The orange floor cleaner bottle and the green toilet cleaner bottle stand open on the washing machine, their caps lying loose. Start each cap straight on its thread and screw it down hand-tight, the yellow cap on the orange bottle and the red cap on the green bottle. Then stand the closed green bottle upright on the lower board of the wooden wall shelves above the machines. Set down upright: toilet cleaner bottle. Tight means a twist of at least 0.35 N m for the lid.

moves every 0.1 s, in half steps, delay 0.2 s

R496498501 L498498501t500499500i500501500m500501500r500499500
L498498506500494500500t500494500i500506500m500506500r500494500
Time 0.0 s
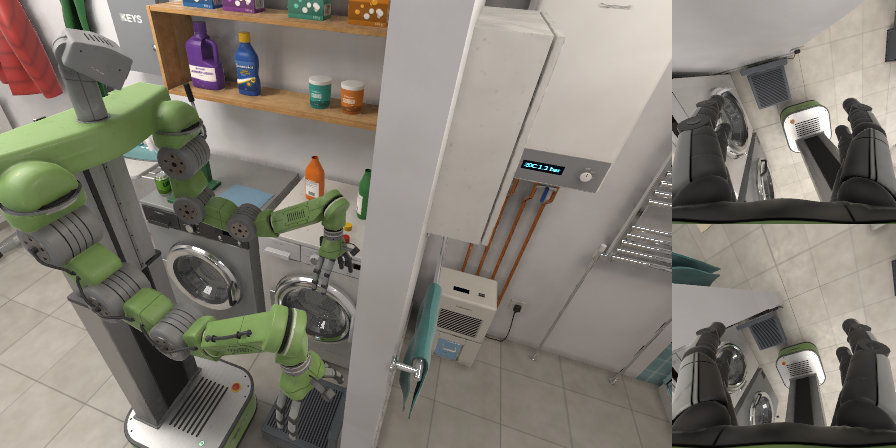C538 R497697349519598501436513424126t518426647i518574647m482574647r482426647e423674375 L508715459503598480442486420126t518574647i518426647m482426647r482574647e436682486

L501496513502484501500t500488500i500512500m500512500r500488500e501494502
L502494525503468503500t500489500i500512500m500512500r500488500
L505490536505450503500t500491500i500511500m500511500r500489500
R498498501 L508488548507432504500t500494500i500511500m500511500r500489500
L511484559507420504500t500495500i500511500m500511500r500489500
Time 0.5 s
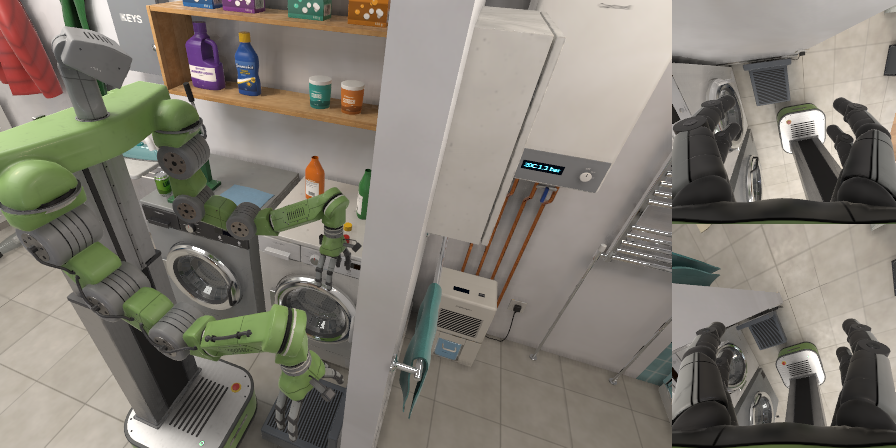C538 R497698349519598501436513424126t518426647i518574647m482574647r482426647e423674375 L509714463505598483457486411107t518562647i518439647m482439647r482561647e435681486

L512484563508414502500t500495500i500511500m500511500r500489500
L512484565506412500500t500493500i500511500m500511500r500489500
L510486565505412497500t500492500i500504500m500504500r500496500
L510486563503412495500t500491500i500505500m500505500r500495500
L510484563503412490500t500491500i500504500m500504500r500496500
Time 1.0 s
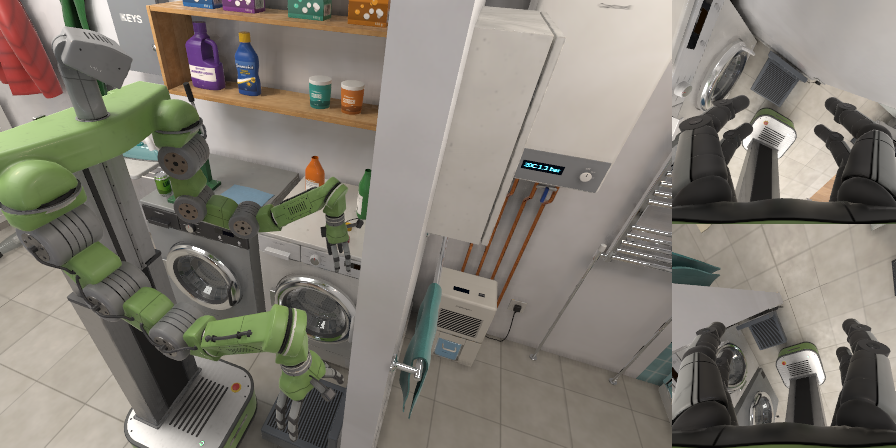C538 R497698349519598501436513424126t518426647i518574647m482574647r482426647e423674375 L513710479512599495531491405081t518552647i518455647m482455647r482545647e436682489

L512484563503414488500t500501500i500505500m500505500r500495500
L512484565501414488500t500493500i500518498m500518498r500482498
L510486563498414485500t500499500i500501500m500501500r500499500
L510486563496414482500t500497500
L510486563495414480500t500500499
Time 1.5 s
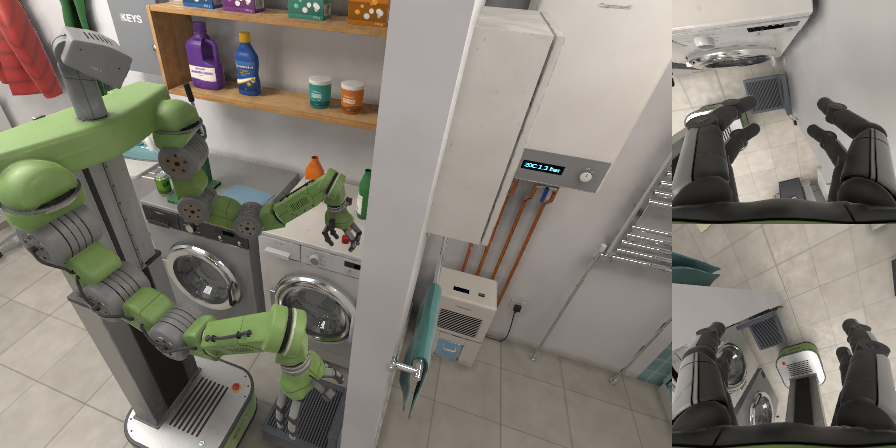C538 R497697349519598501436513424126t518426647i518574647m482574647r482426647e423674375 L517706496520598509589486457060t518543647i518466646m482466646r482534646e438685492

L512484563495414478500i500496500m500496500r500504500
L512484563494414476500t500499500
L510486565493416473500
L509490567491418471500
L507502568492420467500
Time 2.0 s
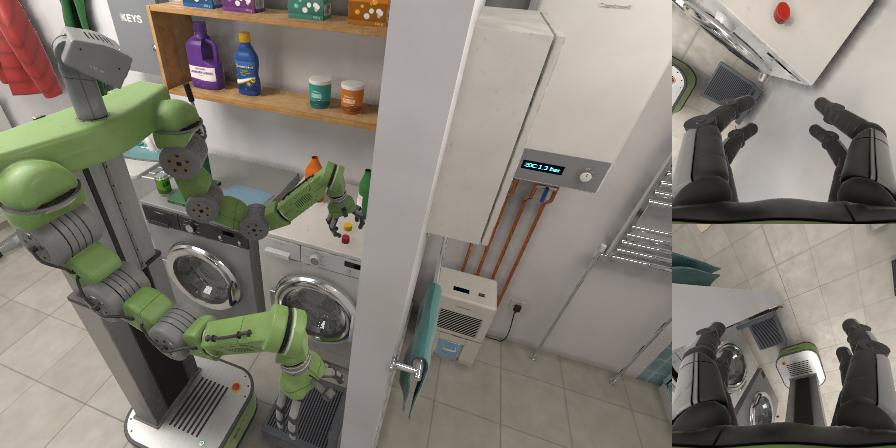C538 R497697349519598501436513424126t518426647i518574647m482574647r482426647e423674375 L521703514527594522588467534066t518541646i518460647m482460647r482540647e441689496

L504516571493420465500
L499532574493424465500
L495546581491426463500
L492558583492428461500
L492562583493430457500
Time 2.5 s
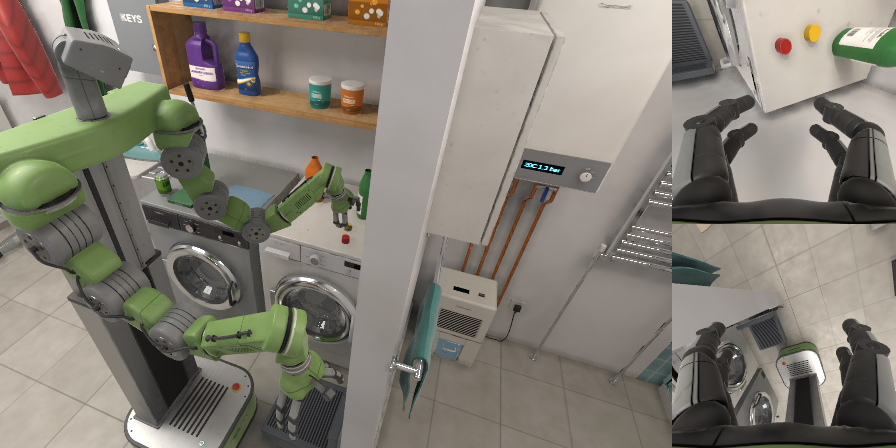C538 R497697349519598501436513424126t518426647i518574647m482574647r482426647e423674375 L523707534533587537530453583065t518541647i518459647m482459647r482541647e440696501

L491564582493432455500
L490566584492434452500
L490566584491436450500
L491566582490436446500
L492562577491444448500
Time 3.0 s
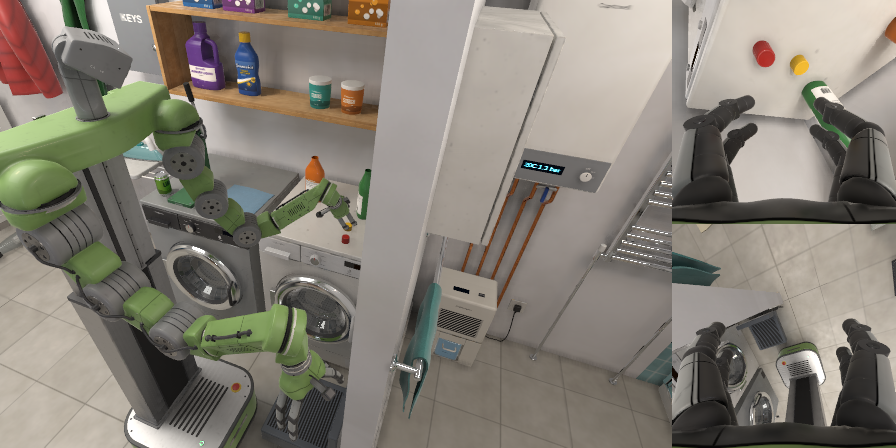C538 R497697350519598501436513424126t518426647i518574647m482574647r482426647e423674375 L522724557537577553457464583065t518541647i518459647m482459647r482541647e430704504

L493554566492452452500
L492542552493464463500
L493528535496476474500
L495514517498488485500
L497504505
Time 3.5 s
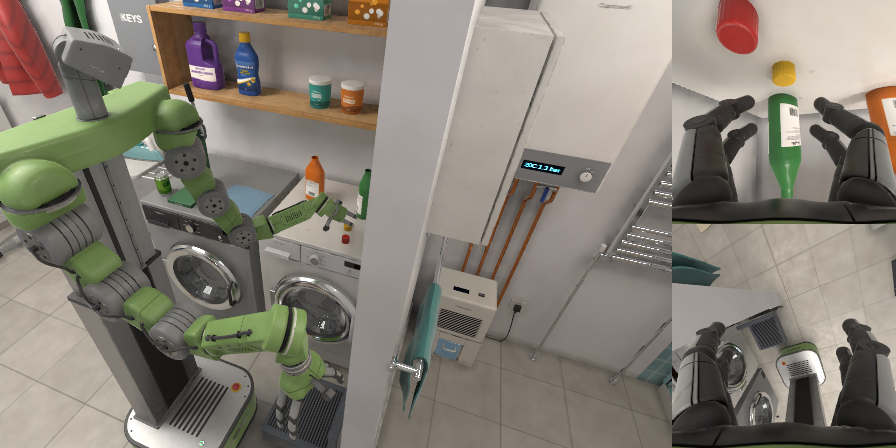C538 R497697350519598501436513424126t518426647i518574647m482574647r482426647e423674375 L521738576540566564417496556065t518541647i518459647m482459647r482541647e425707506

hold
hold
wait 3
L496496499
hold
hold
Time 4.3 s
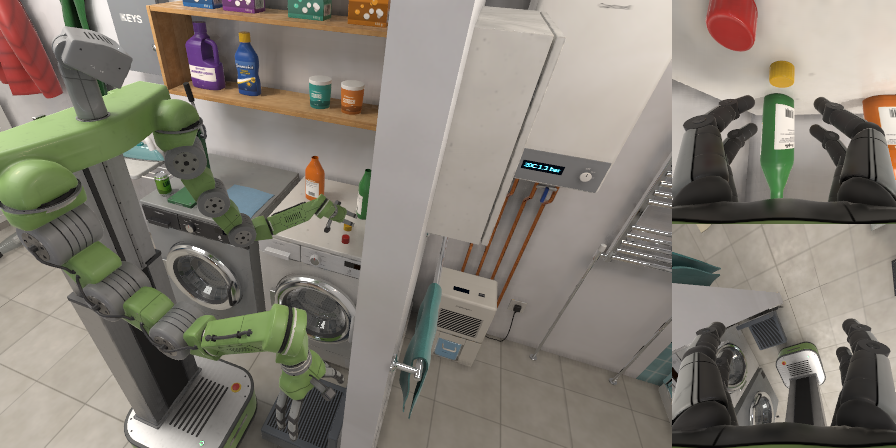C538 R497697350519598501436513424126t518426647i518574647m482574647r482426647e423674375 L521739577540565565415500553065t518541647i518459647m482459647r482541647e424707506

Li500501500m500501500r500499500
L501504504t500495500i500505500m500505500r500495500
L508512510501498498500
L514522518t500495500i500505500m500505500r500495500
L517530523t500494499i500509499m500509499r500491499
L515534523t500499500i500502500m500502500r500498500
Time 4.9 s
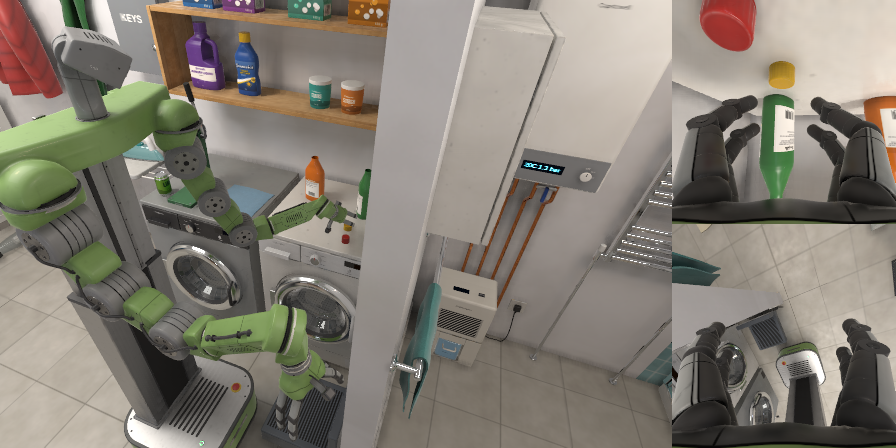C538 R497697349519598501436513424126t518426647i518574647m482574647r482426647e423674375 L522741579540564565415500552057t518537647i518463647m482463647r482537647e425706507

L510532517
L507528514
L505524512i500498500
L502520507m500499500r500501500
L501512504
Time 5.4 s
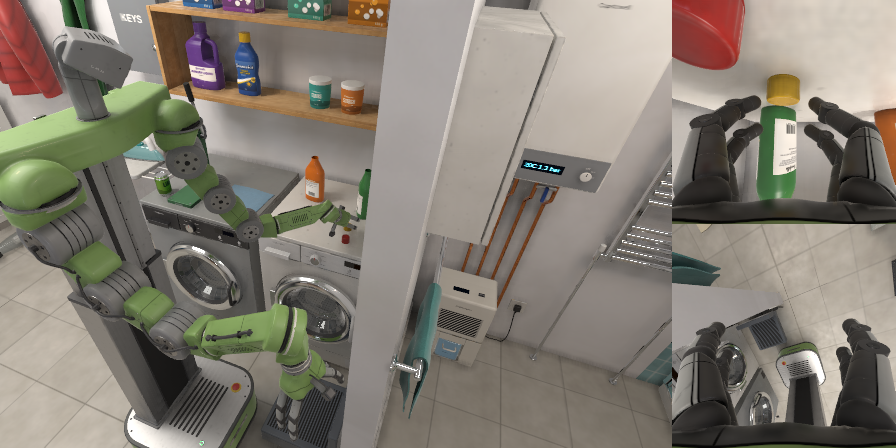C538 R497697350519598501436513424126t518426647i518574647m482574647r482426647e423674375 L526750584540564565415500552053t518535647i518466647m482466647r482534647e430704510

hold
hold
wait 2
Lt500490500i500509500
Lt500488500
Li500509500
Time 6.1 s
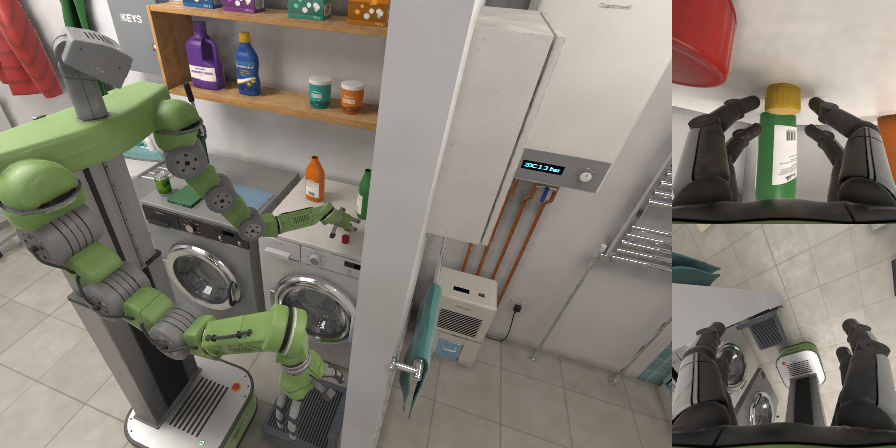C538 R497697350519598501436513424126t518426647i518574647m482574647r482426647e423674375 L526753585540564565415500552054t518535647i518465647m482466647r482534647e431703511

Li500506500
Lt500497499i500508499
Lt500495499i500510499
Lt500493498i500511498
Lt500491498i500512498
Lt500489497i500513497
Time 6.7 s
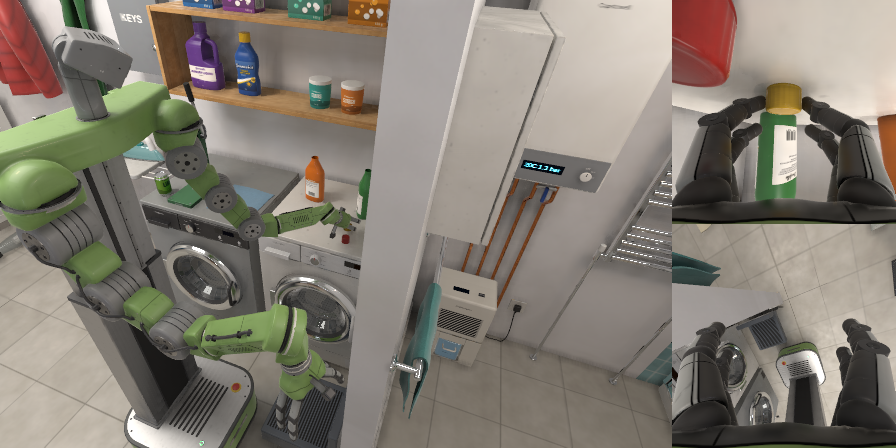C538 R497697350519598501436513424126t518426647i518574647m482574647r482426647e423674375 L526753585540564565415500552035t518525647i518474647m482466647r482534647e431703511

Lt500488496
hold
hold
R491498510499496498500t500505500i500495500m500495500r500505500 L498492499
R483498524499492496500t500511500i500489500m500489500r500511500 L496482501
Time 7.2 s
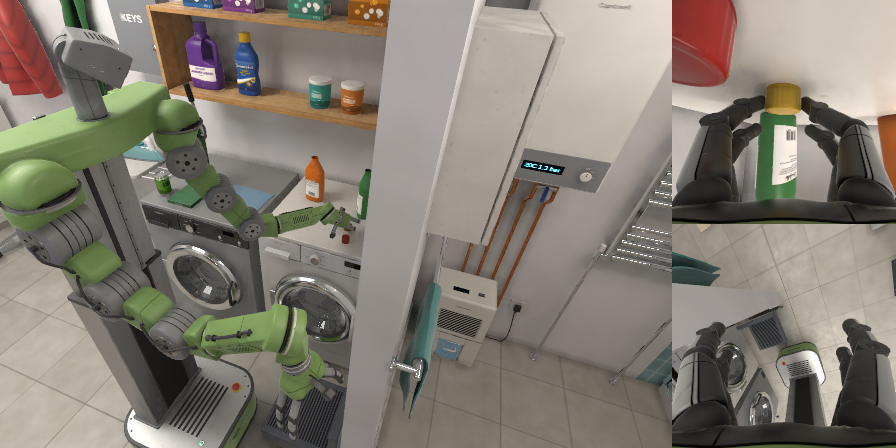C538 R497697350519598501436513424126t518426647i518574647m482574647r482426647e423674375 L526753585540564565415500552034t518523647i518474648m482466647r482534647e431703511

R472498544498486493500t500511500i500489500m500489500r500511500e468514527 L490466508e500502500
R461498560496480491500t500509499i500489499m500489499r500511499e453516537 L481452516500498500500e498502501
R452498578495474488500t500507500i500489500m500489500r500511500e440522546 L471436530500496500500e501500504
R448498588495470486500t500505500i500489500m500489500r500511500e433524550 L461430539500494500500e498500506
R446500593493468486500t500506500i500488500m500488500r500512500e426522551 L454428548500492500500e494500507
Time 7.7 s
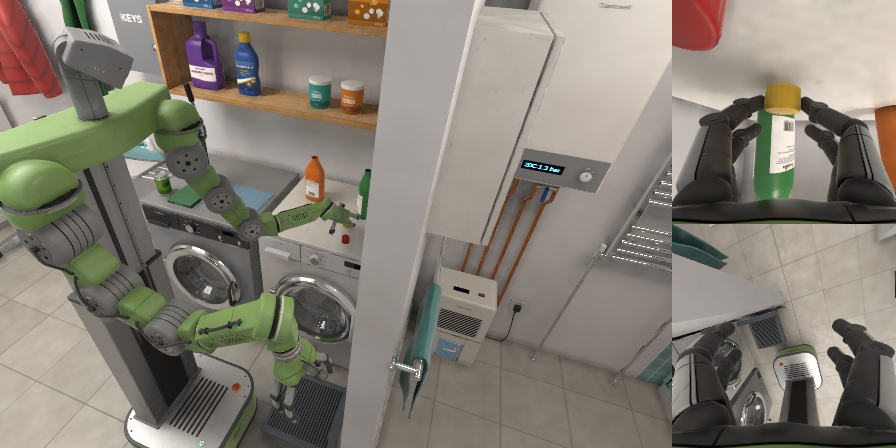C538 R493697358524597501445515418106t518439647i518561647m482561647r482439647e416677380 L525747587540564565415500552034t518523646i518473648m482466647r482534647e430704511

R446500593493468488500t500507500i500489500m500489500r500511500e425518548 L449426553502492501500e499498510
R448500594491470487500t500508500i500496500m500496500r500504500e426520545 L448424556502492501500
R448500594491470485500t500508500i500495500m500495500r500505500 L448426555500492500500
R448502594491470485500t500508500i500496500m500496500r500504500 L448426555500490500500
R446502593491470487500t500499500i500496500m500496500 L446426554500490500500
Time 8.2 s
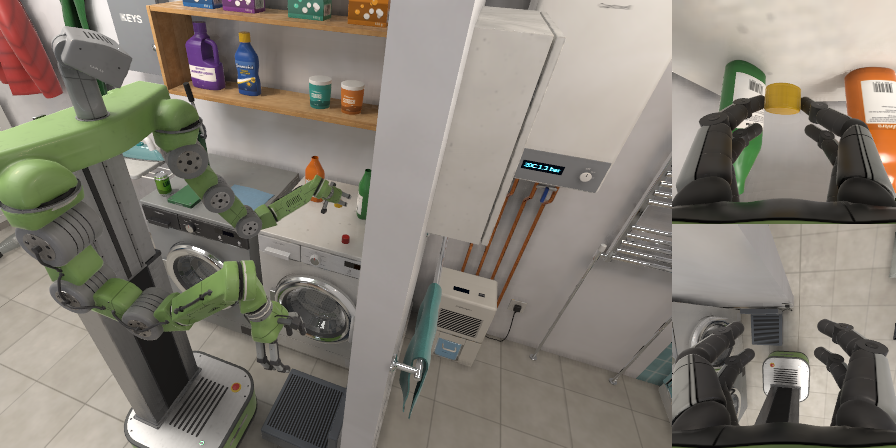C538 R480697383536593502472513405080t518449647i518545647m482545647r482455647e396684394 L513728600536564568412500547034t518523646i518473648m482466647r482534647e427703515

R450500594489470489500t500507500i500483498m500483498r500517498 L446424556500492500500
R456498596488470491500t500502500i500499500m500499500r500501500 L446426554500492500500
R468494599488472497500t500504500 L448424555502490501500
R478490600489472503500t500501500 L448424555499490502500
R490488601487472511500 L450426555499492502500
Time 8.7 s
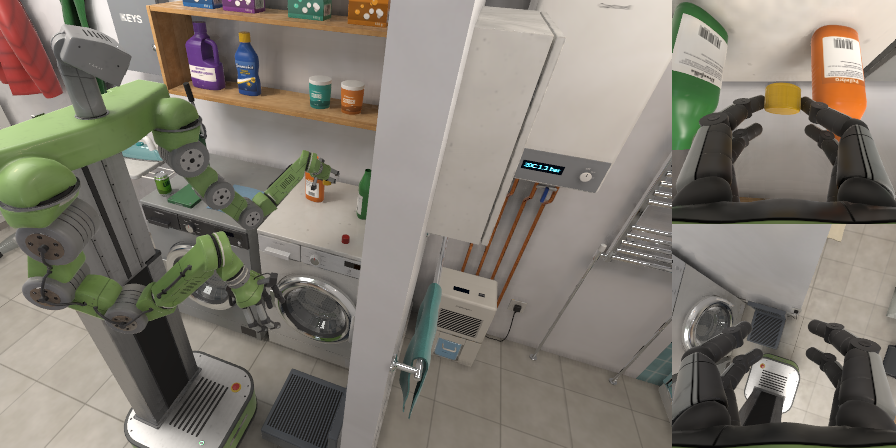C538 R467697409547588504500504400060t518458647i518534646m482534646r482466646e379690402 L499708615531564570408501540034t518523646i518473648m482466647r482534647e427699524

R498484603488474515500e533448533 L452428558500494500500e505484526
R501482604490474516500e537440539 L457444561e505474551
R499482603490472516500 L464456567500502500500e503470552
R499480603490472516500 L474474566500508500500
R501480604492472516500 L485490558500512500500
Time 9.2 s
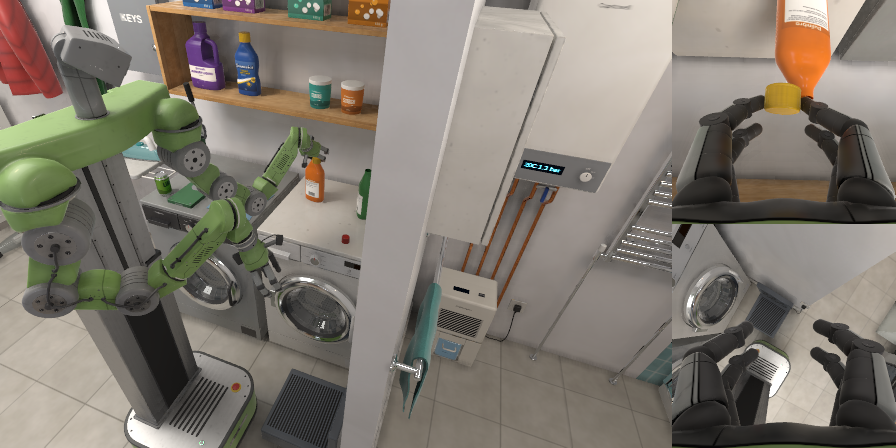C538 R465694436537593503524494403066t518459647i518541647m482541647r482459647e384680410 L487690631527564572406500534034t518523646i518473648m482466647r482534647e429693536

R501480604493472517500 L493500544500510500500
R501480604493472517500 L497500528502508501500
R502482602496472515500e544430561 L499500512e498498508
R502482602496472515500e542422561 Le501500504
R502480602498472516500e545424566 Le501500502
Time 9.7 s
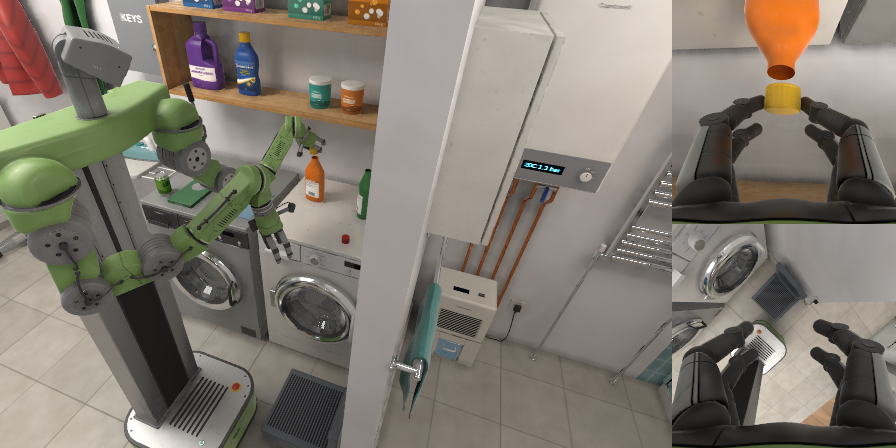C538 R465689465521598501549490414066t518459647i518541647m482541647r482459647e396664425 L484688645532564570409500542034t518523646i518473648m482466647r482534647e428686545

R502480602498472516500
R503482592500476515500
R502484577501478511500
R500488556502484507500
R500492533503490505500
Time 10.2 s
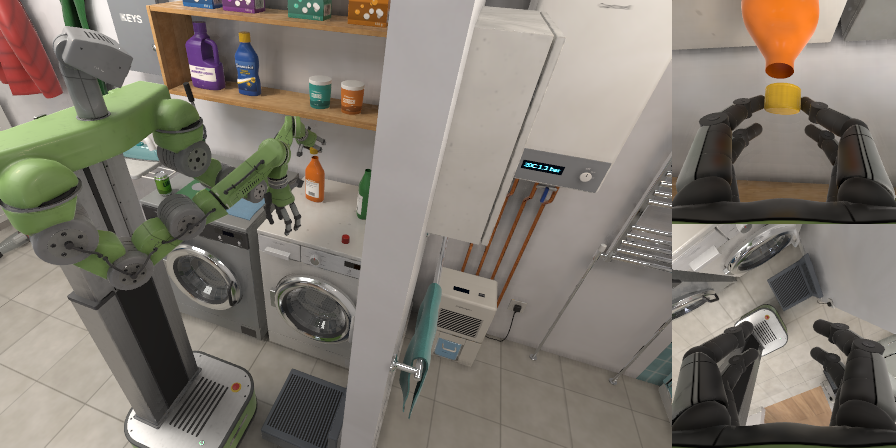C538 R466685492504600499570496429066t518459647i518541647m482541647r482459647e408645443 L484688645532564570409499542034t518523646i518473648m482466647r482534647e428687545

R498496514
hold
hold
hold
hold
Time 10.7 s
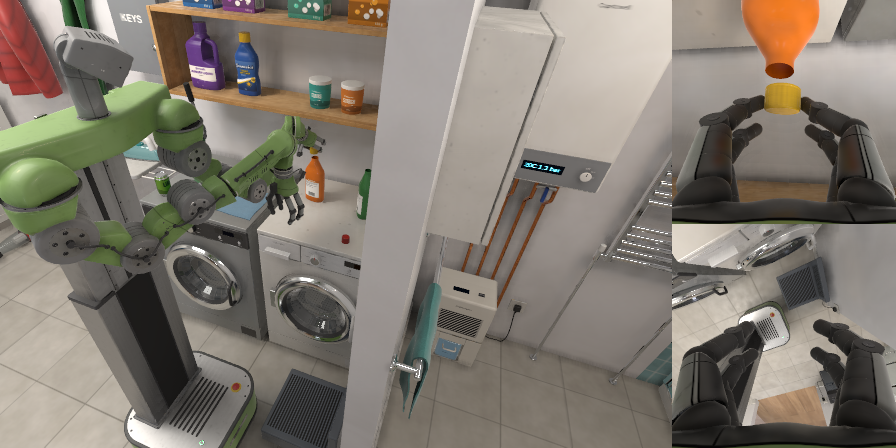C538 R466683501500600500576500435066t518459647i518541647m482541647r482459647e412640449 L484688645532564570409499542034t518523646i518473648m482466647r482534647e428687545

hold
hold
hold
hold
hold
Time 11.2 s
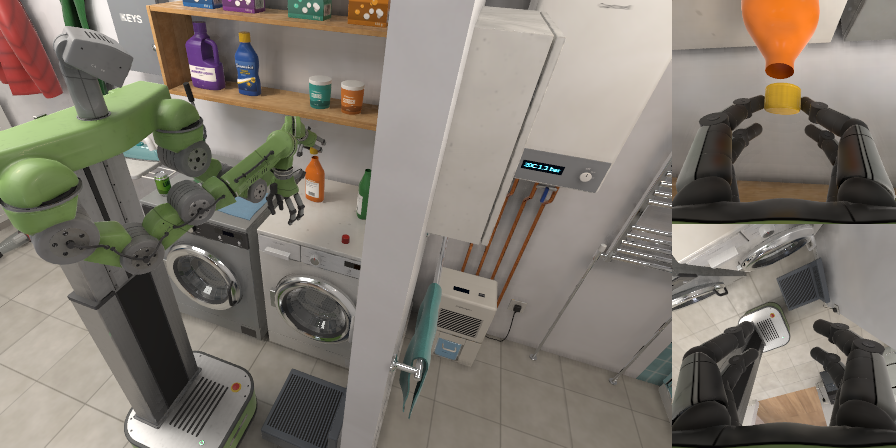C538 R467683501500600500576500435066t518459647i518541647m482541647r482459647e412640449 L484688645532564570409499542034t518523646i518473648m482466647r482534647e428687545

R495496497
R493496496
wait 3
L499498498
L502500499
L504504499
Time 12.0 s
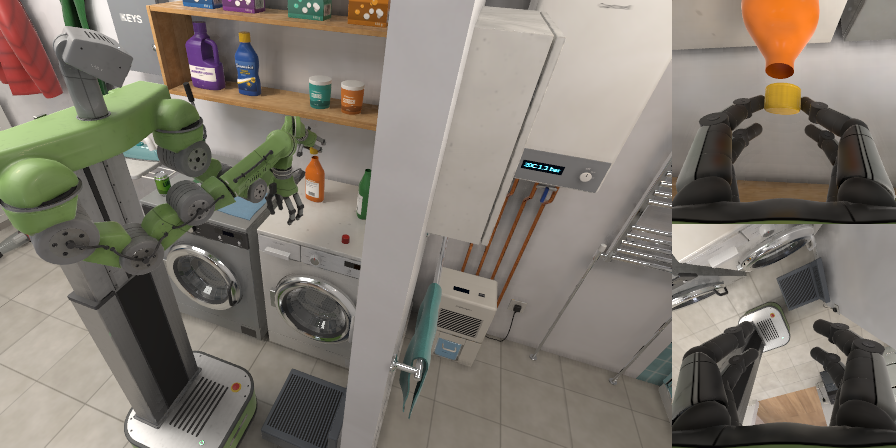C538 R466683501500600500576500435066t518459647i518541647m482541647r482459647e411640448 L484688645532564570409499542034t518523646i518473648m482466647r482534647e428687545

R497498497 L502504499
L501506498
L499508498
L497508497
L496506499
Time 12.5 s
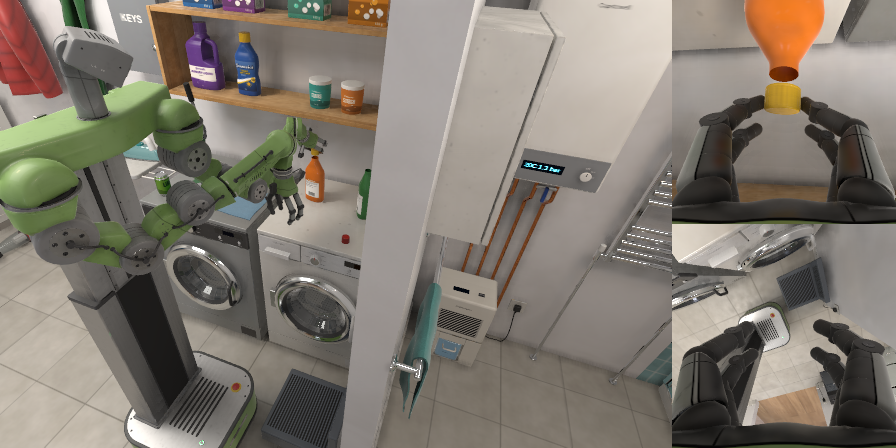C538 R466683500500600500576500435066t518459647i518541647m482541647r482459647e411640448 L485690645532564570409499542034t518523646i518473648m482466647r482534647e428687545

L496506499
L496508499
L496508499
L496508499
L497508497
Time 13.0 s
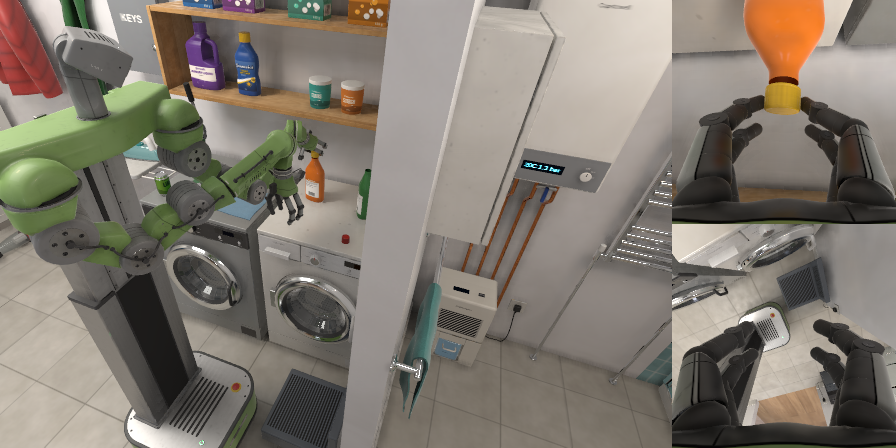C538 R466683500500600500576500435066t518459647i518541647m482541647r482459647e411640448 L485692645532564570409499542033t518523646i518473648m482466647r482534647e427688544

L497508497
L499508498
L499508498
L497506497
hold
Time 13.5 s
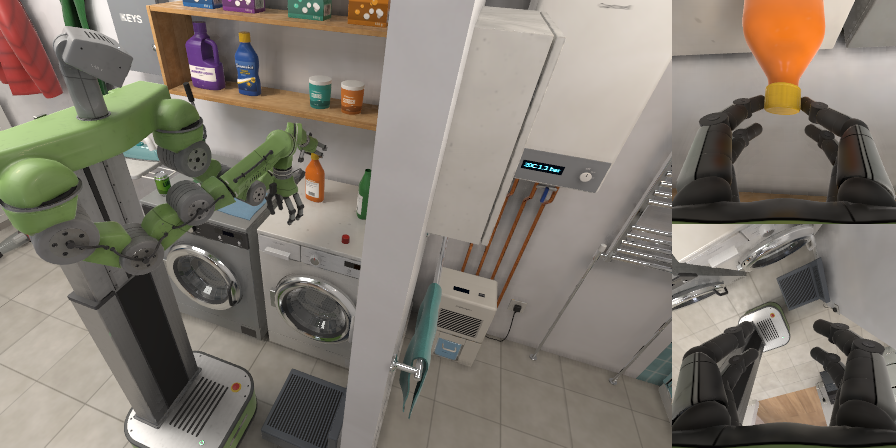C538 R466683500500600500576500435066t518459647i518541647m482541647r482459647e411640448 L485695645532564570409499542034t518523646i518473648m482466647r482534647e427689543

hold
hold
Lt500500501i500503499
L498504499t500500501i500501500
Lt500500499i500499500m500499500r500501500
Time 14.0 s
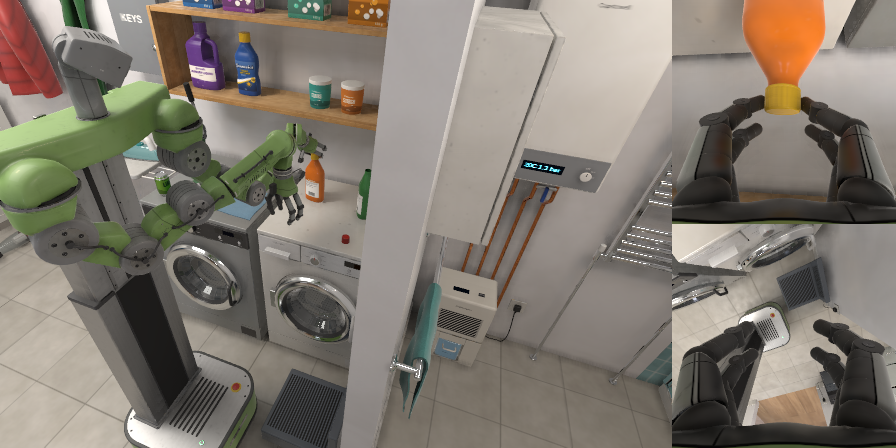C538 R466683500500600500576500435066t518459647i518541647m482541647r482459647e411640448 L485695645533564570409500542034t518523646i518473648m482466647r482534647e427689543

Lt500500499i500499500m500498500r500502500
L497500497t500501499i500498500m500497500r500503500
Lt500502500i500497500m500496500r500504500
Lt500511500i500491499m500493500r500508500
Lt500517500i500486499m500488500r500512500
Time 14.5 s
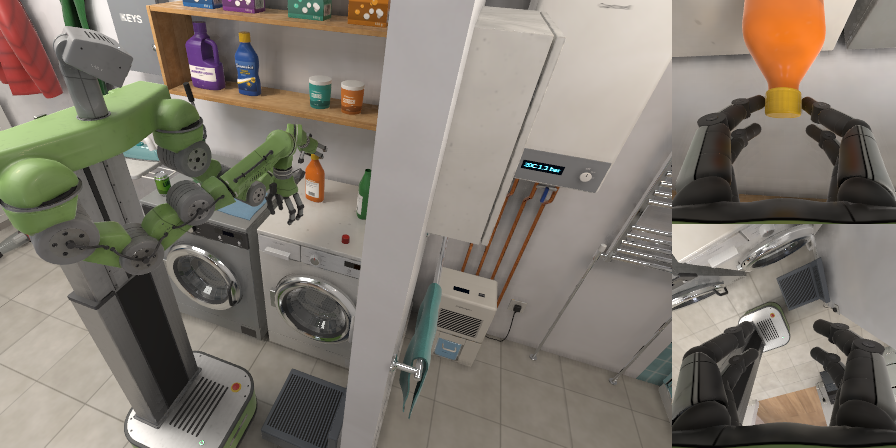C538 R466683501500600500576500435066t518459647i518541647m482541647r482459647e411640448 L485696645532564570409499542038t518526646i518471648m482464647r482536647e427689543

Lt500519500i500483499m500484500r500516500
Lt500518500i500483499m500482500r500517500
Lt500517500i500482500m500482500r500518500
Lt500517500i500482500m500482500r500518500
Lt500515500i500482499m500485499r500515499
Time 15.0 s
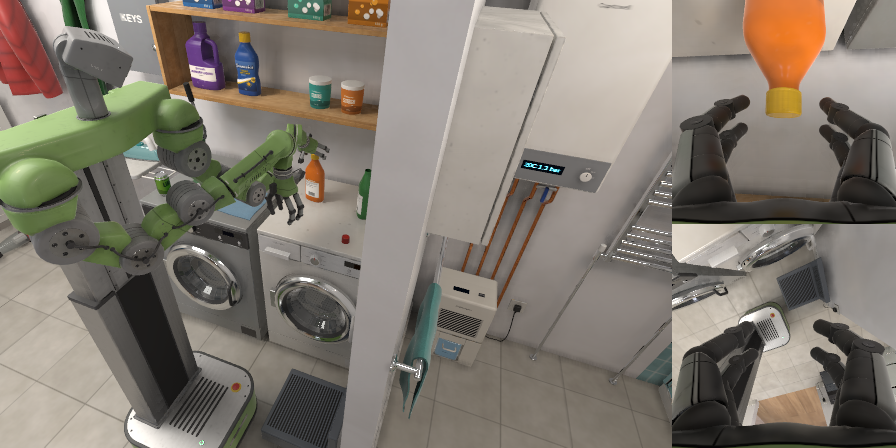C538 R466683500500600500576500435066t518459647i518541647m482541647r482459647e411640448 L485696645532564570409499542083t518550647i518451647m482444647r482556647e427689543

Lt500514500i500485499
hold
Lt500505500m500499500r500501500
hold
hold
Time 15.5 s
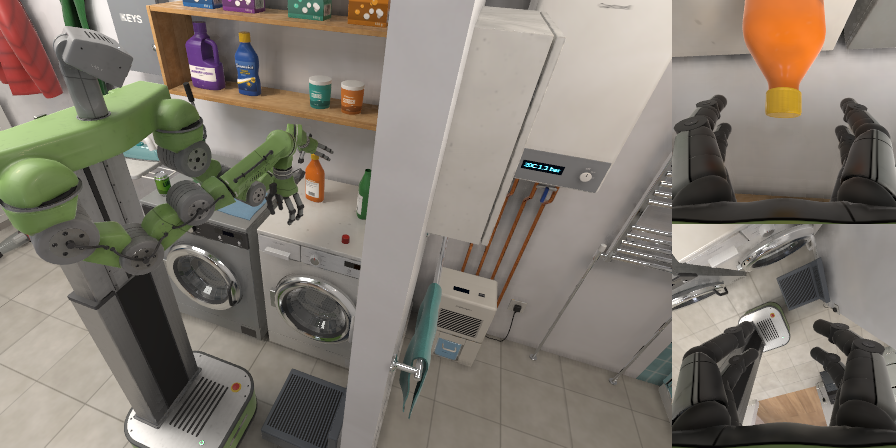C538 R466683500500600500576500435066t518459647i518541647m482541647r482459647e411640448 L485696645532564570409499542126t518572647i518428646m482426646r482574646e427689543

Lm500501500r500499500
hold
L497500497
L494508492503502497500
L491520485507502496500
L487534478512500495500
L487544472517500492500
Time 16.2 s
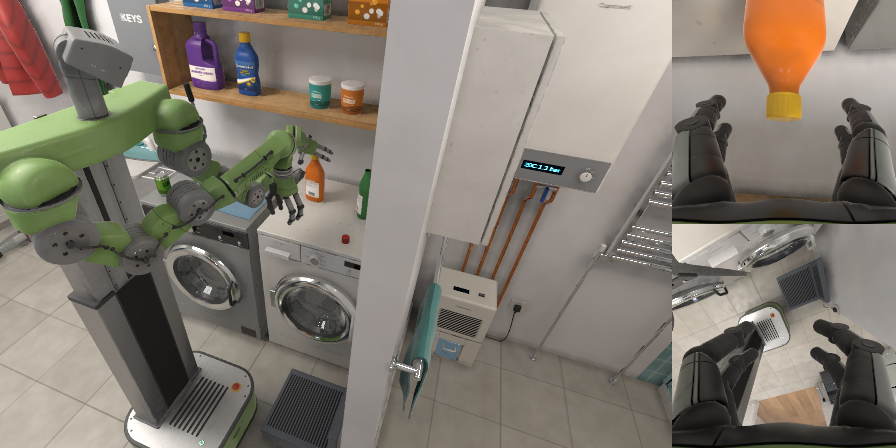C538 R466683500500600500576500435066t518459647i518541647m482541647r482459647e411640448 L485698645534563570410500543126t518573647i518427646m482427646r482573646e426690542

L485552469519500491500
L486554474519500491500
L490556483517500490500
L495558495517500492500
L501556504514500493500
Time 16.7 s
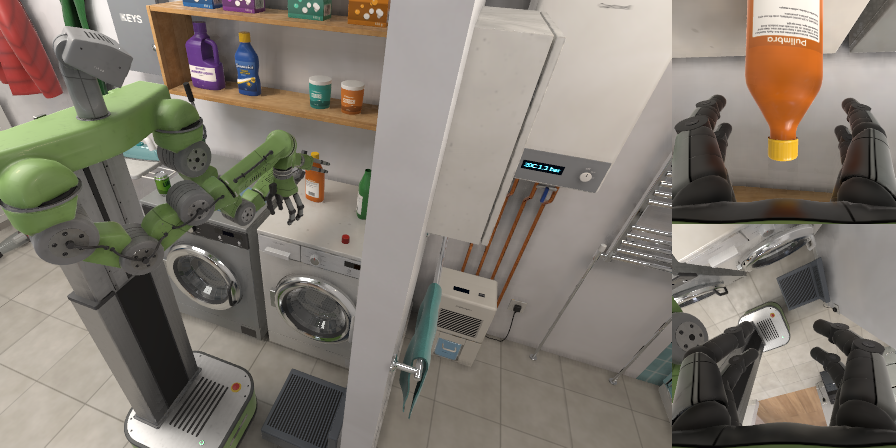C538 R466683500500600500576500435066t518459647i518541647m482541647r482459647e411640448 L482710638537549579410500543126t518573647i518427646m482427646r482573646e418702529

L505554512512500493500
L505552514512500495500
L503546511510500494500
L502532507507502496500
L499518504505502497500
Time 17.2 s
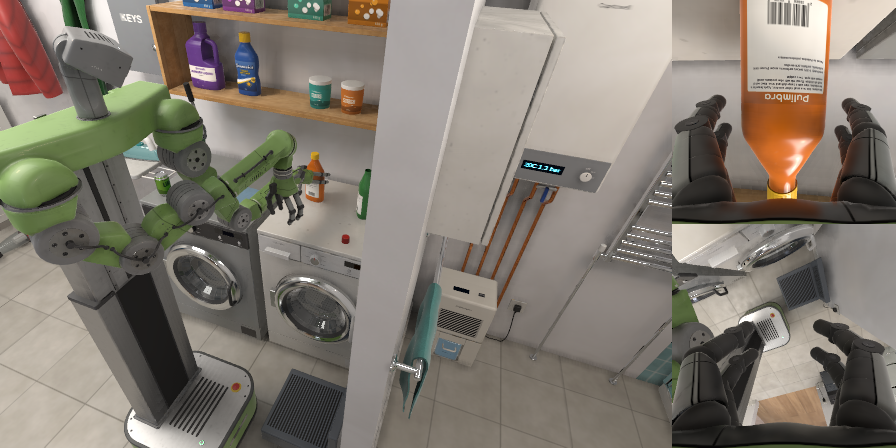C538 R466683501500600500576500435066t518459647i518541647m482541647r482459647e411640448 L483725641540538584410500543126t518573647i518427646m482427646r482573646e415705524

L498506501502500499500
hold
hold
Lt500499499i500502500m500502500r500498500
Lt500496499i500506500m500506500r500494500
Lt500495500
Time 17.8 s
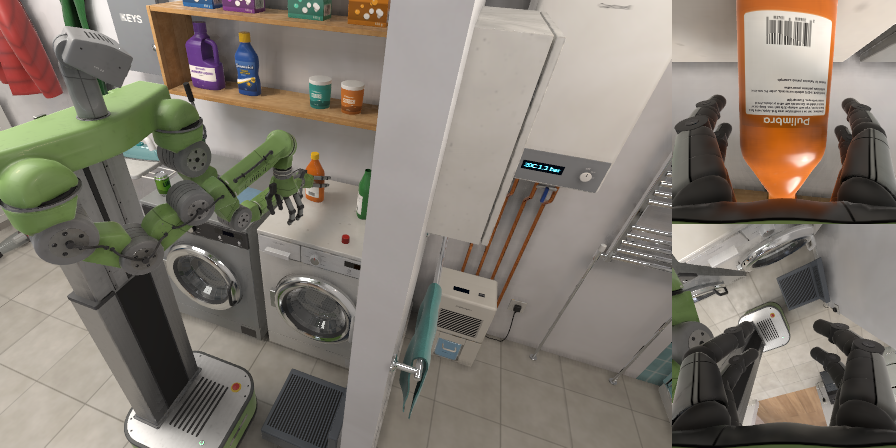C538 R466683500500600500576500435066t518459647i518541647m482541647r482459647e411640448 L484729642541535584410500543126t518573647i518427646m482427646r482573646e415705524

Lt500495500i500505500m500505500r500495500
Lt500496500i500505500m500505500r500495500
Lt500497500i500505500m500505500r500495500
Lt500497500i500505500m500505500r500495500
Lt500497500i500505500m500505500r500495500
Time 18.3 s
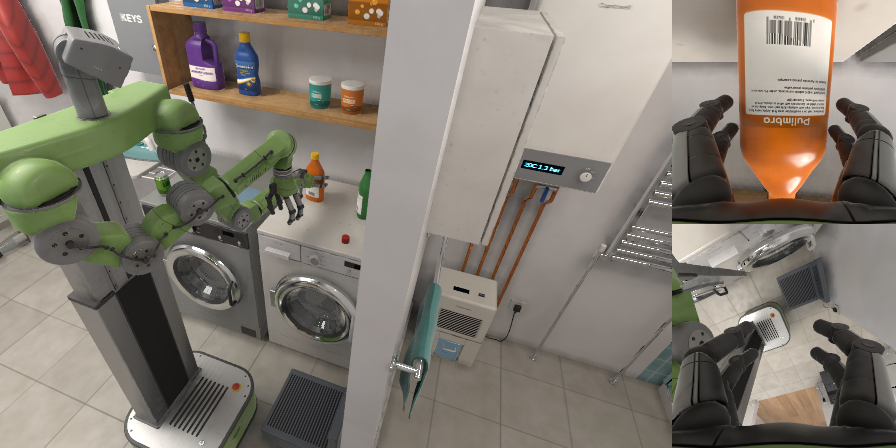C538 R466683500500600500576500435066t518459647i518541647m482541647r482459647e411640448 L484729642541535584410500543114t518566646i518436647m482436647r482564647e415705524

Lt500497500i500505500m500505500r500495500
Lt500497500i500505500m500505500r500495500
Lt500496500i500505500m500505500r500495500
Lt500496500i500505500m500505500r500495500
Lt500496500i500505500m500505500r500499500
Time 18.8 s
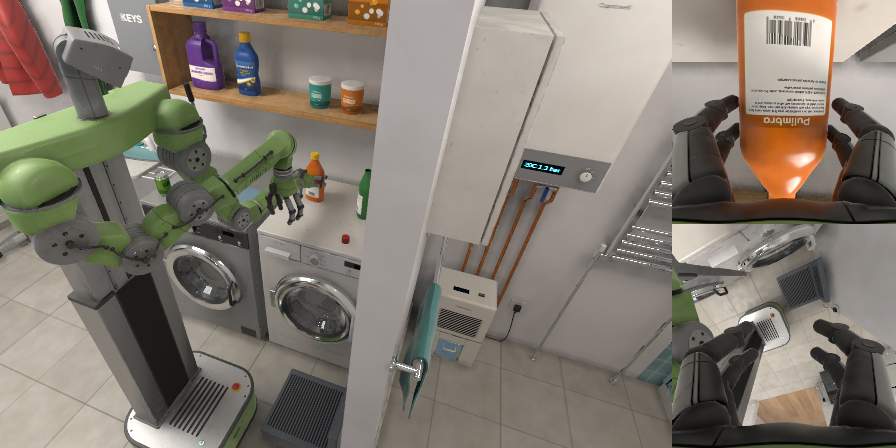C538 R466683500500600500576500435066t518459647i518541647m482541647r482459647e411640448 L484729642541535584410500543101t518561647i518444647m482443647r482557647e415705524

Lt500496500i500500501m500501500
Lt500496500i500499500
Lt500496500
Lt500494501i500513501m500513501r500488501
Lt500484501i500528500m500528499r500472500
Lt500474499i500541496m500542495r500460496
Lt500473498i500540495m500541494r500460495
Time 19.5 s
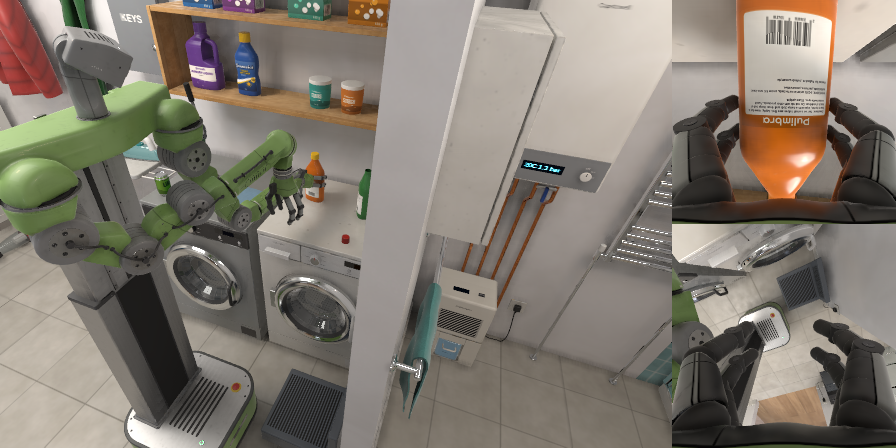C538 R466683500500600500576500435066t518459647i518541647m482541647r482459647e411640448 L484729642541535584410500543094t518554647i518445647m482446646r482555646e415705525

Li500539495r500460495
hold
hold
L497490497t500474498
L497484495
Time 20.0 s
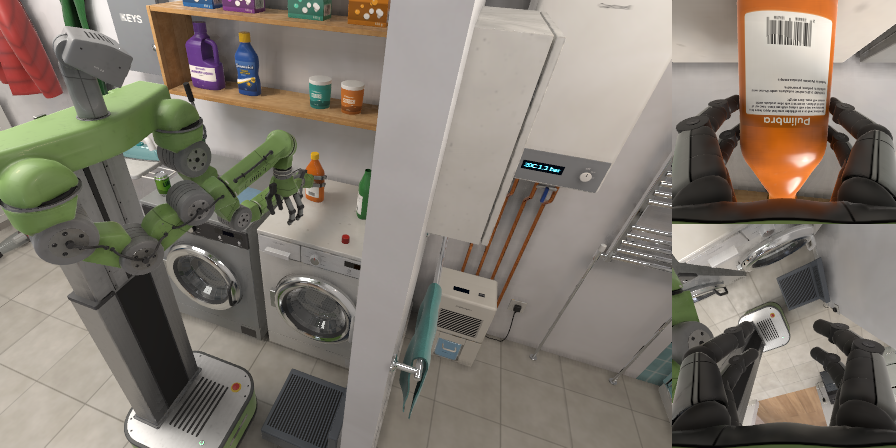C538 R466683500500600500576500435066t518459647i518541647m482541647r482459647e411640448 L484729642541535584410500543090t518553647i518447647m482448647r482554647e415705525

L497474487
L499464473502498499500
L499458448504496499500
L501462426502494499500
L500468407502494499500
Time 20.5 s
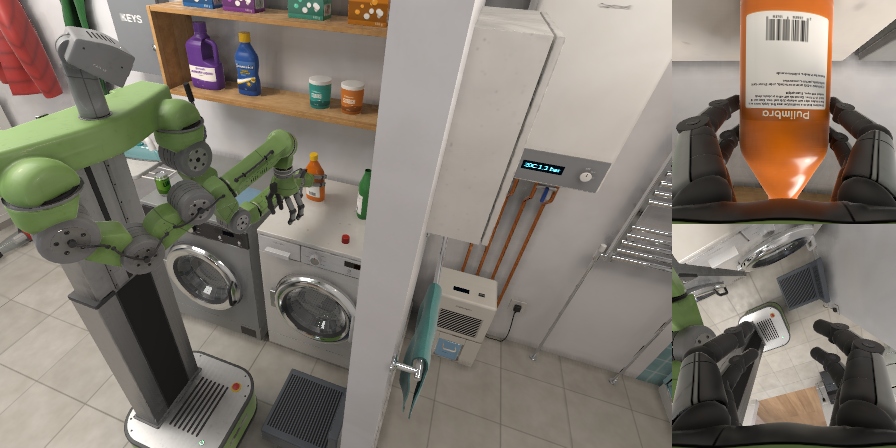C538 R466683501500600500576500435066t518459647i518541647m482541647r482459647e411640448 L484726638540536585409500543090t519553647i518448647m482449647r482553647e414706522

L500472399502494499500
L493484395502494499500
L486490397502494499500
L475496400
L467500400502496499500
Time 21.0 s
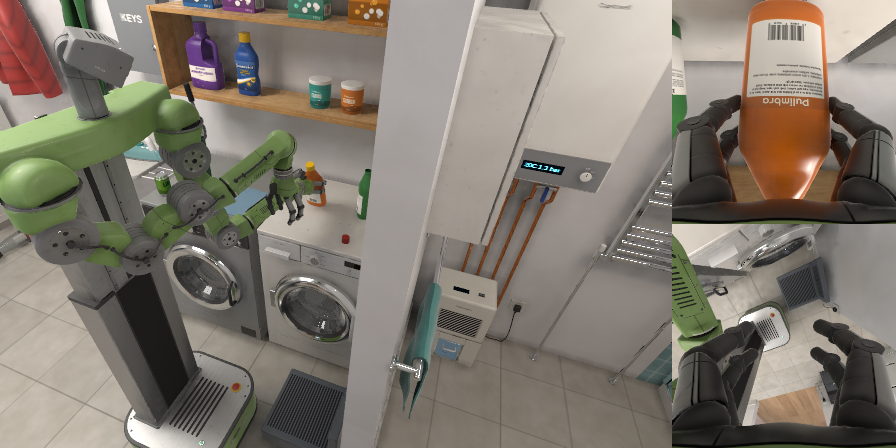C538 R466683500500600500576500435066t518459647i518541647m482541647r482459647e411640448 L484721613535535587407500538089t519553647i518448647m482450647r482552647e407711507

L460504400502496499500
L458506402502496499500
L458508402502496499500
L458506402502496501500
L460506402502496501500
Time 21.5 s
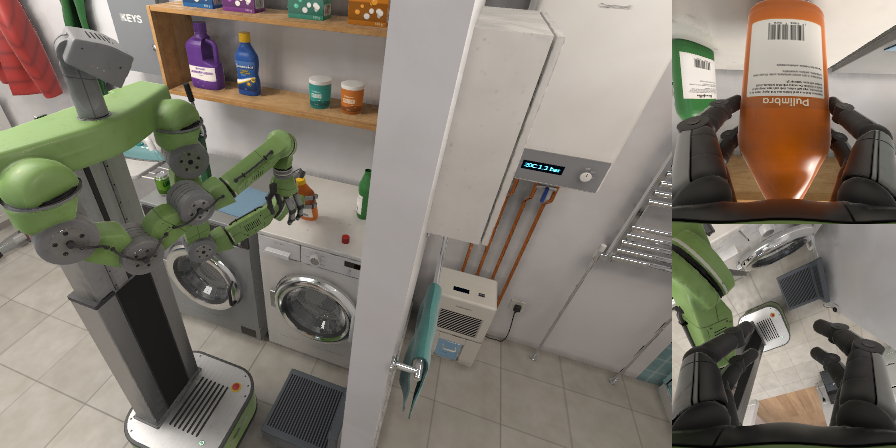C538 R466683501500600500576500435066t518459647i518541647m482541647r482459647e411640449 L474724587532535588406500534089t519553647i518448647m482450647r482552647e391713491

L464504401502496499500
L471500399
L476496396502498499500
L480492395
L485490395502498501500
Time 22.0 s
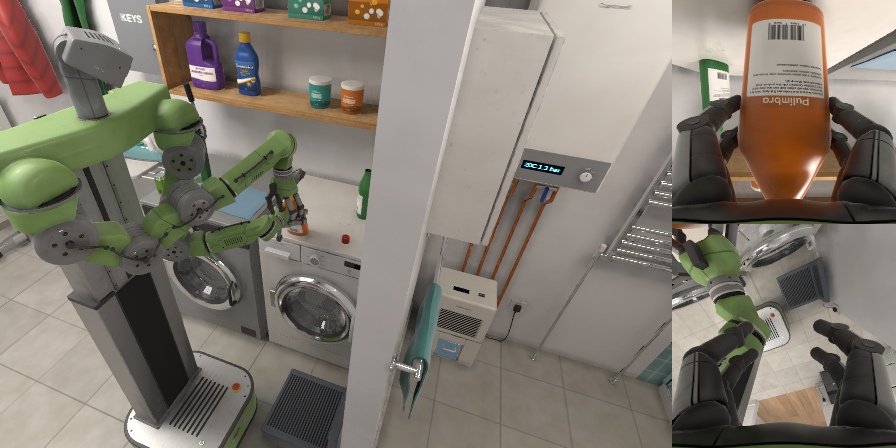C538 R466683500500600500576500435066t518459647i518541647m482541647r482459647e412640449 L465726560529535589405500531089t519553647i518448647m482450647r482552647e372710488

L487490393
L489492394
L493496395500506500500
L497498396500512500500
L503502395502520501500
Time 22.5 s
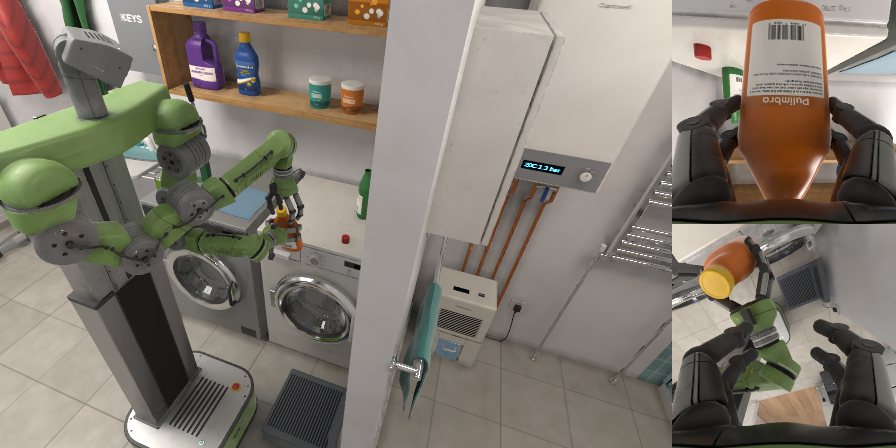C538 R466683501500600500576500435066t518459647i518541647m482541647r482459647e412640449 L462725532529534589405500531089t519553647i518449647m482450647r482552647e371709502

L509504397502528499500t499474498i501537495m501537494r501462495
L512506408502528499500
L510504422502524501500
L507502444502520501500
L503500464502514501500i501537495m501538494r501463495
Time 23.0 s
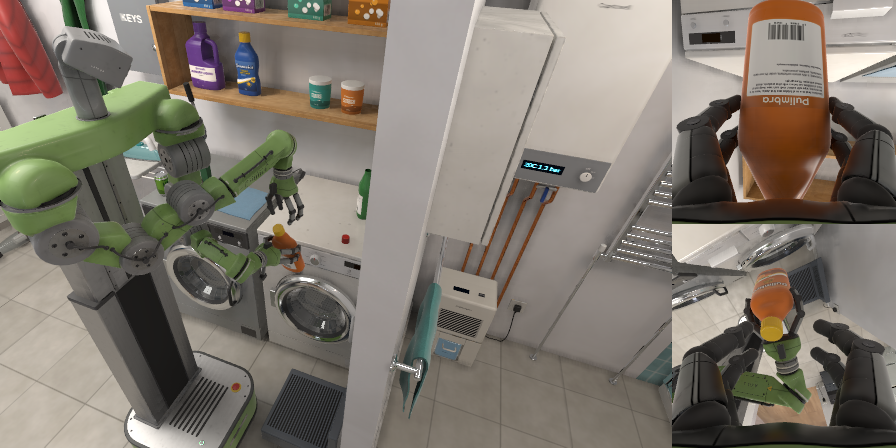C538 R466683500500600500576500435066t518459647i518541647m482541647r482459647e412640449 L464727506547534581413500550089t519553647i518448647m482450647r482552647e379710509

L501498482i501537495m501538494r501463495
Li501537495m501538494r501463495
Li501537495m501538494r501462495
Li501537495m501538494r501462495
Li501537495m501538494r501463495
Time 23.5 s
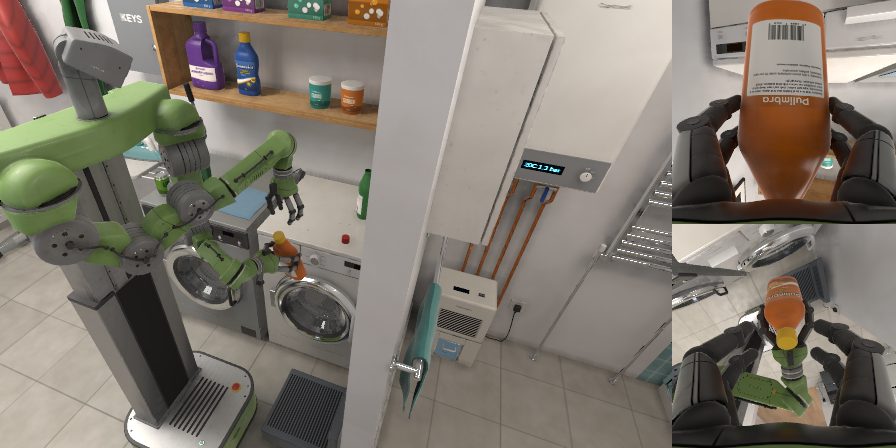C538 R466683500500600500576500435066t518459647i518541647m482541647r482459647e412640449 L466728499553534578418499557089t519553647i518448647m482450647r482552647e382711509

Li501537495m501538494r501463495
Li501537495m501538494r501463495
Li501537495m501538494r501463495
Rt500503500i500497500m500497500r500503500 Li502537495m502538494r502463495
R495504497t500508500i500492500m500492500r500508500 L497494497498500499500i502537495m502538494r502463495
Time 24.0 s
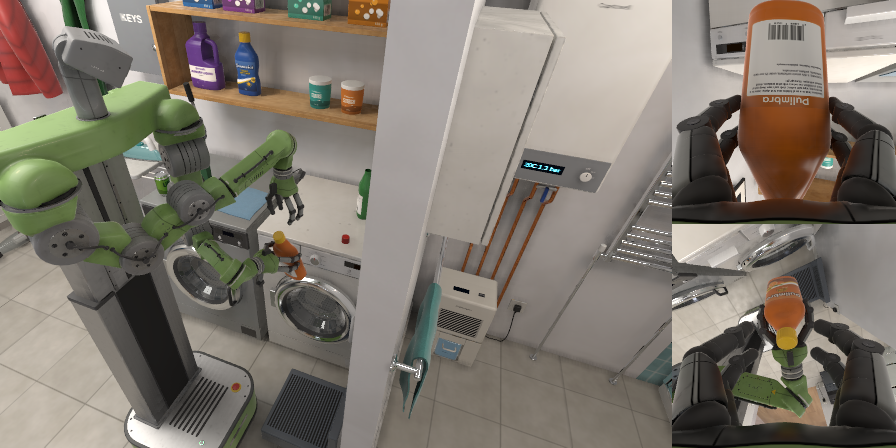C538 R466683500500600500576500435066t518459647i518541647m482541647r482459647e411640449 L466728499553534578418499557089t519553647i518448647m482450647r482552647e382711509

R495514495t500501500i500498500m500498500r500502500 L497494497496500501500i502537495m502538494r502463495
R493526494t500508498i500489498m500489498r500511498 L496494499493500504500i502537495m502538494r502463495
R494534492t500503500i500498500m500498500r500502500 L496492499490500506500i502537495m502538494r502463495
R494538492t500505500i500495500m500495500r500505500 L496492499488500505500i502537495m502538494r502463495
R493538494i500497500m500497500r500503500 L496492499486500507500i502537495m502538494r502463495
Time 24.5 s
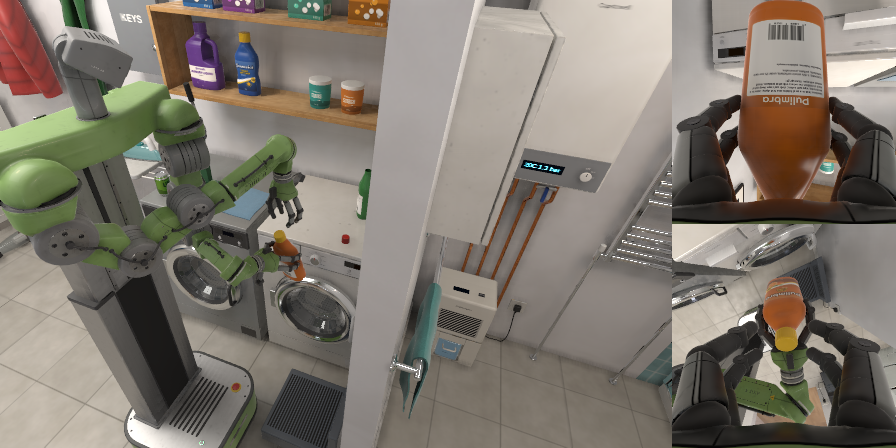C538 R466687500500600500576500435051t518466646i518533646m482533646r482467646e411642448 L466728500552539576418500557089t519553647i518448647m482450647r482552647e382711509

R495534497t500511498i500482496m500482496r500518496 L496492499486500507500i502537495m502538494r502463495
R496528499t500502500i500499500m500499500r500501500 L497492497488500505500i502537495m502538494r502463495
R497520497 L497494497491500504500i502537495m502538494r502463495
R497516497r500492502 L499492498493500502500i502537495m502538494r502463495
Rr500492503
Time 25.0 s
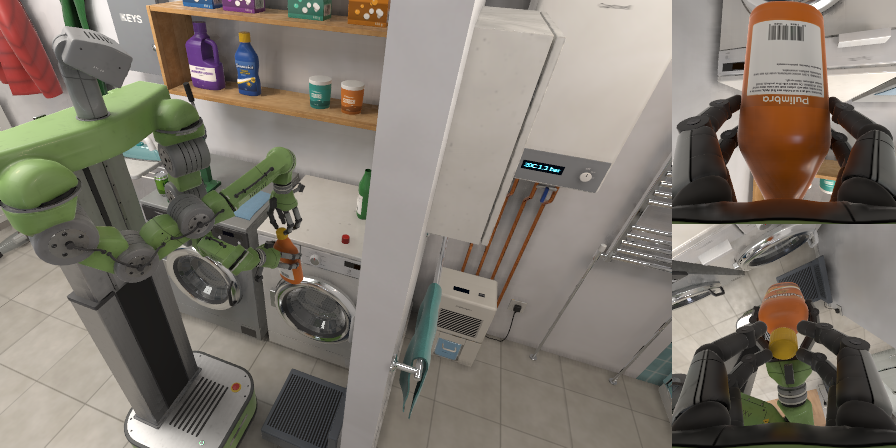C538 R466696499500600500576500435035t518473646i518524645m482524645r482477644e410649447 L466728500549552570418502557089t519553647i518448647m482450647r482552647e381710508

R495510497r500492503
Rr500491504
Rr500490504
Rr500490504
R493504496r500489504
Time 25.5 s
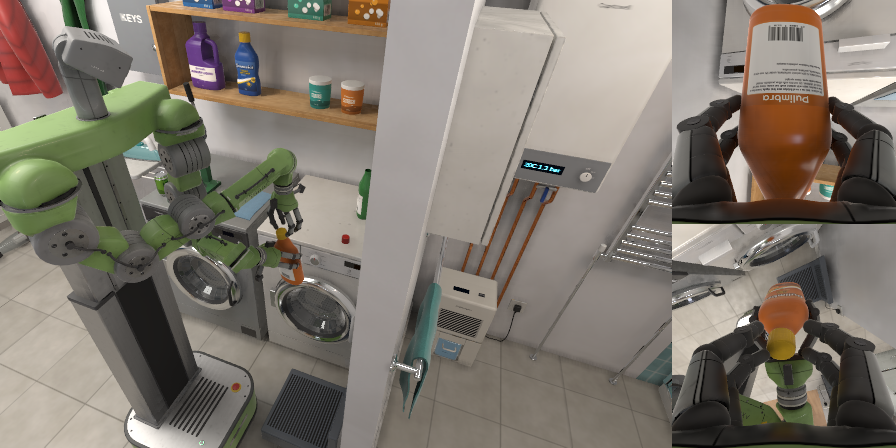C538 R466697499500600501576501435043t518471646i518530646m482530646r482474645e411650447 L466728500549554569418503557088t519553647i518449647m482450647r482552647e380710508

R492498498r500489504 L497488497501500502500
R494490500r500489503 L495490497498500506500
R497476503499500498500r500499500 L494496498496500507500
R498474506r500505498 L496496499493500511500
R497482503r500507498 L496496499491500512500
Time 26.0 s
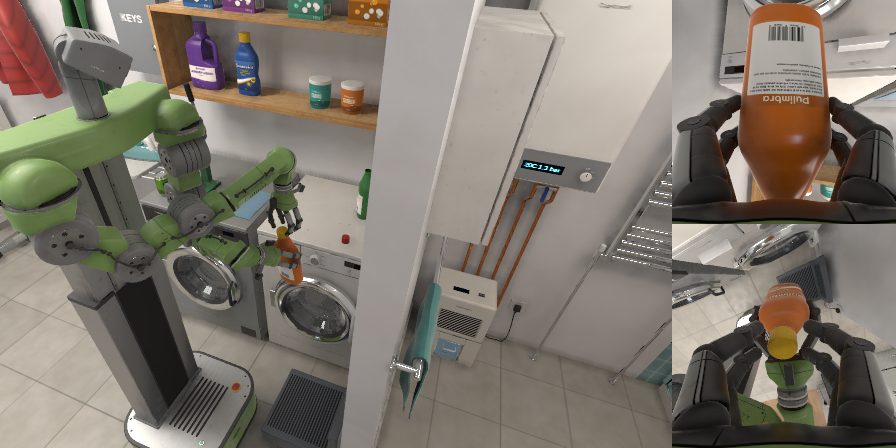C538 R466695499500600500576500435043t518471646i518530646m482530646r482463649e410649447 L466727499548556568418502557089t519553647i518449647m482450647r482552647e380710507

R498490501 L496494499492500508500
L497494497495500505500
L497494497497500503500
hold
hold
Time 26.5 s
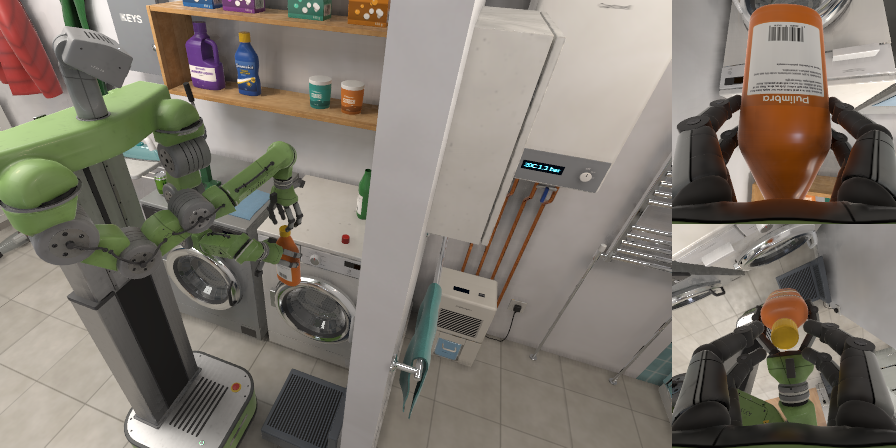C538 R466692501500600499576500435043t518471646i518530646m482530646r482470647e411646449 L466727500544564564418500557088t519553647i518449647m482450647r482552647e381711505

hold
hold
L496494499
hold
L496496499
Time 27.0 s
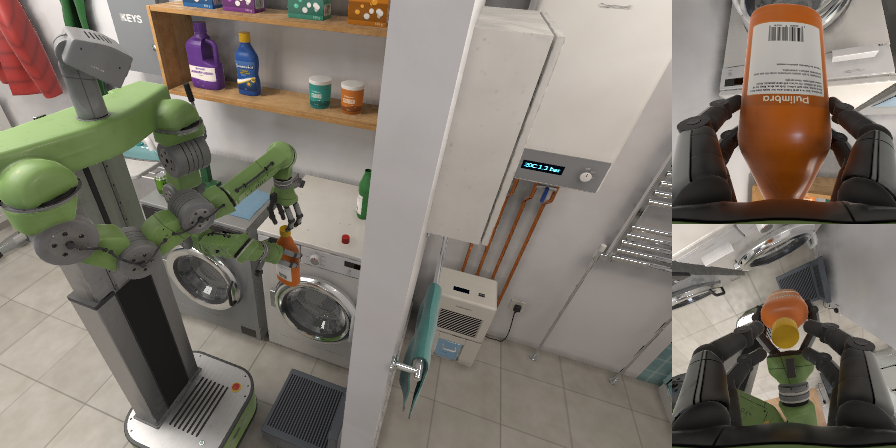C538 R466692501500600499576500435043t518471646i518530646m482530646r482470647e411646449 L466727500543564563418499557088t519553647i518449647m482450647r482552647e381711505

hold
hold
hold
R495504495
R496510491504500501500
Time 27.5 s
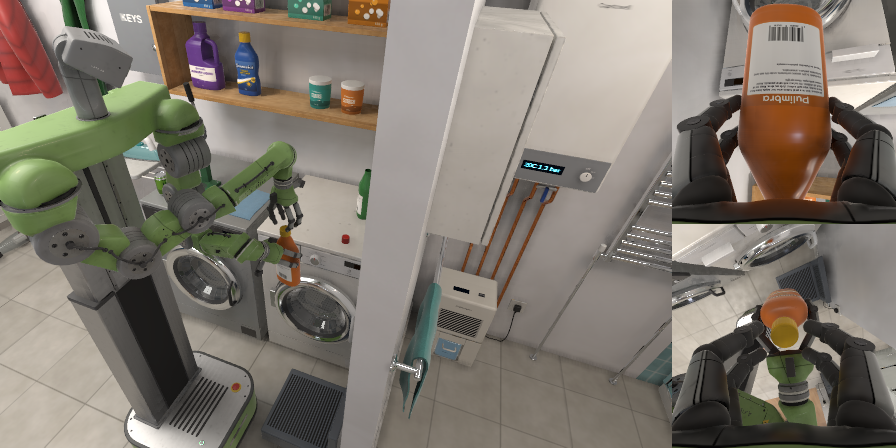C538 R466692501500600500576500435043t518471646i518530646m482530646r482470647e411646449 L466727500543564563418499557088t519553647i518449647m482450647r482552647e381711505

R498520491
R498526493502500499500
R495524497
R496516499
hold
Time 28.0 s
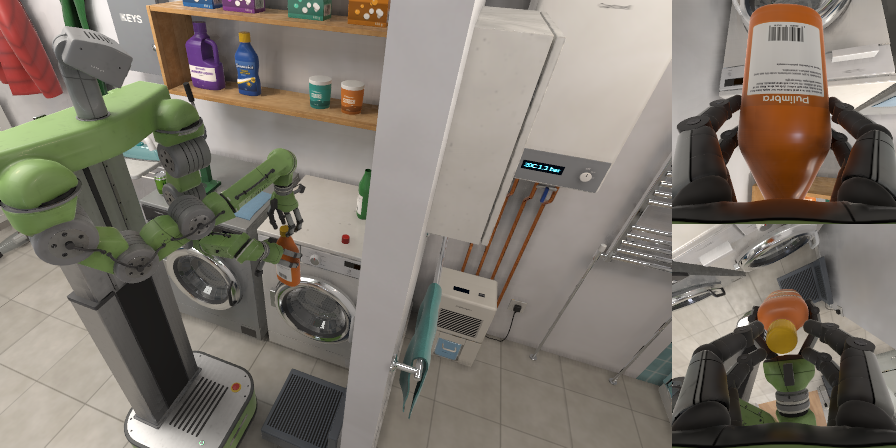C538 R466697499500600501576501435043t518471646i518530646m482530646r482470647e411650447 L466727500543564563418499557088t519553647i518449647m482450647r482552647e381711505

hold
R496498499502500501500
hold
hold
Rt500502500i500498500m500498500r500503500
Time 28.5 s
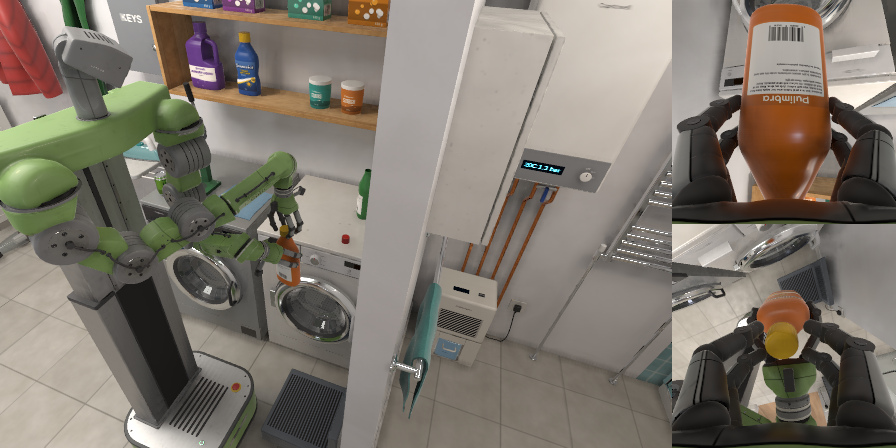C538 R466699500500600502576501435043t518471646i518530646m482530646r482470647e410652447 L466727500543564563418499557088t519553647i518449647m482450647r482552647e381711505

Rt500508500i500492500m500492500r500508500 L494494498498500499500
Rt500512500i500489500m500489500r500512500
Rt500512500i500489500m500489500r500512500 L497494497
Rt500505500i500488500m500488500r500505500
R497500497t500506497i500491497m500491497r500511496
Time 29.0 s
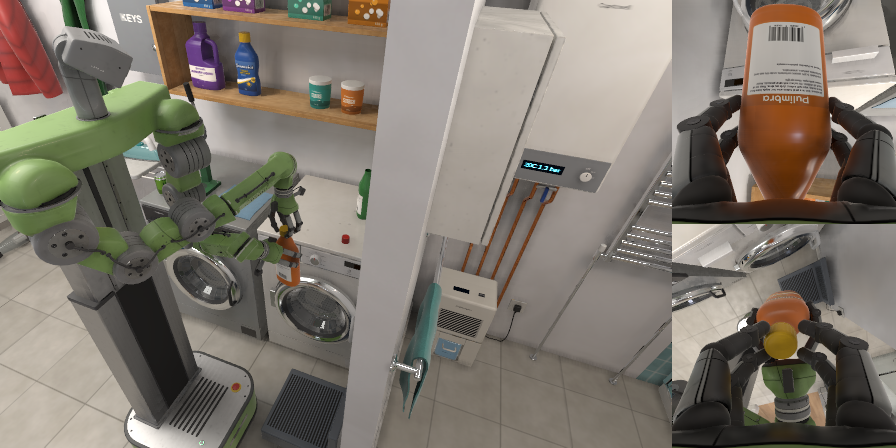C538 R466699500500600502576502435027t518479647i518522646m482522646r482478647e410652447 L466727500543565563418500557088t519553647i518449647m482450647r482552647e380710505

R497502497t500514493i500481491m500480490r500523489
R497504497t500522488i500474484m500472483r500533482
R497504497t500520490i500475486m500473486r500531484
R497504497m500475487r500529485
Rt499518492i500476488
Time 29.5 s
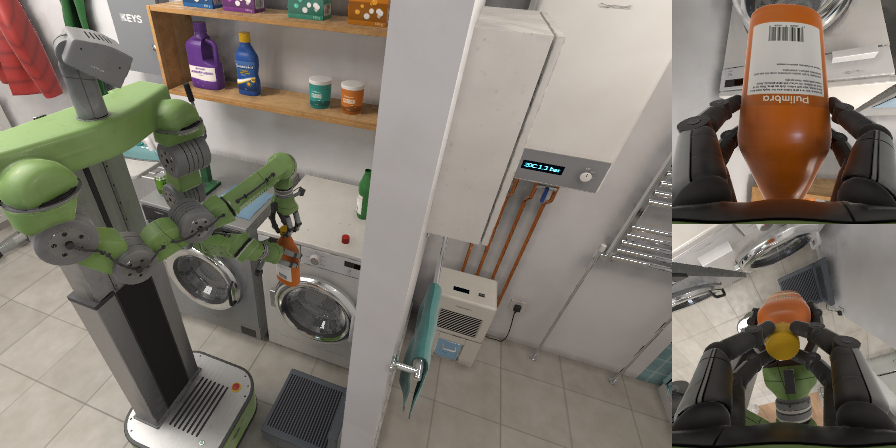C538 R466700500500600502576502435014t519484645i518514644m482515644r482483645e410653447 L466727500543565563418499557088t519553647i518449647m482450647r482552647e381711505

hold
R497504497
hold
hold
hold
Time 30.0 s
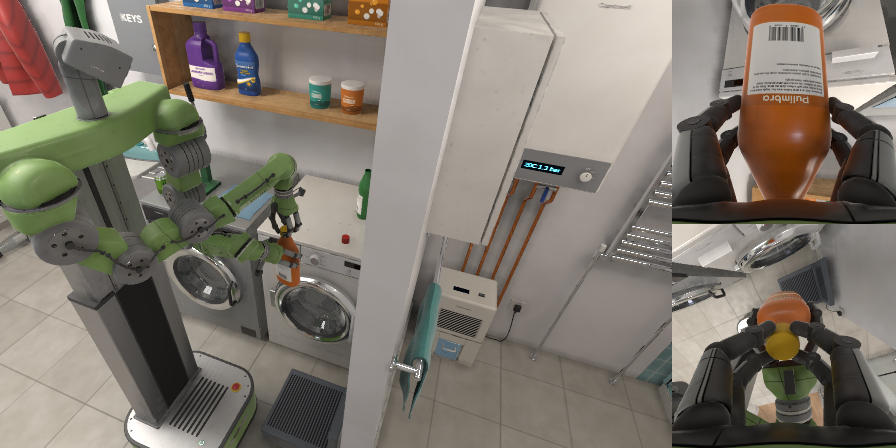C538 R466700500500600502576501435014t519484645i518514644m482515644r482483645e410653447 L466728500543565563418499557088t519553647i518449647m482450647r482552647e381711505

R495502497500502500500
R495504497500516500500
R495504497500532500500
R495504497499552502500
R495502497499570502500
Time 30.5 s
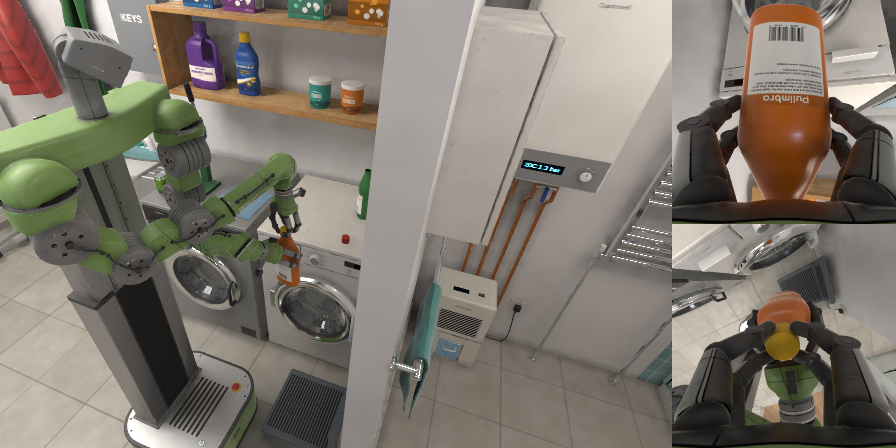C538 R466700500500600502571501429014t519484645i518514644m482515644r482483645e410653447 L466728500543565563418499557088t519553647i518449647m482450647r482552647e381711505

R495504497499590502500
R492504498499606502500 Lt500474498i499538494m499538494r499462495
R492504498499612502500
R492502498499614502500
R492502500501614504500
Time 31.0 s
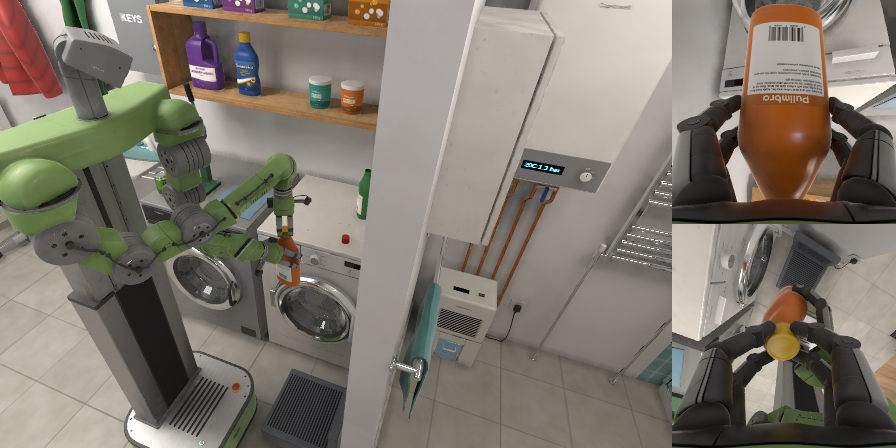C538 R466700500500600502502502400014t519484645i518514644m482515644r482483645e411657447 L466728500543565563418499557088t519553647i518449647m482450647r482552647e381711505

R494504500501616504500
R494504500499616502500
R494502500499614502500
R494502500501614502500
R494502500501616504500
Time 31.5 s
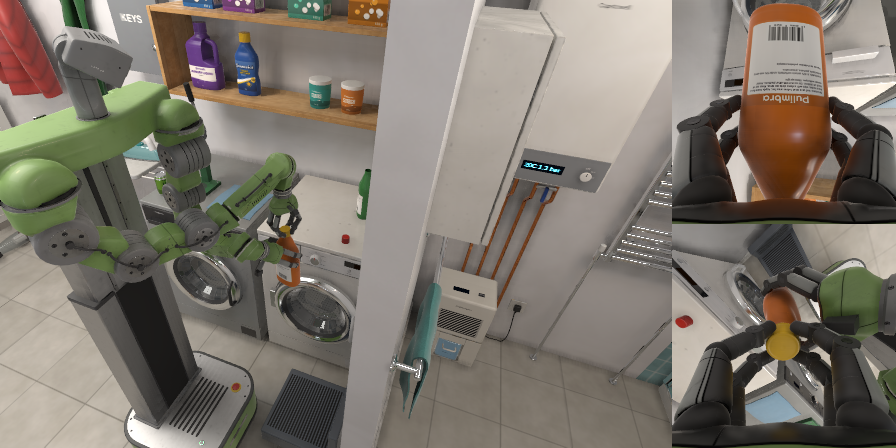C538 R465700500501600502414501448014t519484644i518514644m482515644r482483645e411662448 L466728500543565563418500557088t519553647i518449647m482450647r482552647e381711505

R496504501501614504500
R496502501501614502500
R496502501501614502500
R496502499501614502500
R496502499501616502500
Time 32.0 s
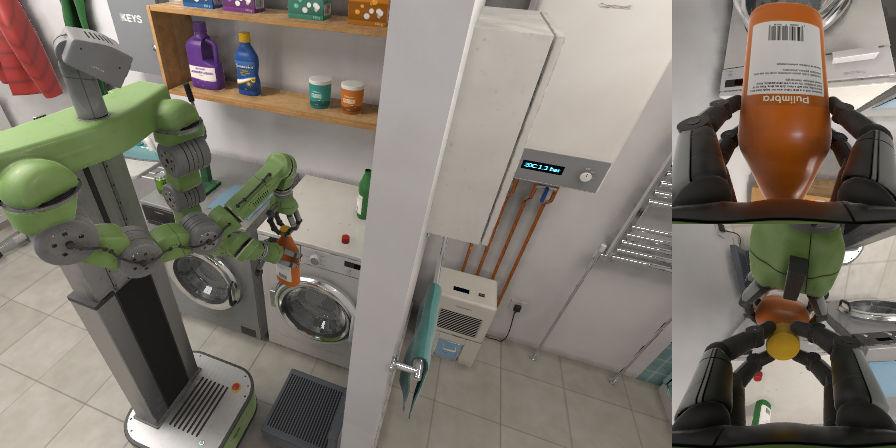C538 R465700501500600502412499548014t519485644i518514644m482515644r482483645e413666450 L466728500543565563418500557088t519553647i518449647m482450647r482552647e380711505

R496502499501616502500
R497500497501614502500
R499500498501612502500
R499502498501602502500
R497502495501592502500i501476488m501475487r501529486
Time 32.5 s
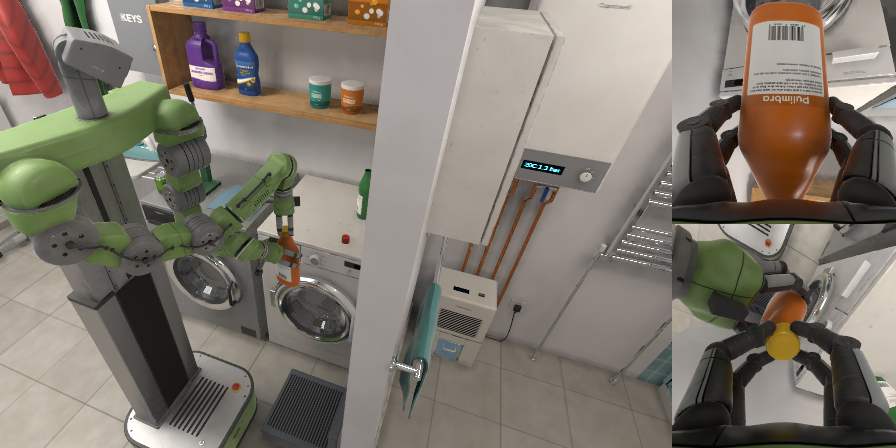C538 R466701501500600502498498600014t519485644i518514644m482515644r482483645e413667450 L466728500543565563418500557088t519553647i518449647m482450647r482552647e381711505

R497502495501578502500i501476488m501475487r501528486
R497500495501564502500i501476488m501475487r501528486
R495500497502552501500i501476488m501475487r501528486
R495502497502544501500i501476488m501475487r501528486
R495502497502538501500i502476487m501475487r501528486 L494492498
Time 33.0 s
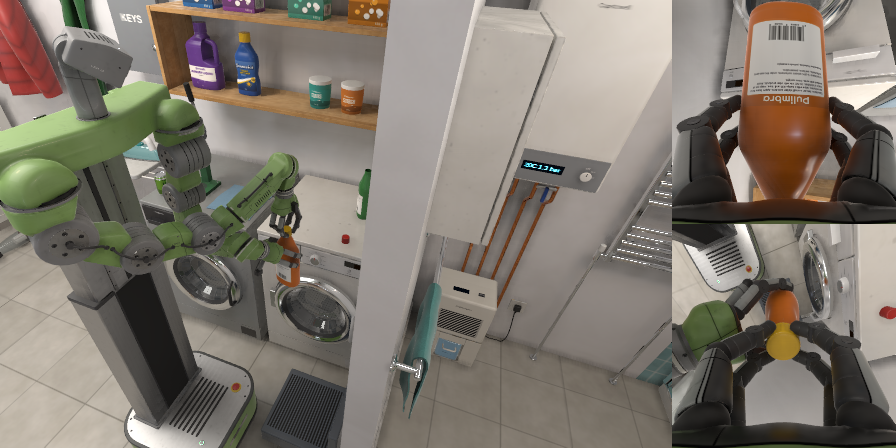C538 R466701501500600502563499577014t519484645i518514644m482515644r482483645e414667450 L466728500544565562419499558088t519553647i518449647m482450647r482552647e380711505

R495500497500534500500i502476487m502475487r502528486
R495502497500524500500i502476487m502475487r502528486
Ri500475486 Li499537495m499538494r499462495
R495502495502512501500
hold
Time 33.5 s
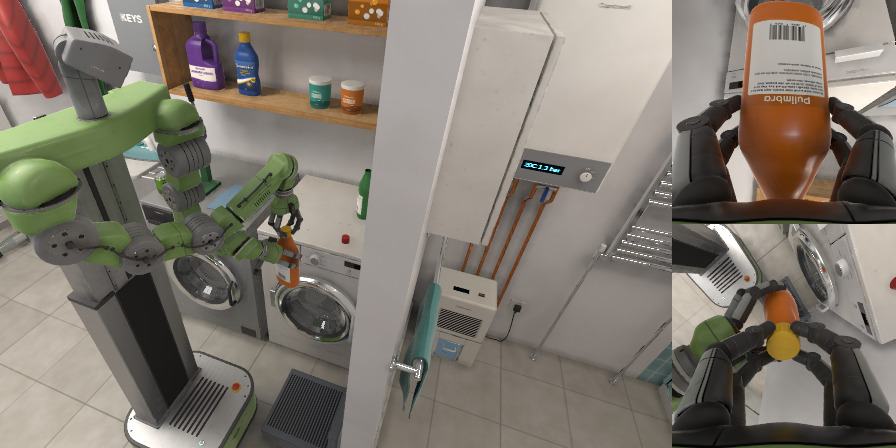C538 R466701501500600501578499562015t519484645i518515645m482515644r482483645e414667450 L466728500545565561420499561088t519553647i518449647m482450647r482552647e379710506

hold
Rt500514494i500480491m500480491r500522491
Rt500505498i500493497m500493497r500508497
Rt500499500i500501500m500501500r500499500
Rt500499500m500501500r500499500
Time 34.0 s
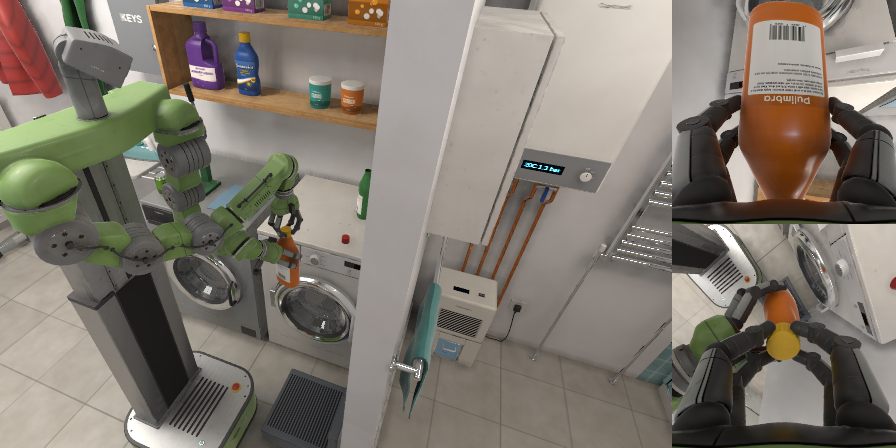C538 R466701500500600502578499562015t519484645i518515645m482515645r482483645e414667450 L466728499546565560421499561088t519553647i518449647m482450647r482552647e379710506

Rt500499500i500503500m500501500r500498500
Rt500499500i500504501m500502500r500497501
Rt500495500i500510501m500506500r500492501
Rt499486501i500520502m500515501r500483502
Rt499480500i500525501m500518501r500476502
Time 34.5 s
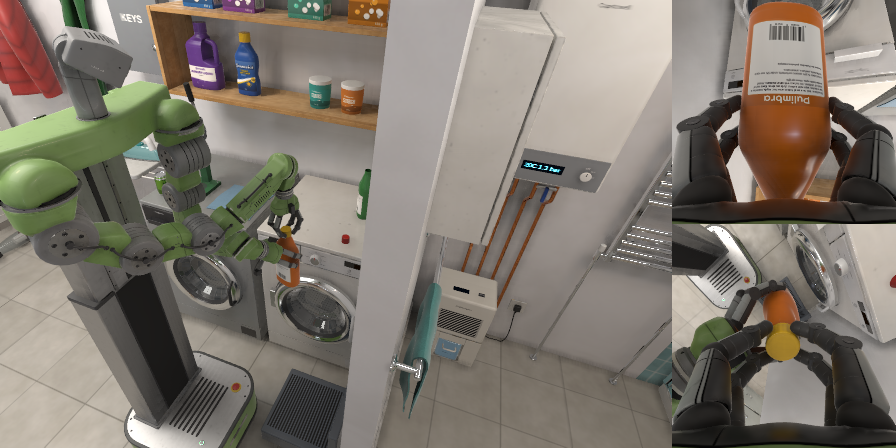C538 R466701500500600502579499561019t519480645i518515644m482518645r482482644e414667450 L466727500545565561420499560088t519553647i518449647m482450647r482552647e380710506

R496496499t499485500i500515501m500513501r500484501
R496496499t500495501i500506501m500507501r500494501
Rt500501501i500499501r500501501
Rr500502500
R495490497i500499500
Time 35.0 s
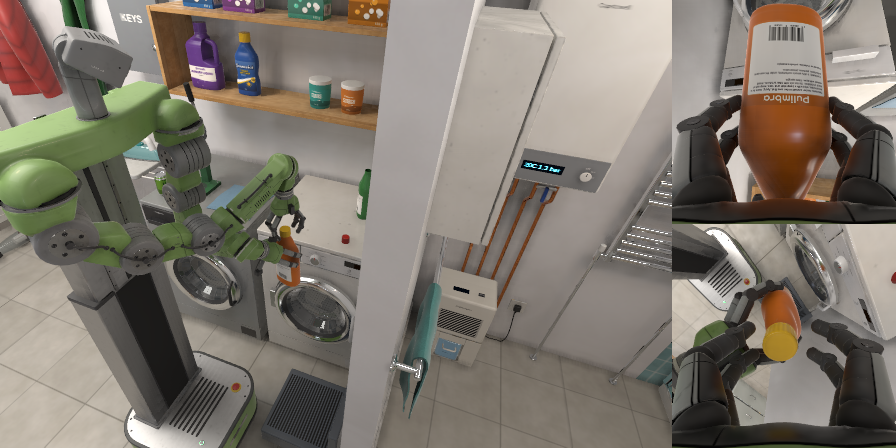C538 R466701500500600502581499558061t518462646i518538646m482536646r482461647e414668450 L466727500544565563418500557088t519553647i518449647m482450647r482552647e381711505

R495480497
R496464499498498499500
R496454499498492499500
R499446502498478499500e503438505 Le501502498
R501448504498464499500e503432505 Le499502498
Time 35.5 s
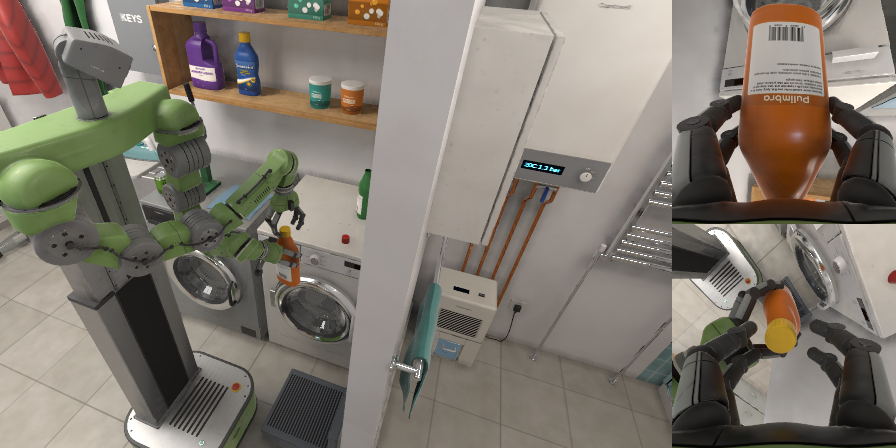C538 R466696500500600501581499559058t518463647i518537647m482537647r482463646e414664450 L466727500543565563418500557088t519553647i518449647m482450647r482552647e381711505

R502452509501442498500e501428504 Le501502498
R505462512501424498500e501430504 Le502500499
R507466514501414498500
R506470516502408499500
R506472516502406499500
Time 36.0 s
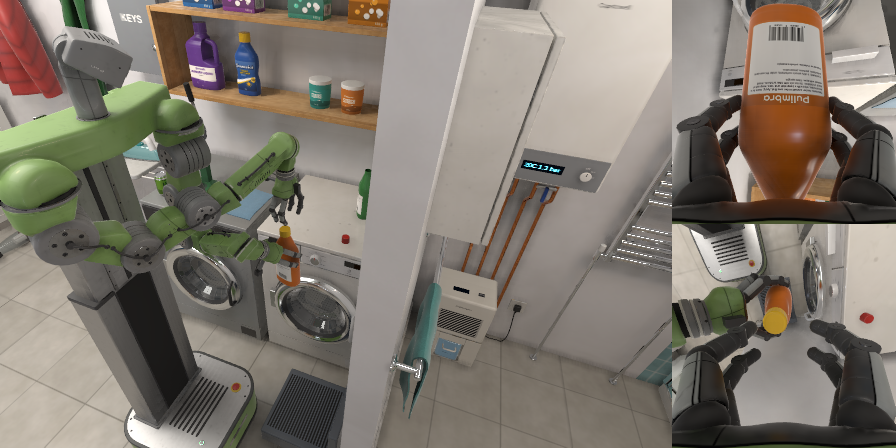C538 R468685503500600501542499591058t518463647i518537647m482537647r482463646e414646451 L466727500543565563418500557088t519553647i518449647m482450647r482552647e381711505

R506470516501406498500
R506470516501406496500e511464513
R507470514501406496500e511476513
R506474510501404496500e511482511
R505476505501404496500e510484509
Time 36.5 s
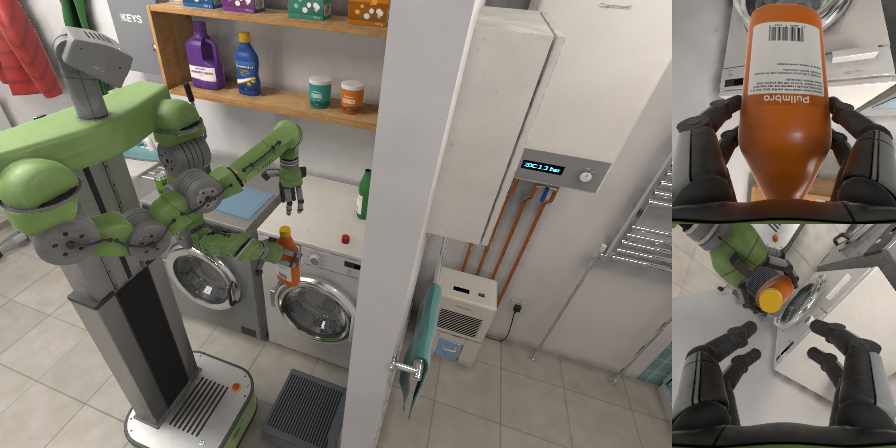C538 R471677508500600502457498590058t518463647i518537647m482537647r482463646e416634454 L466727500543565563418500557088t519553647i518449647m482450647r482552647e381711505

R505482497501406496500e506490502
R504488486502406494500e502498492 L496494499
R503498474500406494500e498512485 L497494510
R501504465500406494500e495522480 L498492524500498500500e497506497
R500506463500406494500e495522478 L498488545e473490499
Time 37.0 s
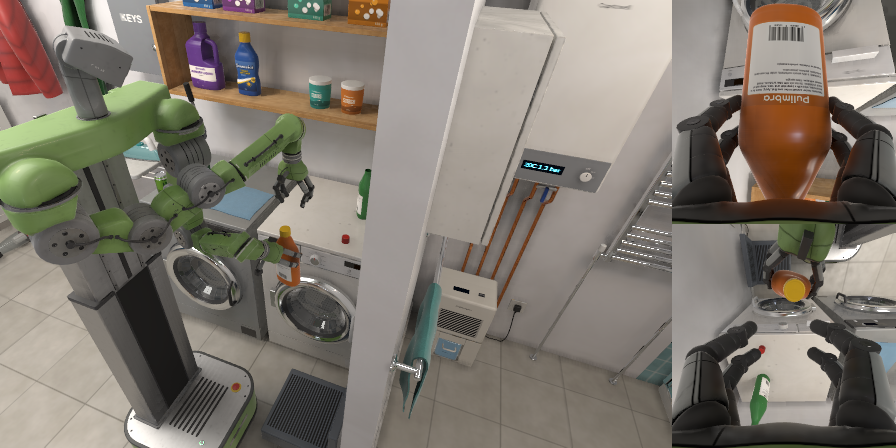C538 R474673508502600503403501525058t518463647i518537647m482537647r482463646e418630455 L466727500543565563418500557088t519553647i518449647m482450647r482552647e381710505

R500504463498404491500e494520478 L499484566502498499500e479484501
R500506463496404491500e494518478 L500486585502496499500e455486484
R500508463496406493500e495518478 L501486599501496498500e457490468
R502506463496406493500e495514478 L501482604501496498500e469490454
R502508461494406492500e494516478 L501482604502496499500
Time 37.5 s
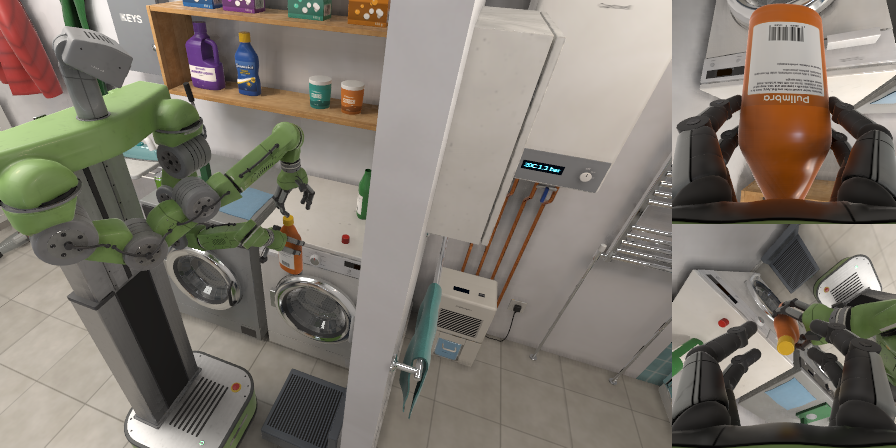C538 R475675498505600505420507441058t518463647i518537647m482537647r482463646e416637448 L467726518541565564416500555088t519553647i518449647m482450647r482552647e373709503

R502506461494406492500 L502480602502494499500
R502508461494406492500 L502482602502494499500
R502504461494404490500 L503480604e539494463
R500506463494406490500 L501480604502496499500
R499504467494416492500 L501480604502494499500
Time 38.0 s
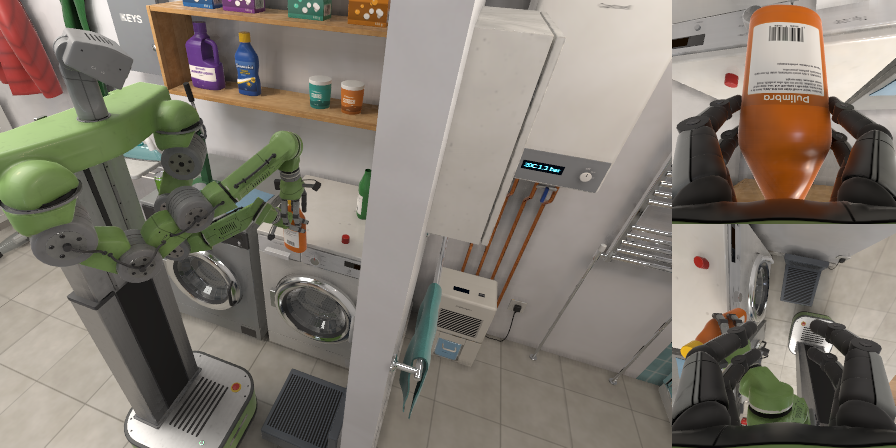C538 R477677489508599506494507400058t518463647i518537647m482537647r482463646e413640441 L469723546539565565414500551088t519553647i518449647m482450647r482552647e373710490

R499506471493430494500 L501482604501494498500
R499502479495450495500 L503478604
R500502485497468495500 L503480604502496499500
R498500491499484498500 L503480604502494499500
L503480604502494499500
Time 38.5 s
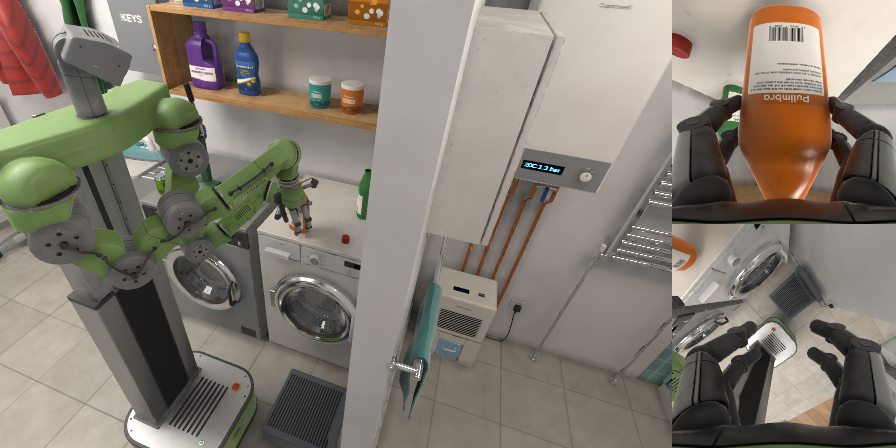C538 R477679482510599507555501417058t518463647i518537647m482537647r482463646e410639435 L470720575537565567412500548088t519553647i518449647m482450647r482552647e389711490

L503480604502494499500
L504482602
L506486603501496498500
L506490603501496498500
Re515542512 L508494603502496499500e526490544
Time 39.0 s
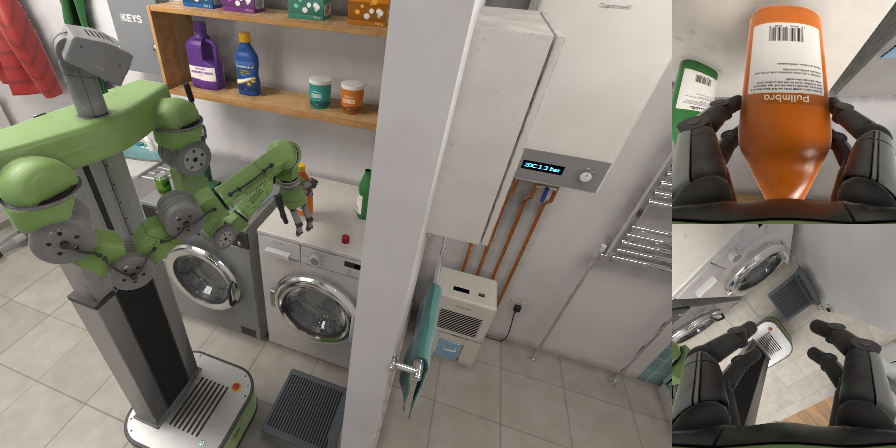C538 R478679482510599507559500419058t518463647i518537647m482537647r482463646e410639434 L472718603534564568410501544088t519553647i518449647m482450647r482552647e404710504

L508496602502496499500
L509498600500494500500
L508496595
L507502576501496498500
L504504557
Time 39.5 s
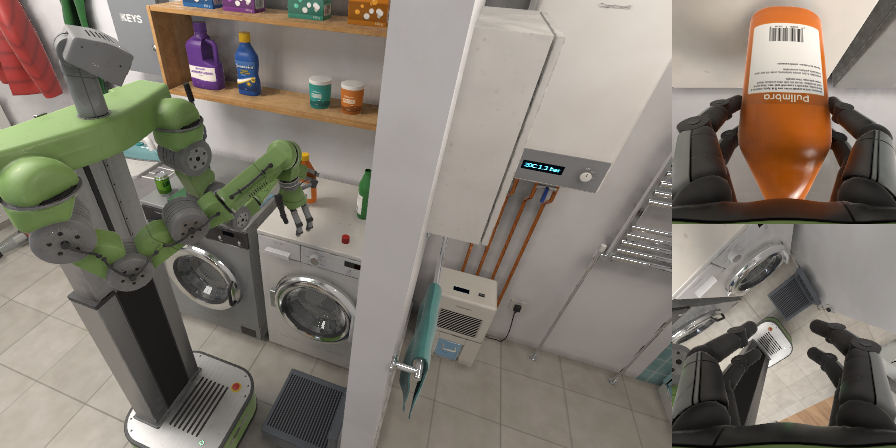C538 R478679482510599508559500419058t518463647i518537647m482537647r482463646e411645435 L475720632531564570408501540088t519553647i518449647m482450647r482552647e414704524

L501510533
L500508515
L499506502502500499500
R495498497 L501500498
hold
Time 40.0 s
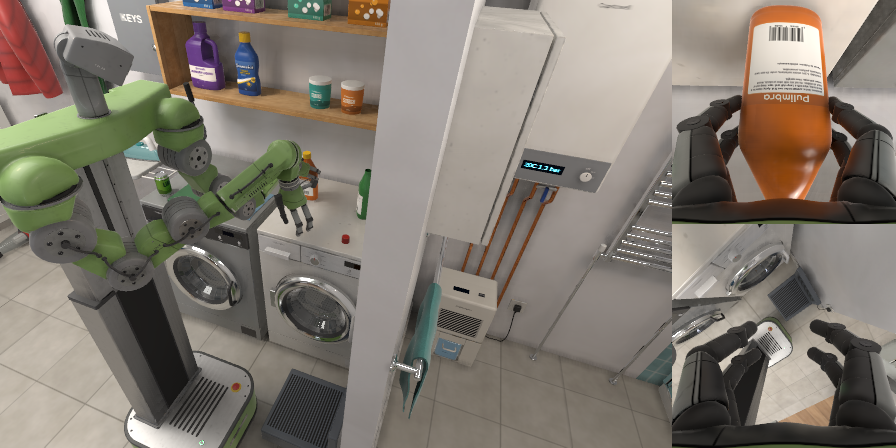C538 R478679482510599507559500419058t518463647i518537647m482537647r482463646e411644435 L476725643530564570408501539088t519553647i518449647m482450647r482552647e418699533

hold
hold
hold
hold
L497490495
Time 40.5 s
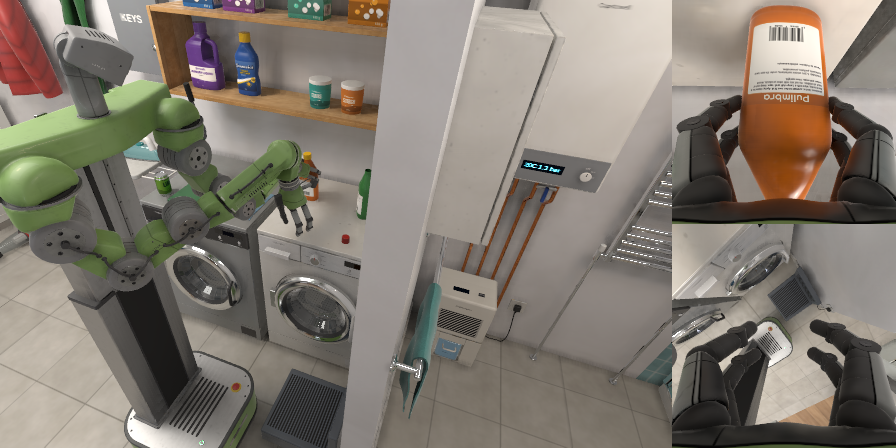C538 R478679482510599507559500419058t518463647i518537647m482537647r482463646e411644435 L476726644530564571408501539088t519553647i518449647m482450647r482552647e418699533

L497488495
hold
hold
hold
L505490495
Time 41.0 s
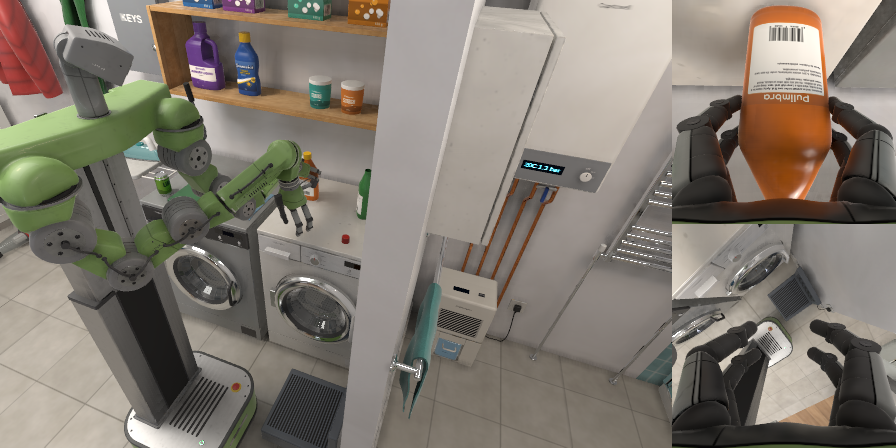C538 R478679482510599507559500419058t518463647i518537647m482537647r482463646e411644435 L477725643531564571408501539088t519553647i518449647m482450647r482552647e418699533

L516490494500504500500
L526490495500506500500
L528492495499506502500
L522494495
L512498495500502500500
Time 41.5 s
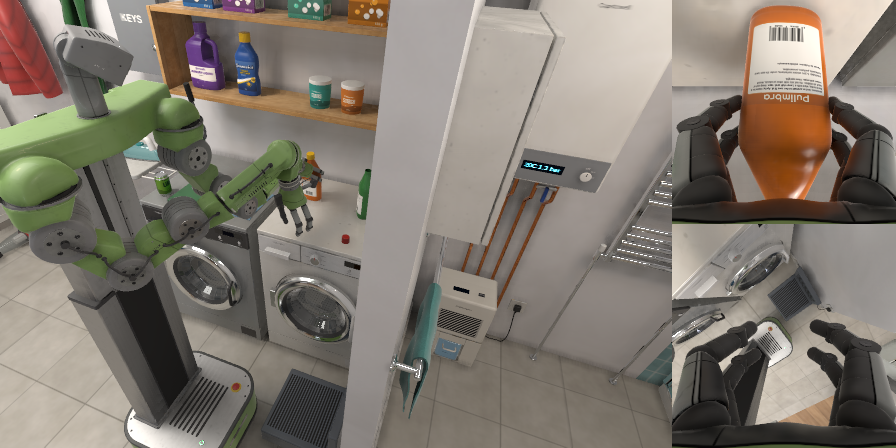C538 R478679482510599507559500419058t518463647i518537647m482537647r482463646e411644435 L481725643532564570409501541088t519553647i518449647m482450647r482552647e420698534

L501502496
L497500497
hold
hold
hold
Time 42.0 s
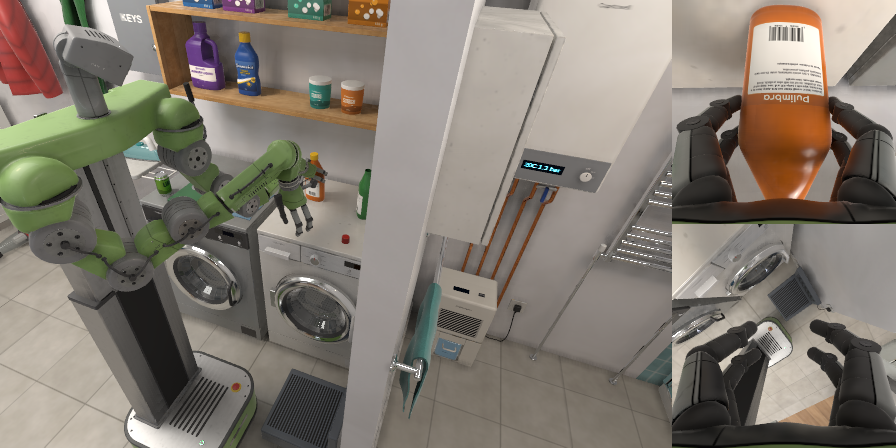C538 R477679481510599507559500419058t518463647i518537647m482537647r482463646e411644435 L484726643533564569409500543088t519553647i518449647m482450647r482552647e422696535

L497494497
L497494497
hold
hold
hold
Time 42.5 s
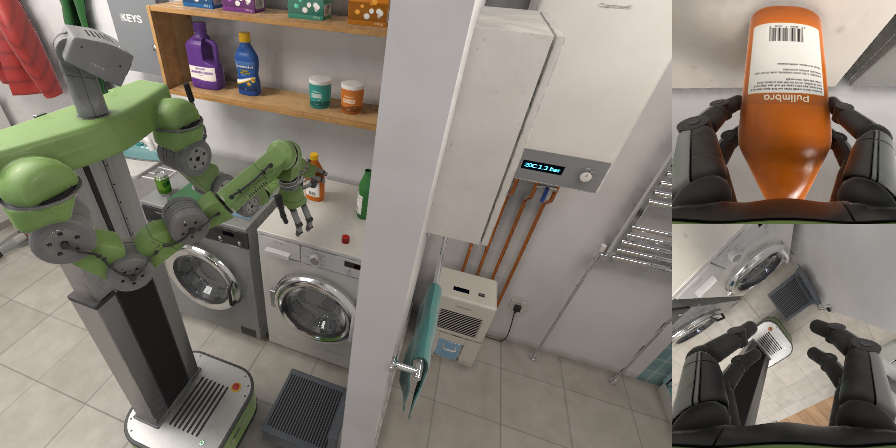C538 R478679482510599507559500419058t518463647i518537647m482537647r482463646e411644435 L484726643533565569409500543088t519553647i518449647m482450647r482552647e422696535

L496498499t499483500i500525499m500525498r500475498
L496502499t500496500i500506500m500506500r500494500
L497504497t500501500i500499500m500499500r500501500
L495504497t500501500i500499500m500499500r500501500
Lt500502500i500499500m500499500r500502500
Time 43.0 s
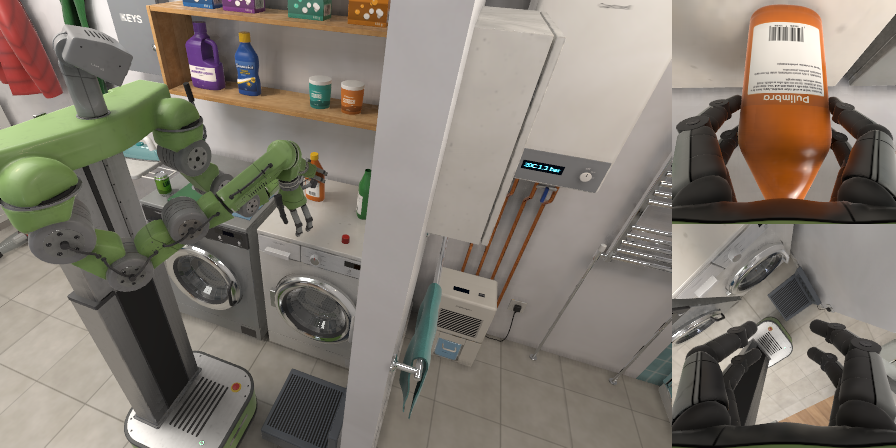C538 R478679481510599507559500419058t518463647i518537647m482537647r482463646e411644435 L484726643533564569410500543090t519554647i518448647m482449647r482553647e422696535

Lt500502500i500499500m500499500r500502500
Lt500507500i500494500m500494500r500507500
Lt500510500i500488500m500487500r500513500
Lt499511500i500486500m500484500r500515500
Lm500490500r500509500
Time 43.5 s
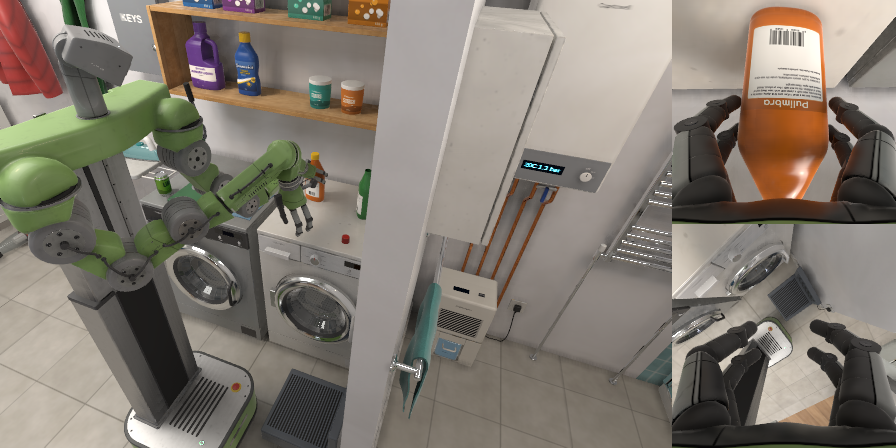C538 R478679482510599507559500419058t518463647i518537647m482537647r482463646e411644435 L484727643533564569409500543101t519560647i518443647m482443647r482559647e421697535

Lr500501500
Lt500501500
hold
Lr500500499
hold
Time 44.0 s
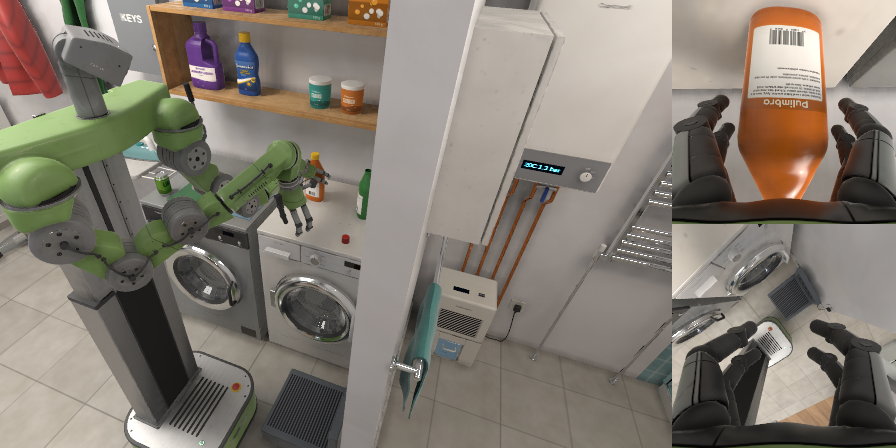C538 R477679481510599507559500419058t518463647i518537647m482537647r482463646e411644435 L484727643533564569409500543122t518569647i518431647m482430647r482569647e421697535

hold
L497496495
L493494488
L486492474
L478486457
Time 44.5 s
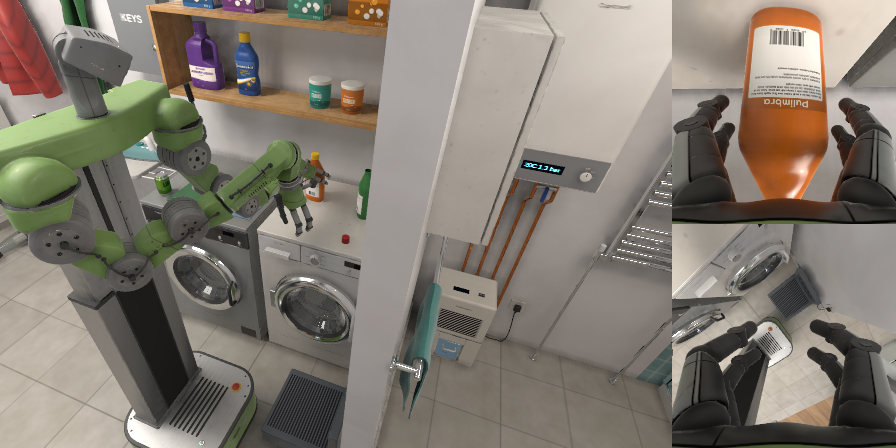C538 R477679482510599507559500419058t518463647i518537647m482537647r482463646e411644435 L484727642533564569410500543123t518569647i518431647m482430647r482569646e421697535

L472484441
L473484429500502500500
L482486419498506501500
L500496415498508501500
L519506414496512501500
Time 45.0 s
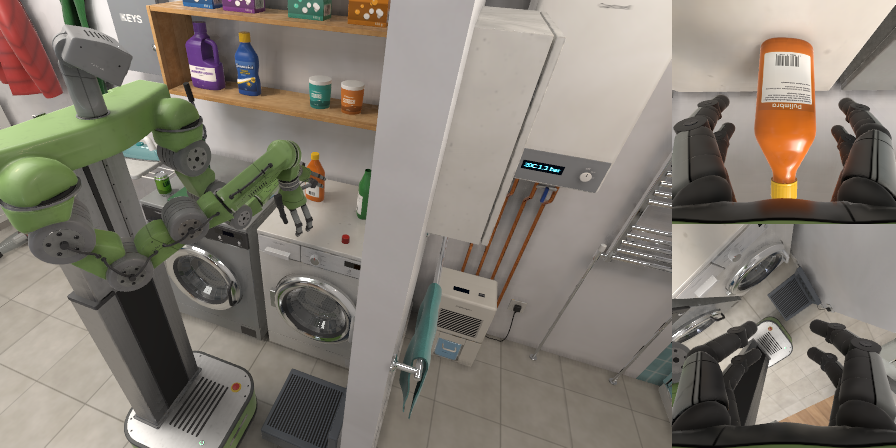C538 R477679481510599507559500419058t518463647i518537647m482537647r482463646e411644435 L478724628534565569410500544123t518569647i518431647m482430647r482569646e416703525

L540514411495516503500
L551518410495520505500
L556522407493522504500
L558522408493522502500
L557522410495520503500
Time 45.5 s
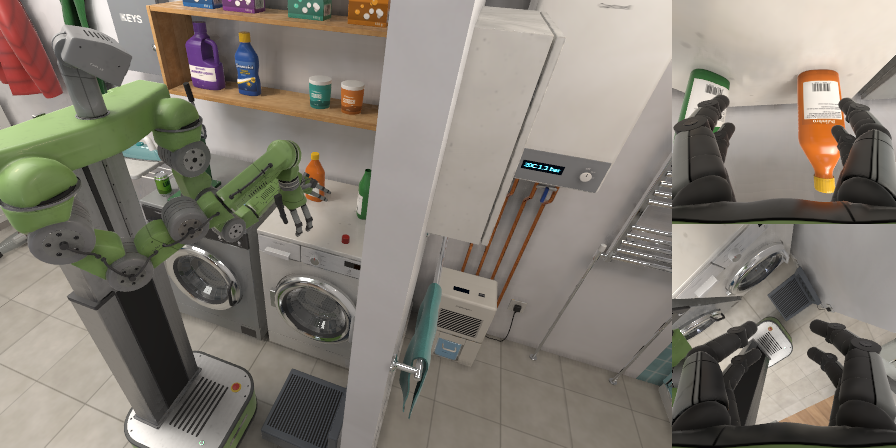C538 R478679482510599507559500419058t518463647i518537647m482537647r482463646e411644436 L487727604540568561417500555123t518569647i518431647m482430647r482569646e412707513

L555522409495520505500
L555522409493522504500
L555522409493522504500
L555522409495522503500
L554522413495520503500
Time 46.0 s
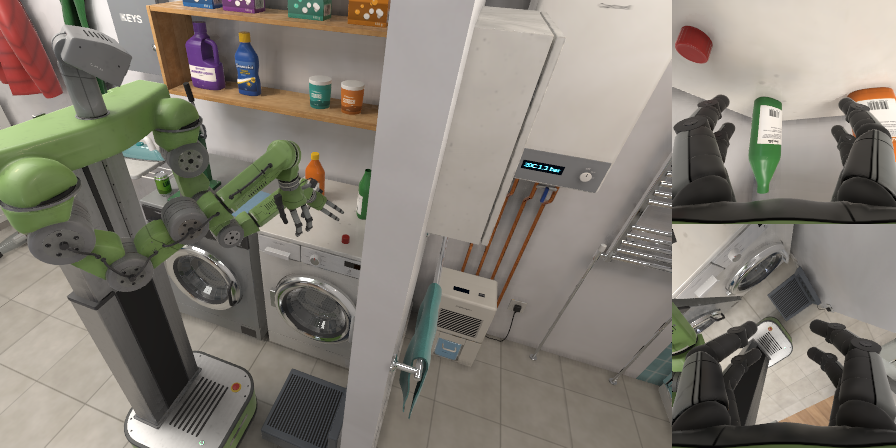C538 R477679481510599507559500419058t518463647i518537647m482537647r482463646e411644436 L503733580548573549429500570123t518569647i518431647m482430647r482569646e412709507

L548518422495518503500
L540514434497516503500
L529508454497512503500
L515504473498508501500
L506500487
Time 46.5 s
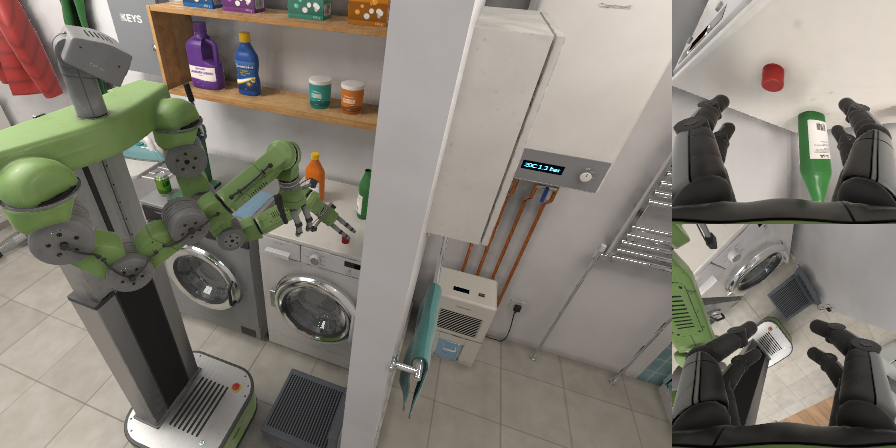C538 R478679481510599507559500419058t518463647i518537647m482537647r482463646e411644436 L516739559552576539441500581123t518569647i518431647m482430647r482569646e415709503

hold
hold
L496498499
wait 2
L498500501
hold
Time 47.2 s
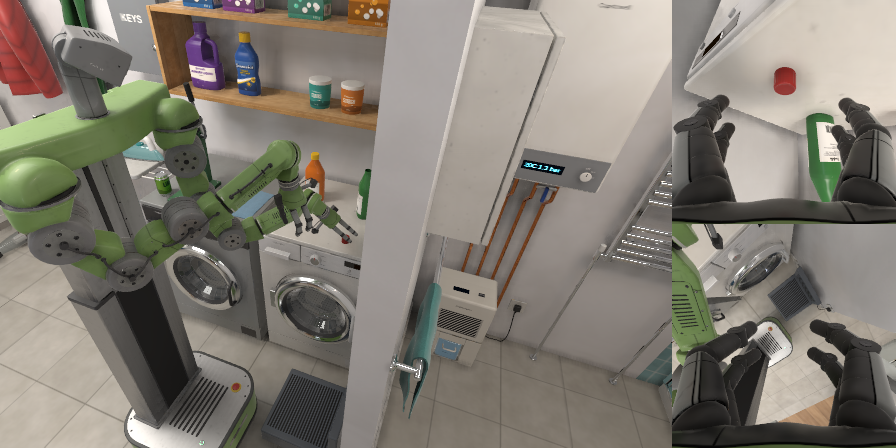C538 R477679481510599507559500419058t518463647i518537647m482537647r482463646e411644436 L518740557553577537443500582123t518569647i518431647m482430647r482569646e416708503

L498500499
hold
hold
L500504500t500496500i500504500m500503500r500496500
L505512505t500490500i500509500m500509500r500490500
L512522509t500489500i500512500m500511500r500488500
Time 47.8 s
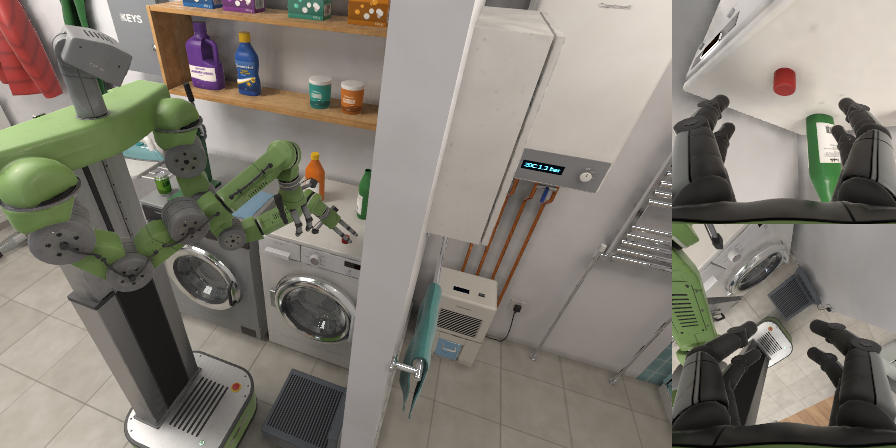C538 R477679482510599507559500419058t518463647i518537647m482537647r482463646e411644436 L518740557553577537443500582123t518569647i518431647m482430647r482569646e416708503

L517528513t500491500i500511500m500511500r500488500
L517532513t500494500i500511500m500511500r500488500
L515530512t500496500i500511500m500511500r500488500
L510526509t500495500i500511500m500511500r500488500
L507520506501498498500t500494500i500511500m500511500r500488500
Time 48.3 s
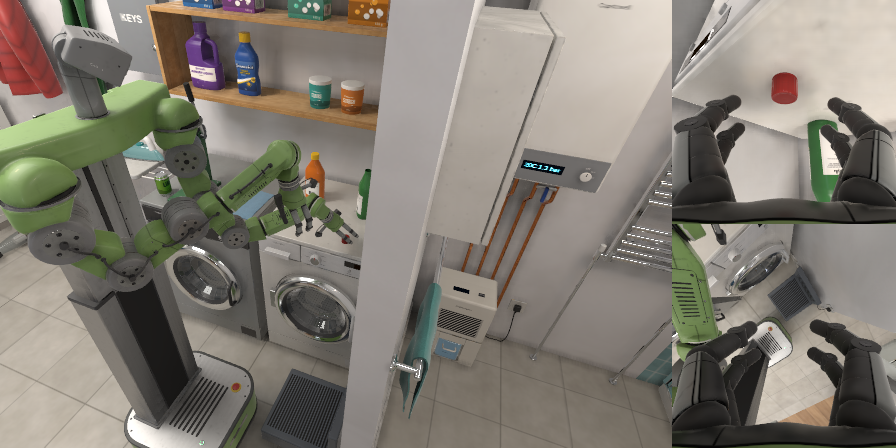C538 R478679482510599507559500419058t518463647i518537647m482537647r482463646e411644436 L522747560552577537443500582094t518556647i518446647m482445647r482553647e419708505

L503514503t500492500i500512500m500511500r500488500
L501508502t500491500i500512500m500511500r500495500
Lt500491500i500505500m500505500r500495500
Lt500491500i500504500m500505500r500496500
Lt500490500m500504500
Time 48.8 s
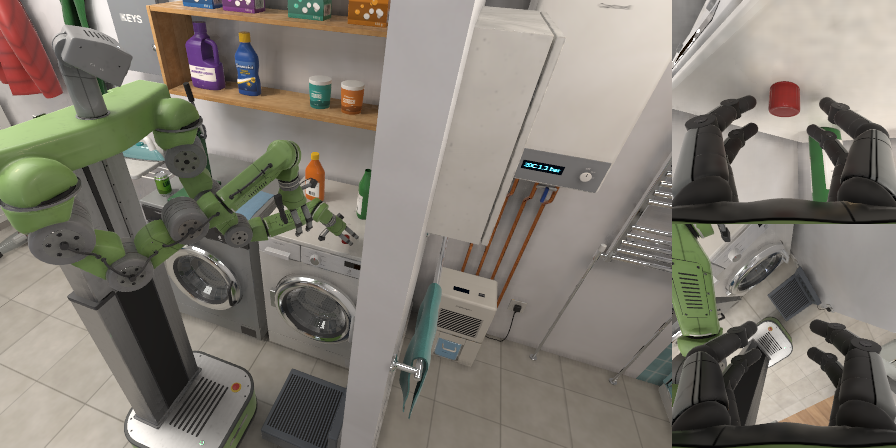C538 R477679481510599507559500419058t518463647i518537647m482537647r482463646e411644436 L524753562553577537442500581067t518546647i518463647m482461647r482536647e421707506

Lt500495499i500511498m500511498r500490499
Lt500499500i500501500m500502500r500499500
Lt500498500i500499500m500499500
Lt500498500
L501496498r500502500
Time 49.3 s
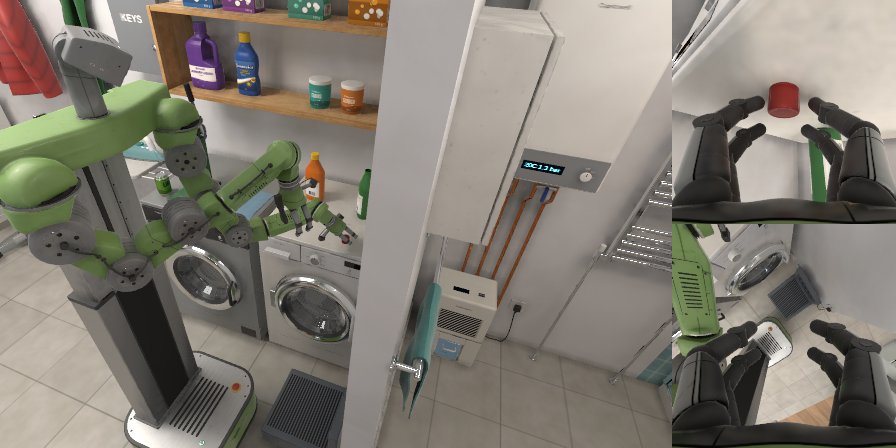C538 R477679482510599507559500419058t518463647i518537647m482537647r482463646e411644436 L524753562553577537442500581048t518535646i518471646m482471646r482529646e421707506

hold
hold
L496498499
hold
Lt500488500i500508500
hold
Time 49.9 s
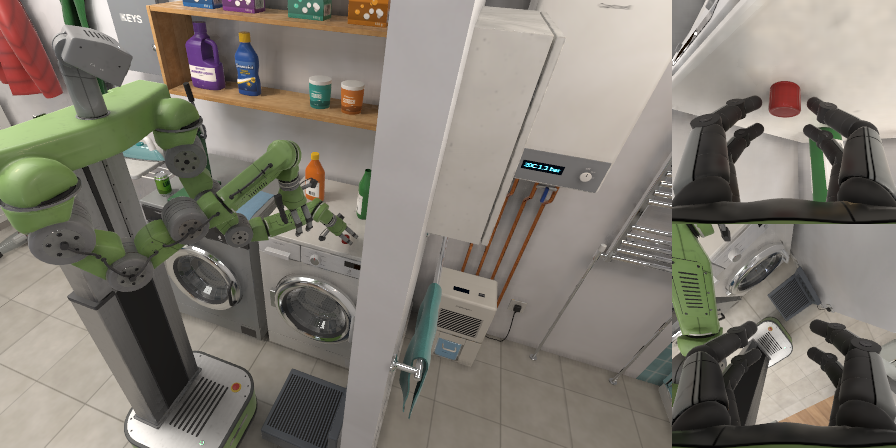C538 R478679481510599507559500419058t518463647i518537647m482537647r482463646e411644436 L525753562553577537442500581049t518533646i518467646m482467647r482532646e421707506

Lt500491500i500508500
Li500506500
Lt500497500i500508500
Lt500496499i500509499
Lt500494499i500510499
Lt500492498i500511498
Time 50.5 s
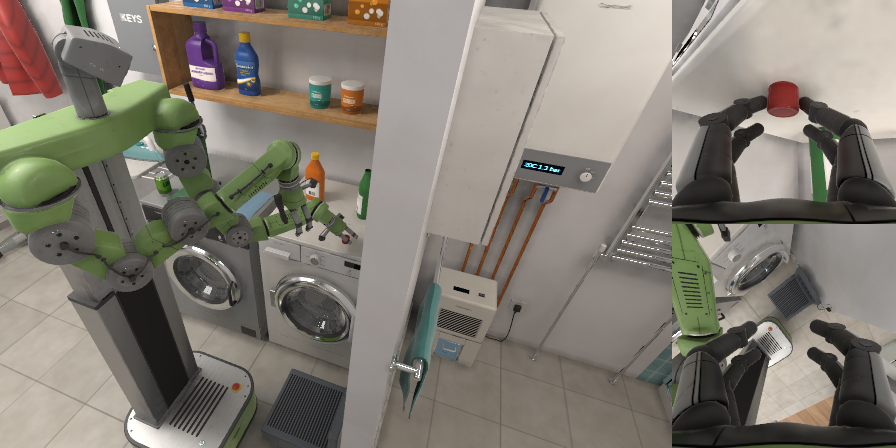C538 R477679481510599507559500419058t518463647i518537647m482537647r482463646e411644436 L525752562553577537442500581032t518523647i518475647m482467647r482532646e421707506

Lt500491497i500513497
Lt500490496
hold
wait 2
R501494504498498501500t500496500i500504500m500504500r500496500 L498490499
R507488514495494503500 L498480501
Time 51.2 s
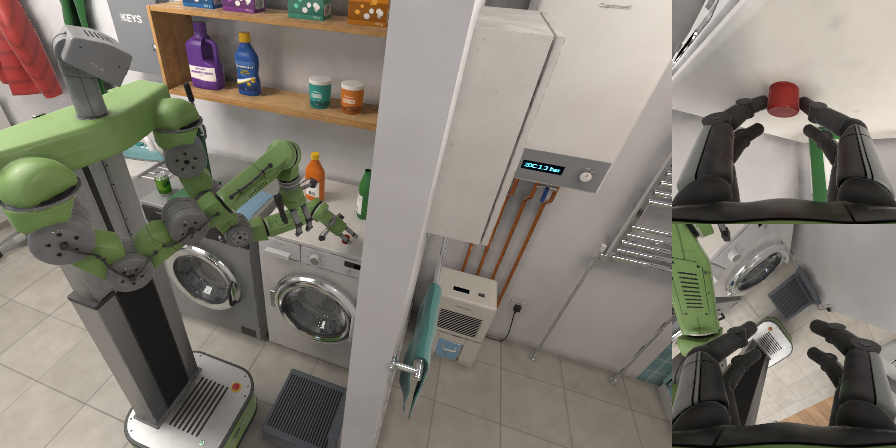C538 R477679481510599507559500419058t518463647i518537647m482537647r482463646e411644436 L525752562553577537442500581030t518522646i518476648m482467647r482532646e421707506

R514480526495490505500m500504500 L502462509500498500500
R521474537494488507500e543454540 L506448516500496500500e511492507
R524470542494488509500e548448546 L511428528500492500500e530484518
R523470539494488509500e546444543 L513418539500490500500e541478525
R515476529497490505500e533452533 L517410546500488500500e550472532
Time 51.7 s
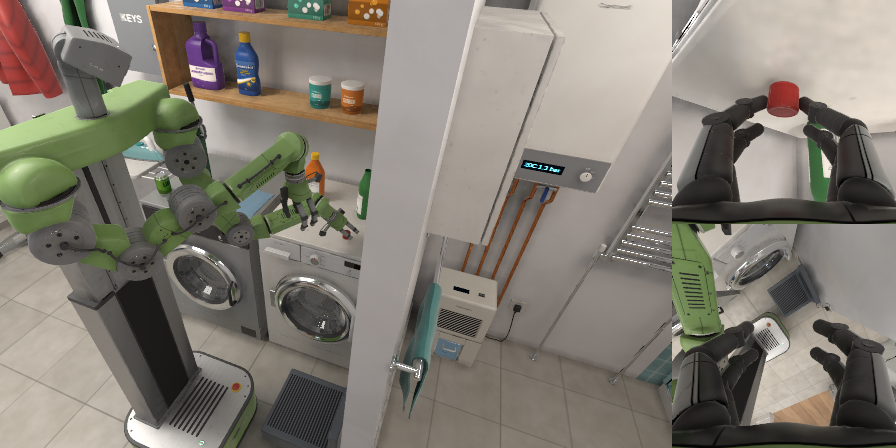C538 R481676487506600504564499423065t518459647i518540647m482541647r482459646e417636441 L525745563552576538441500581030t518522646i518476648m482467647r482533646e423706507

R507482519497492503500e522466520 L518408550500486500500e532480519
R500490506e511484511 L517406552502484501500e558458538
Re503496503 L519404555499486502500e538466522
L521402555499486502500e561442543
L519408553499484502500
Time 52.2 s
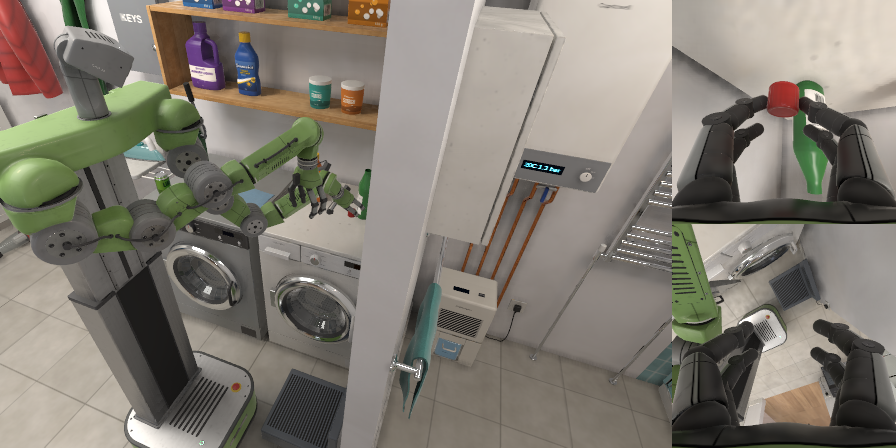C538 R485671494499600499570500428066t518459647i518541647m482541647r482459646e425625449 L530723576548576544432500573030t518522646i518476648m482467647r482533646e435699514

L521404553500484500500
L519410555500486500500
L519408555500486500500
L519412555500484500500
L521426555500484500500
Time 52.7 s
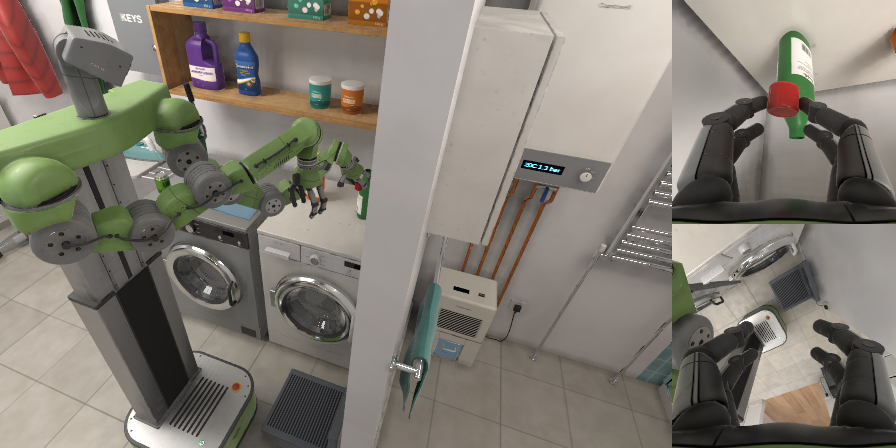C538 R485671494500600499570500428066t518459647i518541647m482541647r482459646e425625449 L536699591541576550423500564030t518522646i518476648m482467647r482533646e449683525

L524444558502484501500
L526470557502484501500
L525490552500484500500
L518502540501488498500
L510504525501492498500
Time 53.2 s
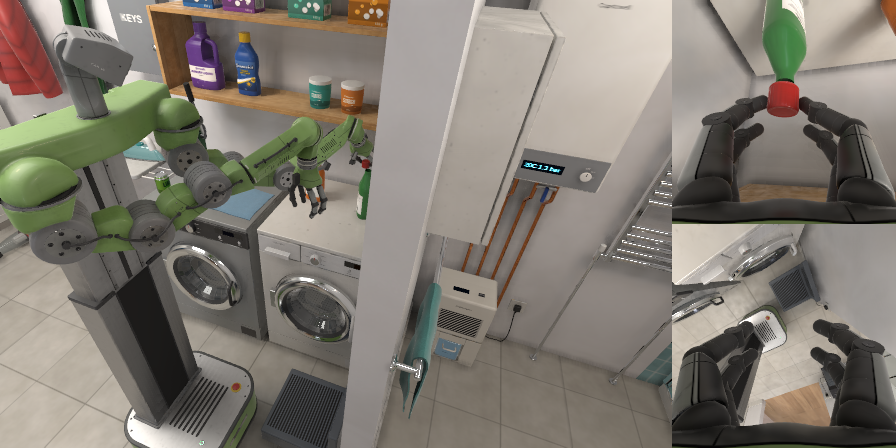C538 R485671494500600499570500428066t518459647i518541647m482541647r482459646e425625449 L543682607532577555414499551030t518522646i518476648m482467647r482533646e461661534

L504504509
hold
hold
hold
hold
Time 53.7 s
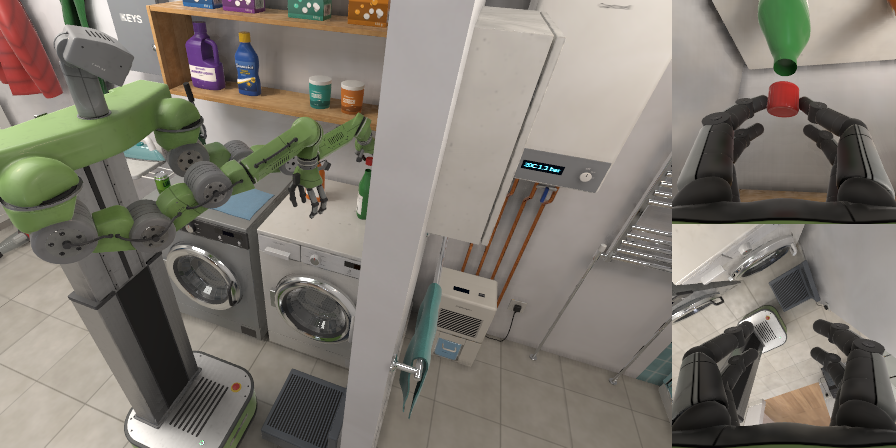C538 R486671494500600499570500428066t518459647i518541647m482541647r482459646e425625449 L547683614529577557411500545030t518522646i518476648m482467647r482533646e464650537

hold
hold
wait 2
R493498496 L491496496
hold
hold
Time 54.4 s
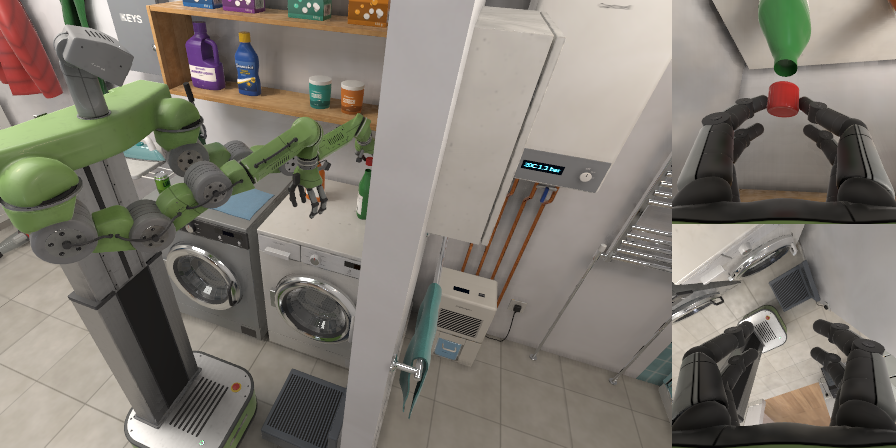C538 R485671494500600499570500428066t518459647i518541647m482541647r482459646e425625449 L547683614529577557411500546030t518522646i518476648m482467647r482533646e464650537

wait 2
L494498498
R493498496 L494502498
L494506498
L494508498
L494510498
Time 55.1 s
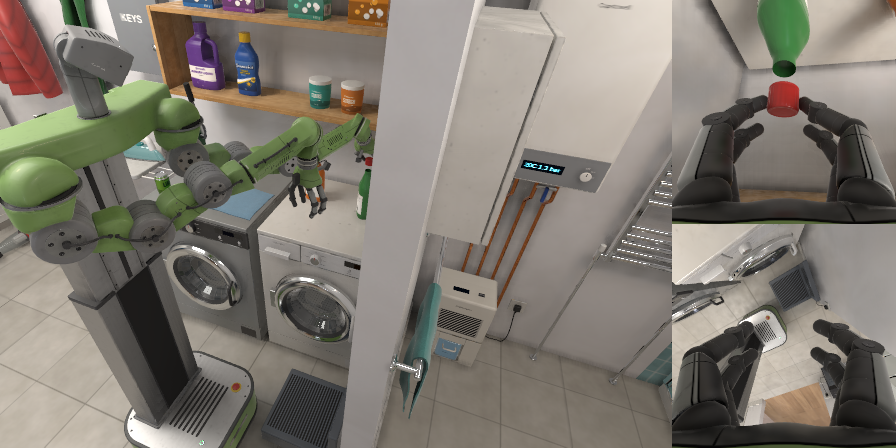C538 R485670494500600499570500428066t518459647i518541647m482541647r482459646e424625448 L546684614529577557411500546030t518522646i518476648m482467647r482533646e463651537

L494510498
L495510497
L495508497
L495510497
L495514497500500500500
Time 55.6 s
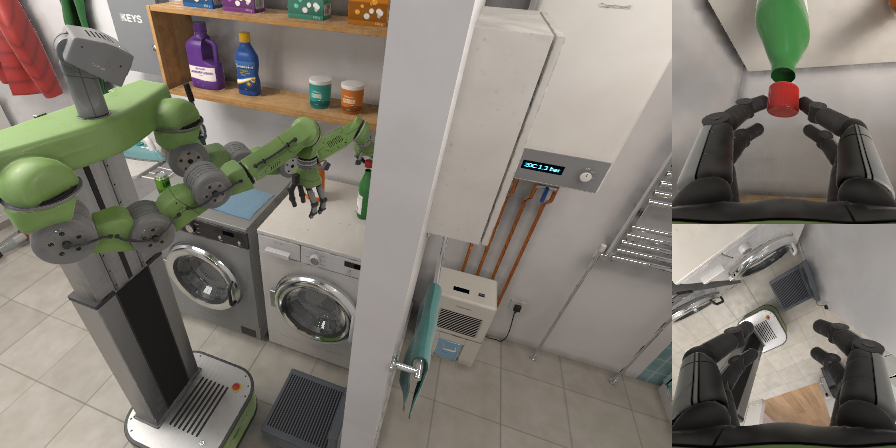C538 R485671494500600499570500428066t518459647i518541647m482541647r482459646e424626448 L546687614529577557411500546030t518522646i518476648m482467647r482533646e463652537

L495518497
L497514497
L497508497
L495508497
L494506498
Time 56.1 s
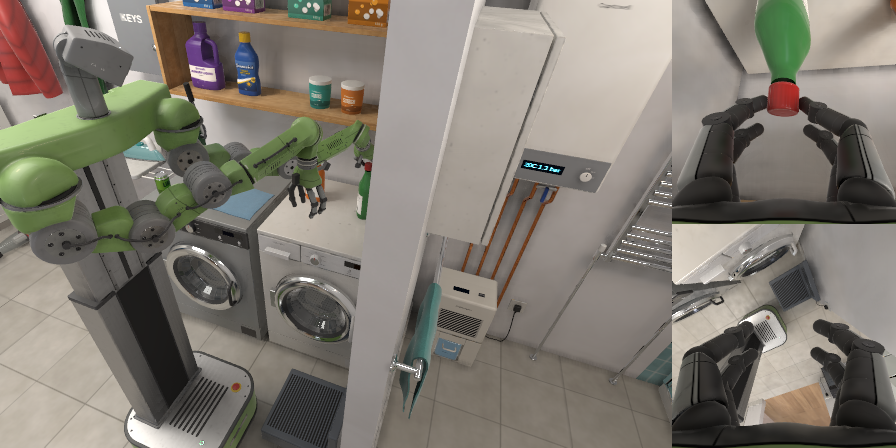C538 R485671494500600499570500428066t518459647i518541647m482541647r482459646e424625448 L546690614529577557411500546030t518522646i518476648m482467647r482533646e463654537

L494506498
L494506498
hold
hold
Lt500499500i500503499
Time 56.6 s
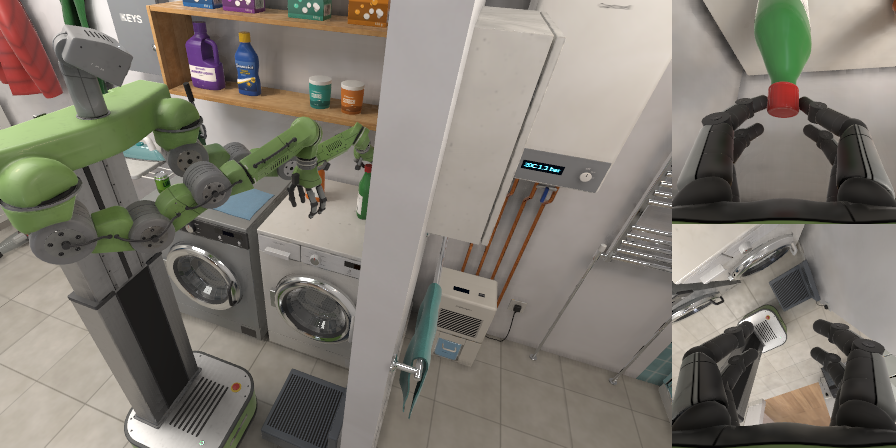C538 R485670494500600499570500428066t518459647i518541647m482541647r482459646e424626449 L546692614529577557411500546030t518522646i518476648m482467647r482533646e463655537

Lt500499500i500501500
Lt500501500i500499500
Lm500498500r500502500
Lt500502500i500499500m500497500r500503500
Lt500502500i500498500m500496500r500504500
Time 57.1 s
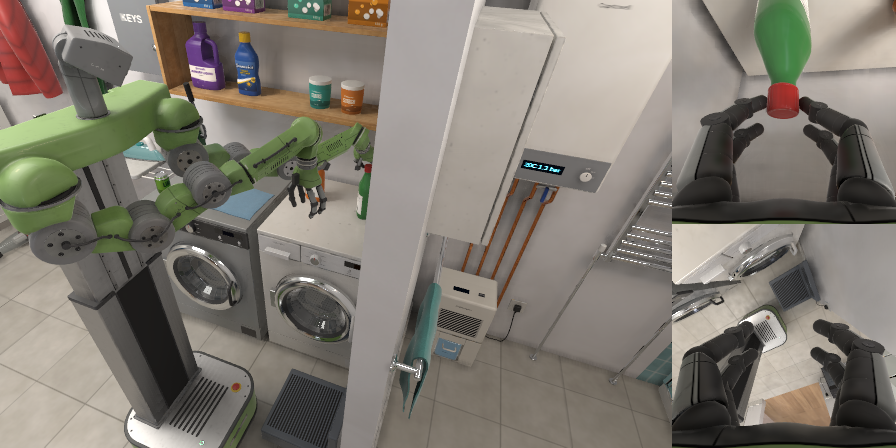C538 R485670494500600499570500428066t518459647i518541647m482541647r482459646e424625449 L546693614529577557411500546033t518523647i518474648m482467647r482533646e463655537

Lt500507500i500493499m500494500r500506500
Lt500514500i500486499m500490500r500511500
Lt500518500i500483499m500485500r500515500
Lt500519500i500482499m500483500r500517500
Lt500518500i500483499m500482500r500518500
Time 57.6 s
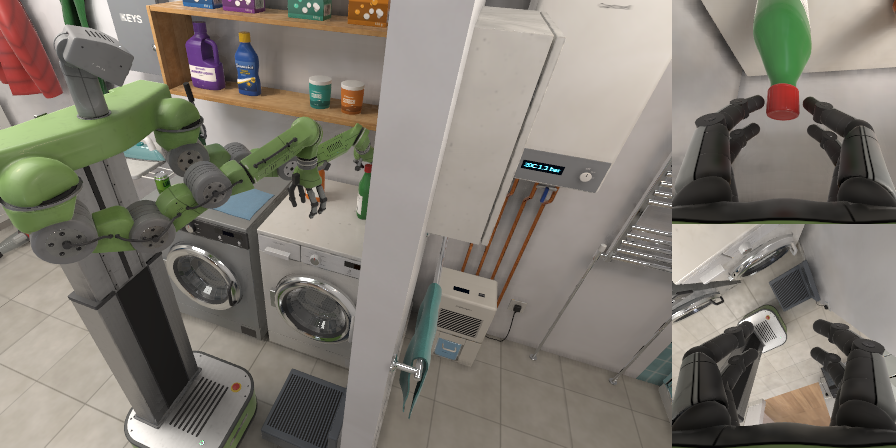C538 R485671494500600499570500428066t518459647i518541647m482541647r482459646e424626448 L546693614529577557411500546047t518531647i518468648m482461647r482539647e463655537

Lt500517500i500482500m500482500r500518500
Lt500513500i500485500m500486500r500514500
Lt500509500m500493500r500507500
Lm500500499r500501500
Lm500503500r500497500
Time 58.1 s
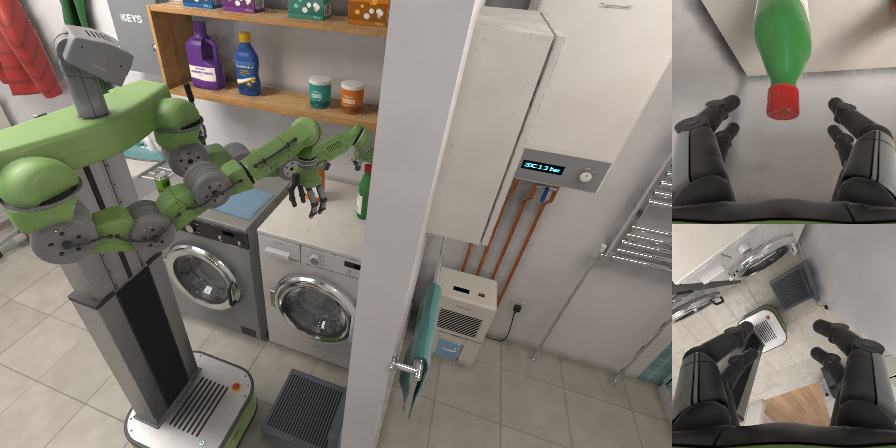C538 R485671494500600499570500428066t518459647i518541647m482541647r482459646e424625448 L546693614529577557411500546103t518559647i518440647m482434647r482566647e463655537

L495498497m500504500r500496500
L494508492505500497500m500503500r500496500
L491520487510500494500
L485538477517500492500
L481552472523500490500
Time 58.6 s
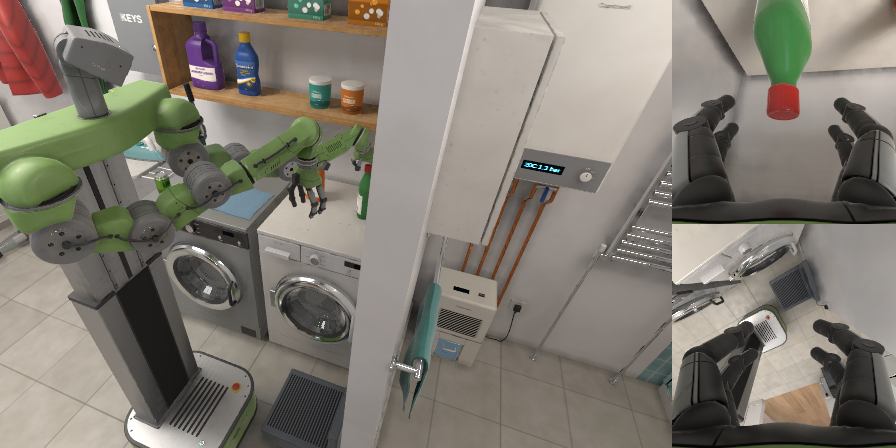C538 R485670494500600499570500428066t518459647i518541647m482541647r482459646e424625448 L546694614530576558411500546111t518564647i518437647m482436647r482564647e462657536

L480564468528500487500
L483564471529500485500
L486562482526500486500
L492558492524500488500
L498556501522500489500
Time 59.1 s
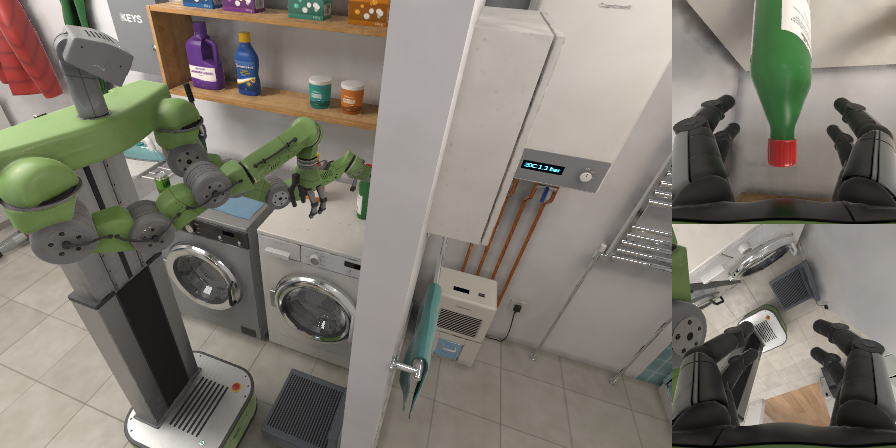C538 R485670494500600499570500428066t518459647i518541647m482541647r482459646e424625448 L543707608536559572411500546111t518564647i518437647m482437647r482563647e452681526

L502552509520500489500
L505548514519500491500
L503544511517500492500
L502530507512500493500
L499520502507502496500
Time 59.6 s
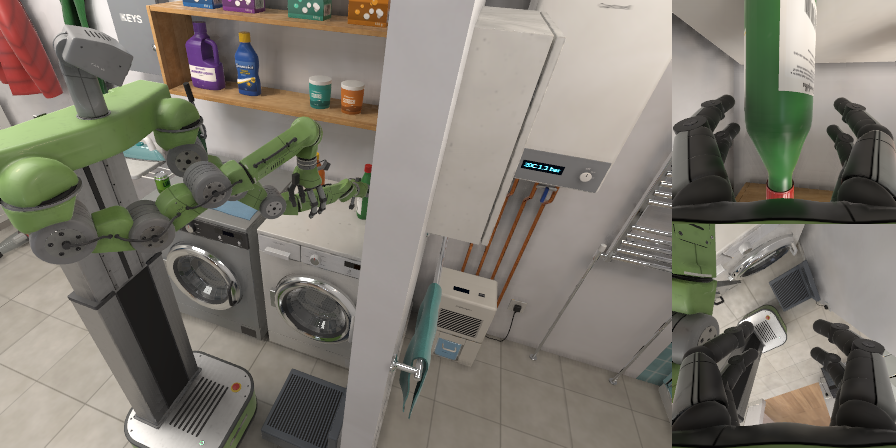C538 R485670494500600499570500428066t518459647i518541647m482541647r482459646e424625449 L543722610541541582411499545111t518564647i518437647m482437647r482563647e449686522

hold
L494500498
hold
hold
hold
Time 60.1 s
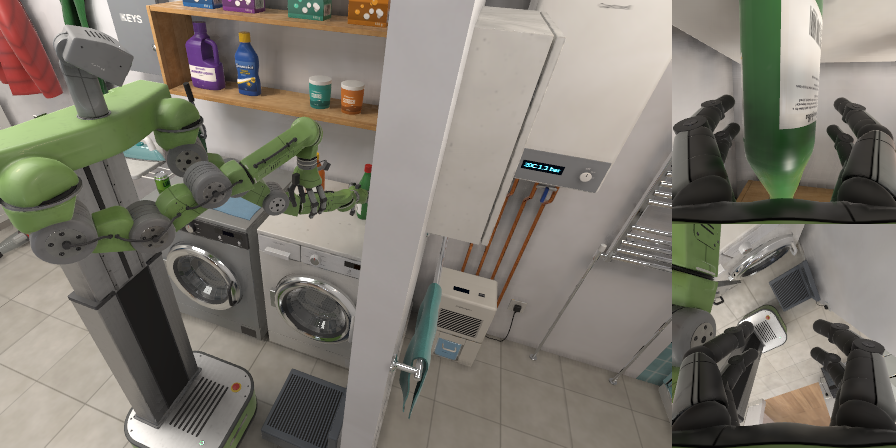C538 R485671494500600499570500428066t518459647i518541647m482541647r482459646e424626449 L545727611543535583411500546111t518564647i518437647m482437647r482563647e452683524

hold
L496494499
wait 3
Lt500496500i500504500m500504500r500496500
hold
Lm500504500r500496500
Lt500498500i500504500m500504500r500496500
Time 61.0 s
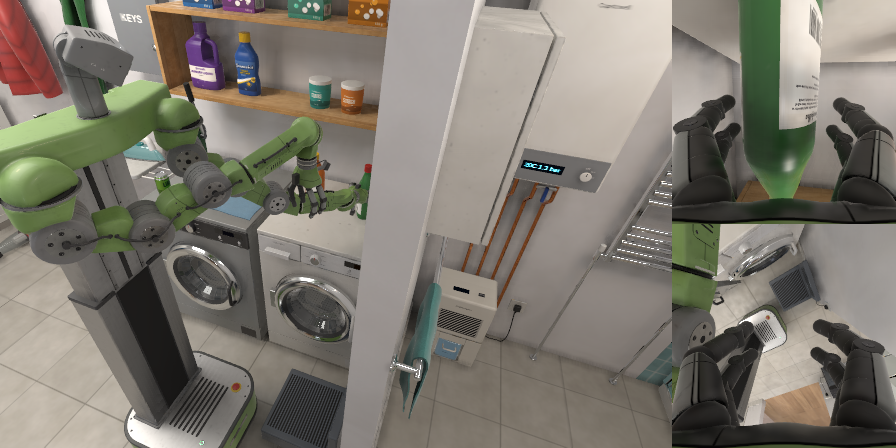C538 R485670494500600499570500428066t518459647i518541647m482541647r482459646e424625449 L545727611543535583411500546107t518561647i518439647m482439647r482561647e452683524

Lt500498500i500504500m500504500r500496500
Lt500497500i500504500m500505500r500496500
Lt500497500i500504500m500505500r500496500
Lt500497500i500504500m500505500r500496500
Lt500497500i500504500m500505500r500496500
Lt500497500i500504500m500505500r500496500
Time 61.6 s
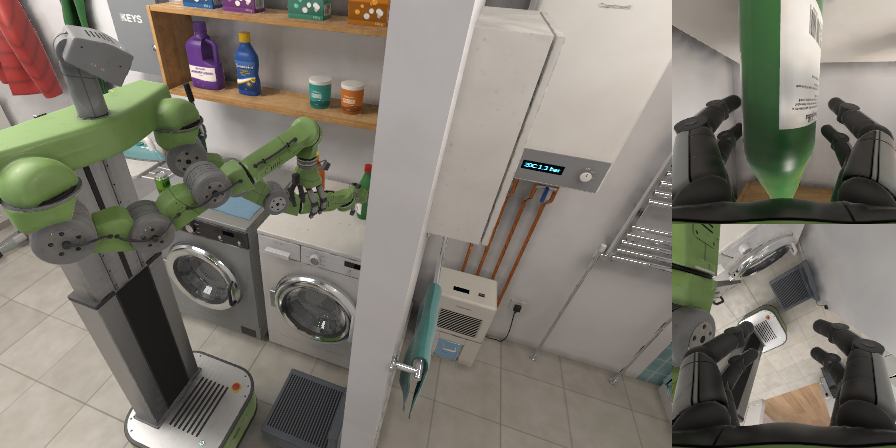C538 R485670494500600499570500428066t518459647i518541647m482541647r482459646e424625449 L545727611543535583411500546096t518557647i518445647m482446647r482555647e452683524

Lt500497500i500504500m500505500r500496500
Lt500496500i500504500m500505500r500496500
Lt500496500i500504500m500505500r500496500
Lt500496500i500504500m500505500r500495500
Lt500496500i500505500m500505500r500495500
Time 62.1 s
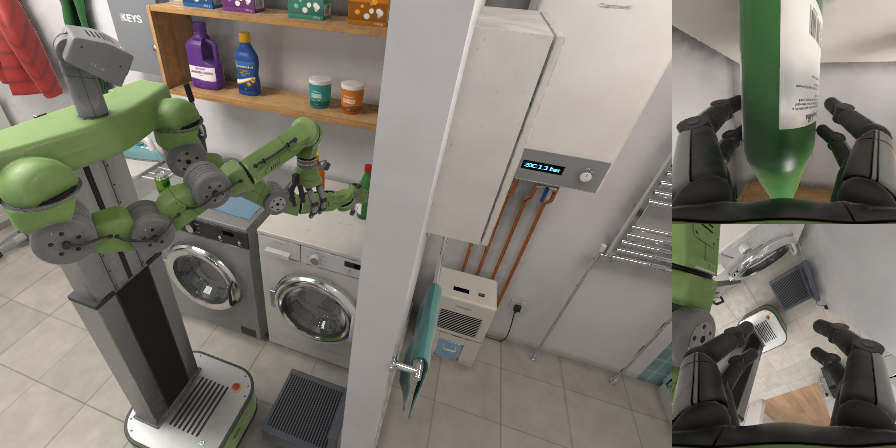C538 R485670494500600499570500428066t518459647i518541647m482541647r482459646e424625449 L545727611543535583411500546086t518552647i518450647m482453647r482549647e452683524

Lt500496500i500499500m500505500r500495500
Lt500496500i500499500m500505500r500495500
Lt500497500m500500499r500501500
Lt500497500m500499500r500501500
Lt500496500
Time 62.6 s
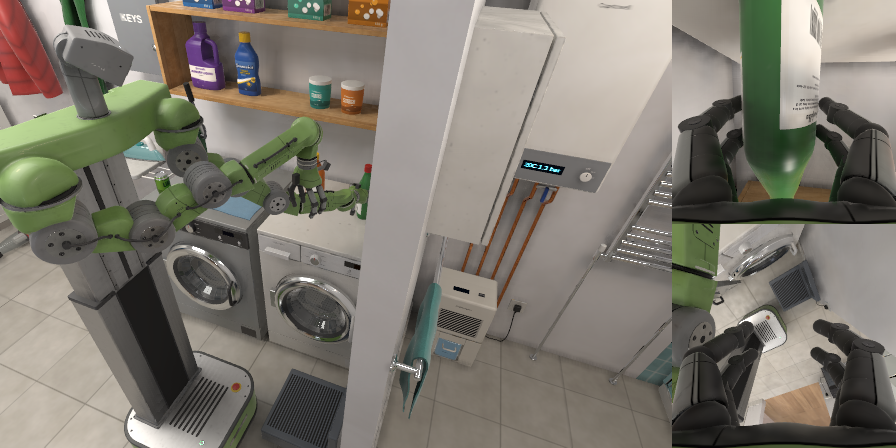C538 R485670494500600499570500428066t518459647i518541647m482541647r482459646e424625449 L545727611543535583411500546077t518545647i518452647m482458647r482544647e452683524

Lt500496500
Li500506500m500507500r500494500
Lt500487498i500522498m500521497r500479497
Lt500477495i500535494m500534492r500466493
Lt500474494i500538492m500536490r500464491
hold
Li500536493
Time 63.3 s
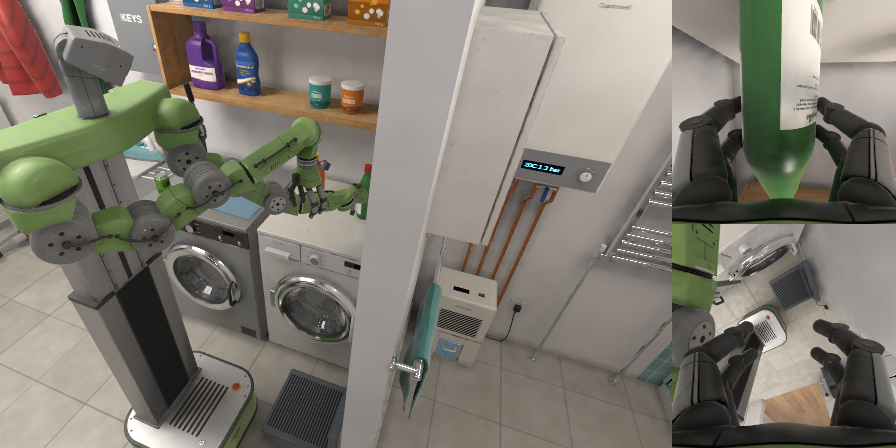C538 R485671494500600499570500428066t518459647i518541647m482541647r482459646e424625449 L545727611543535583411499546070t518541646i518455646m482460646r482542647e452683524

hold
L495494497
hold
hold
hold
hold
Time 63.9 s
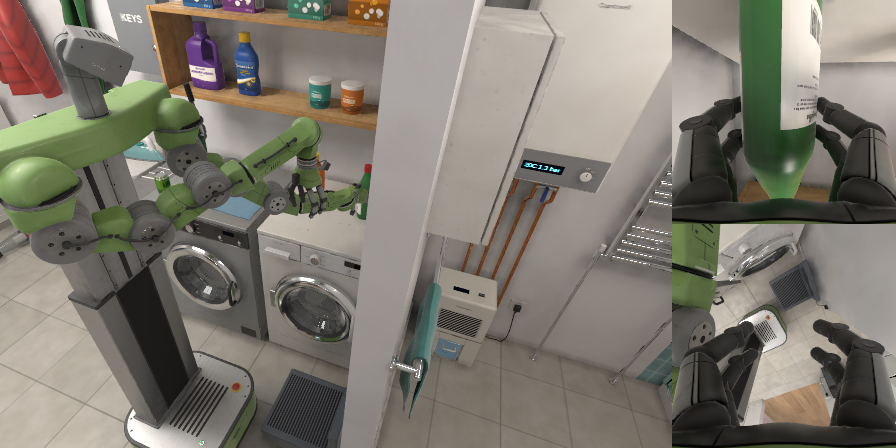C538 R485671494500600499570500428066t518459647i518541647m482541647r482459646e424625449 L545727611543535583411499546070t519541646i518455646m482460646r482542647e452683524

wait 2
L493486496
L492480492
L488472482502500499500
L483464471502502499500
L470464449501504498500
L459468427501508498500
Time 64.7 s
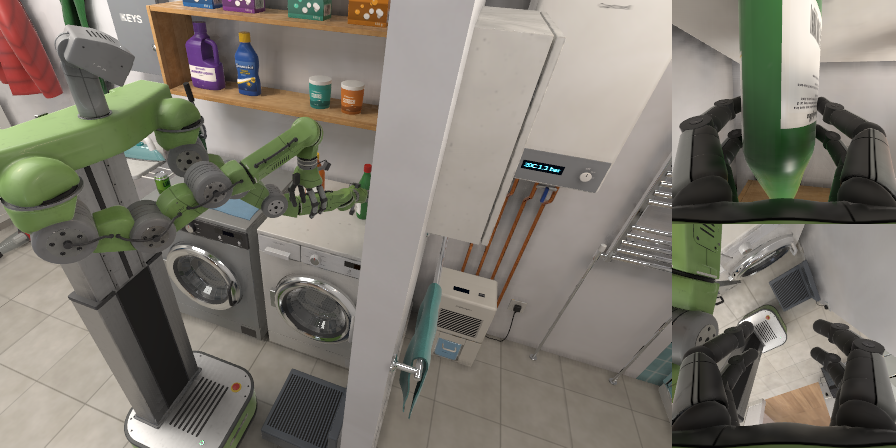C538 R485671494500600499570500428066t518459647i518541647m482541647r482459646e424625448 L544726610543535583411499546070t519541646i518455646m482461646r482542647e449686522

L451478412502508499500
L447484403502508499500
L446488401502510499500
L448490401502510499500
L448492401502508499500
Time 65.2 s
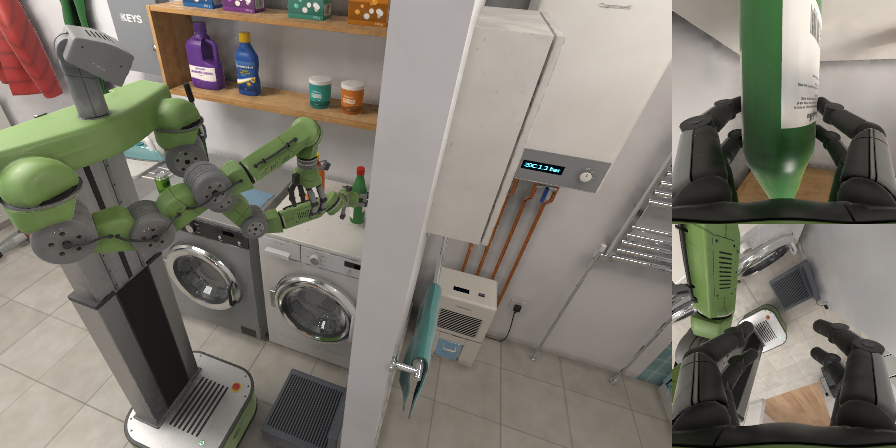C538 R485670494500600499570500428066t518459647i518541647m482541647r482459646e424625448 L534720590548535580414500552070t519541646i518455646m482461646r482542647e432702510

L448490399501508498500
L446490399500510500500
L446490399502510501500
L446492399502508499500
L448490401501508498500
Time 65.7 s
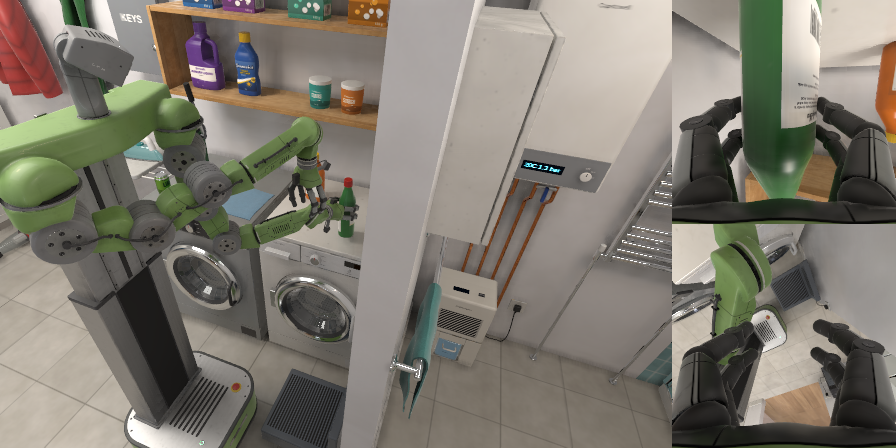C538 R485671494500600499570500428066t518459647i518541647m482541647r482459646e424625449 L520719564556535576419500559070t519541646i518455646m482461646r482542647e411710498

L448492401501510498500
L448492399501510498500
L448492399502510499500
L446490399502510501500
L446492401500510500500
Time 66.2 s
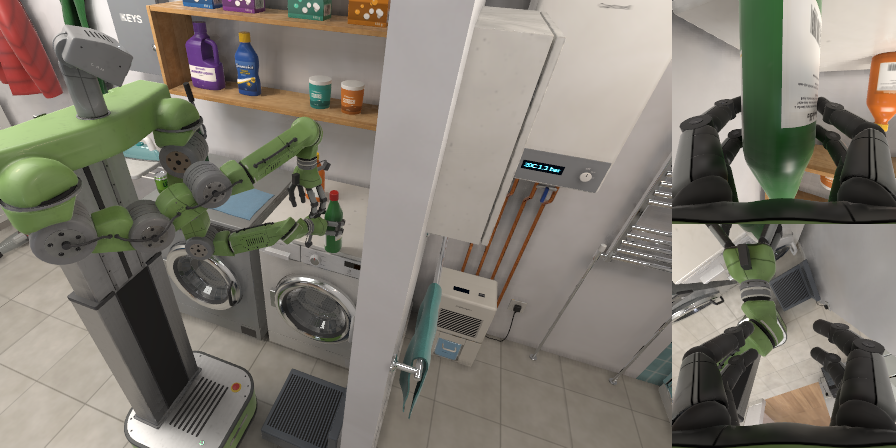C538 R485671494500600499570500428066t518459647i518541647m482541647r482459646e425625449 L507718537562534570425500566069t519541646i518455646m482461646r482542647e392712494

L448492401501510498500
L448494399501510498500
L450492402501508498500
L453492411500508500500
L460494423500508500500
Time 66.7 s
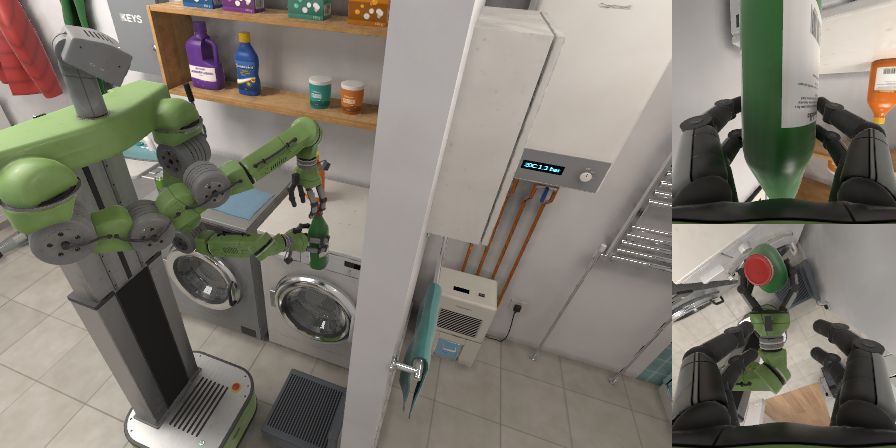C538 R485671494500600499570500428066t518459647i518541647m482541647r482459646e425625449 L493717511568534565431500573069t519541646i518455646m482461646r482542646e380710500

L472496443
L483496464502502499500
L491496481
hold
hold
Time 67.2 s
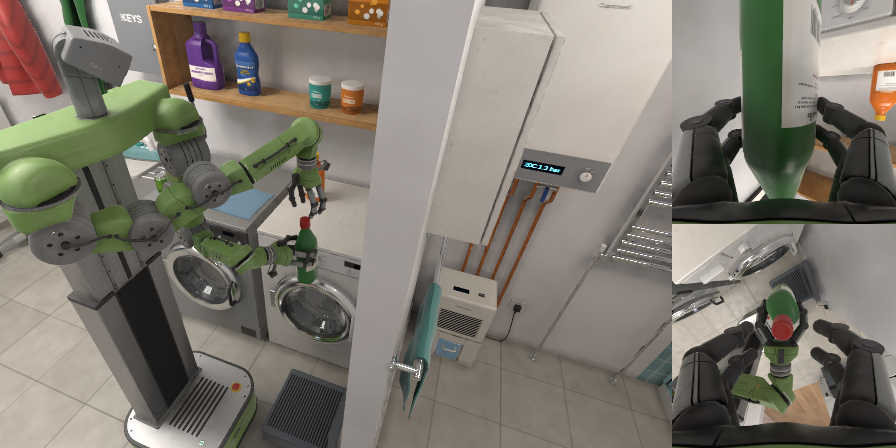C538 R485671494500600499570500428066t518459647i518541647m482541647r482459646e425625449 L484716493572534561436500576069t519540646i518455646m482461646r482542646e382710505

L496494499
hold
hold
hold
hold
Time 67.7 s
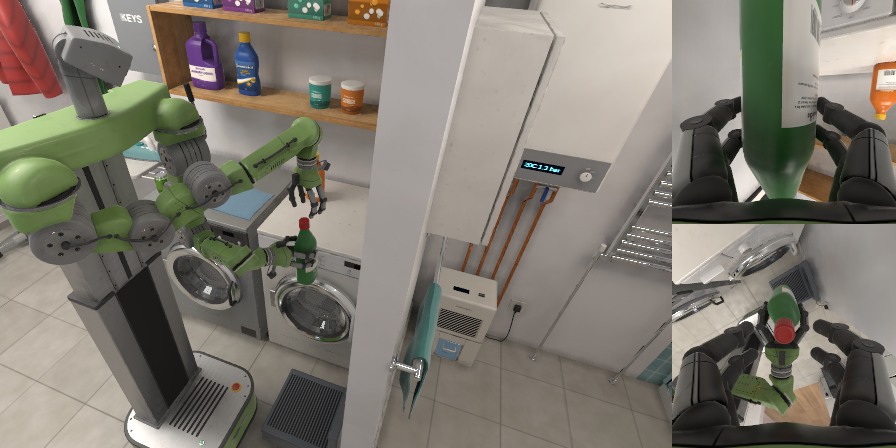C538 R485671494500600499570500428066t518459647i518541647m482541647r482459646e425625449 L484716493572533561435500576069t519540646i518455646m482461646r482542646e383710505

hold
L498500499
hold
hold
hold
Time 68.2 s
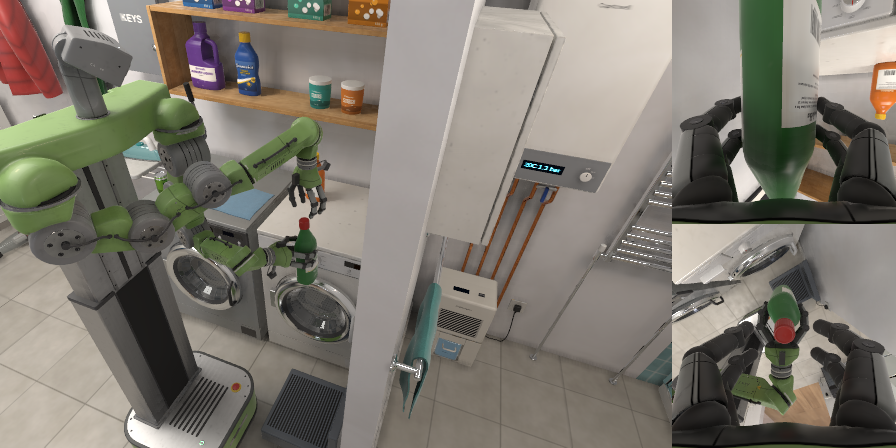C538 R485671494500600499570500428066t518459647i518541647m482541647r482459646e425625449 L484716493572533561435500576069t519540646i518455646m482461646r482542646e383710505

R495508497t500504500i500496500m500496500r500504500 L497496497498502501500
R495518497t500510500i500490500m500490500r500510500 L497494497495502503500
R495532495502500501500t500512500i500488500m500488500r500512500 L496494499494500507500
R495542495t500503500i500495500m500495500r500505500 L496494499492500508500
R495546497t500511497i500484496m500484496r500516496 L499494498494500507500
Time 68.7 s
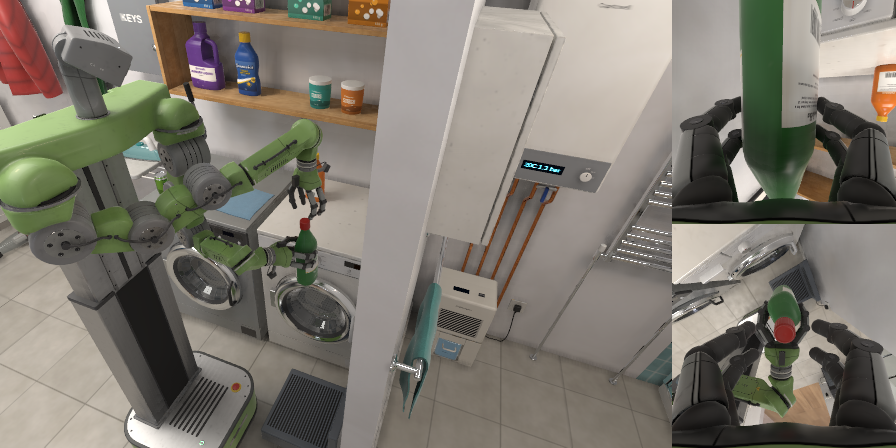C538 R485673494500600499570500428058t518463647i518537647m482537647r482463646e424627449 L484717493572535560436500577069t519540646i518455646m482461646r482542646e382710505

R497540497t500503500i500497500m500497500r500503500 L499494498495500505500
R497528497501500498500t500508499i500490498m500490498r500510498
R494518498t500498502i500504502m500504502r500496502
R494506498t500498501 L494496498
Ri500505501
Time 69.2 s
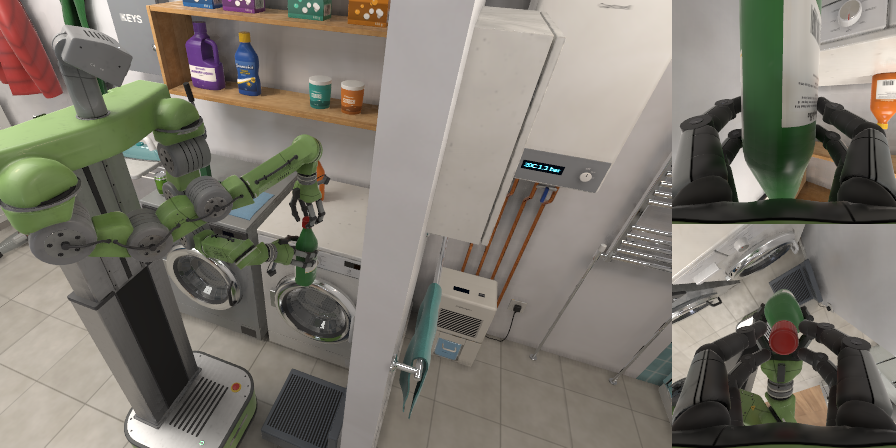C538 R485683493500600500570500428034t518474646i518524646m482524646r482476645e424636448 L484717493570542558436501577069t519540646i518455646m482461646r482542646e383710504

Li501535493m501534492r501465491
Rm500501500
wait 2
R496498499
hold
R496498499
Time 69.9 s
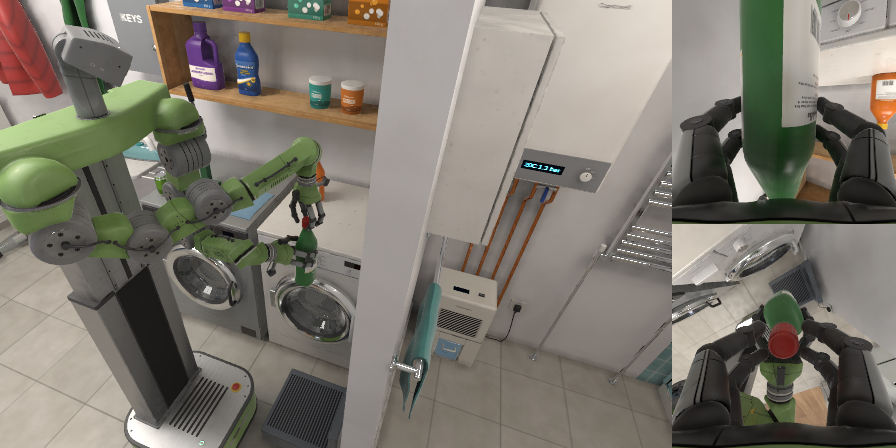C538 R485685493500600500570500428039t518473647i518528646m482528647r482473647e424637448 L484717493570542558436501577069t519540646i518455646m482461646r482542646e383710504

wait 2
Rt500503500i500498500m500497500r500503500
Rt500506500i500495500m500495500r500505500
Rm500495500r500505500
Rt500506500i500495500m500495500r500505500
Rt500506500i500495500m500495500r500505500
Rt500506500i500495500m500495500r500505500
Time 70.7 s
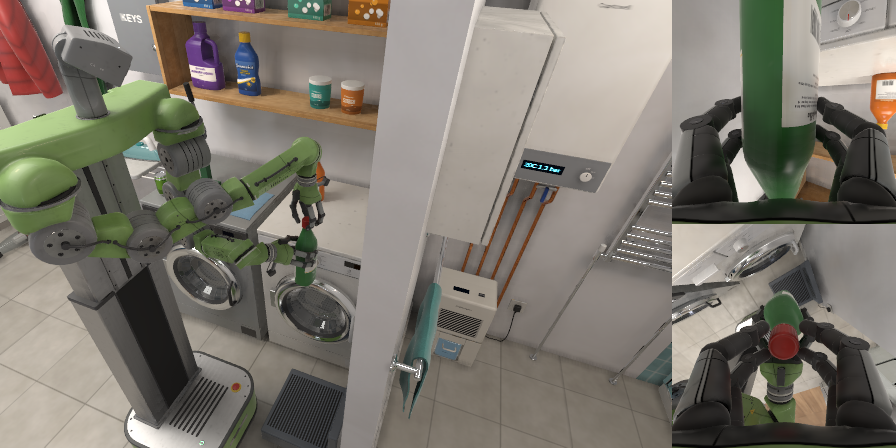C538 R485685493500600500570500428030t518478647i518524646m482524647r482476647e424637448 L484717493570542558436501577069t519540646i518455646m482461646r482542646e383710504

Rt500506500i500495500m500495500r500505500
Rt500506500i500495500m500495500r500505500
Rt500501500i500495500m500495500r500505500
Ri500495500m500499500r500505500
R497500497t500506498i500494498m500493498r500506498
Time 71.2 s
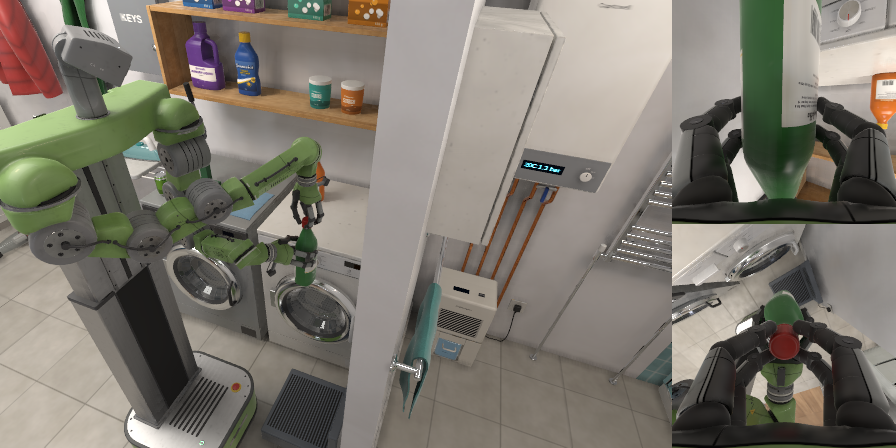C538 R485685493500600500570500428016t518486647i518517647m482518647r482483647e424637448 L484717493570542558436500577069t519540646i518455646m482461646r482542646e383710504

R497502497t500516494i500484493m500481492r500518492 L496494499500500500500
R497504497t500520491i500477489m500474488r500525488
Ri500478489m500476488
Rt499518491i500476488m500474487r500525488
R495502497t499520490i500473486m500471485r500527486 L497494497
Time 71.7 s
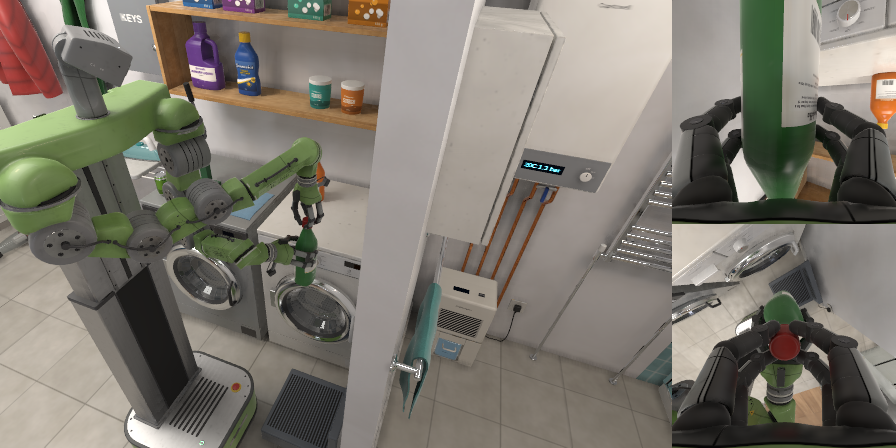C538 R485685493500600500570500428008t519489646i518513646m482514646r482487646e424638448 L484717493570543558436500577069t519540646i518455646m482461646r482541646e383710504

Rt499522488i500470483m500469482r500530483
R494504498
hold
Ri500471484
R495502497500502500500
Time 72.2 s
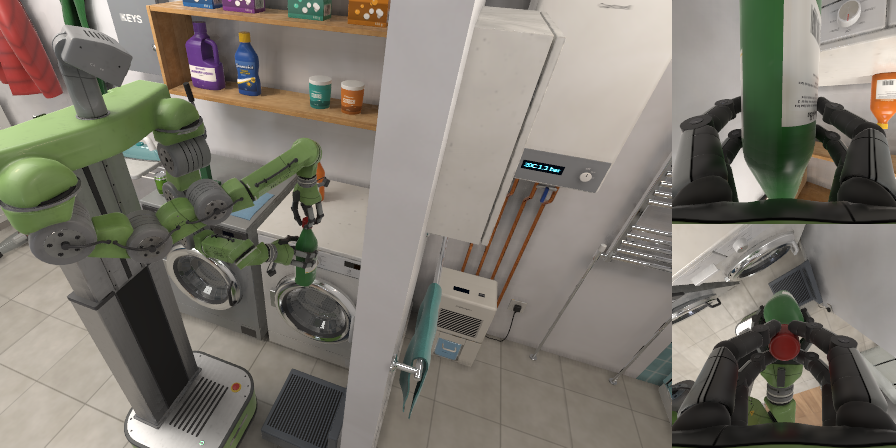C538 R485685493500600500570500428007t519490646i518513645m482514646r482487646e424638448 L484717493570542558436500577069t519540646i518455646m482461646r482542646e383710504

R495502497500516500500
R495502497500534500500
R494504498500552500500 Li501535493m501534492r501465491
R494504498502570501500 Li501535492m501534491r501465491
R494504498502590501500 Li501535493m501534492r501465491
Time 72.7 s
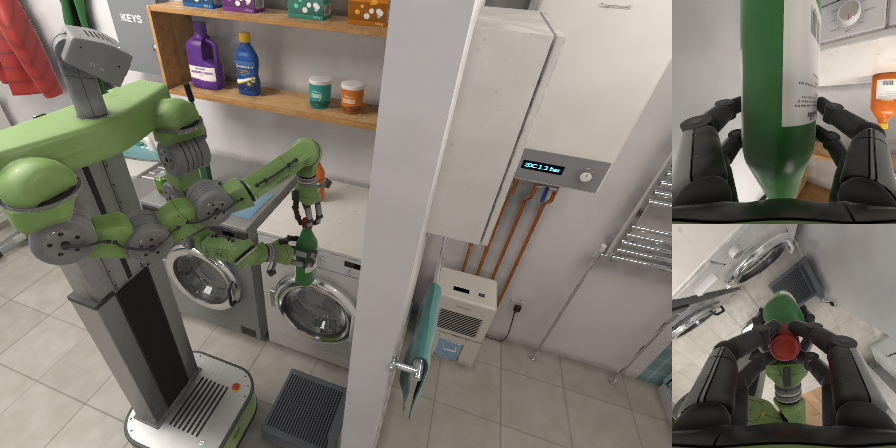C538 R485685493500600500557500418007t520490646i518513645m482514646r482487646e424638448 L484717493570542558436500577069t519540646i518455646m482461646r482541646e383710504

R494504498500606500500 Li501535493m501534492r501465491
R494502498500614500500 Li501535493m501534492r501465491
R494504498502614501500 Li501535493m501534492r501465491
R494504498502614501500 Li501535492m501534491r501465491
R494504498501614502500i501472484r501531482 Li501535492m501534491r501465491
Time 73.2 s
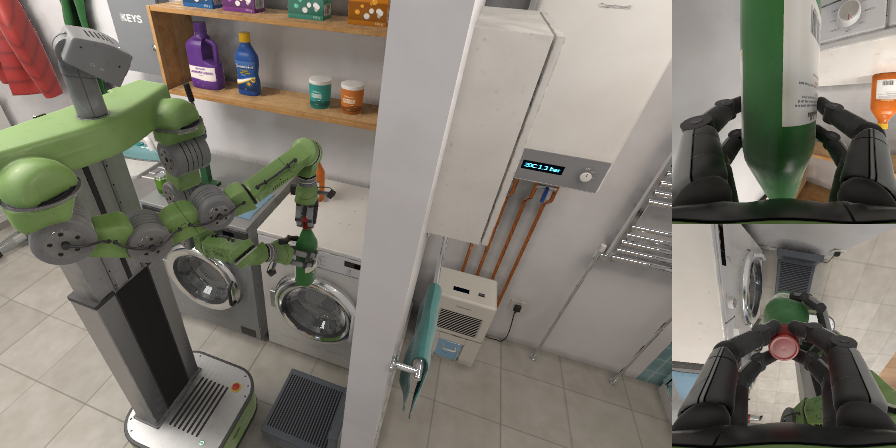C538 R485685493500600500472500404007t520490646i518512645m482514646r482487646e425643449 L484717493570542558436500577069t519540646i518455646m482461646r482542646e383710504

R494502498501616502500 Li501535492m501534491r501465491
R494502498502616501500 Li501535493m501533492r501465491
R494502498502614501500 L495494497i501535493m501533492r501465491
R492500498502614501500 Li501535493m501534492r501465491
R494500498502614501500 Li501535492m501534491r501465491
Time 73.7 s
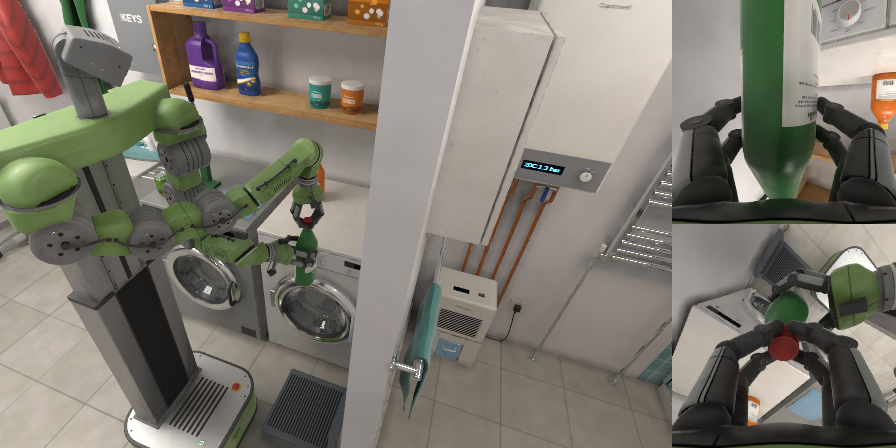C538 R485686493500600500403500477003t520493645i518512644m482513646r482487646e426646449 L484717493570542558436500577069t519540646i518456646m482461646r482542646e383710504

R494502500502616499500 Li501535492m501534491r501465491
R494502498502616499500 Li501535493m501534492r501465491
R494500498502614501500 Li501535493m501534492r501465491
R496500499502614501500 Lt499476495i501535493m501534492r501465491
R496502499501614498500 Li501535492m501534491r501465491
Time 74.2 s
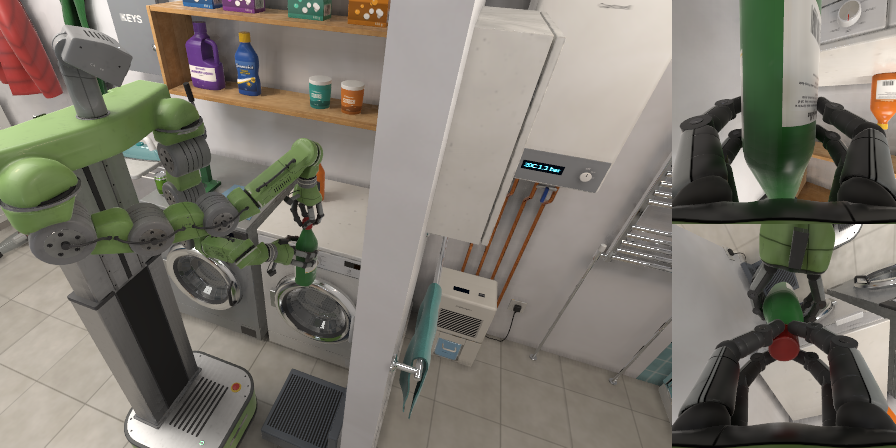C538 R485686493500600500431500573002t520494644i518512644m482513646r482487646e427649450 L484717493570542558436500577069t519540646i518456646m482461646r482542646e383710504

R495500497501614498500 Li502535492m501534491r501465491
R495500497502614499500 Li502535492m501534491r501465491
R494502498502604499500 Li501535492m501534491r501465491
R494502498502590501500 Li501535492m501534491r501465491
R494500498502574501500 Li501535493m501534491r501465491
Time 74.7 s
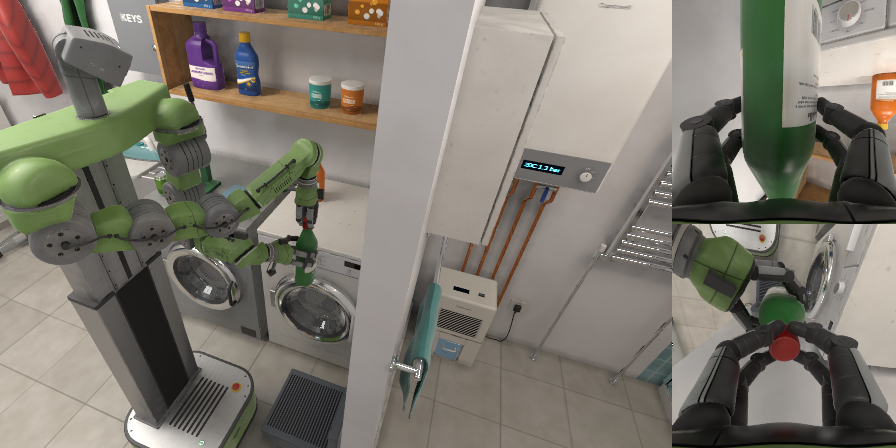C538 R485686493500600500527500596002t520494644i518512644m482513646r482487646e427650450 L484717493570543558436500577069t518541646i518456646m482461646r482541646e383710504

R492500498502564501500 Li501534493m501534491r501465491
R492500498502552499500 Li501532494m501533492r501466491
R492500498502544499500 Li501532494m501533492r501466491
R494502500502538501500 Li501532494m501533492r501466491
R494500500504532501500 Lt500475495i501529494m501532492r501468491
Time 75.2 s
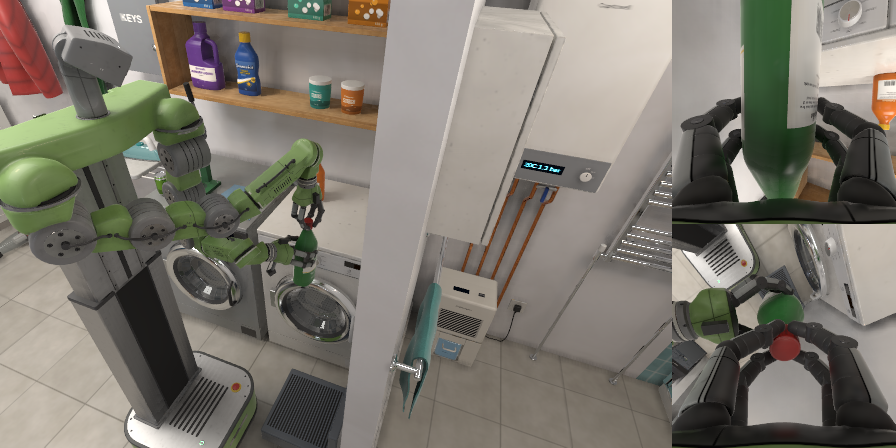C538 R486686493501600500576500565002t521494644i518512645m482514646r482487645e427650450 L484717493570543557437500578066t518540646i518458646m482462646r482540647e383710504

R494500500504520499500 Li501529494m501531492r501468491
Li501529494m501531492r501468491
Li501529494m501531492r501468491
Li501529494m501531492r501468491
R492498500504506499500 Li501529494m501531492r501468491
R492498500504514499500 Li501529494m501531492r501468491
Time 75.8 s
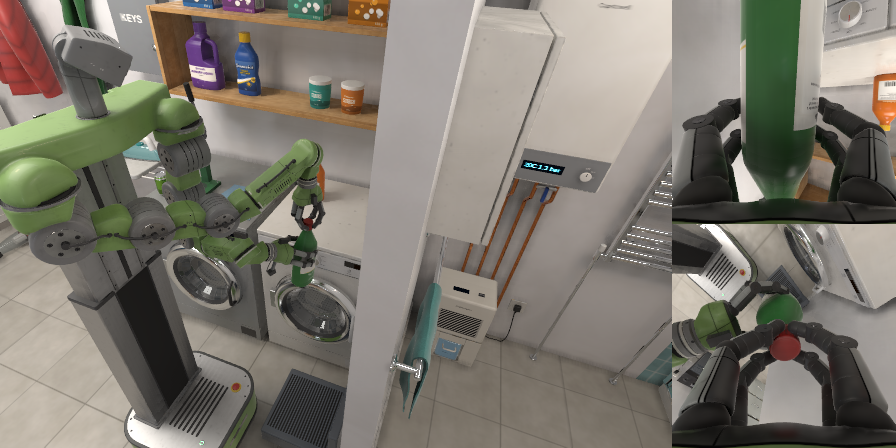C538 R486687493500600499586500552002t521494644i518512645m482514646r482487645e427650450 L484717493570543557437500578065t518540646i518460646m482463646r482539647e382710504

R494500500504522499500 Li501529494m501531492r501468491
R494500500504526499500 Li501528494m501531492r501469491
R494500500504528499500 Li501528495m501530492r501469491
R493500502504526499500 Li501527495m501530492r501469491
R493498502504520499500 Lt500476495i500529494m500531491r500469491
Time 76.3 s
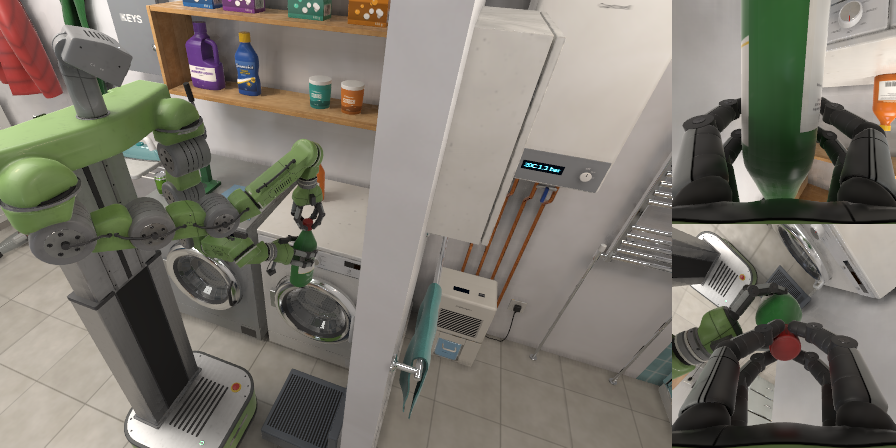C538 R486687493500600499592500540002t521494644i518512645m482514646r482487645e427650450 L484717493570543556437501578063t518541646i518461646m482464646r482538647e382710504

R494498500504514499500
hold
hold
Rt498516491m500470483r500529484
Rt498507495i500483491m500481490r500518491
Rt498486501i500505499m500504498r500496499
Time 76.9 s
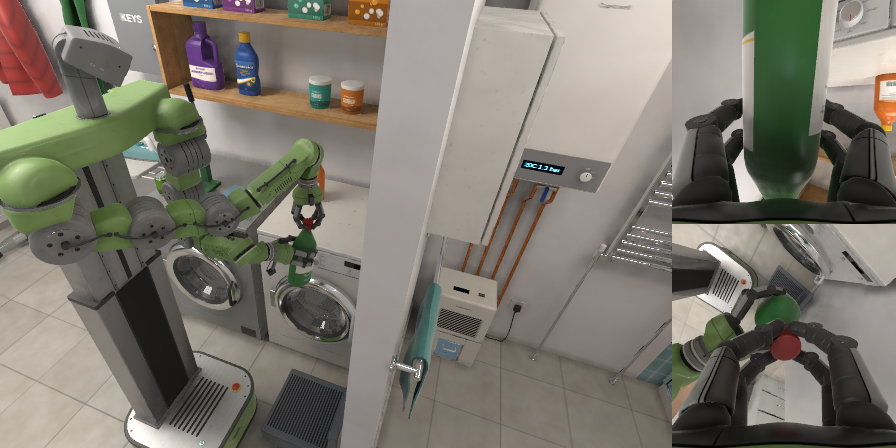C538 R486687493499600498595501532002t521494644i518512645m482514646r482487645e427649450 L485717493571543556438500578062t519541646i518463646m482465646r482537647e382710504

Rt498478503i500522502m500520501r500479502
Rt499473502i500526502m500524501r500477502
R492500500t498474502i500522502m500520502r500478502
Rt498480500i500509500m500509500r500484500
Rt498491500i500502500m500502500 Lm500527493
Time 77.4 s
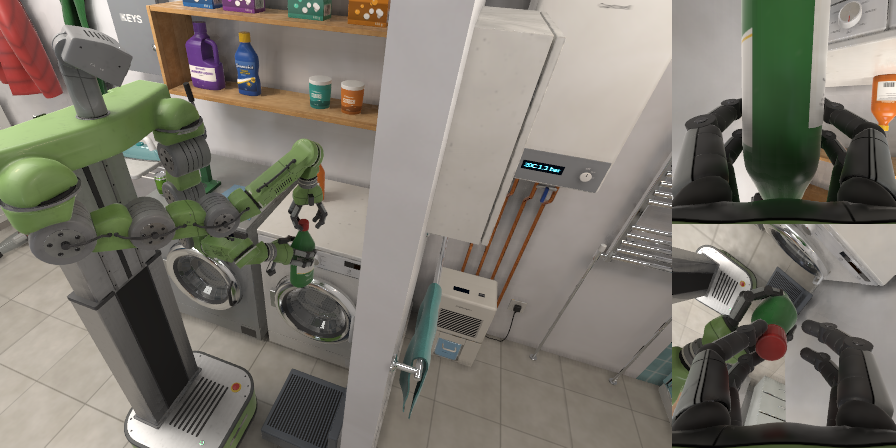C538 R486686493500600500595500530045t520471646i518532646m482531646r482468646e427650450 L484717493570543557437501577062t519540646i518463646m482467645r482537647e382710504

R494496498t499503500r500501500
R495486497t500507500r500506500
R495476497502500499500
R495468495r500504500
R494464492 Lm500529492
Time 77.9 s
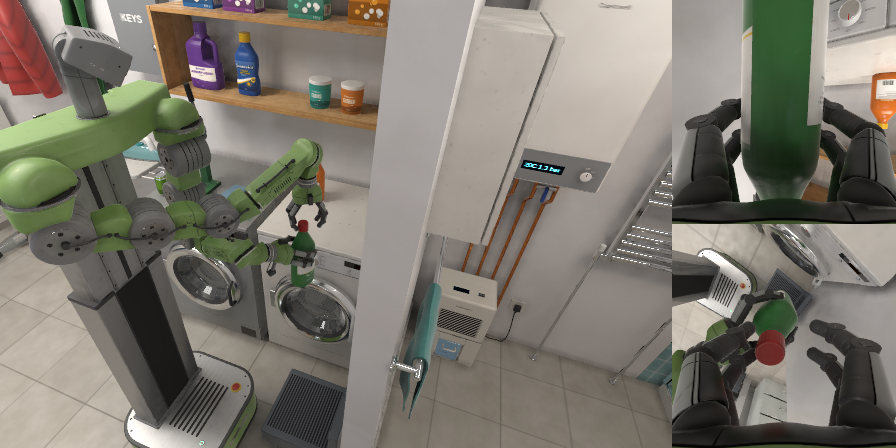C538 R485685493500600501596500529059t518462646i518537646m482536646r482461646e427650450 L484716493570542558436500577062t519540646i518462646m482466646r482536647e383710504

R494460490501500498500r500502500
R496460474503500497500
R500462452504500493500
R504472429503500488500 L499488504
R507482411502500484500e474512441 L503480513500498500500e501502498
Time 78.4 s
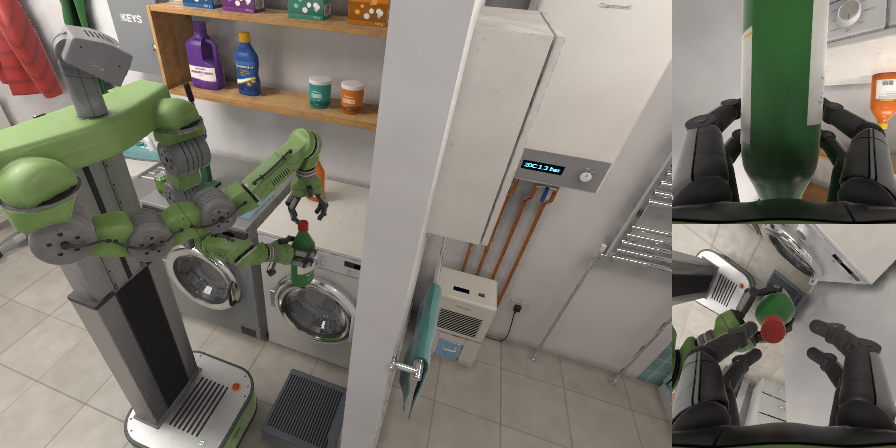C538 R486676490502600503596497529057t518463646i518536646m482536646r482464647e426644448 L484717493570542558436500577062t519540646i518462646m482466646r482536647e383710504

R510490401503500482500e469516436 L511464528e503502495
R510492399503500482500e469516436 L518450542500498500500e503502490
R510492399502500484500e471514438 L524436556500496500500e503502488
R512492400502502484500e472514441 L528426567e527502470
R512492400502502484500e476522444 L531420570500496500500e542504468
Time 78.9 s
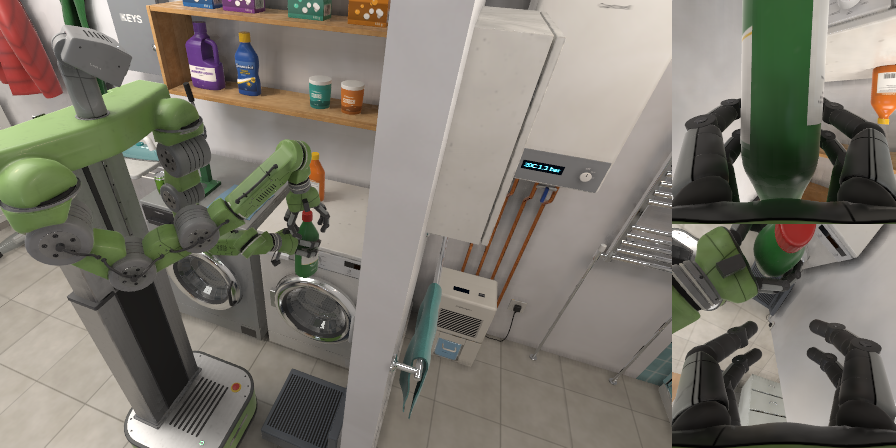C538 R489673466518598506594481529057t518463646i518536646m482536646r482464647e419648432 L488709500569542559435500576062t519540646i518462646m482466646r482536647e383710502

R512494400502500484500e481530447 L531420570500496500500e553502471
R512492402502500484500 L531418570500496500500e564498476
R510494407502500484500 L531420570500494500500e575494483
R506494429501502488500 L531420570i501529493m501529492r501472492
R503496451500502492500 L530420572502496501500
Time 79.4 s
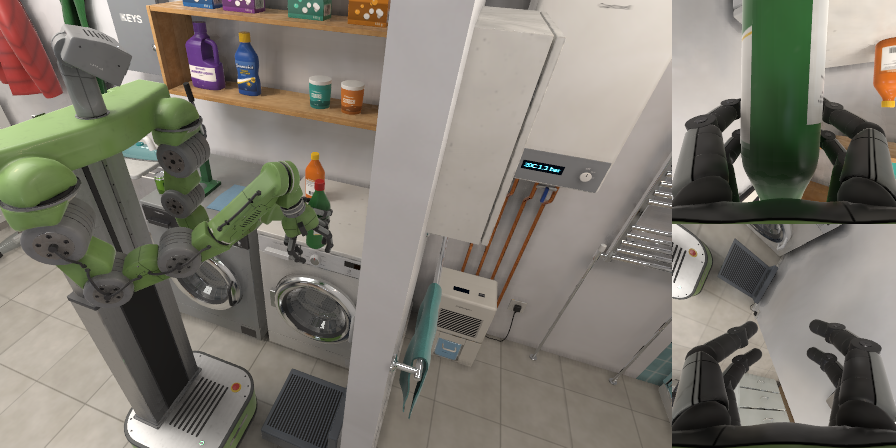C538 R493671440532594509590466528057t518463646i518536646m482536646r482464647e412655417 L497690520567543561433500574062t519540646i518462646m482466646r482535647e394710494

R500498475499500496500 L530420572502496501500
R498498491 L530418572501496498500
R496498499500500500500 L531418570501496498500
L531418570500496500500
L529418570500496500500
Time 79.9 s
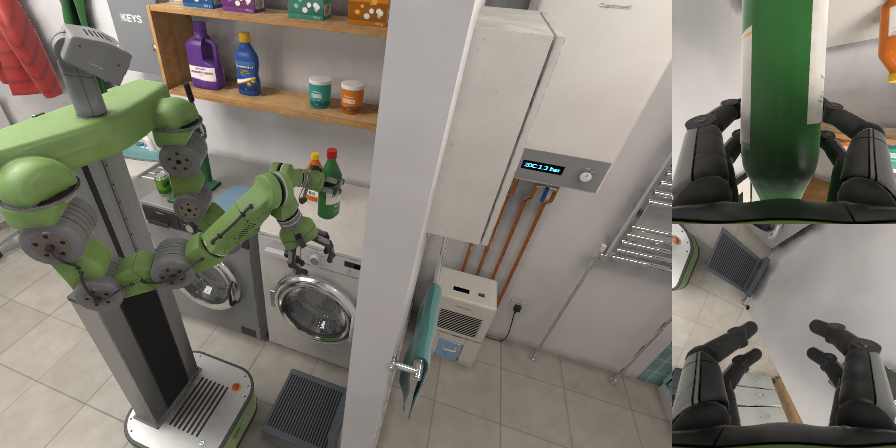C538 R495671431537592510588461527057t518463646i518536646m482536646r482464647e410659412 L507670539564543564430500571062t519540646i518462646m482466646r482535647e417705495

L529418570500496500500
L530420568500496500500
L530418568501496498500
L532418568501496498500
L531418570i501529492m501528492r501472492
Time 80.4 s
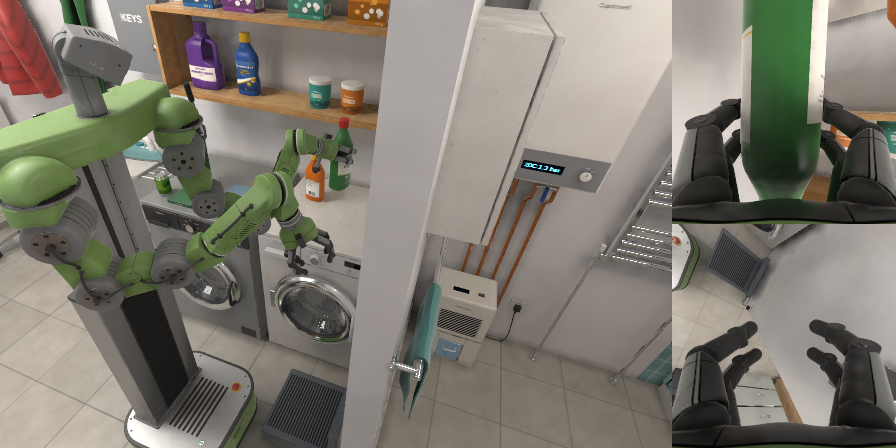C538 R495671431537592510588461527057t518463646i518536646m482536646r482464647e410659412 L516650559562543566427499568062t519540646i518462646m482466646r482535647e439692506

L530418568500498500500
L530416568500496500500i501529492m501528492r501472492
L530416568i501529492m501528492r501472492
L530416568501496498500i501529492m501528492r501472492
L530420568i501529492m501528492r501472492
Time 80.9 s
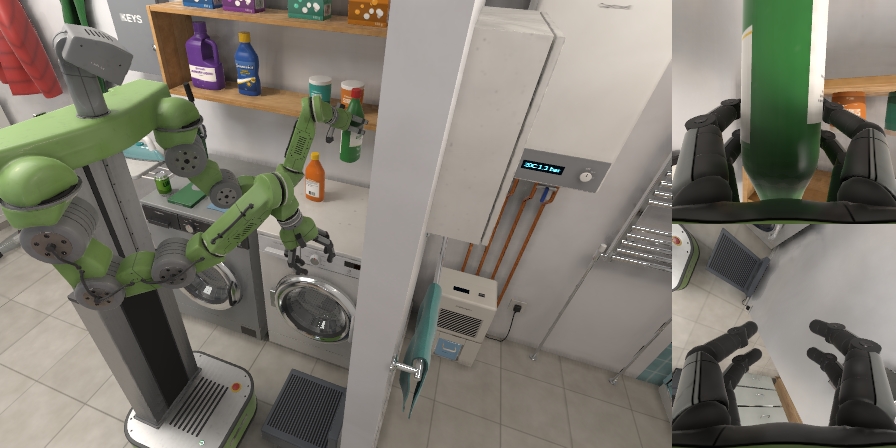C538 R495671431537592510588461527057t518463646i518536646m482536646r482464647e410659412 L526631579559543568425499566062t519540646i518462646m482466646r482535647e454673520

L530424568501498498500i501529492m501528492r501472492
L530434568i501529492m501528492r501472492
L532448568501498498500i501529492m501528492r501472492
L533464569i501529492m501528492r501472492
L535480569i501529492m501528492r501472492
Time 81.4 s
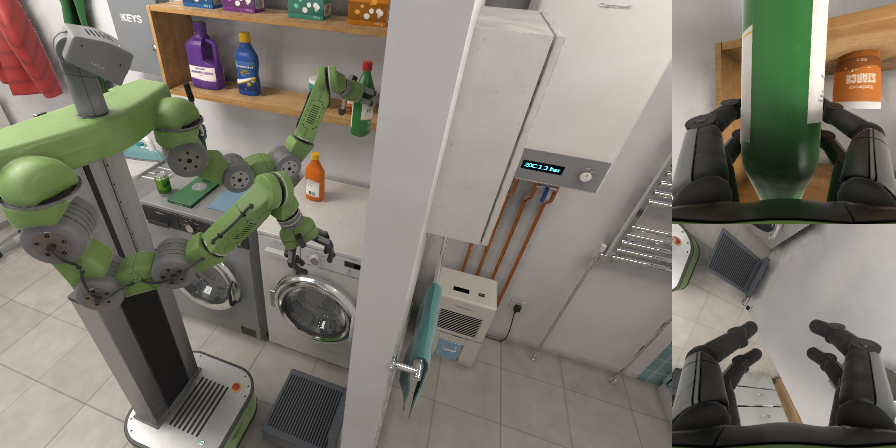C538 R495671431537592510588461527057t518463646i518536646m482536646r482464647e410659411 L535613599557543570423499564062t519540646i518462646m482466646r482535646e462652532

L537490570i501529492m501528492r501472492
L538492568i502529492m502528492r502472492
L534492565i502529492m502528492r502472492
L531494562i502529492m502528493r502472493
L524498550i502529492m502528493r502473493
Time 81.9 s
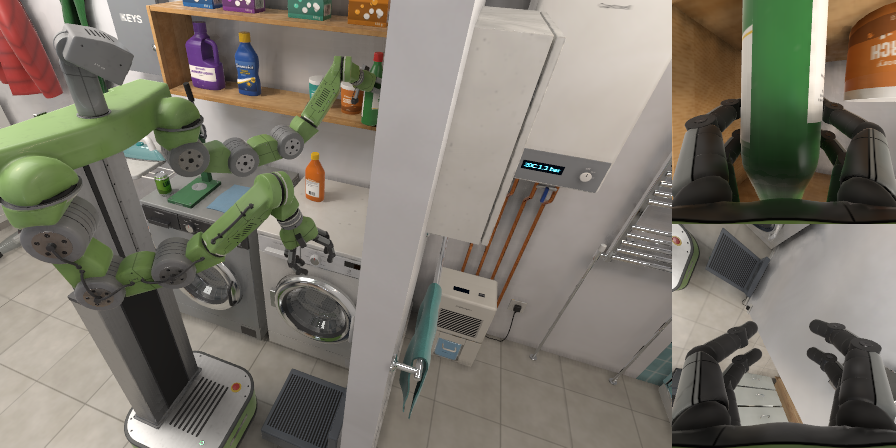C538 R495671431537592510588461527057t518463646i518536646m482536646r482464647e410659411 L546611619556543570422499563062t519540646i518462646m482466646r482535646e463636541

L517502536i502529492m502528493r502473493
L510506517i502529492m502528493r502473493
L501508504i502529492m502528493r502473493
L495508497i502529492m502528493r502473493
L495506495i502529492m502528493r502472493
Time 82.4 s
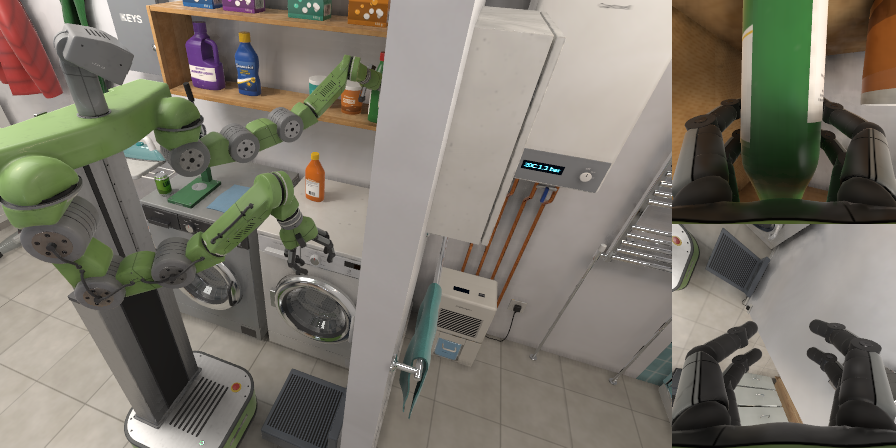C538 R495671431537592510588461527057t518463646i518536646m482536646r482464647e410659411 L553614630557543570422500563062t519540646i518462646m482466646r482535647e462623545

Li502529492m502528493r502472493
L497506497499500502500i502529492m502528493r502472493
L497506497i502529492m502528493r502472493
Li502529492m502528493r502472493
Li502529492m502528493r502472493
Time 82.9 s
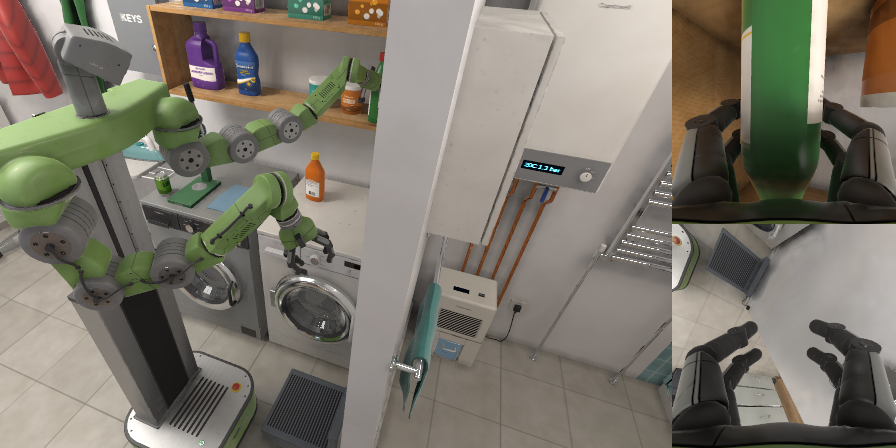C538 R494671431537592510588461527057t518463646i518536646m482536646r482464647e410659411 L553614631557542571422500563062t519540646i518462646m482466646r482535647e462624545

Li502529492m502528493r502472493
L495496497500500500500i502529492m502528493r502472493
Li502529492m502528493r502472493
Li502529492m502528493r502472493
Li502529492m502528493r502472493
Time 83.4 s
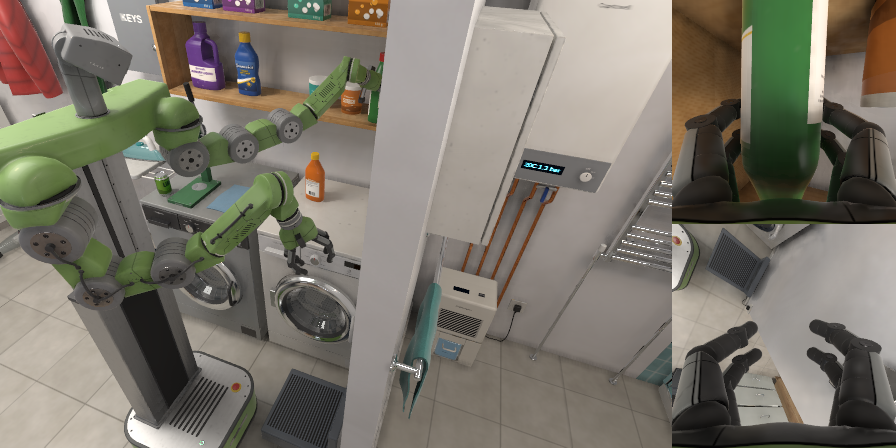C538 R494671431537592510588461527057t518463646i518536646m482536646r482464647e410659411 L553614631557542571422500563062t519540646i518462646m482466646r482535647e462624545

Li502529492m502528493r502472493
L493494496i502529492m502528493r502473493
Li502529492m502528493r502473493
Li502529492m502528493r502473493
Li502529492m502528493r502473493
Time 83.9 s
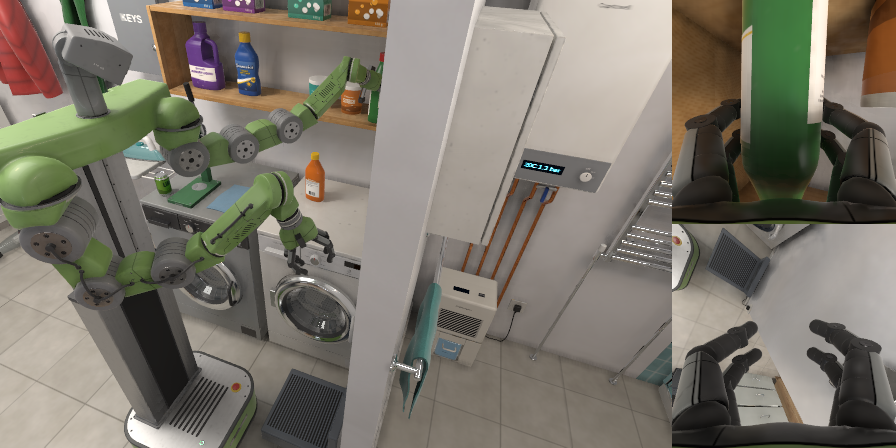C538 R495671431537592510588461527057t518463646i518536646m482536646r482464647e410659411 L553614630557542570422500563062t519540646i518462646m482466646r482535647e462624545

Li502529492m502528493r502473493
Li502529492m502528493r502473493
Li502529492m502528493r502473493
Li502529492m502528493r502473493
L495498497t499483497i502521495m502520496r502480496
L495502497t500495499i500506499m500506499r500494499
L495506495t500501500i500499500m500499500r500501500
L497508495499500502500t500501500i500499500m500499500r500501500
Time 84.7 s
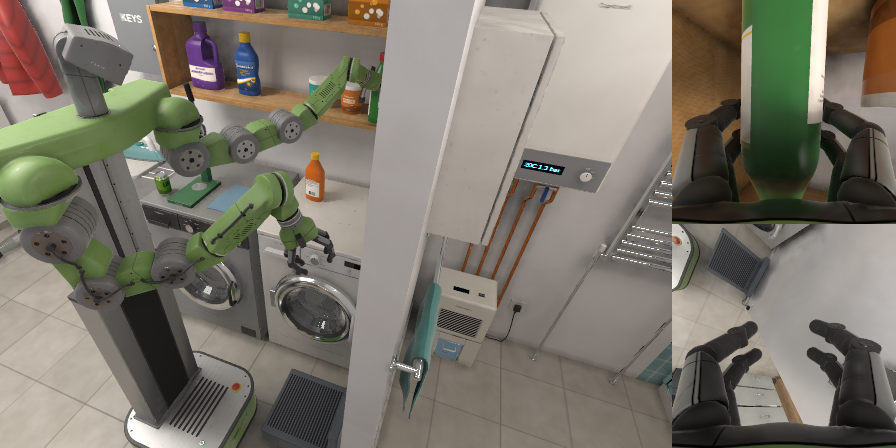C538 R495671431537592510588462527057t518463646i518536646m482536646r482464647e410659411 L553614631557542571422500563062t519540646i518462646m482466646r482535647e462624545

Lt500502500i500499500m500499500r500501500
Lt500502500i500498500m500498500r500501500
L497500497t500506500i500494500m500492500r500507500
Lt500512500i500489500m500485500r500515499
Lt500515500i500485500m500481500r500519499
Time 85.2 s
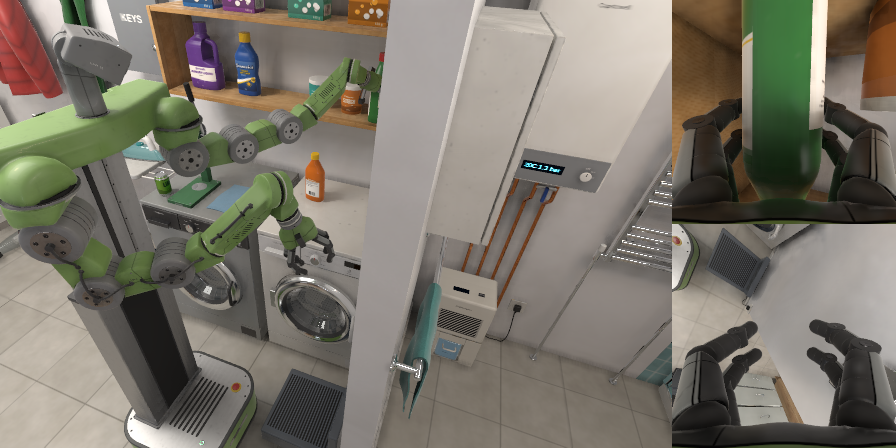C538 R494671431537592510588461527057t518463646i518536646m482536646r482464647e410659412 L553615630557542571422499563068t519543646i518460646m482464646r482539647e462624545

Lt500514500i500484500m500482500r500517499
Lt500508500m500488500r500510500
Lt500503500i500494500
hold
Lt500499500
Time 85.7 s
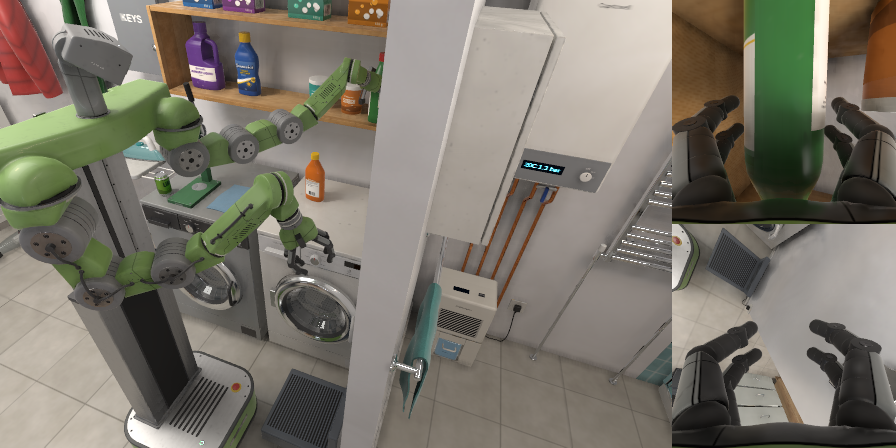C538 R495671431537592510588461527057t518463646i518536646m482536646r482464647e410659411 L553615630557542570422499563105t519562647i518441646m482441646r482560646e462624545

hold
L495498497
L493498494
L485496486
L478494475
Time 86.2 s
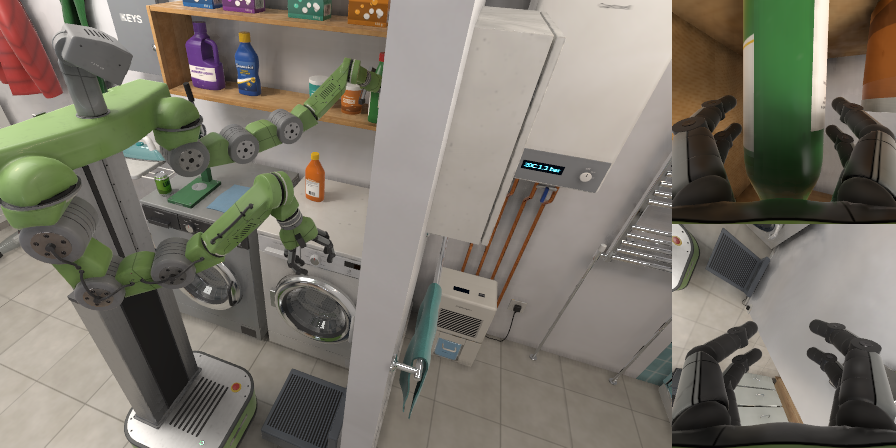C538 R495671431537592510588461527057t518463646i518536646m482536646r482464647e410659411 L553615630557542570422499563106t519561646i518439646m482439646r482562646e462624545

L465494460
L455492445
L450494433
L450496425
L453498419
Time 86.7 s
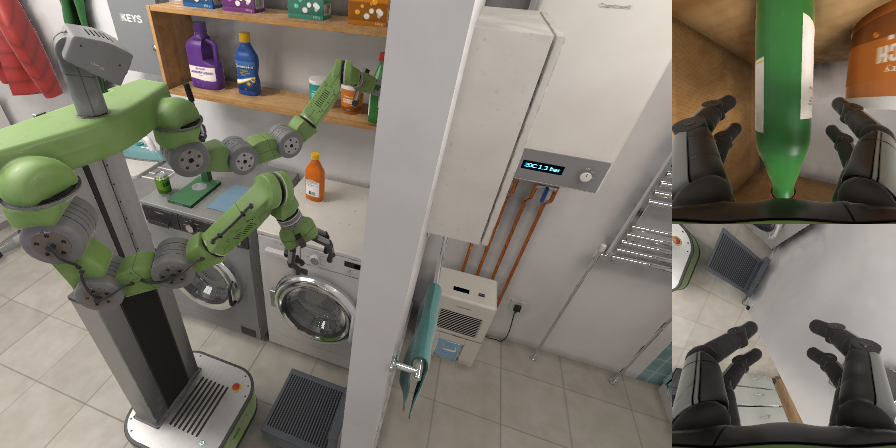C538 R495671431537592510588462527057t518463646i518536646m482536646r482464647e410659411 L545614621557542571422500563106t519561647i518439646m482439646r482562646e462636543

L458500416
L462502417
L466502425
L474500443
L483498462
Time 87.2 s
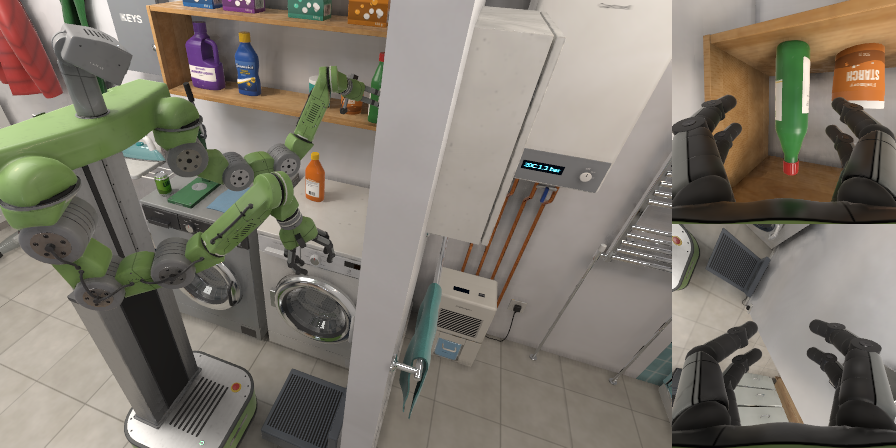C538 R495671431537592510588462527057t518463646i518536646m482536646r482464647e410659412 L534615600557542571423500563106t519561647i518439646m482439646r482562646e461651534

L490498483
hold
L497500497
hold
R497498497
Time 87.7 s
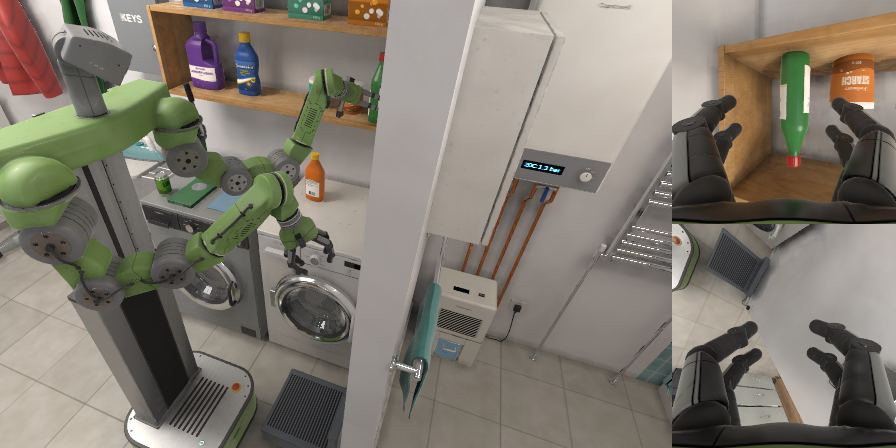C538 R495671431537592510588461527057t518463646i518536646m482536646r482464647e410659412 L532615594557542571422499563106t519561647i518439646m482439646r482562646e461654530

hold
hold
hold
hold
hold
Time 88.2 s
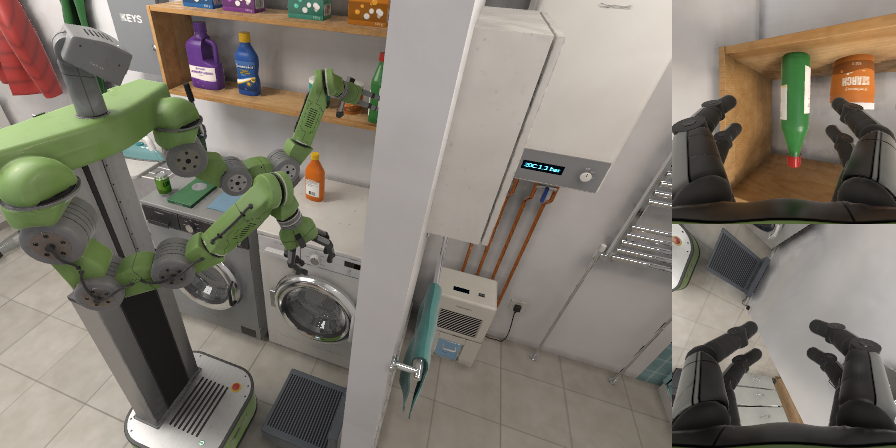C538 R495671431537592510588461527057t518463646i518536646m482536646r482464647e410659412 L532615593557542570422499563106t519561647i518439646m482439646r482562646e461654530

hold
hold
hold
hold
hold
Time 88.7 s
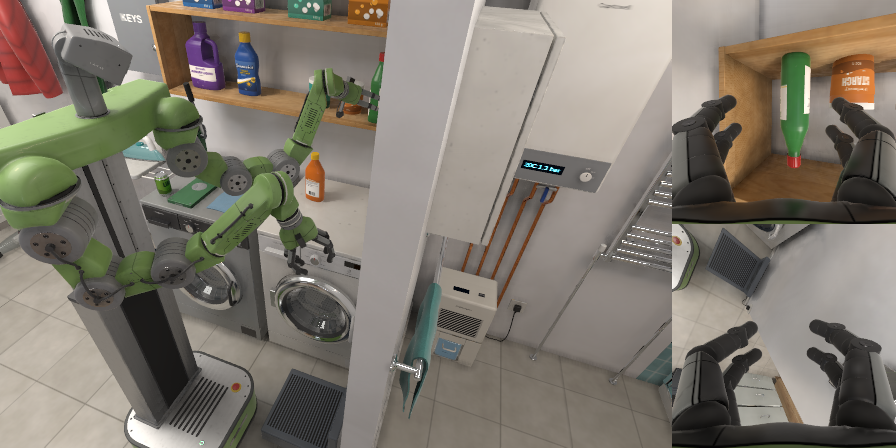C538 R495671431537592510588461527057t518463646i518536646m482536646r482464647e410659412 L532615593557542570422499563106t519561647i518439646m482439646r482562646e461654530

done
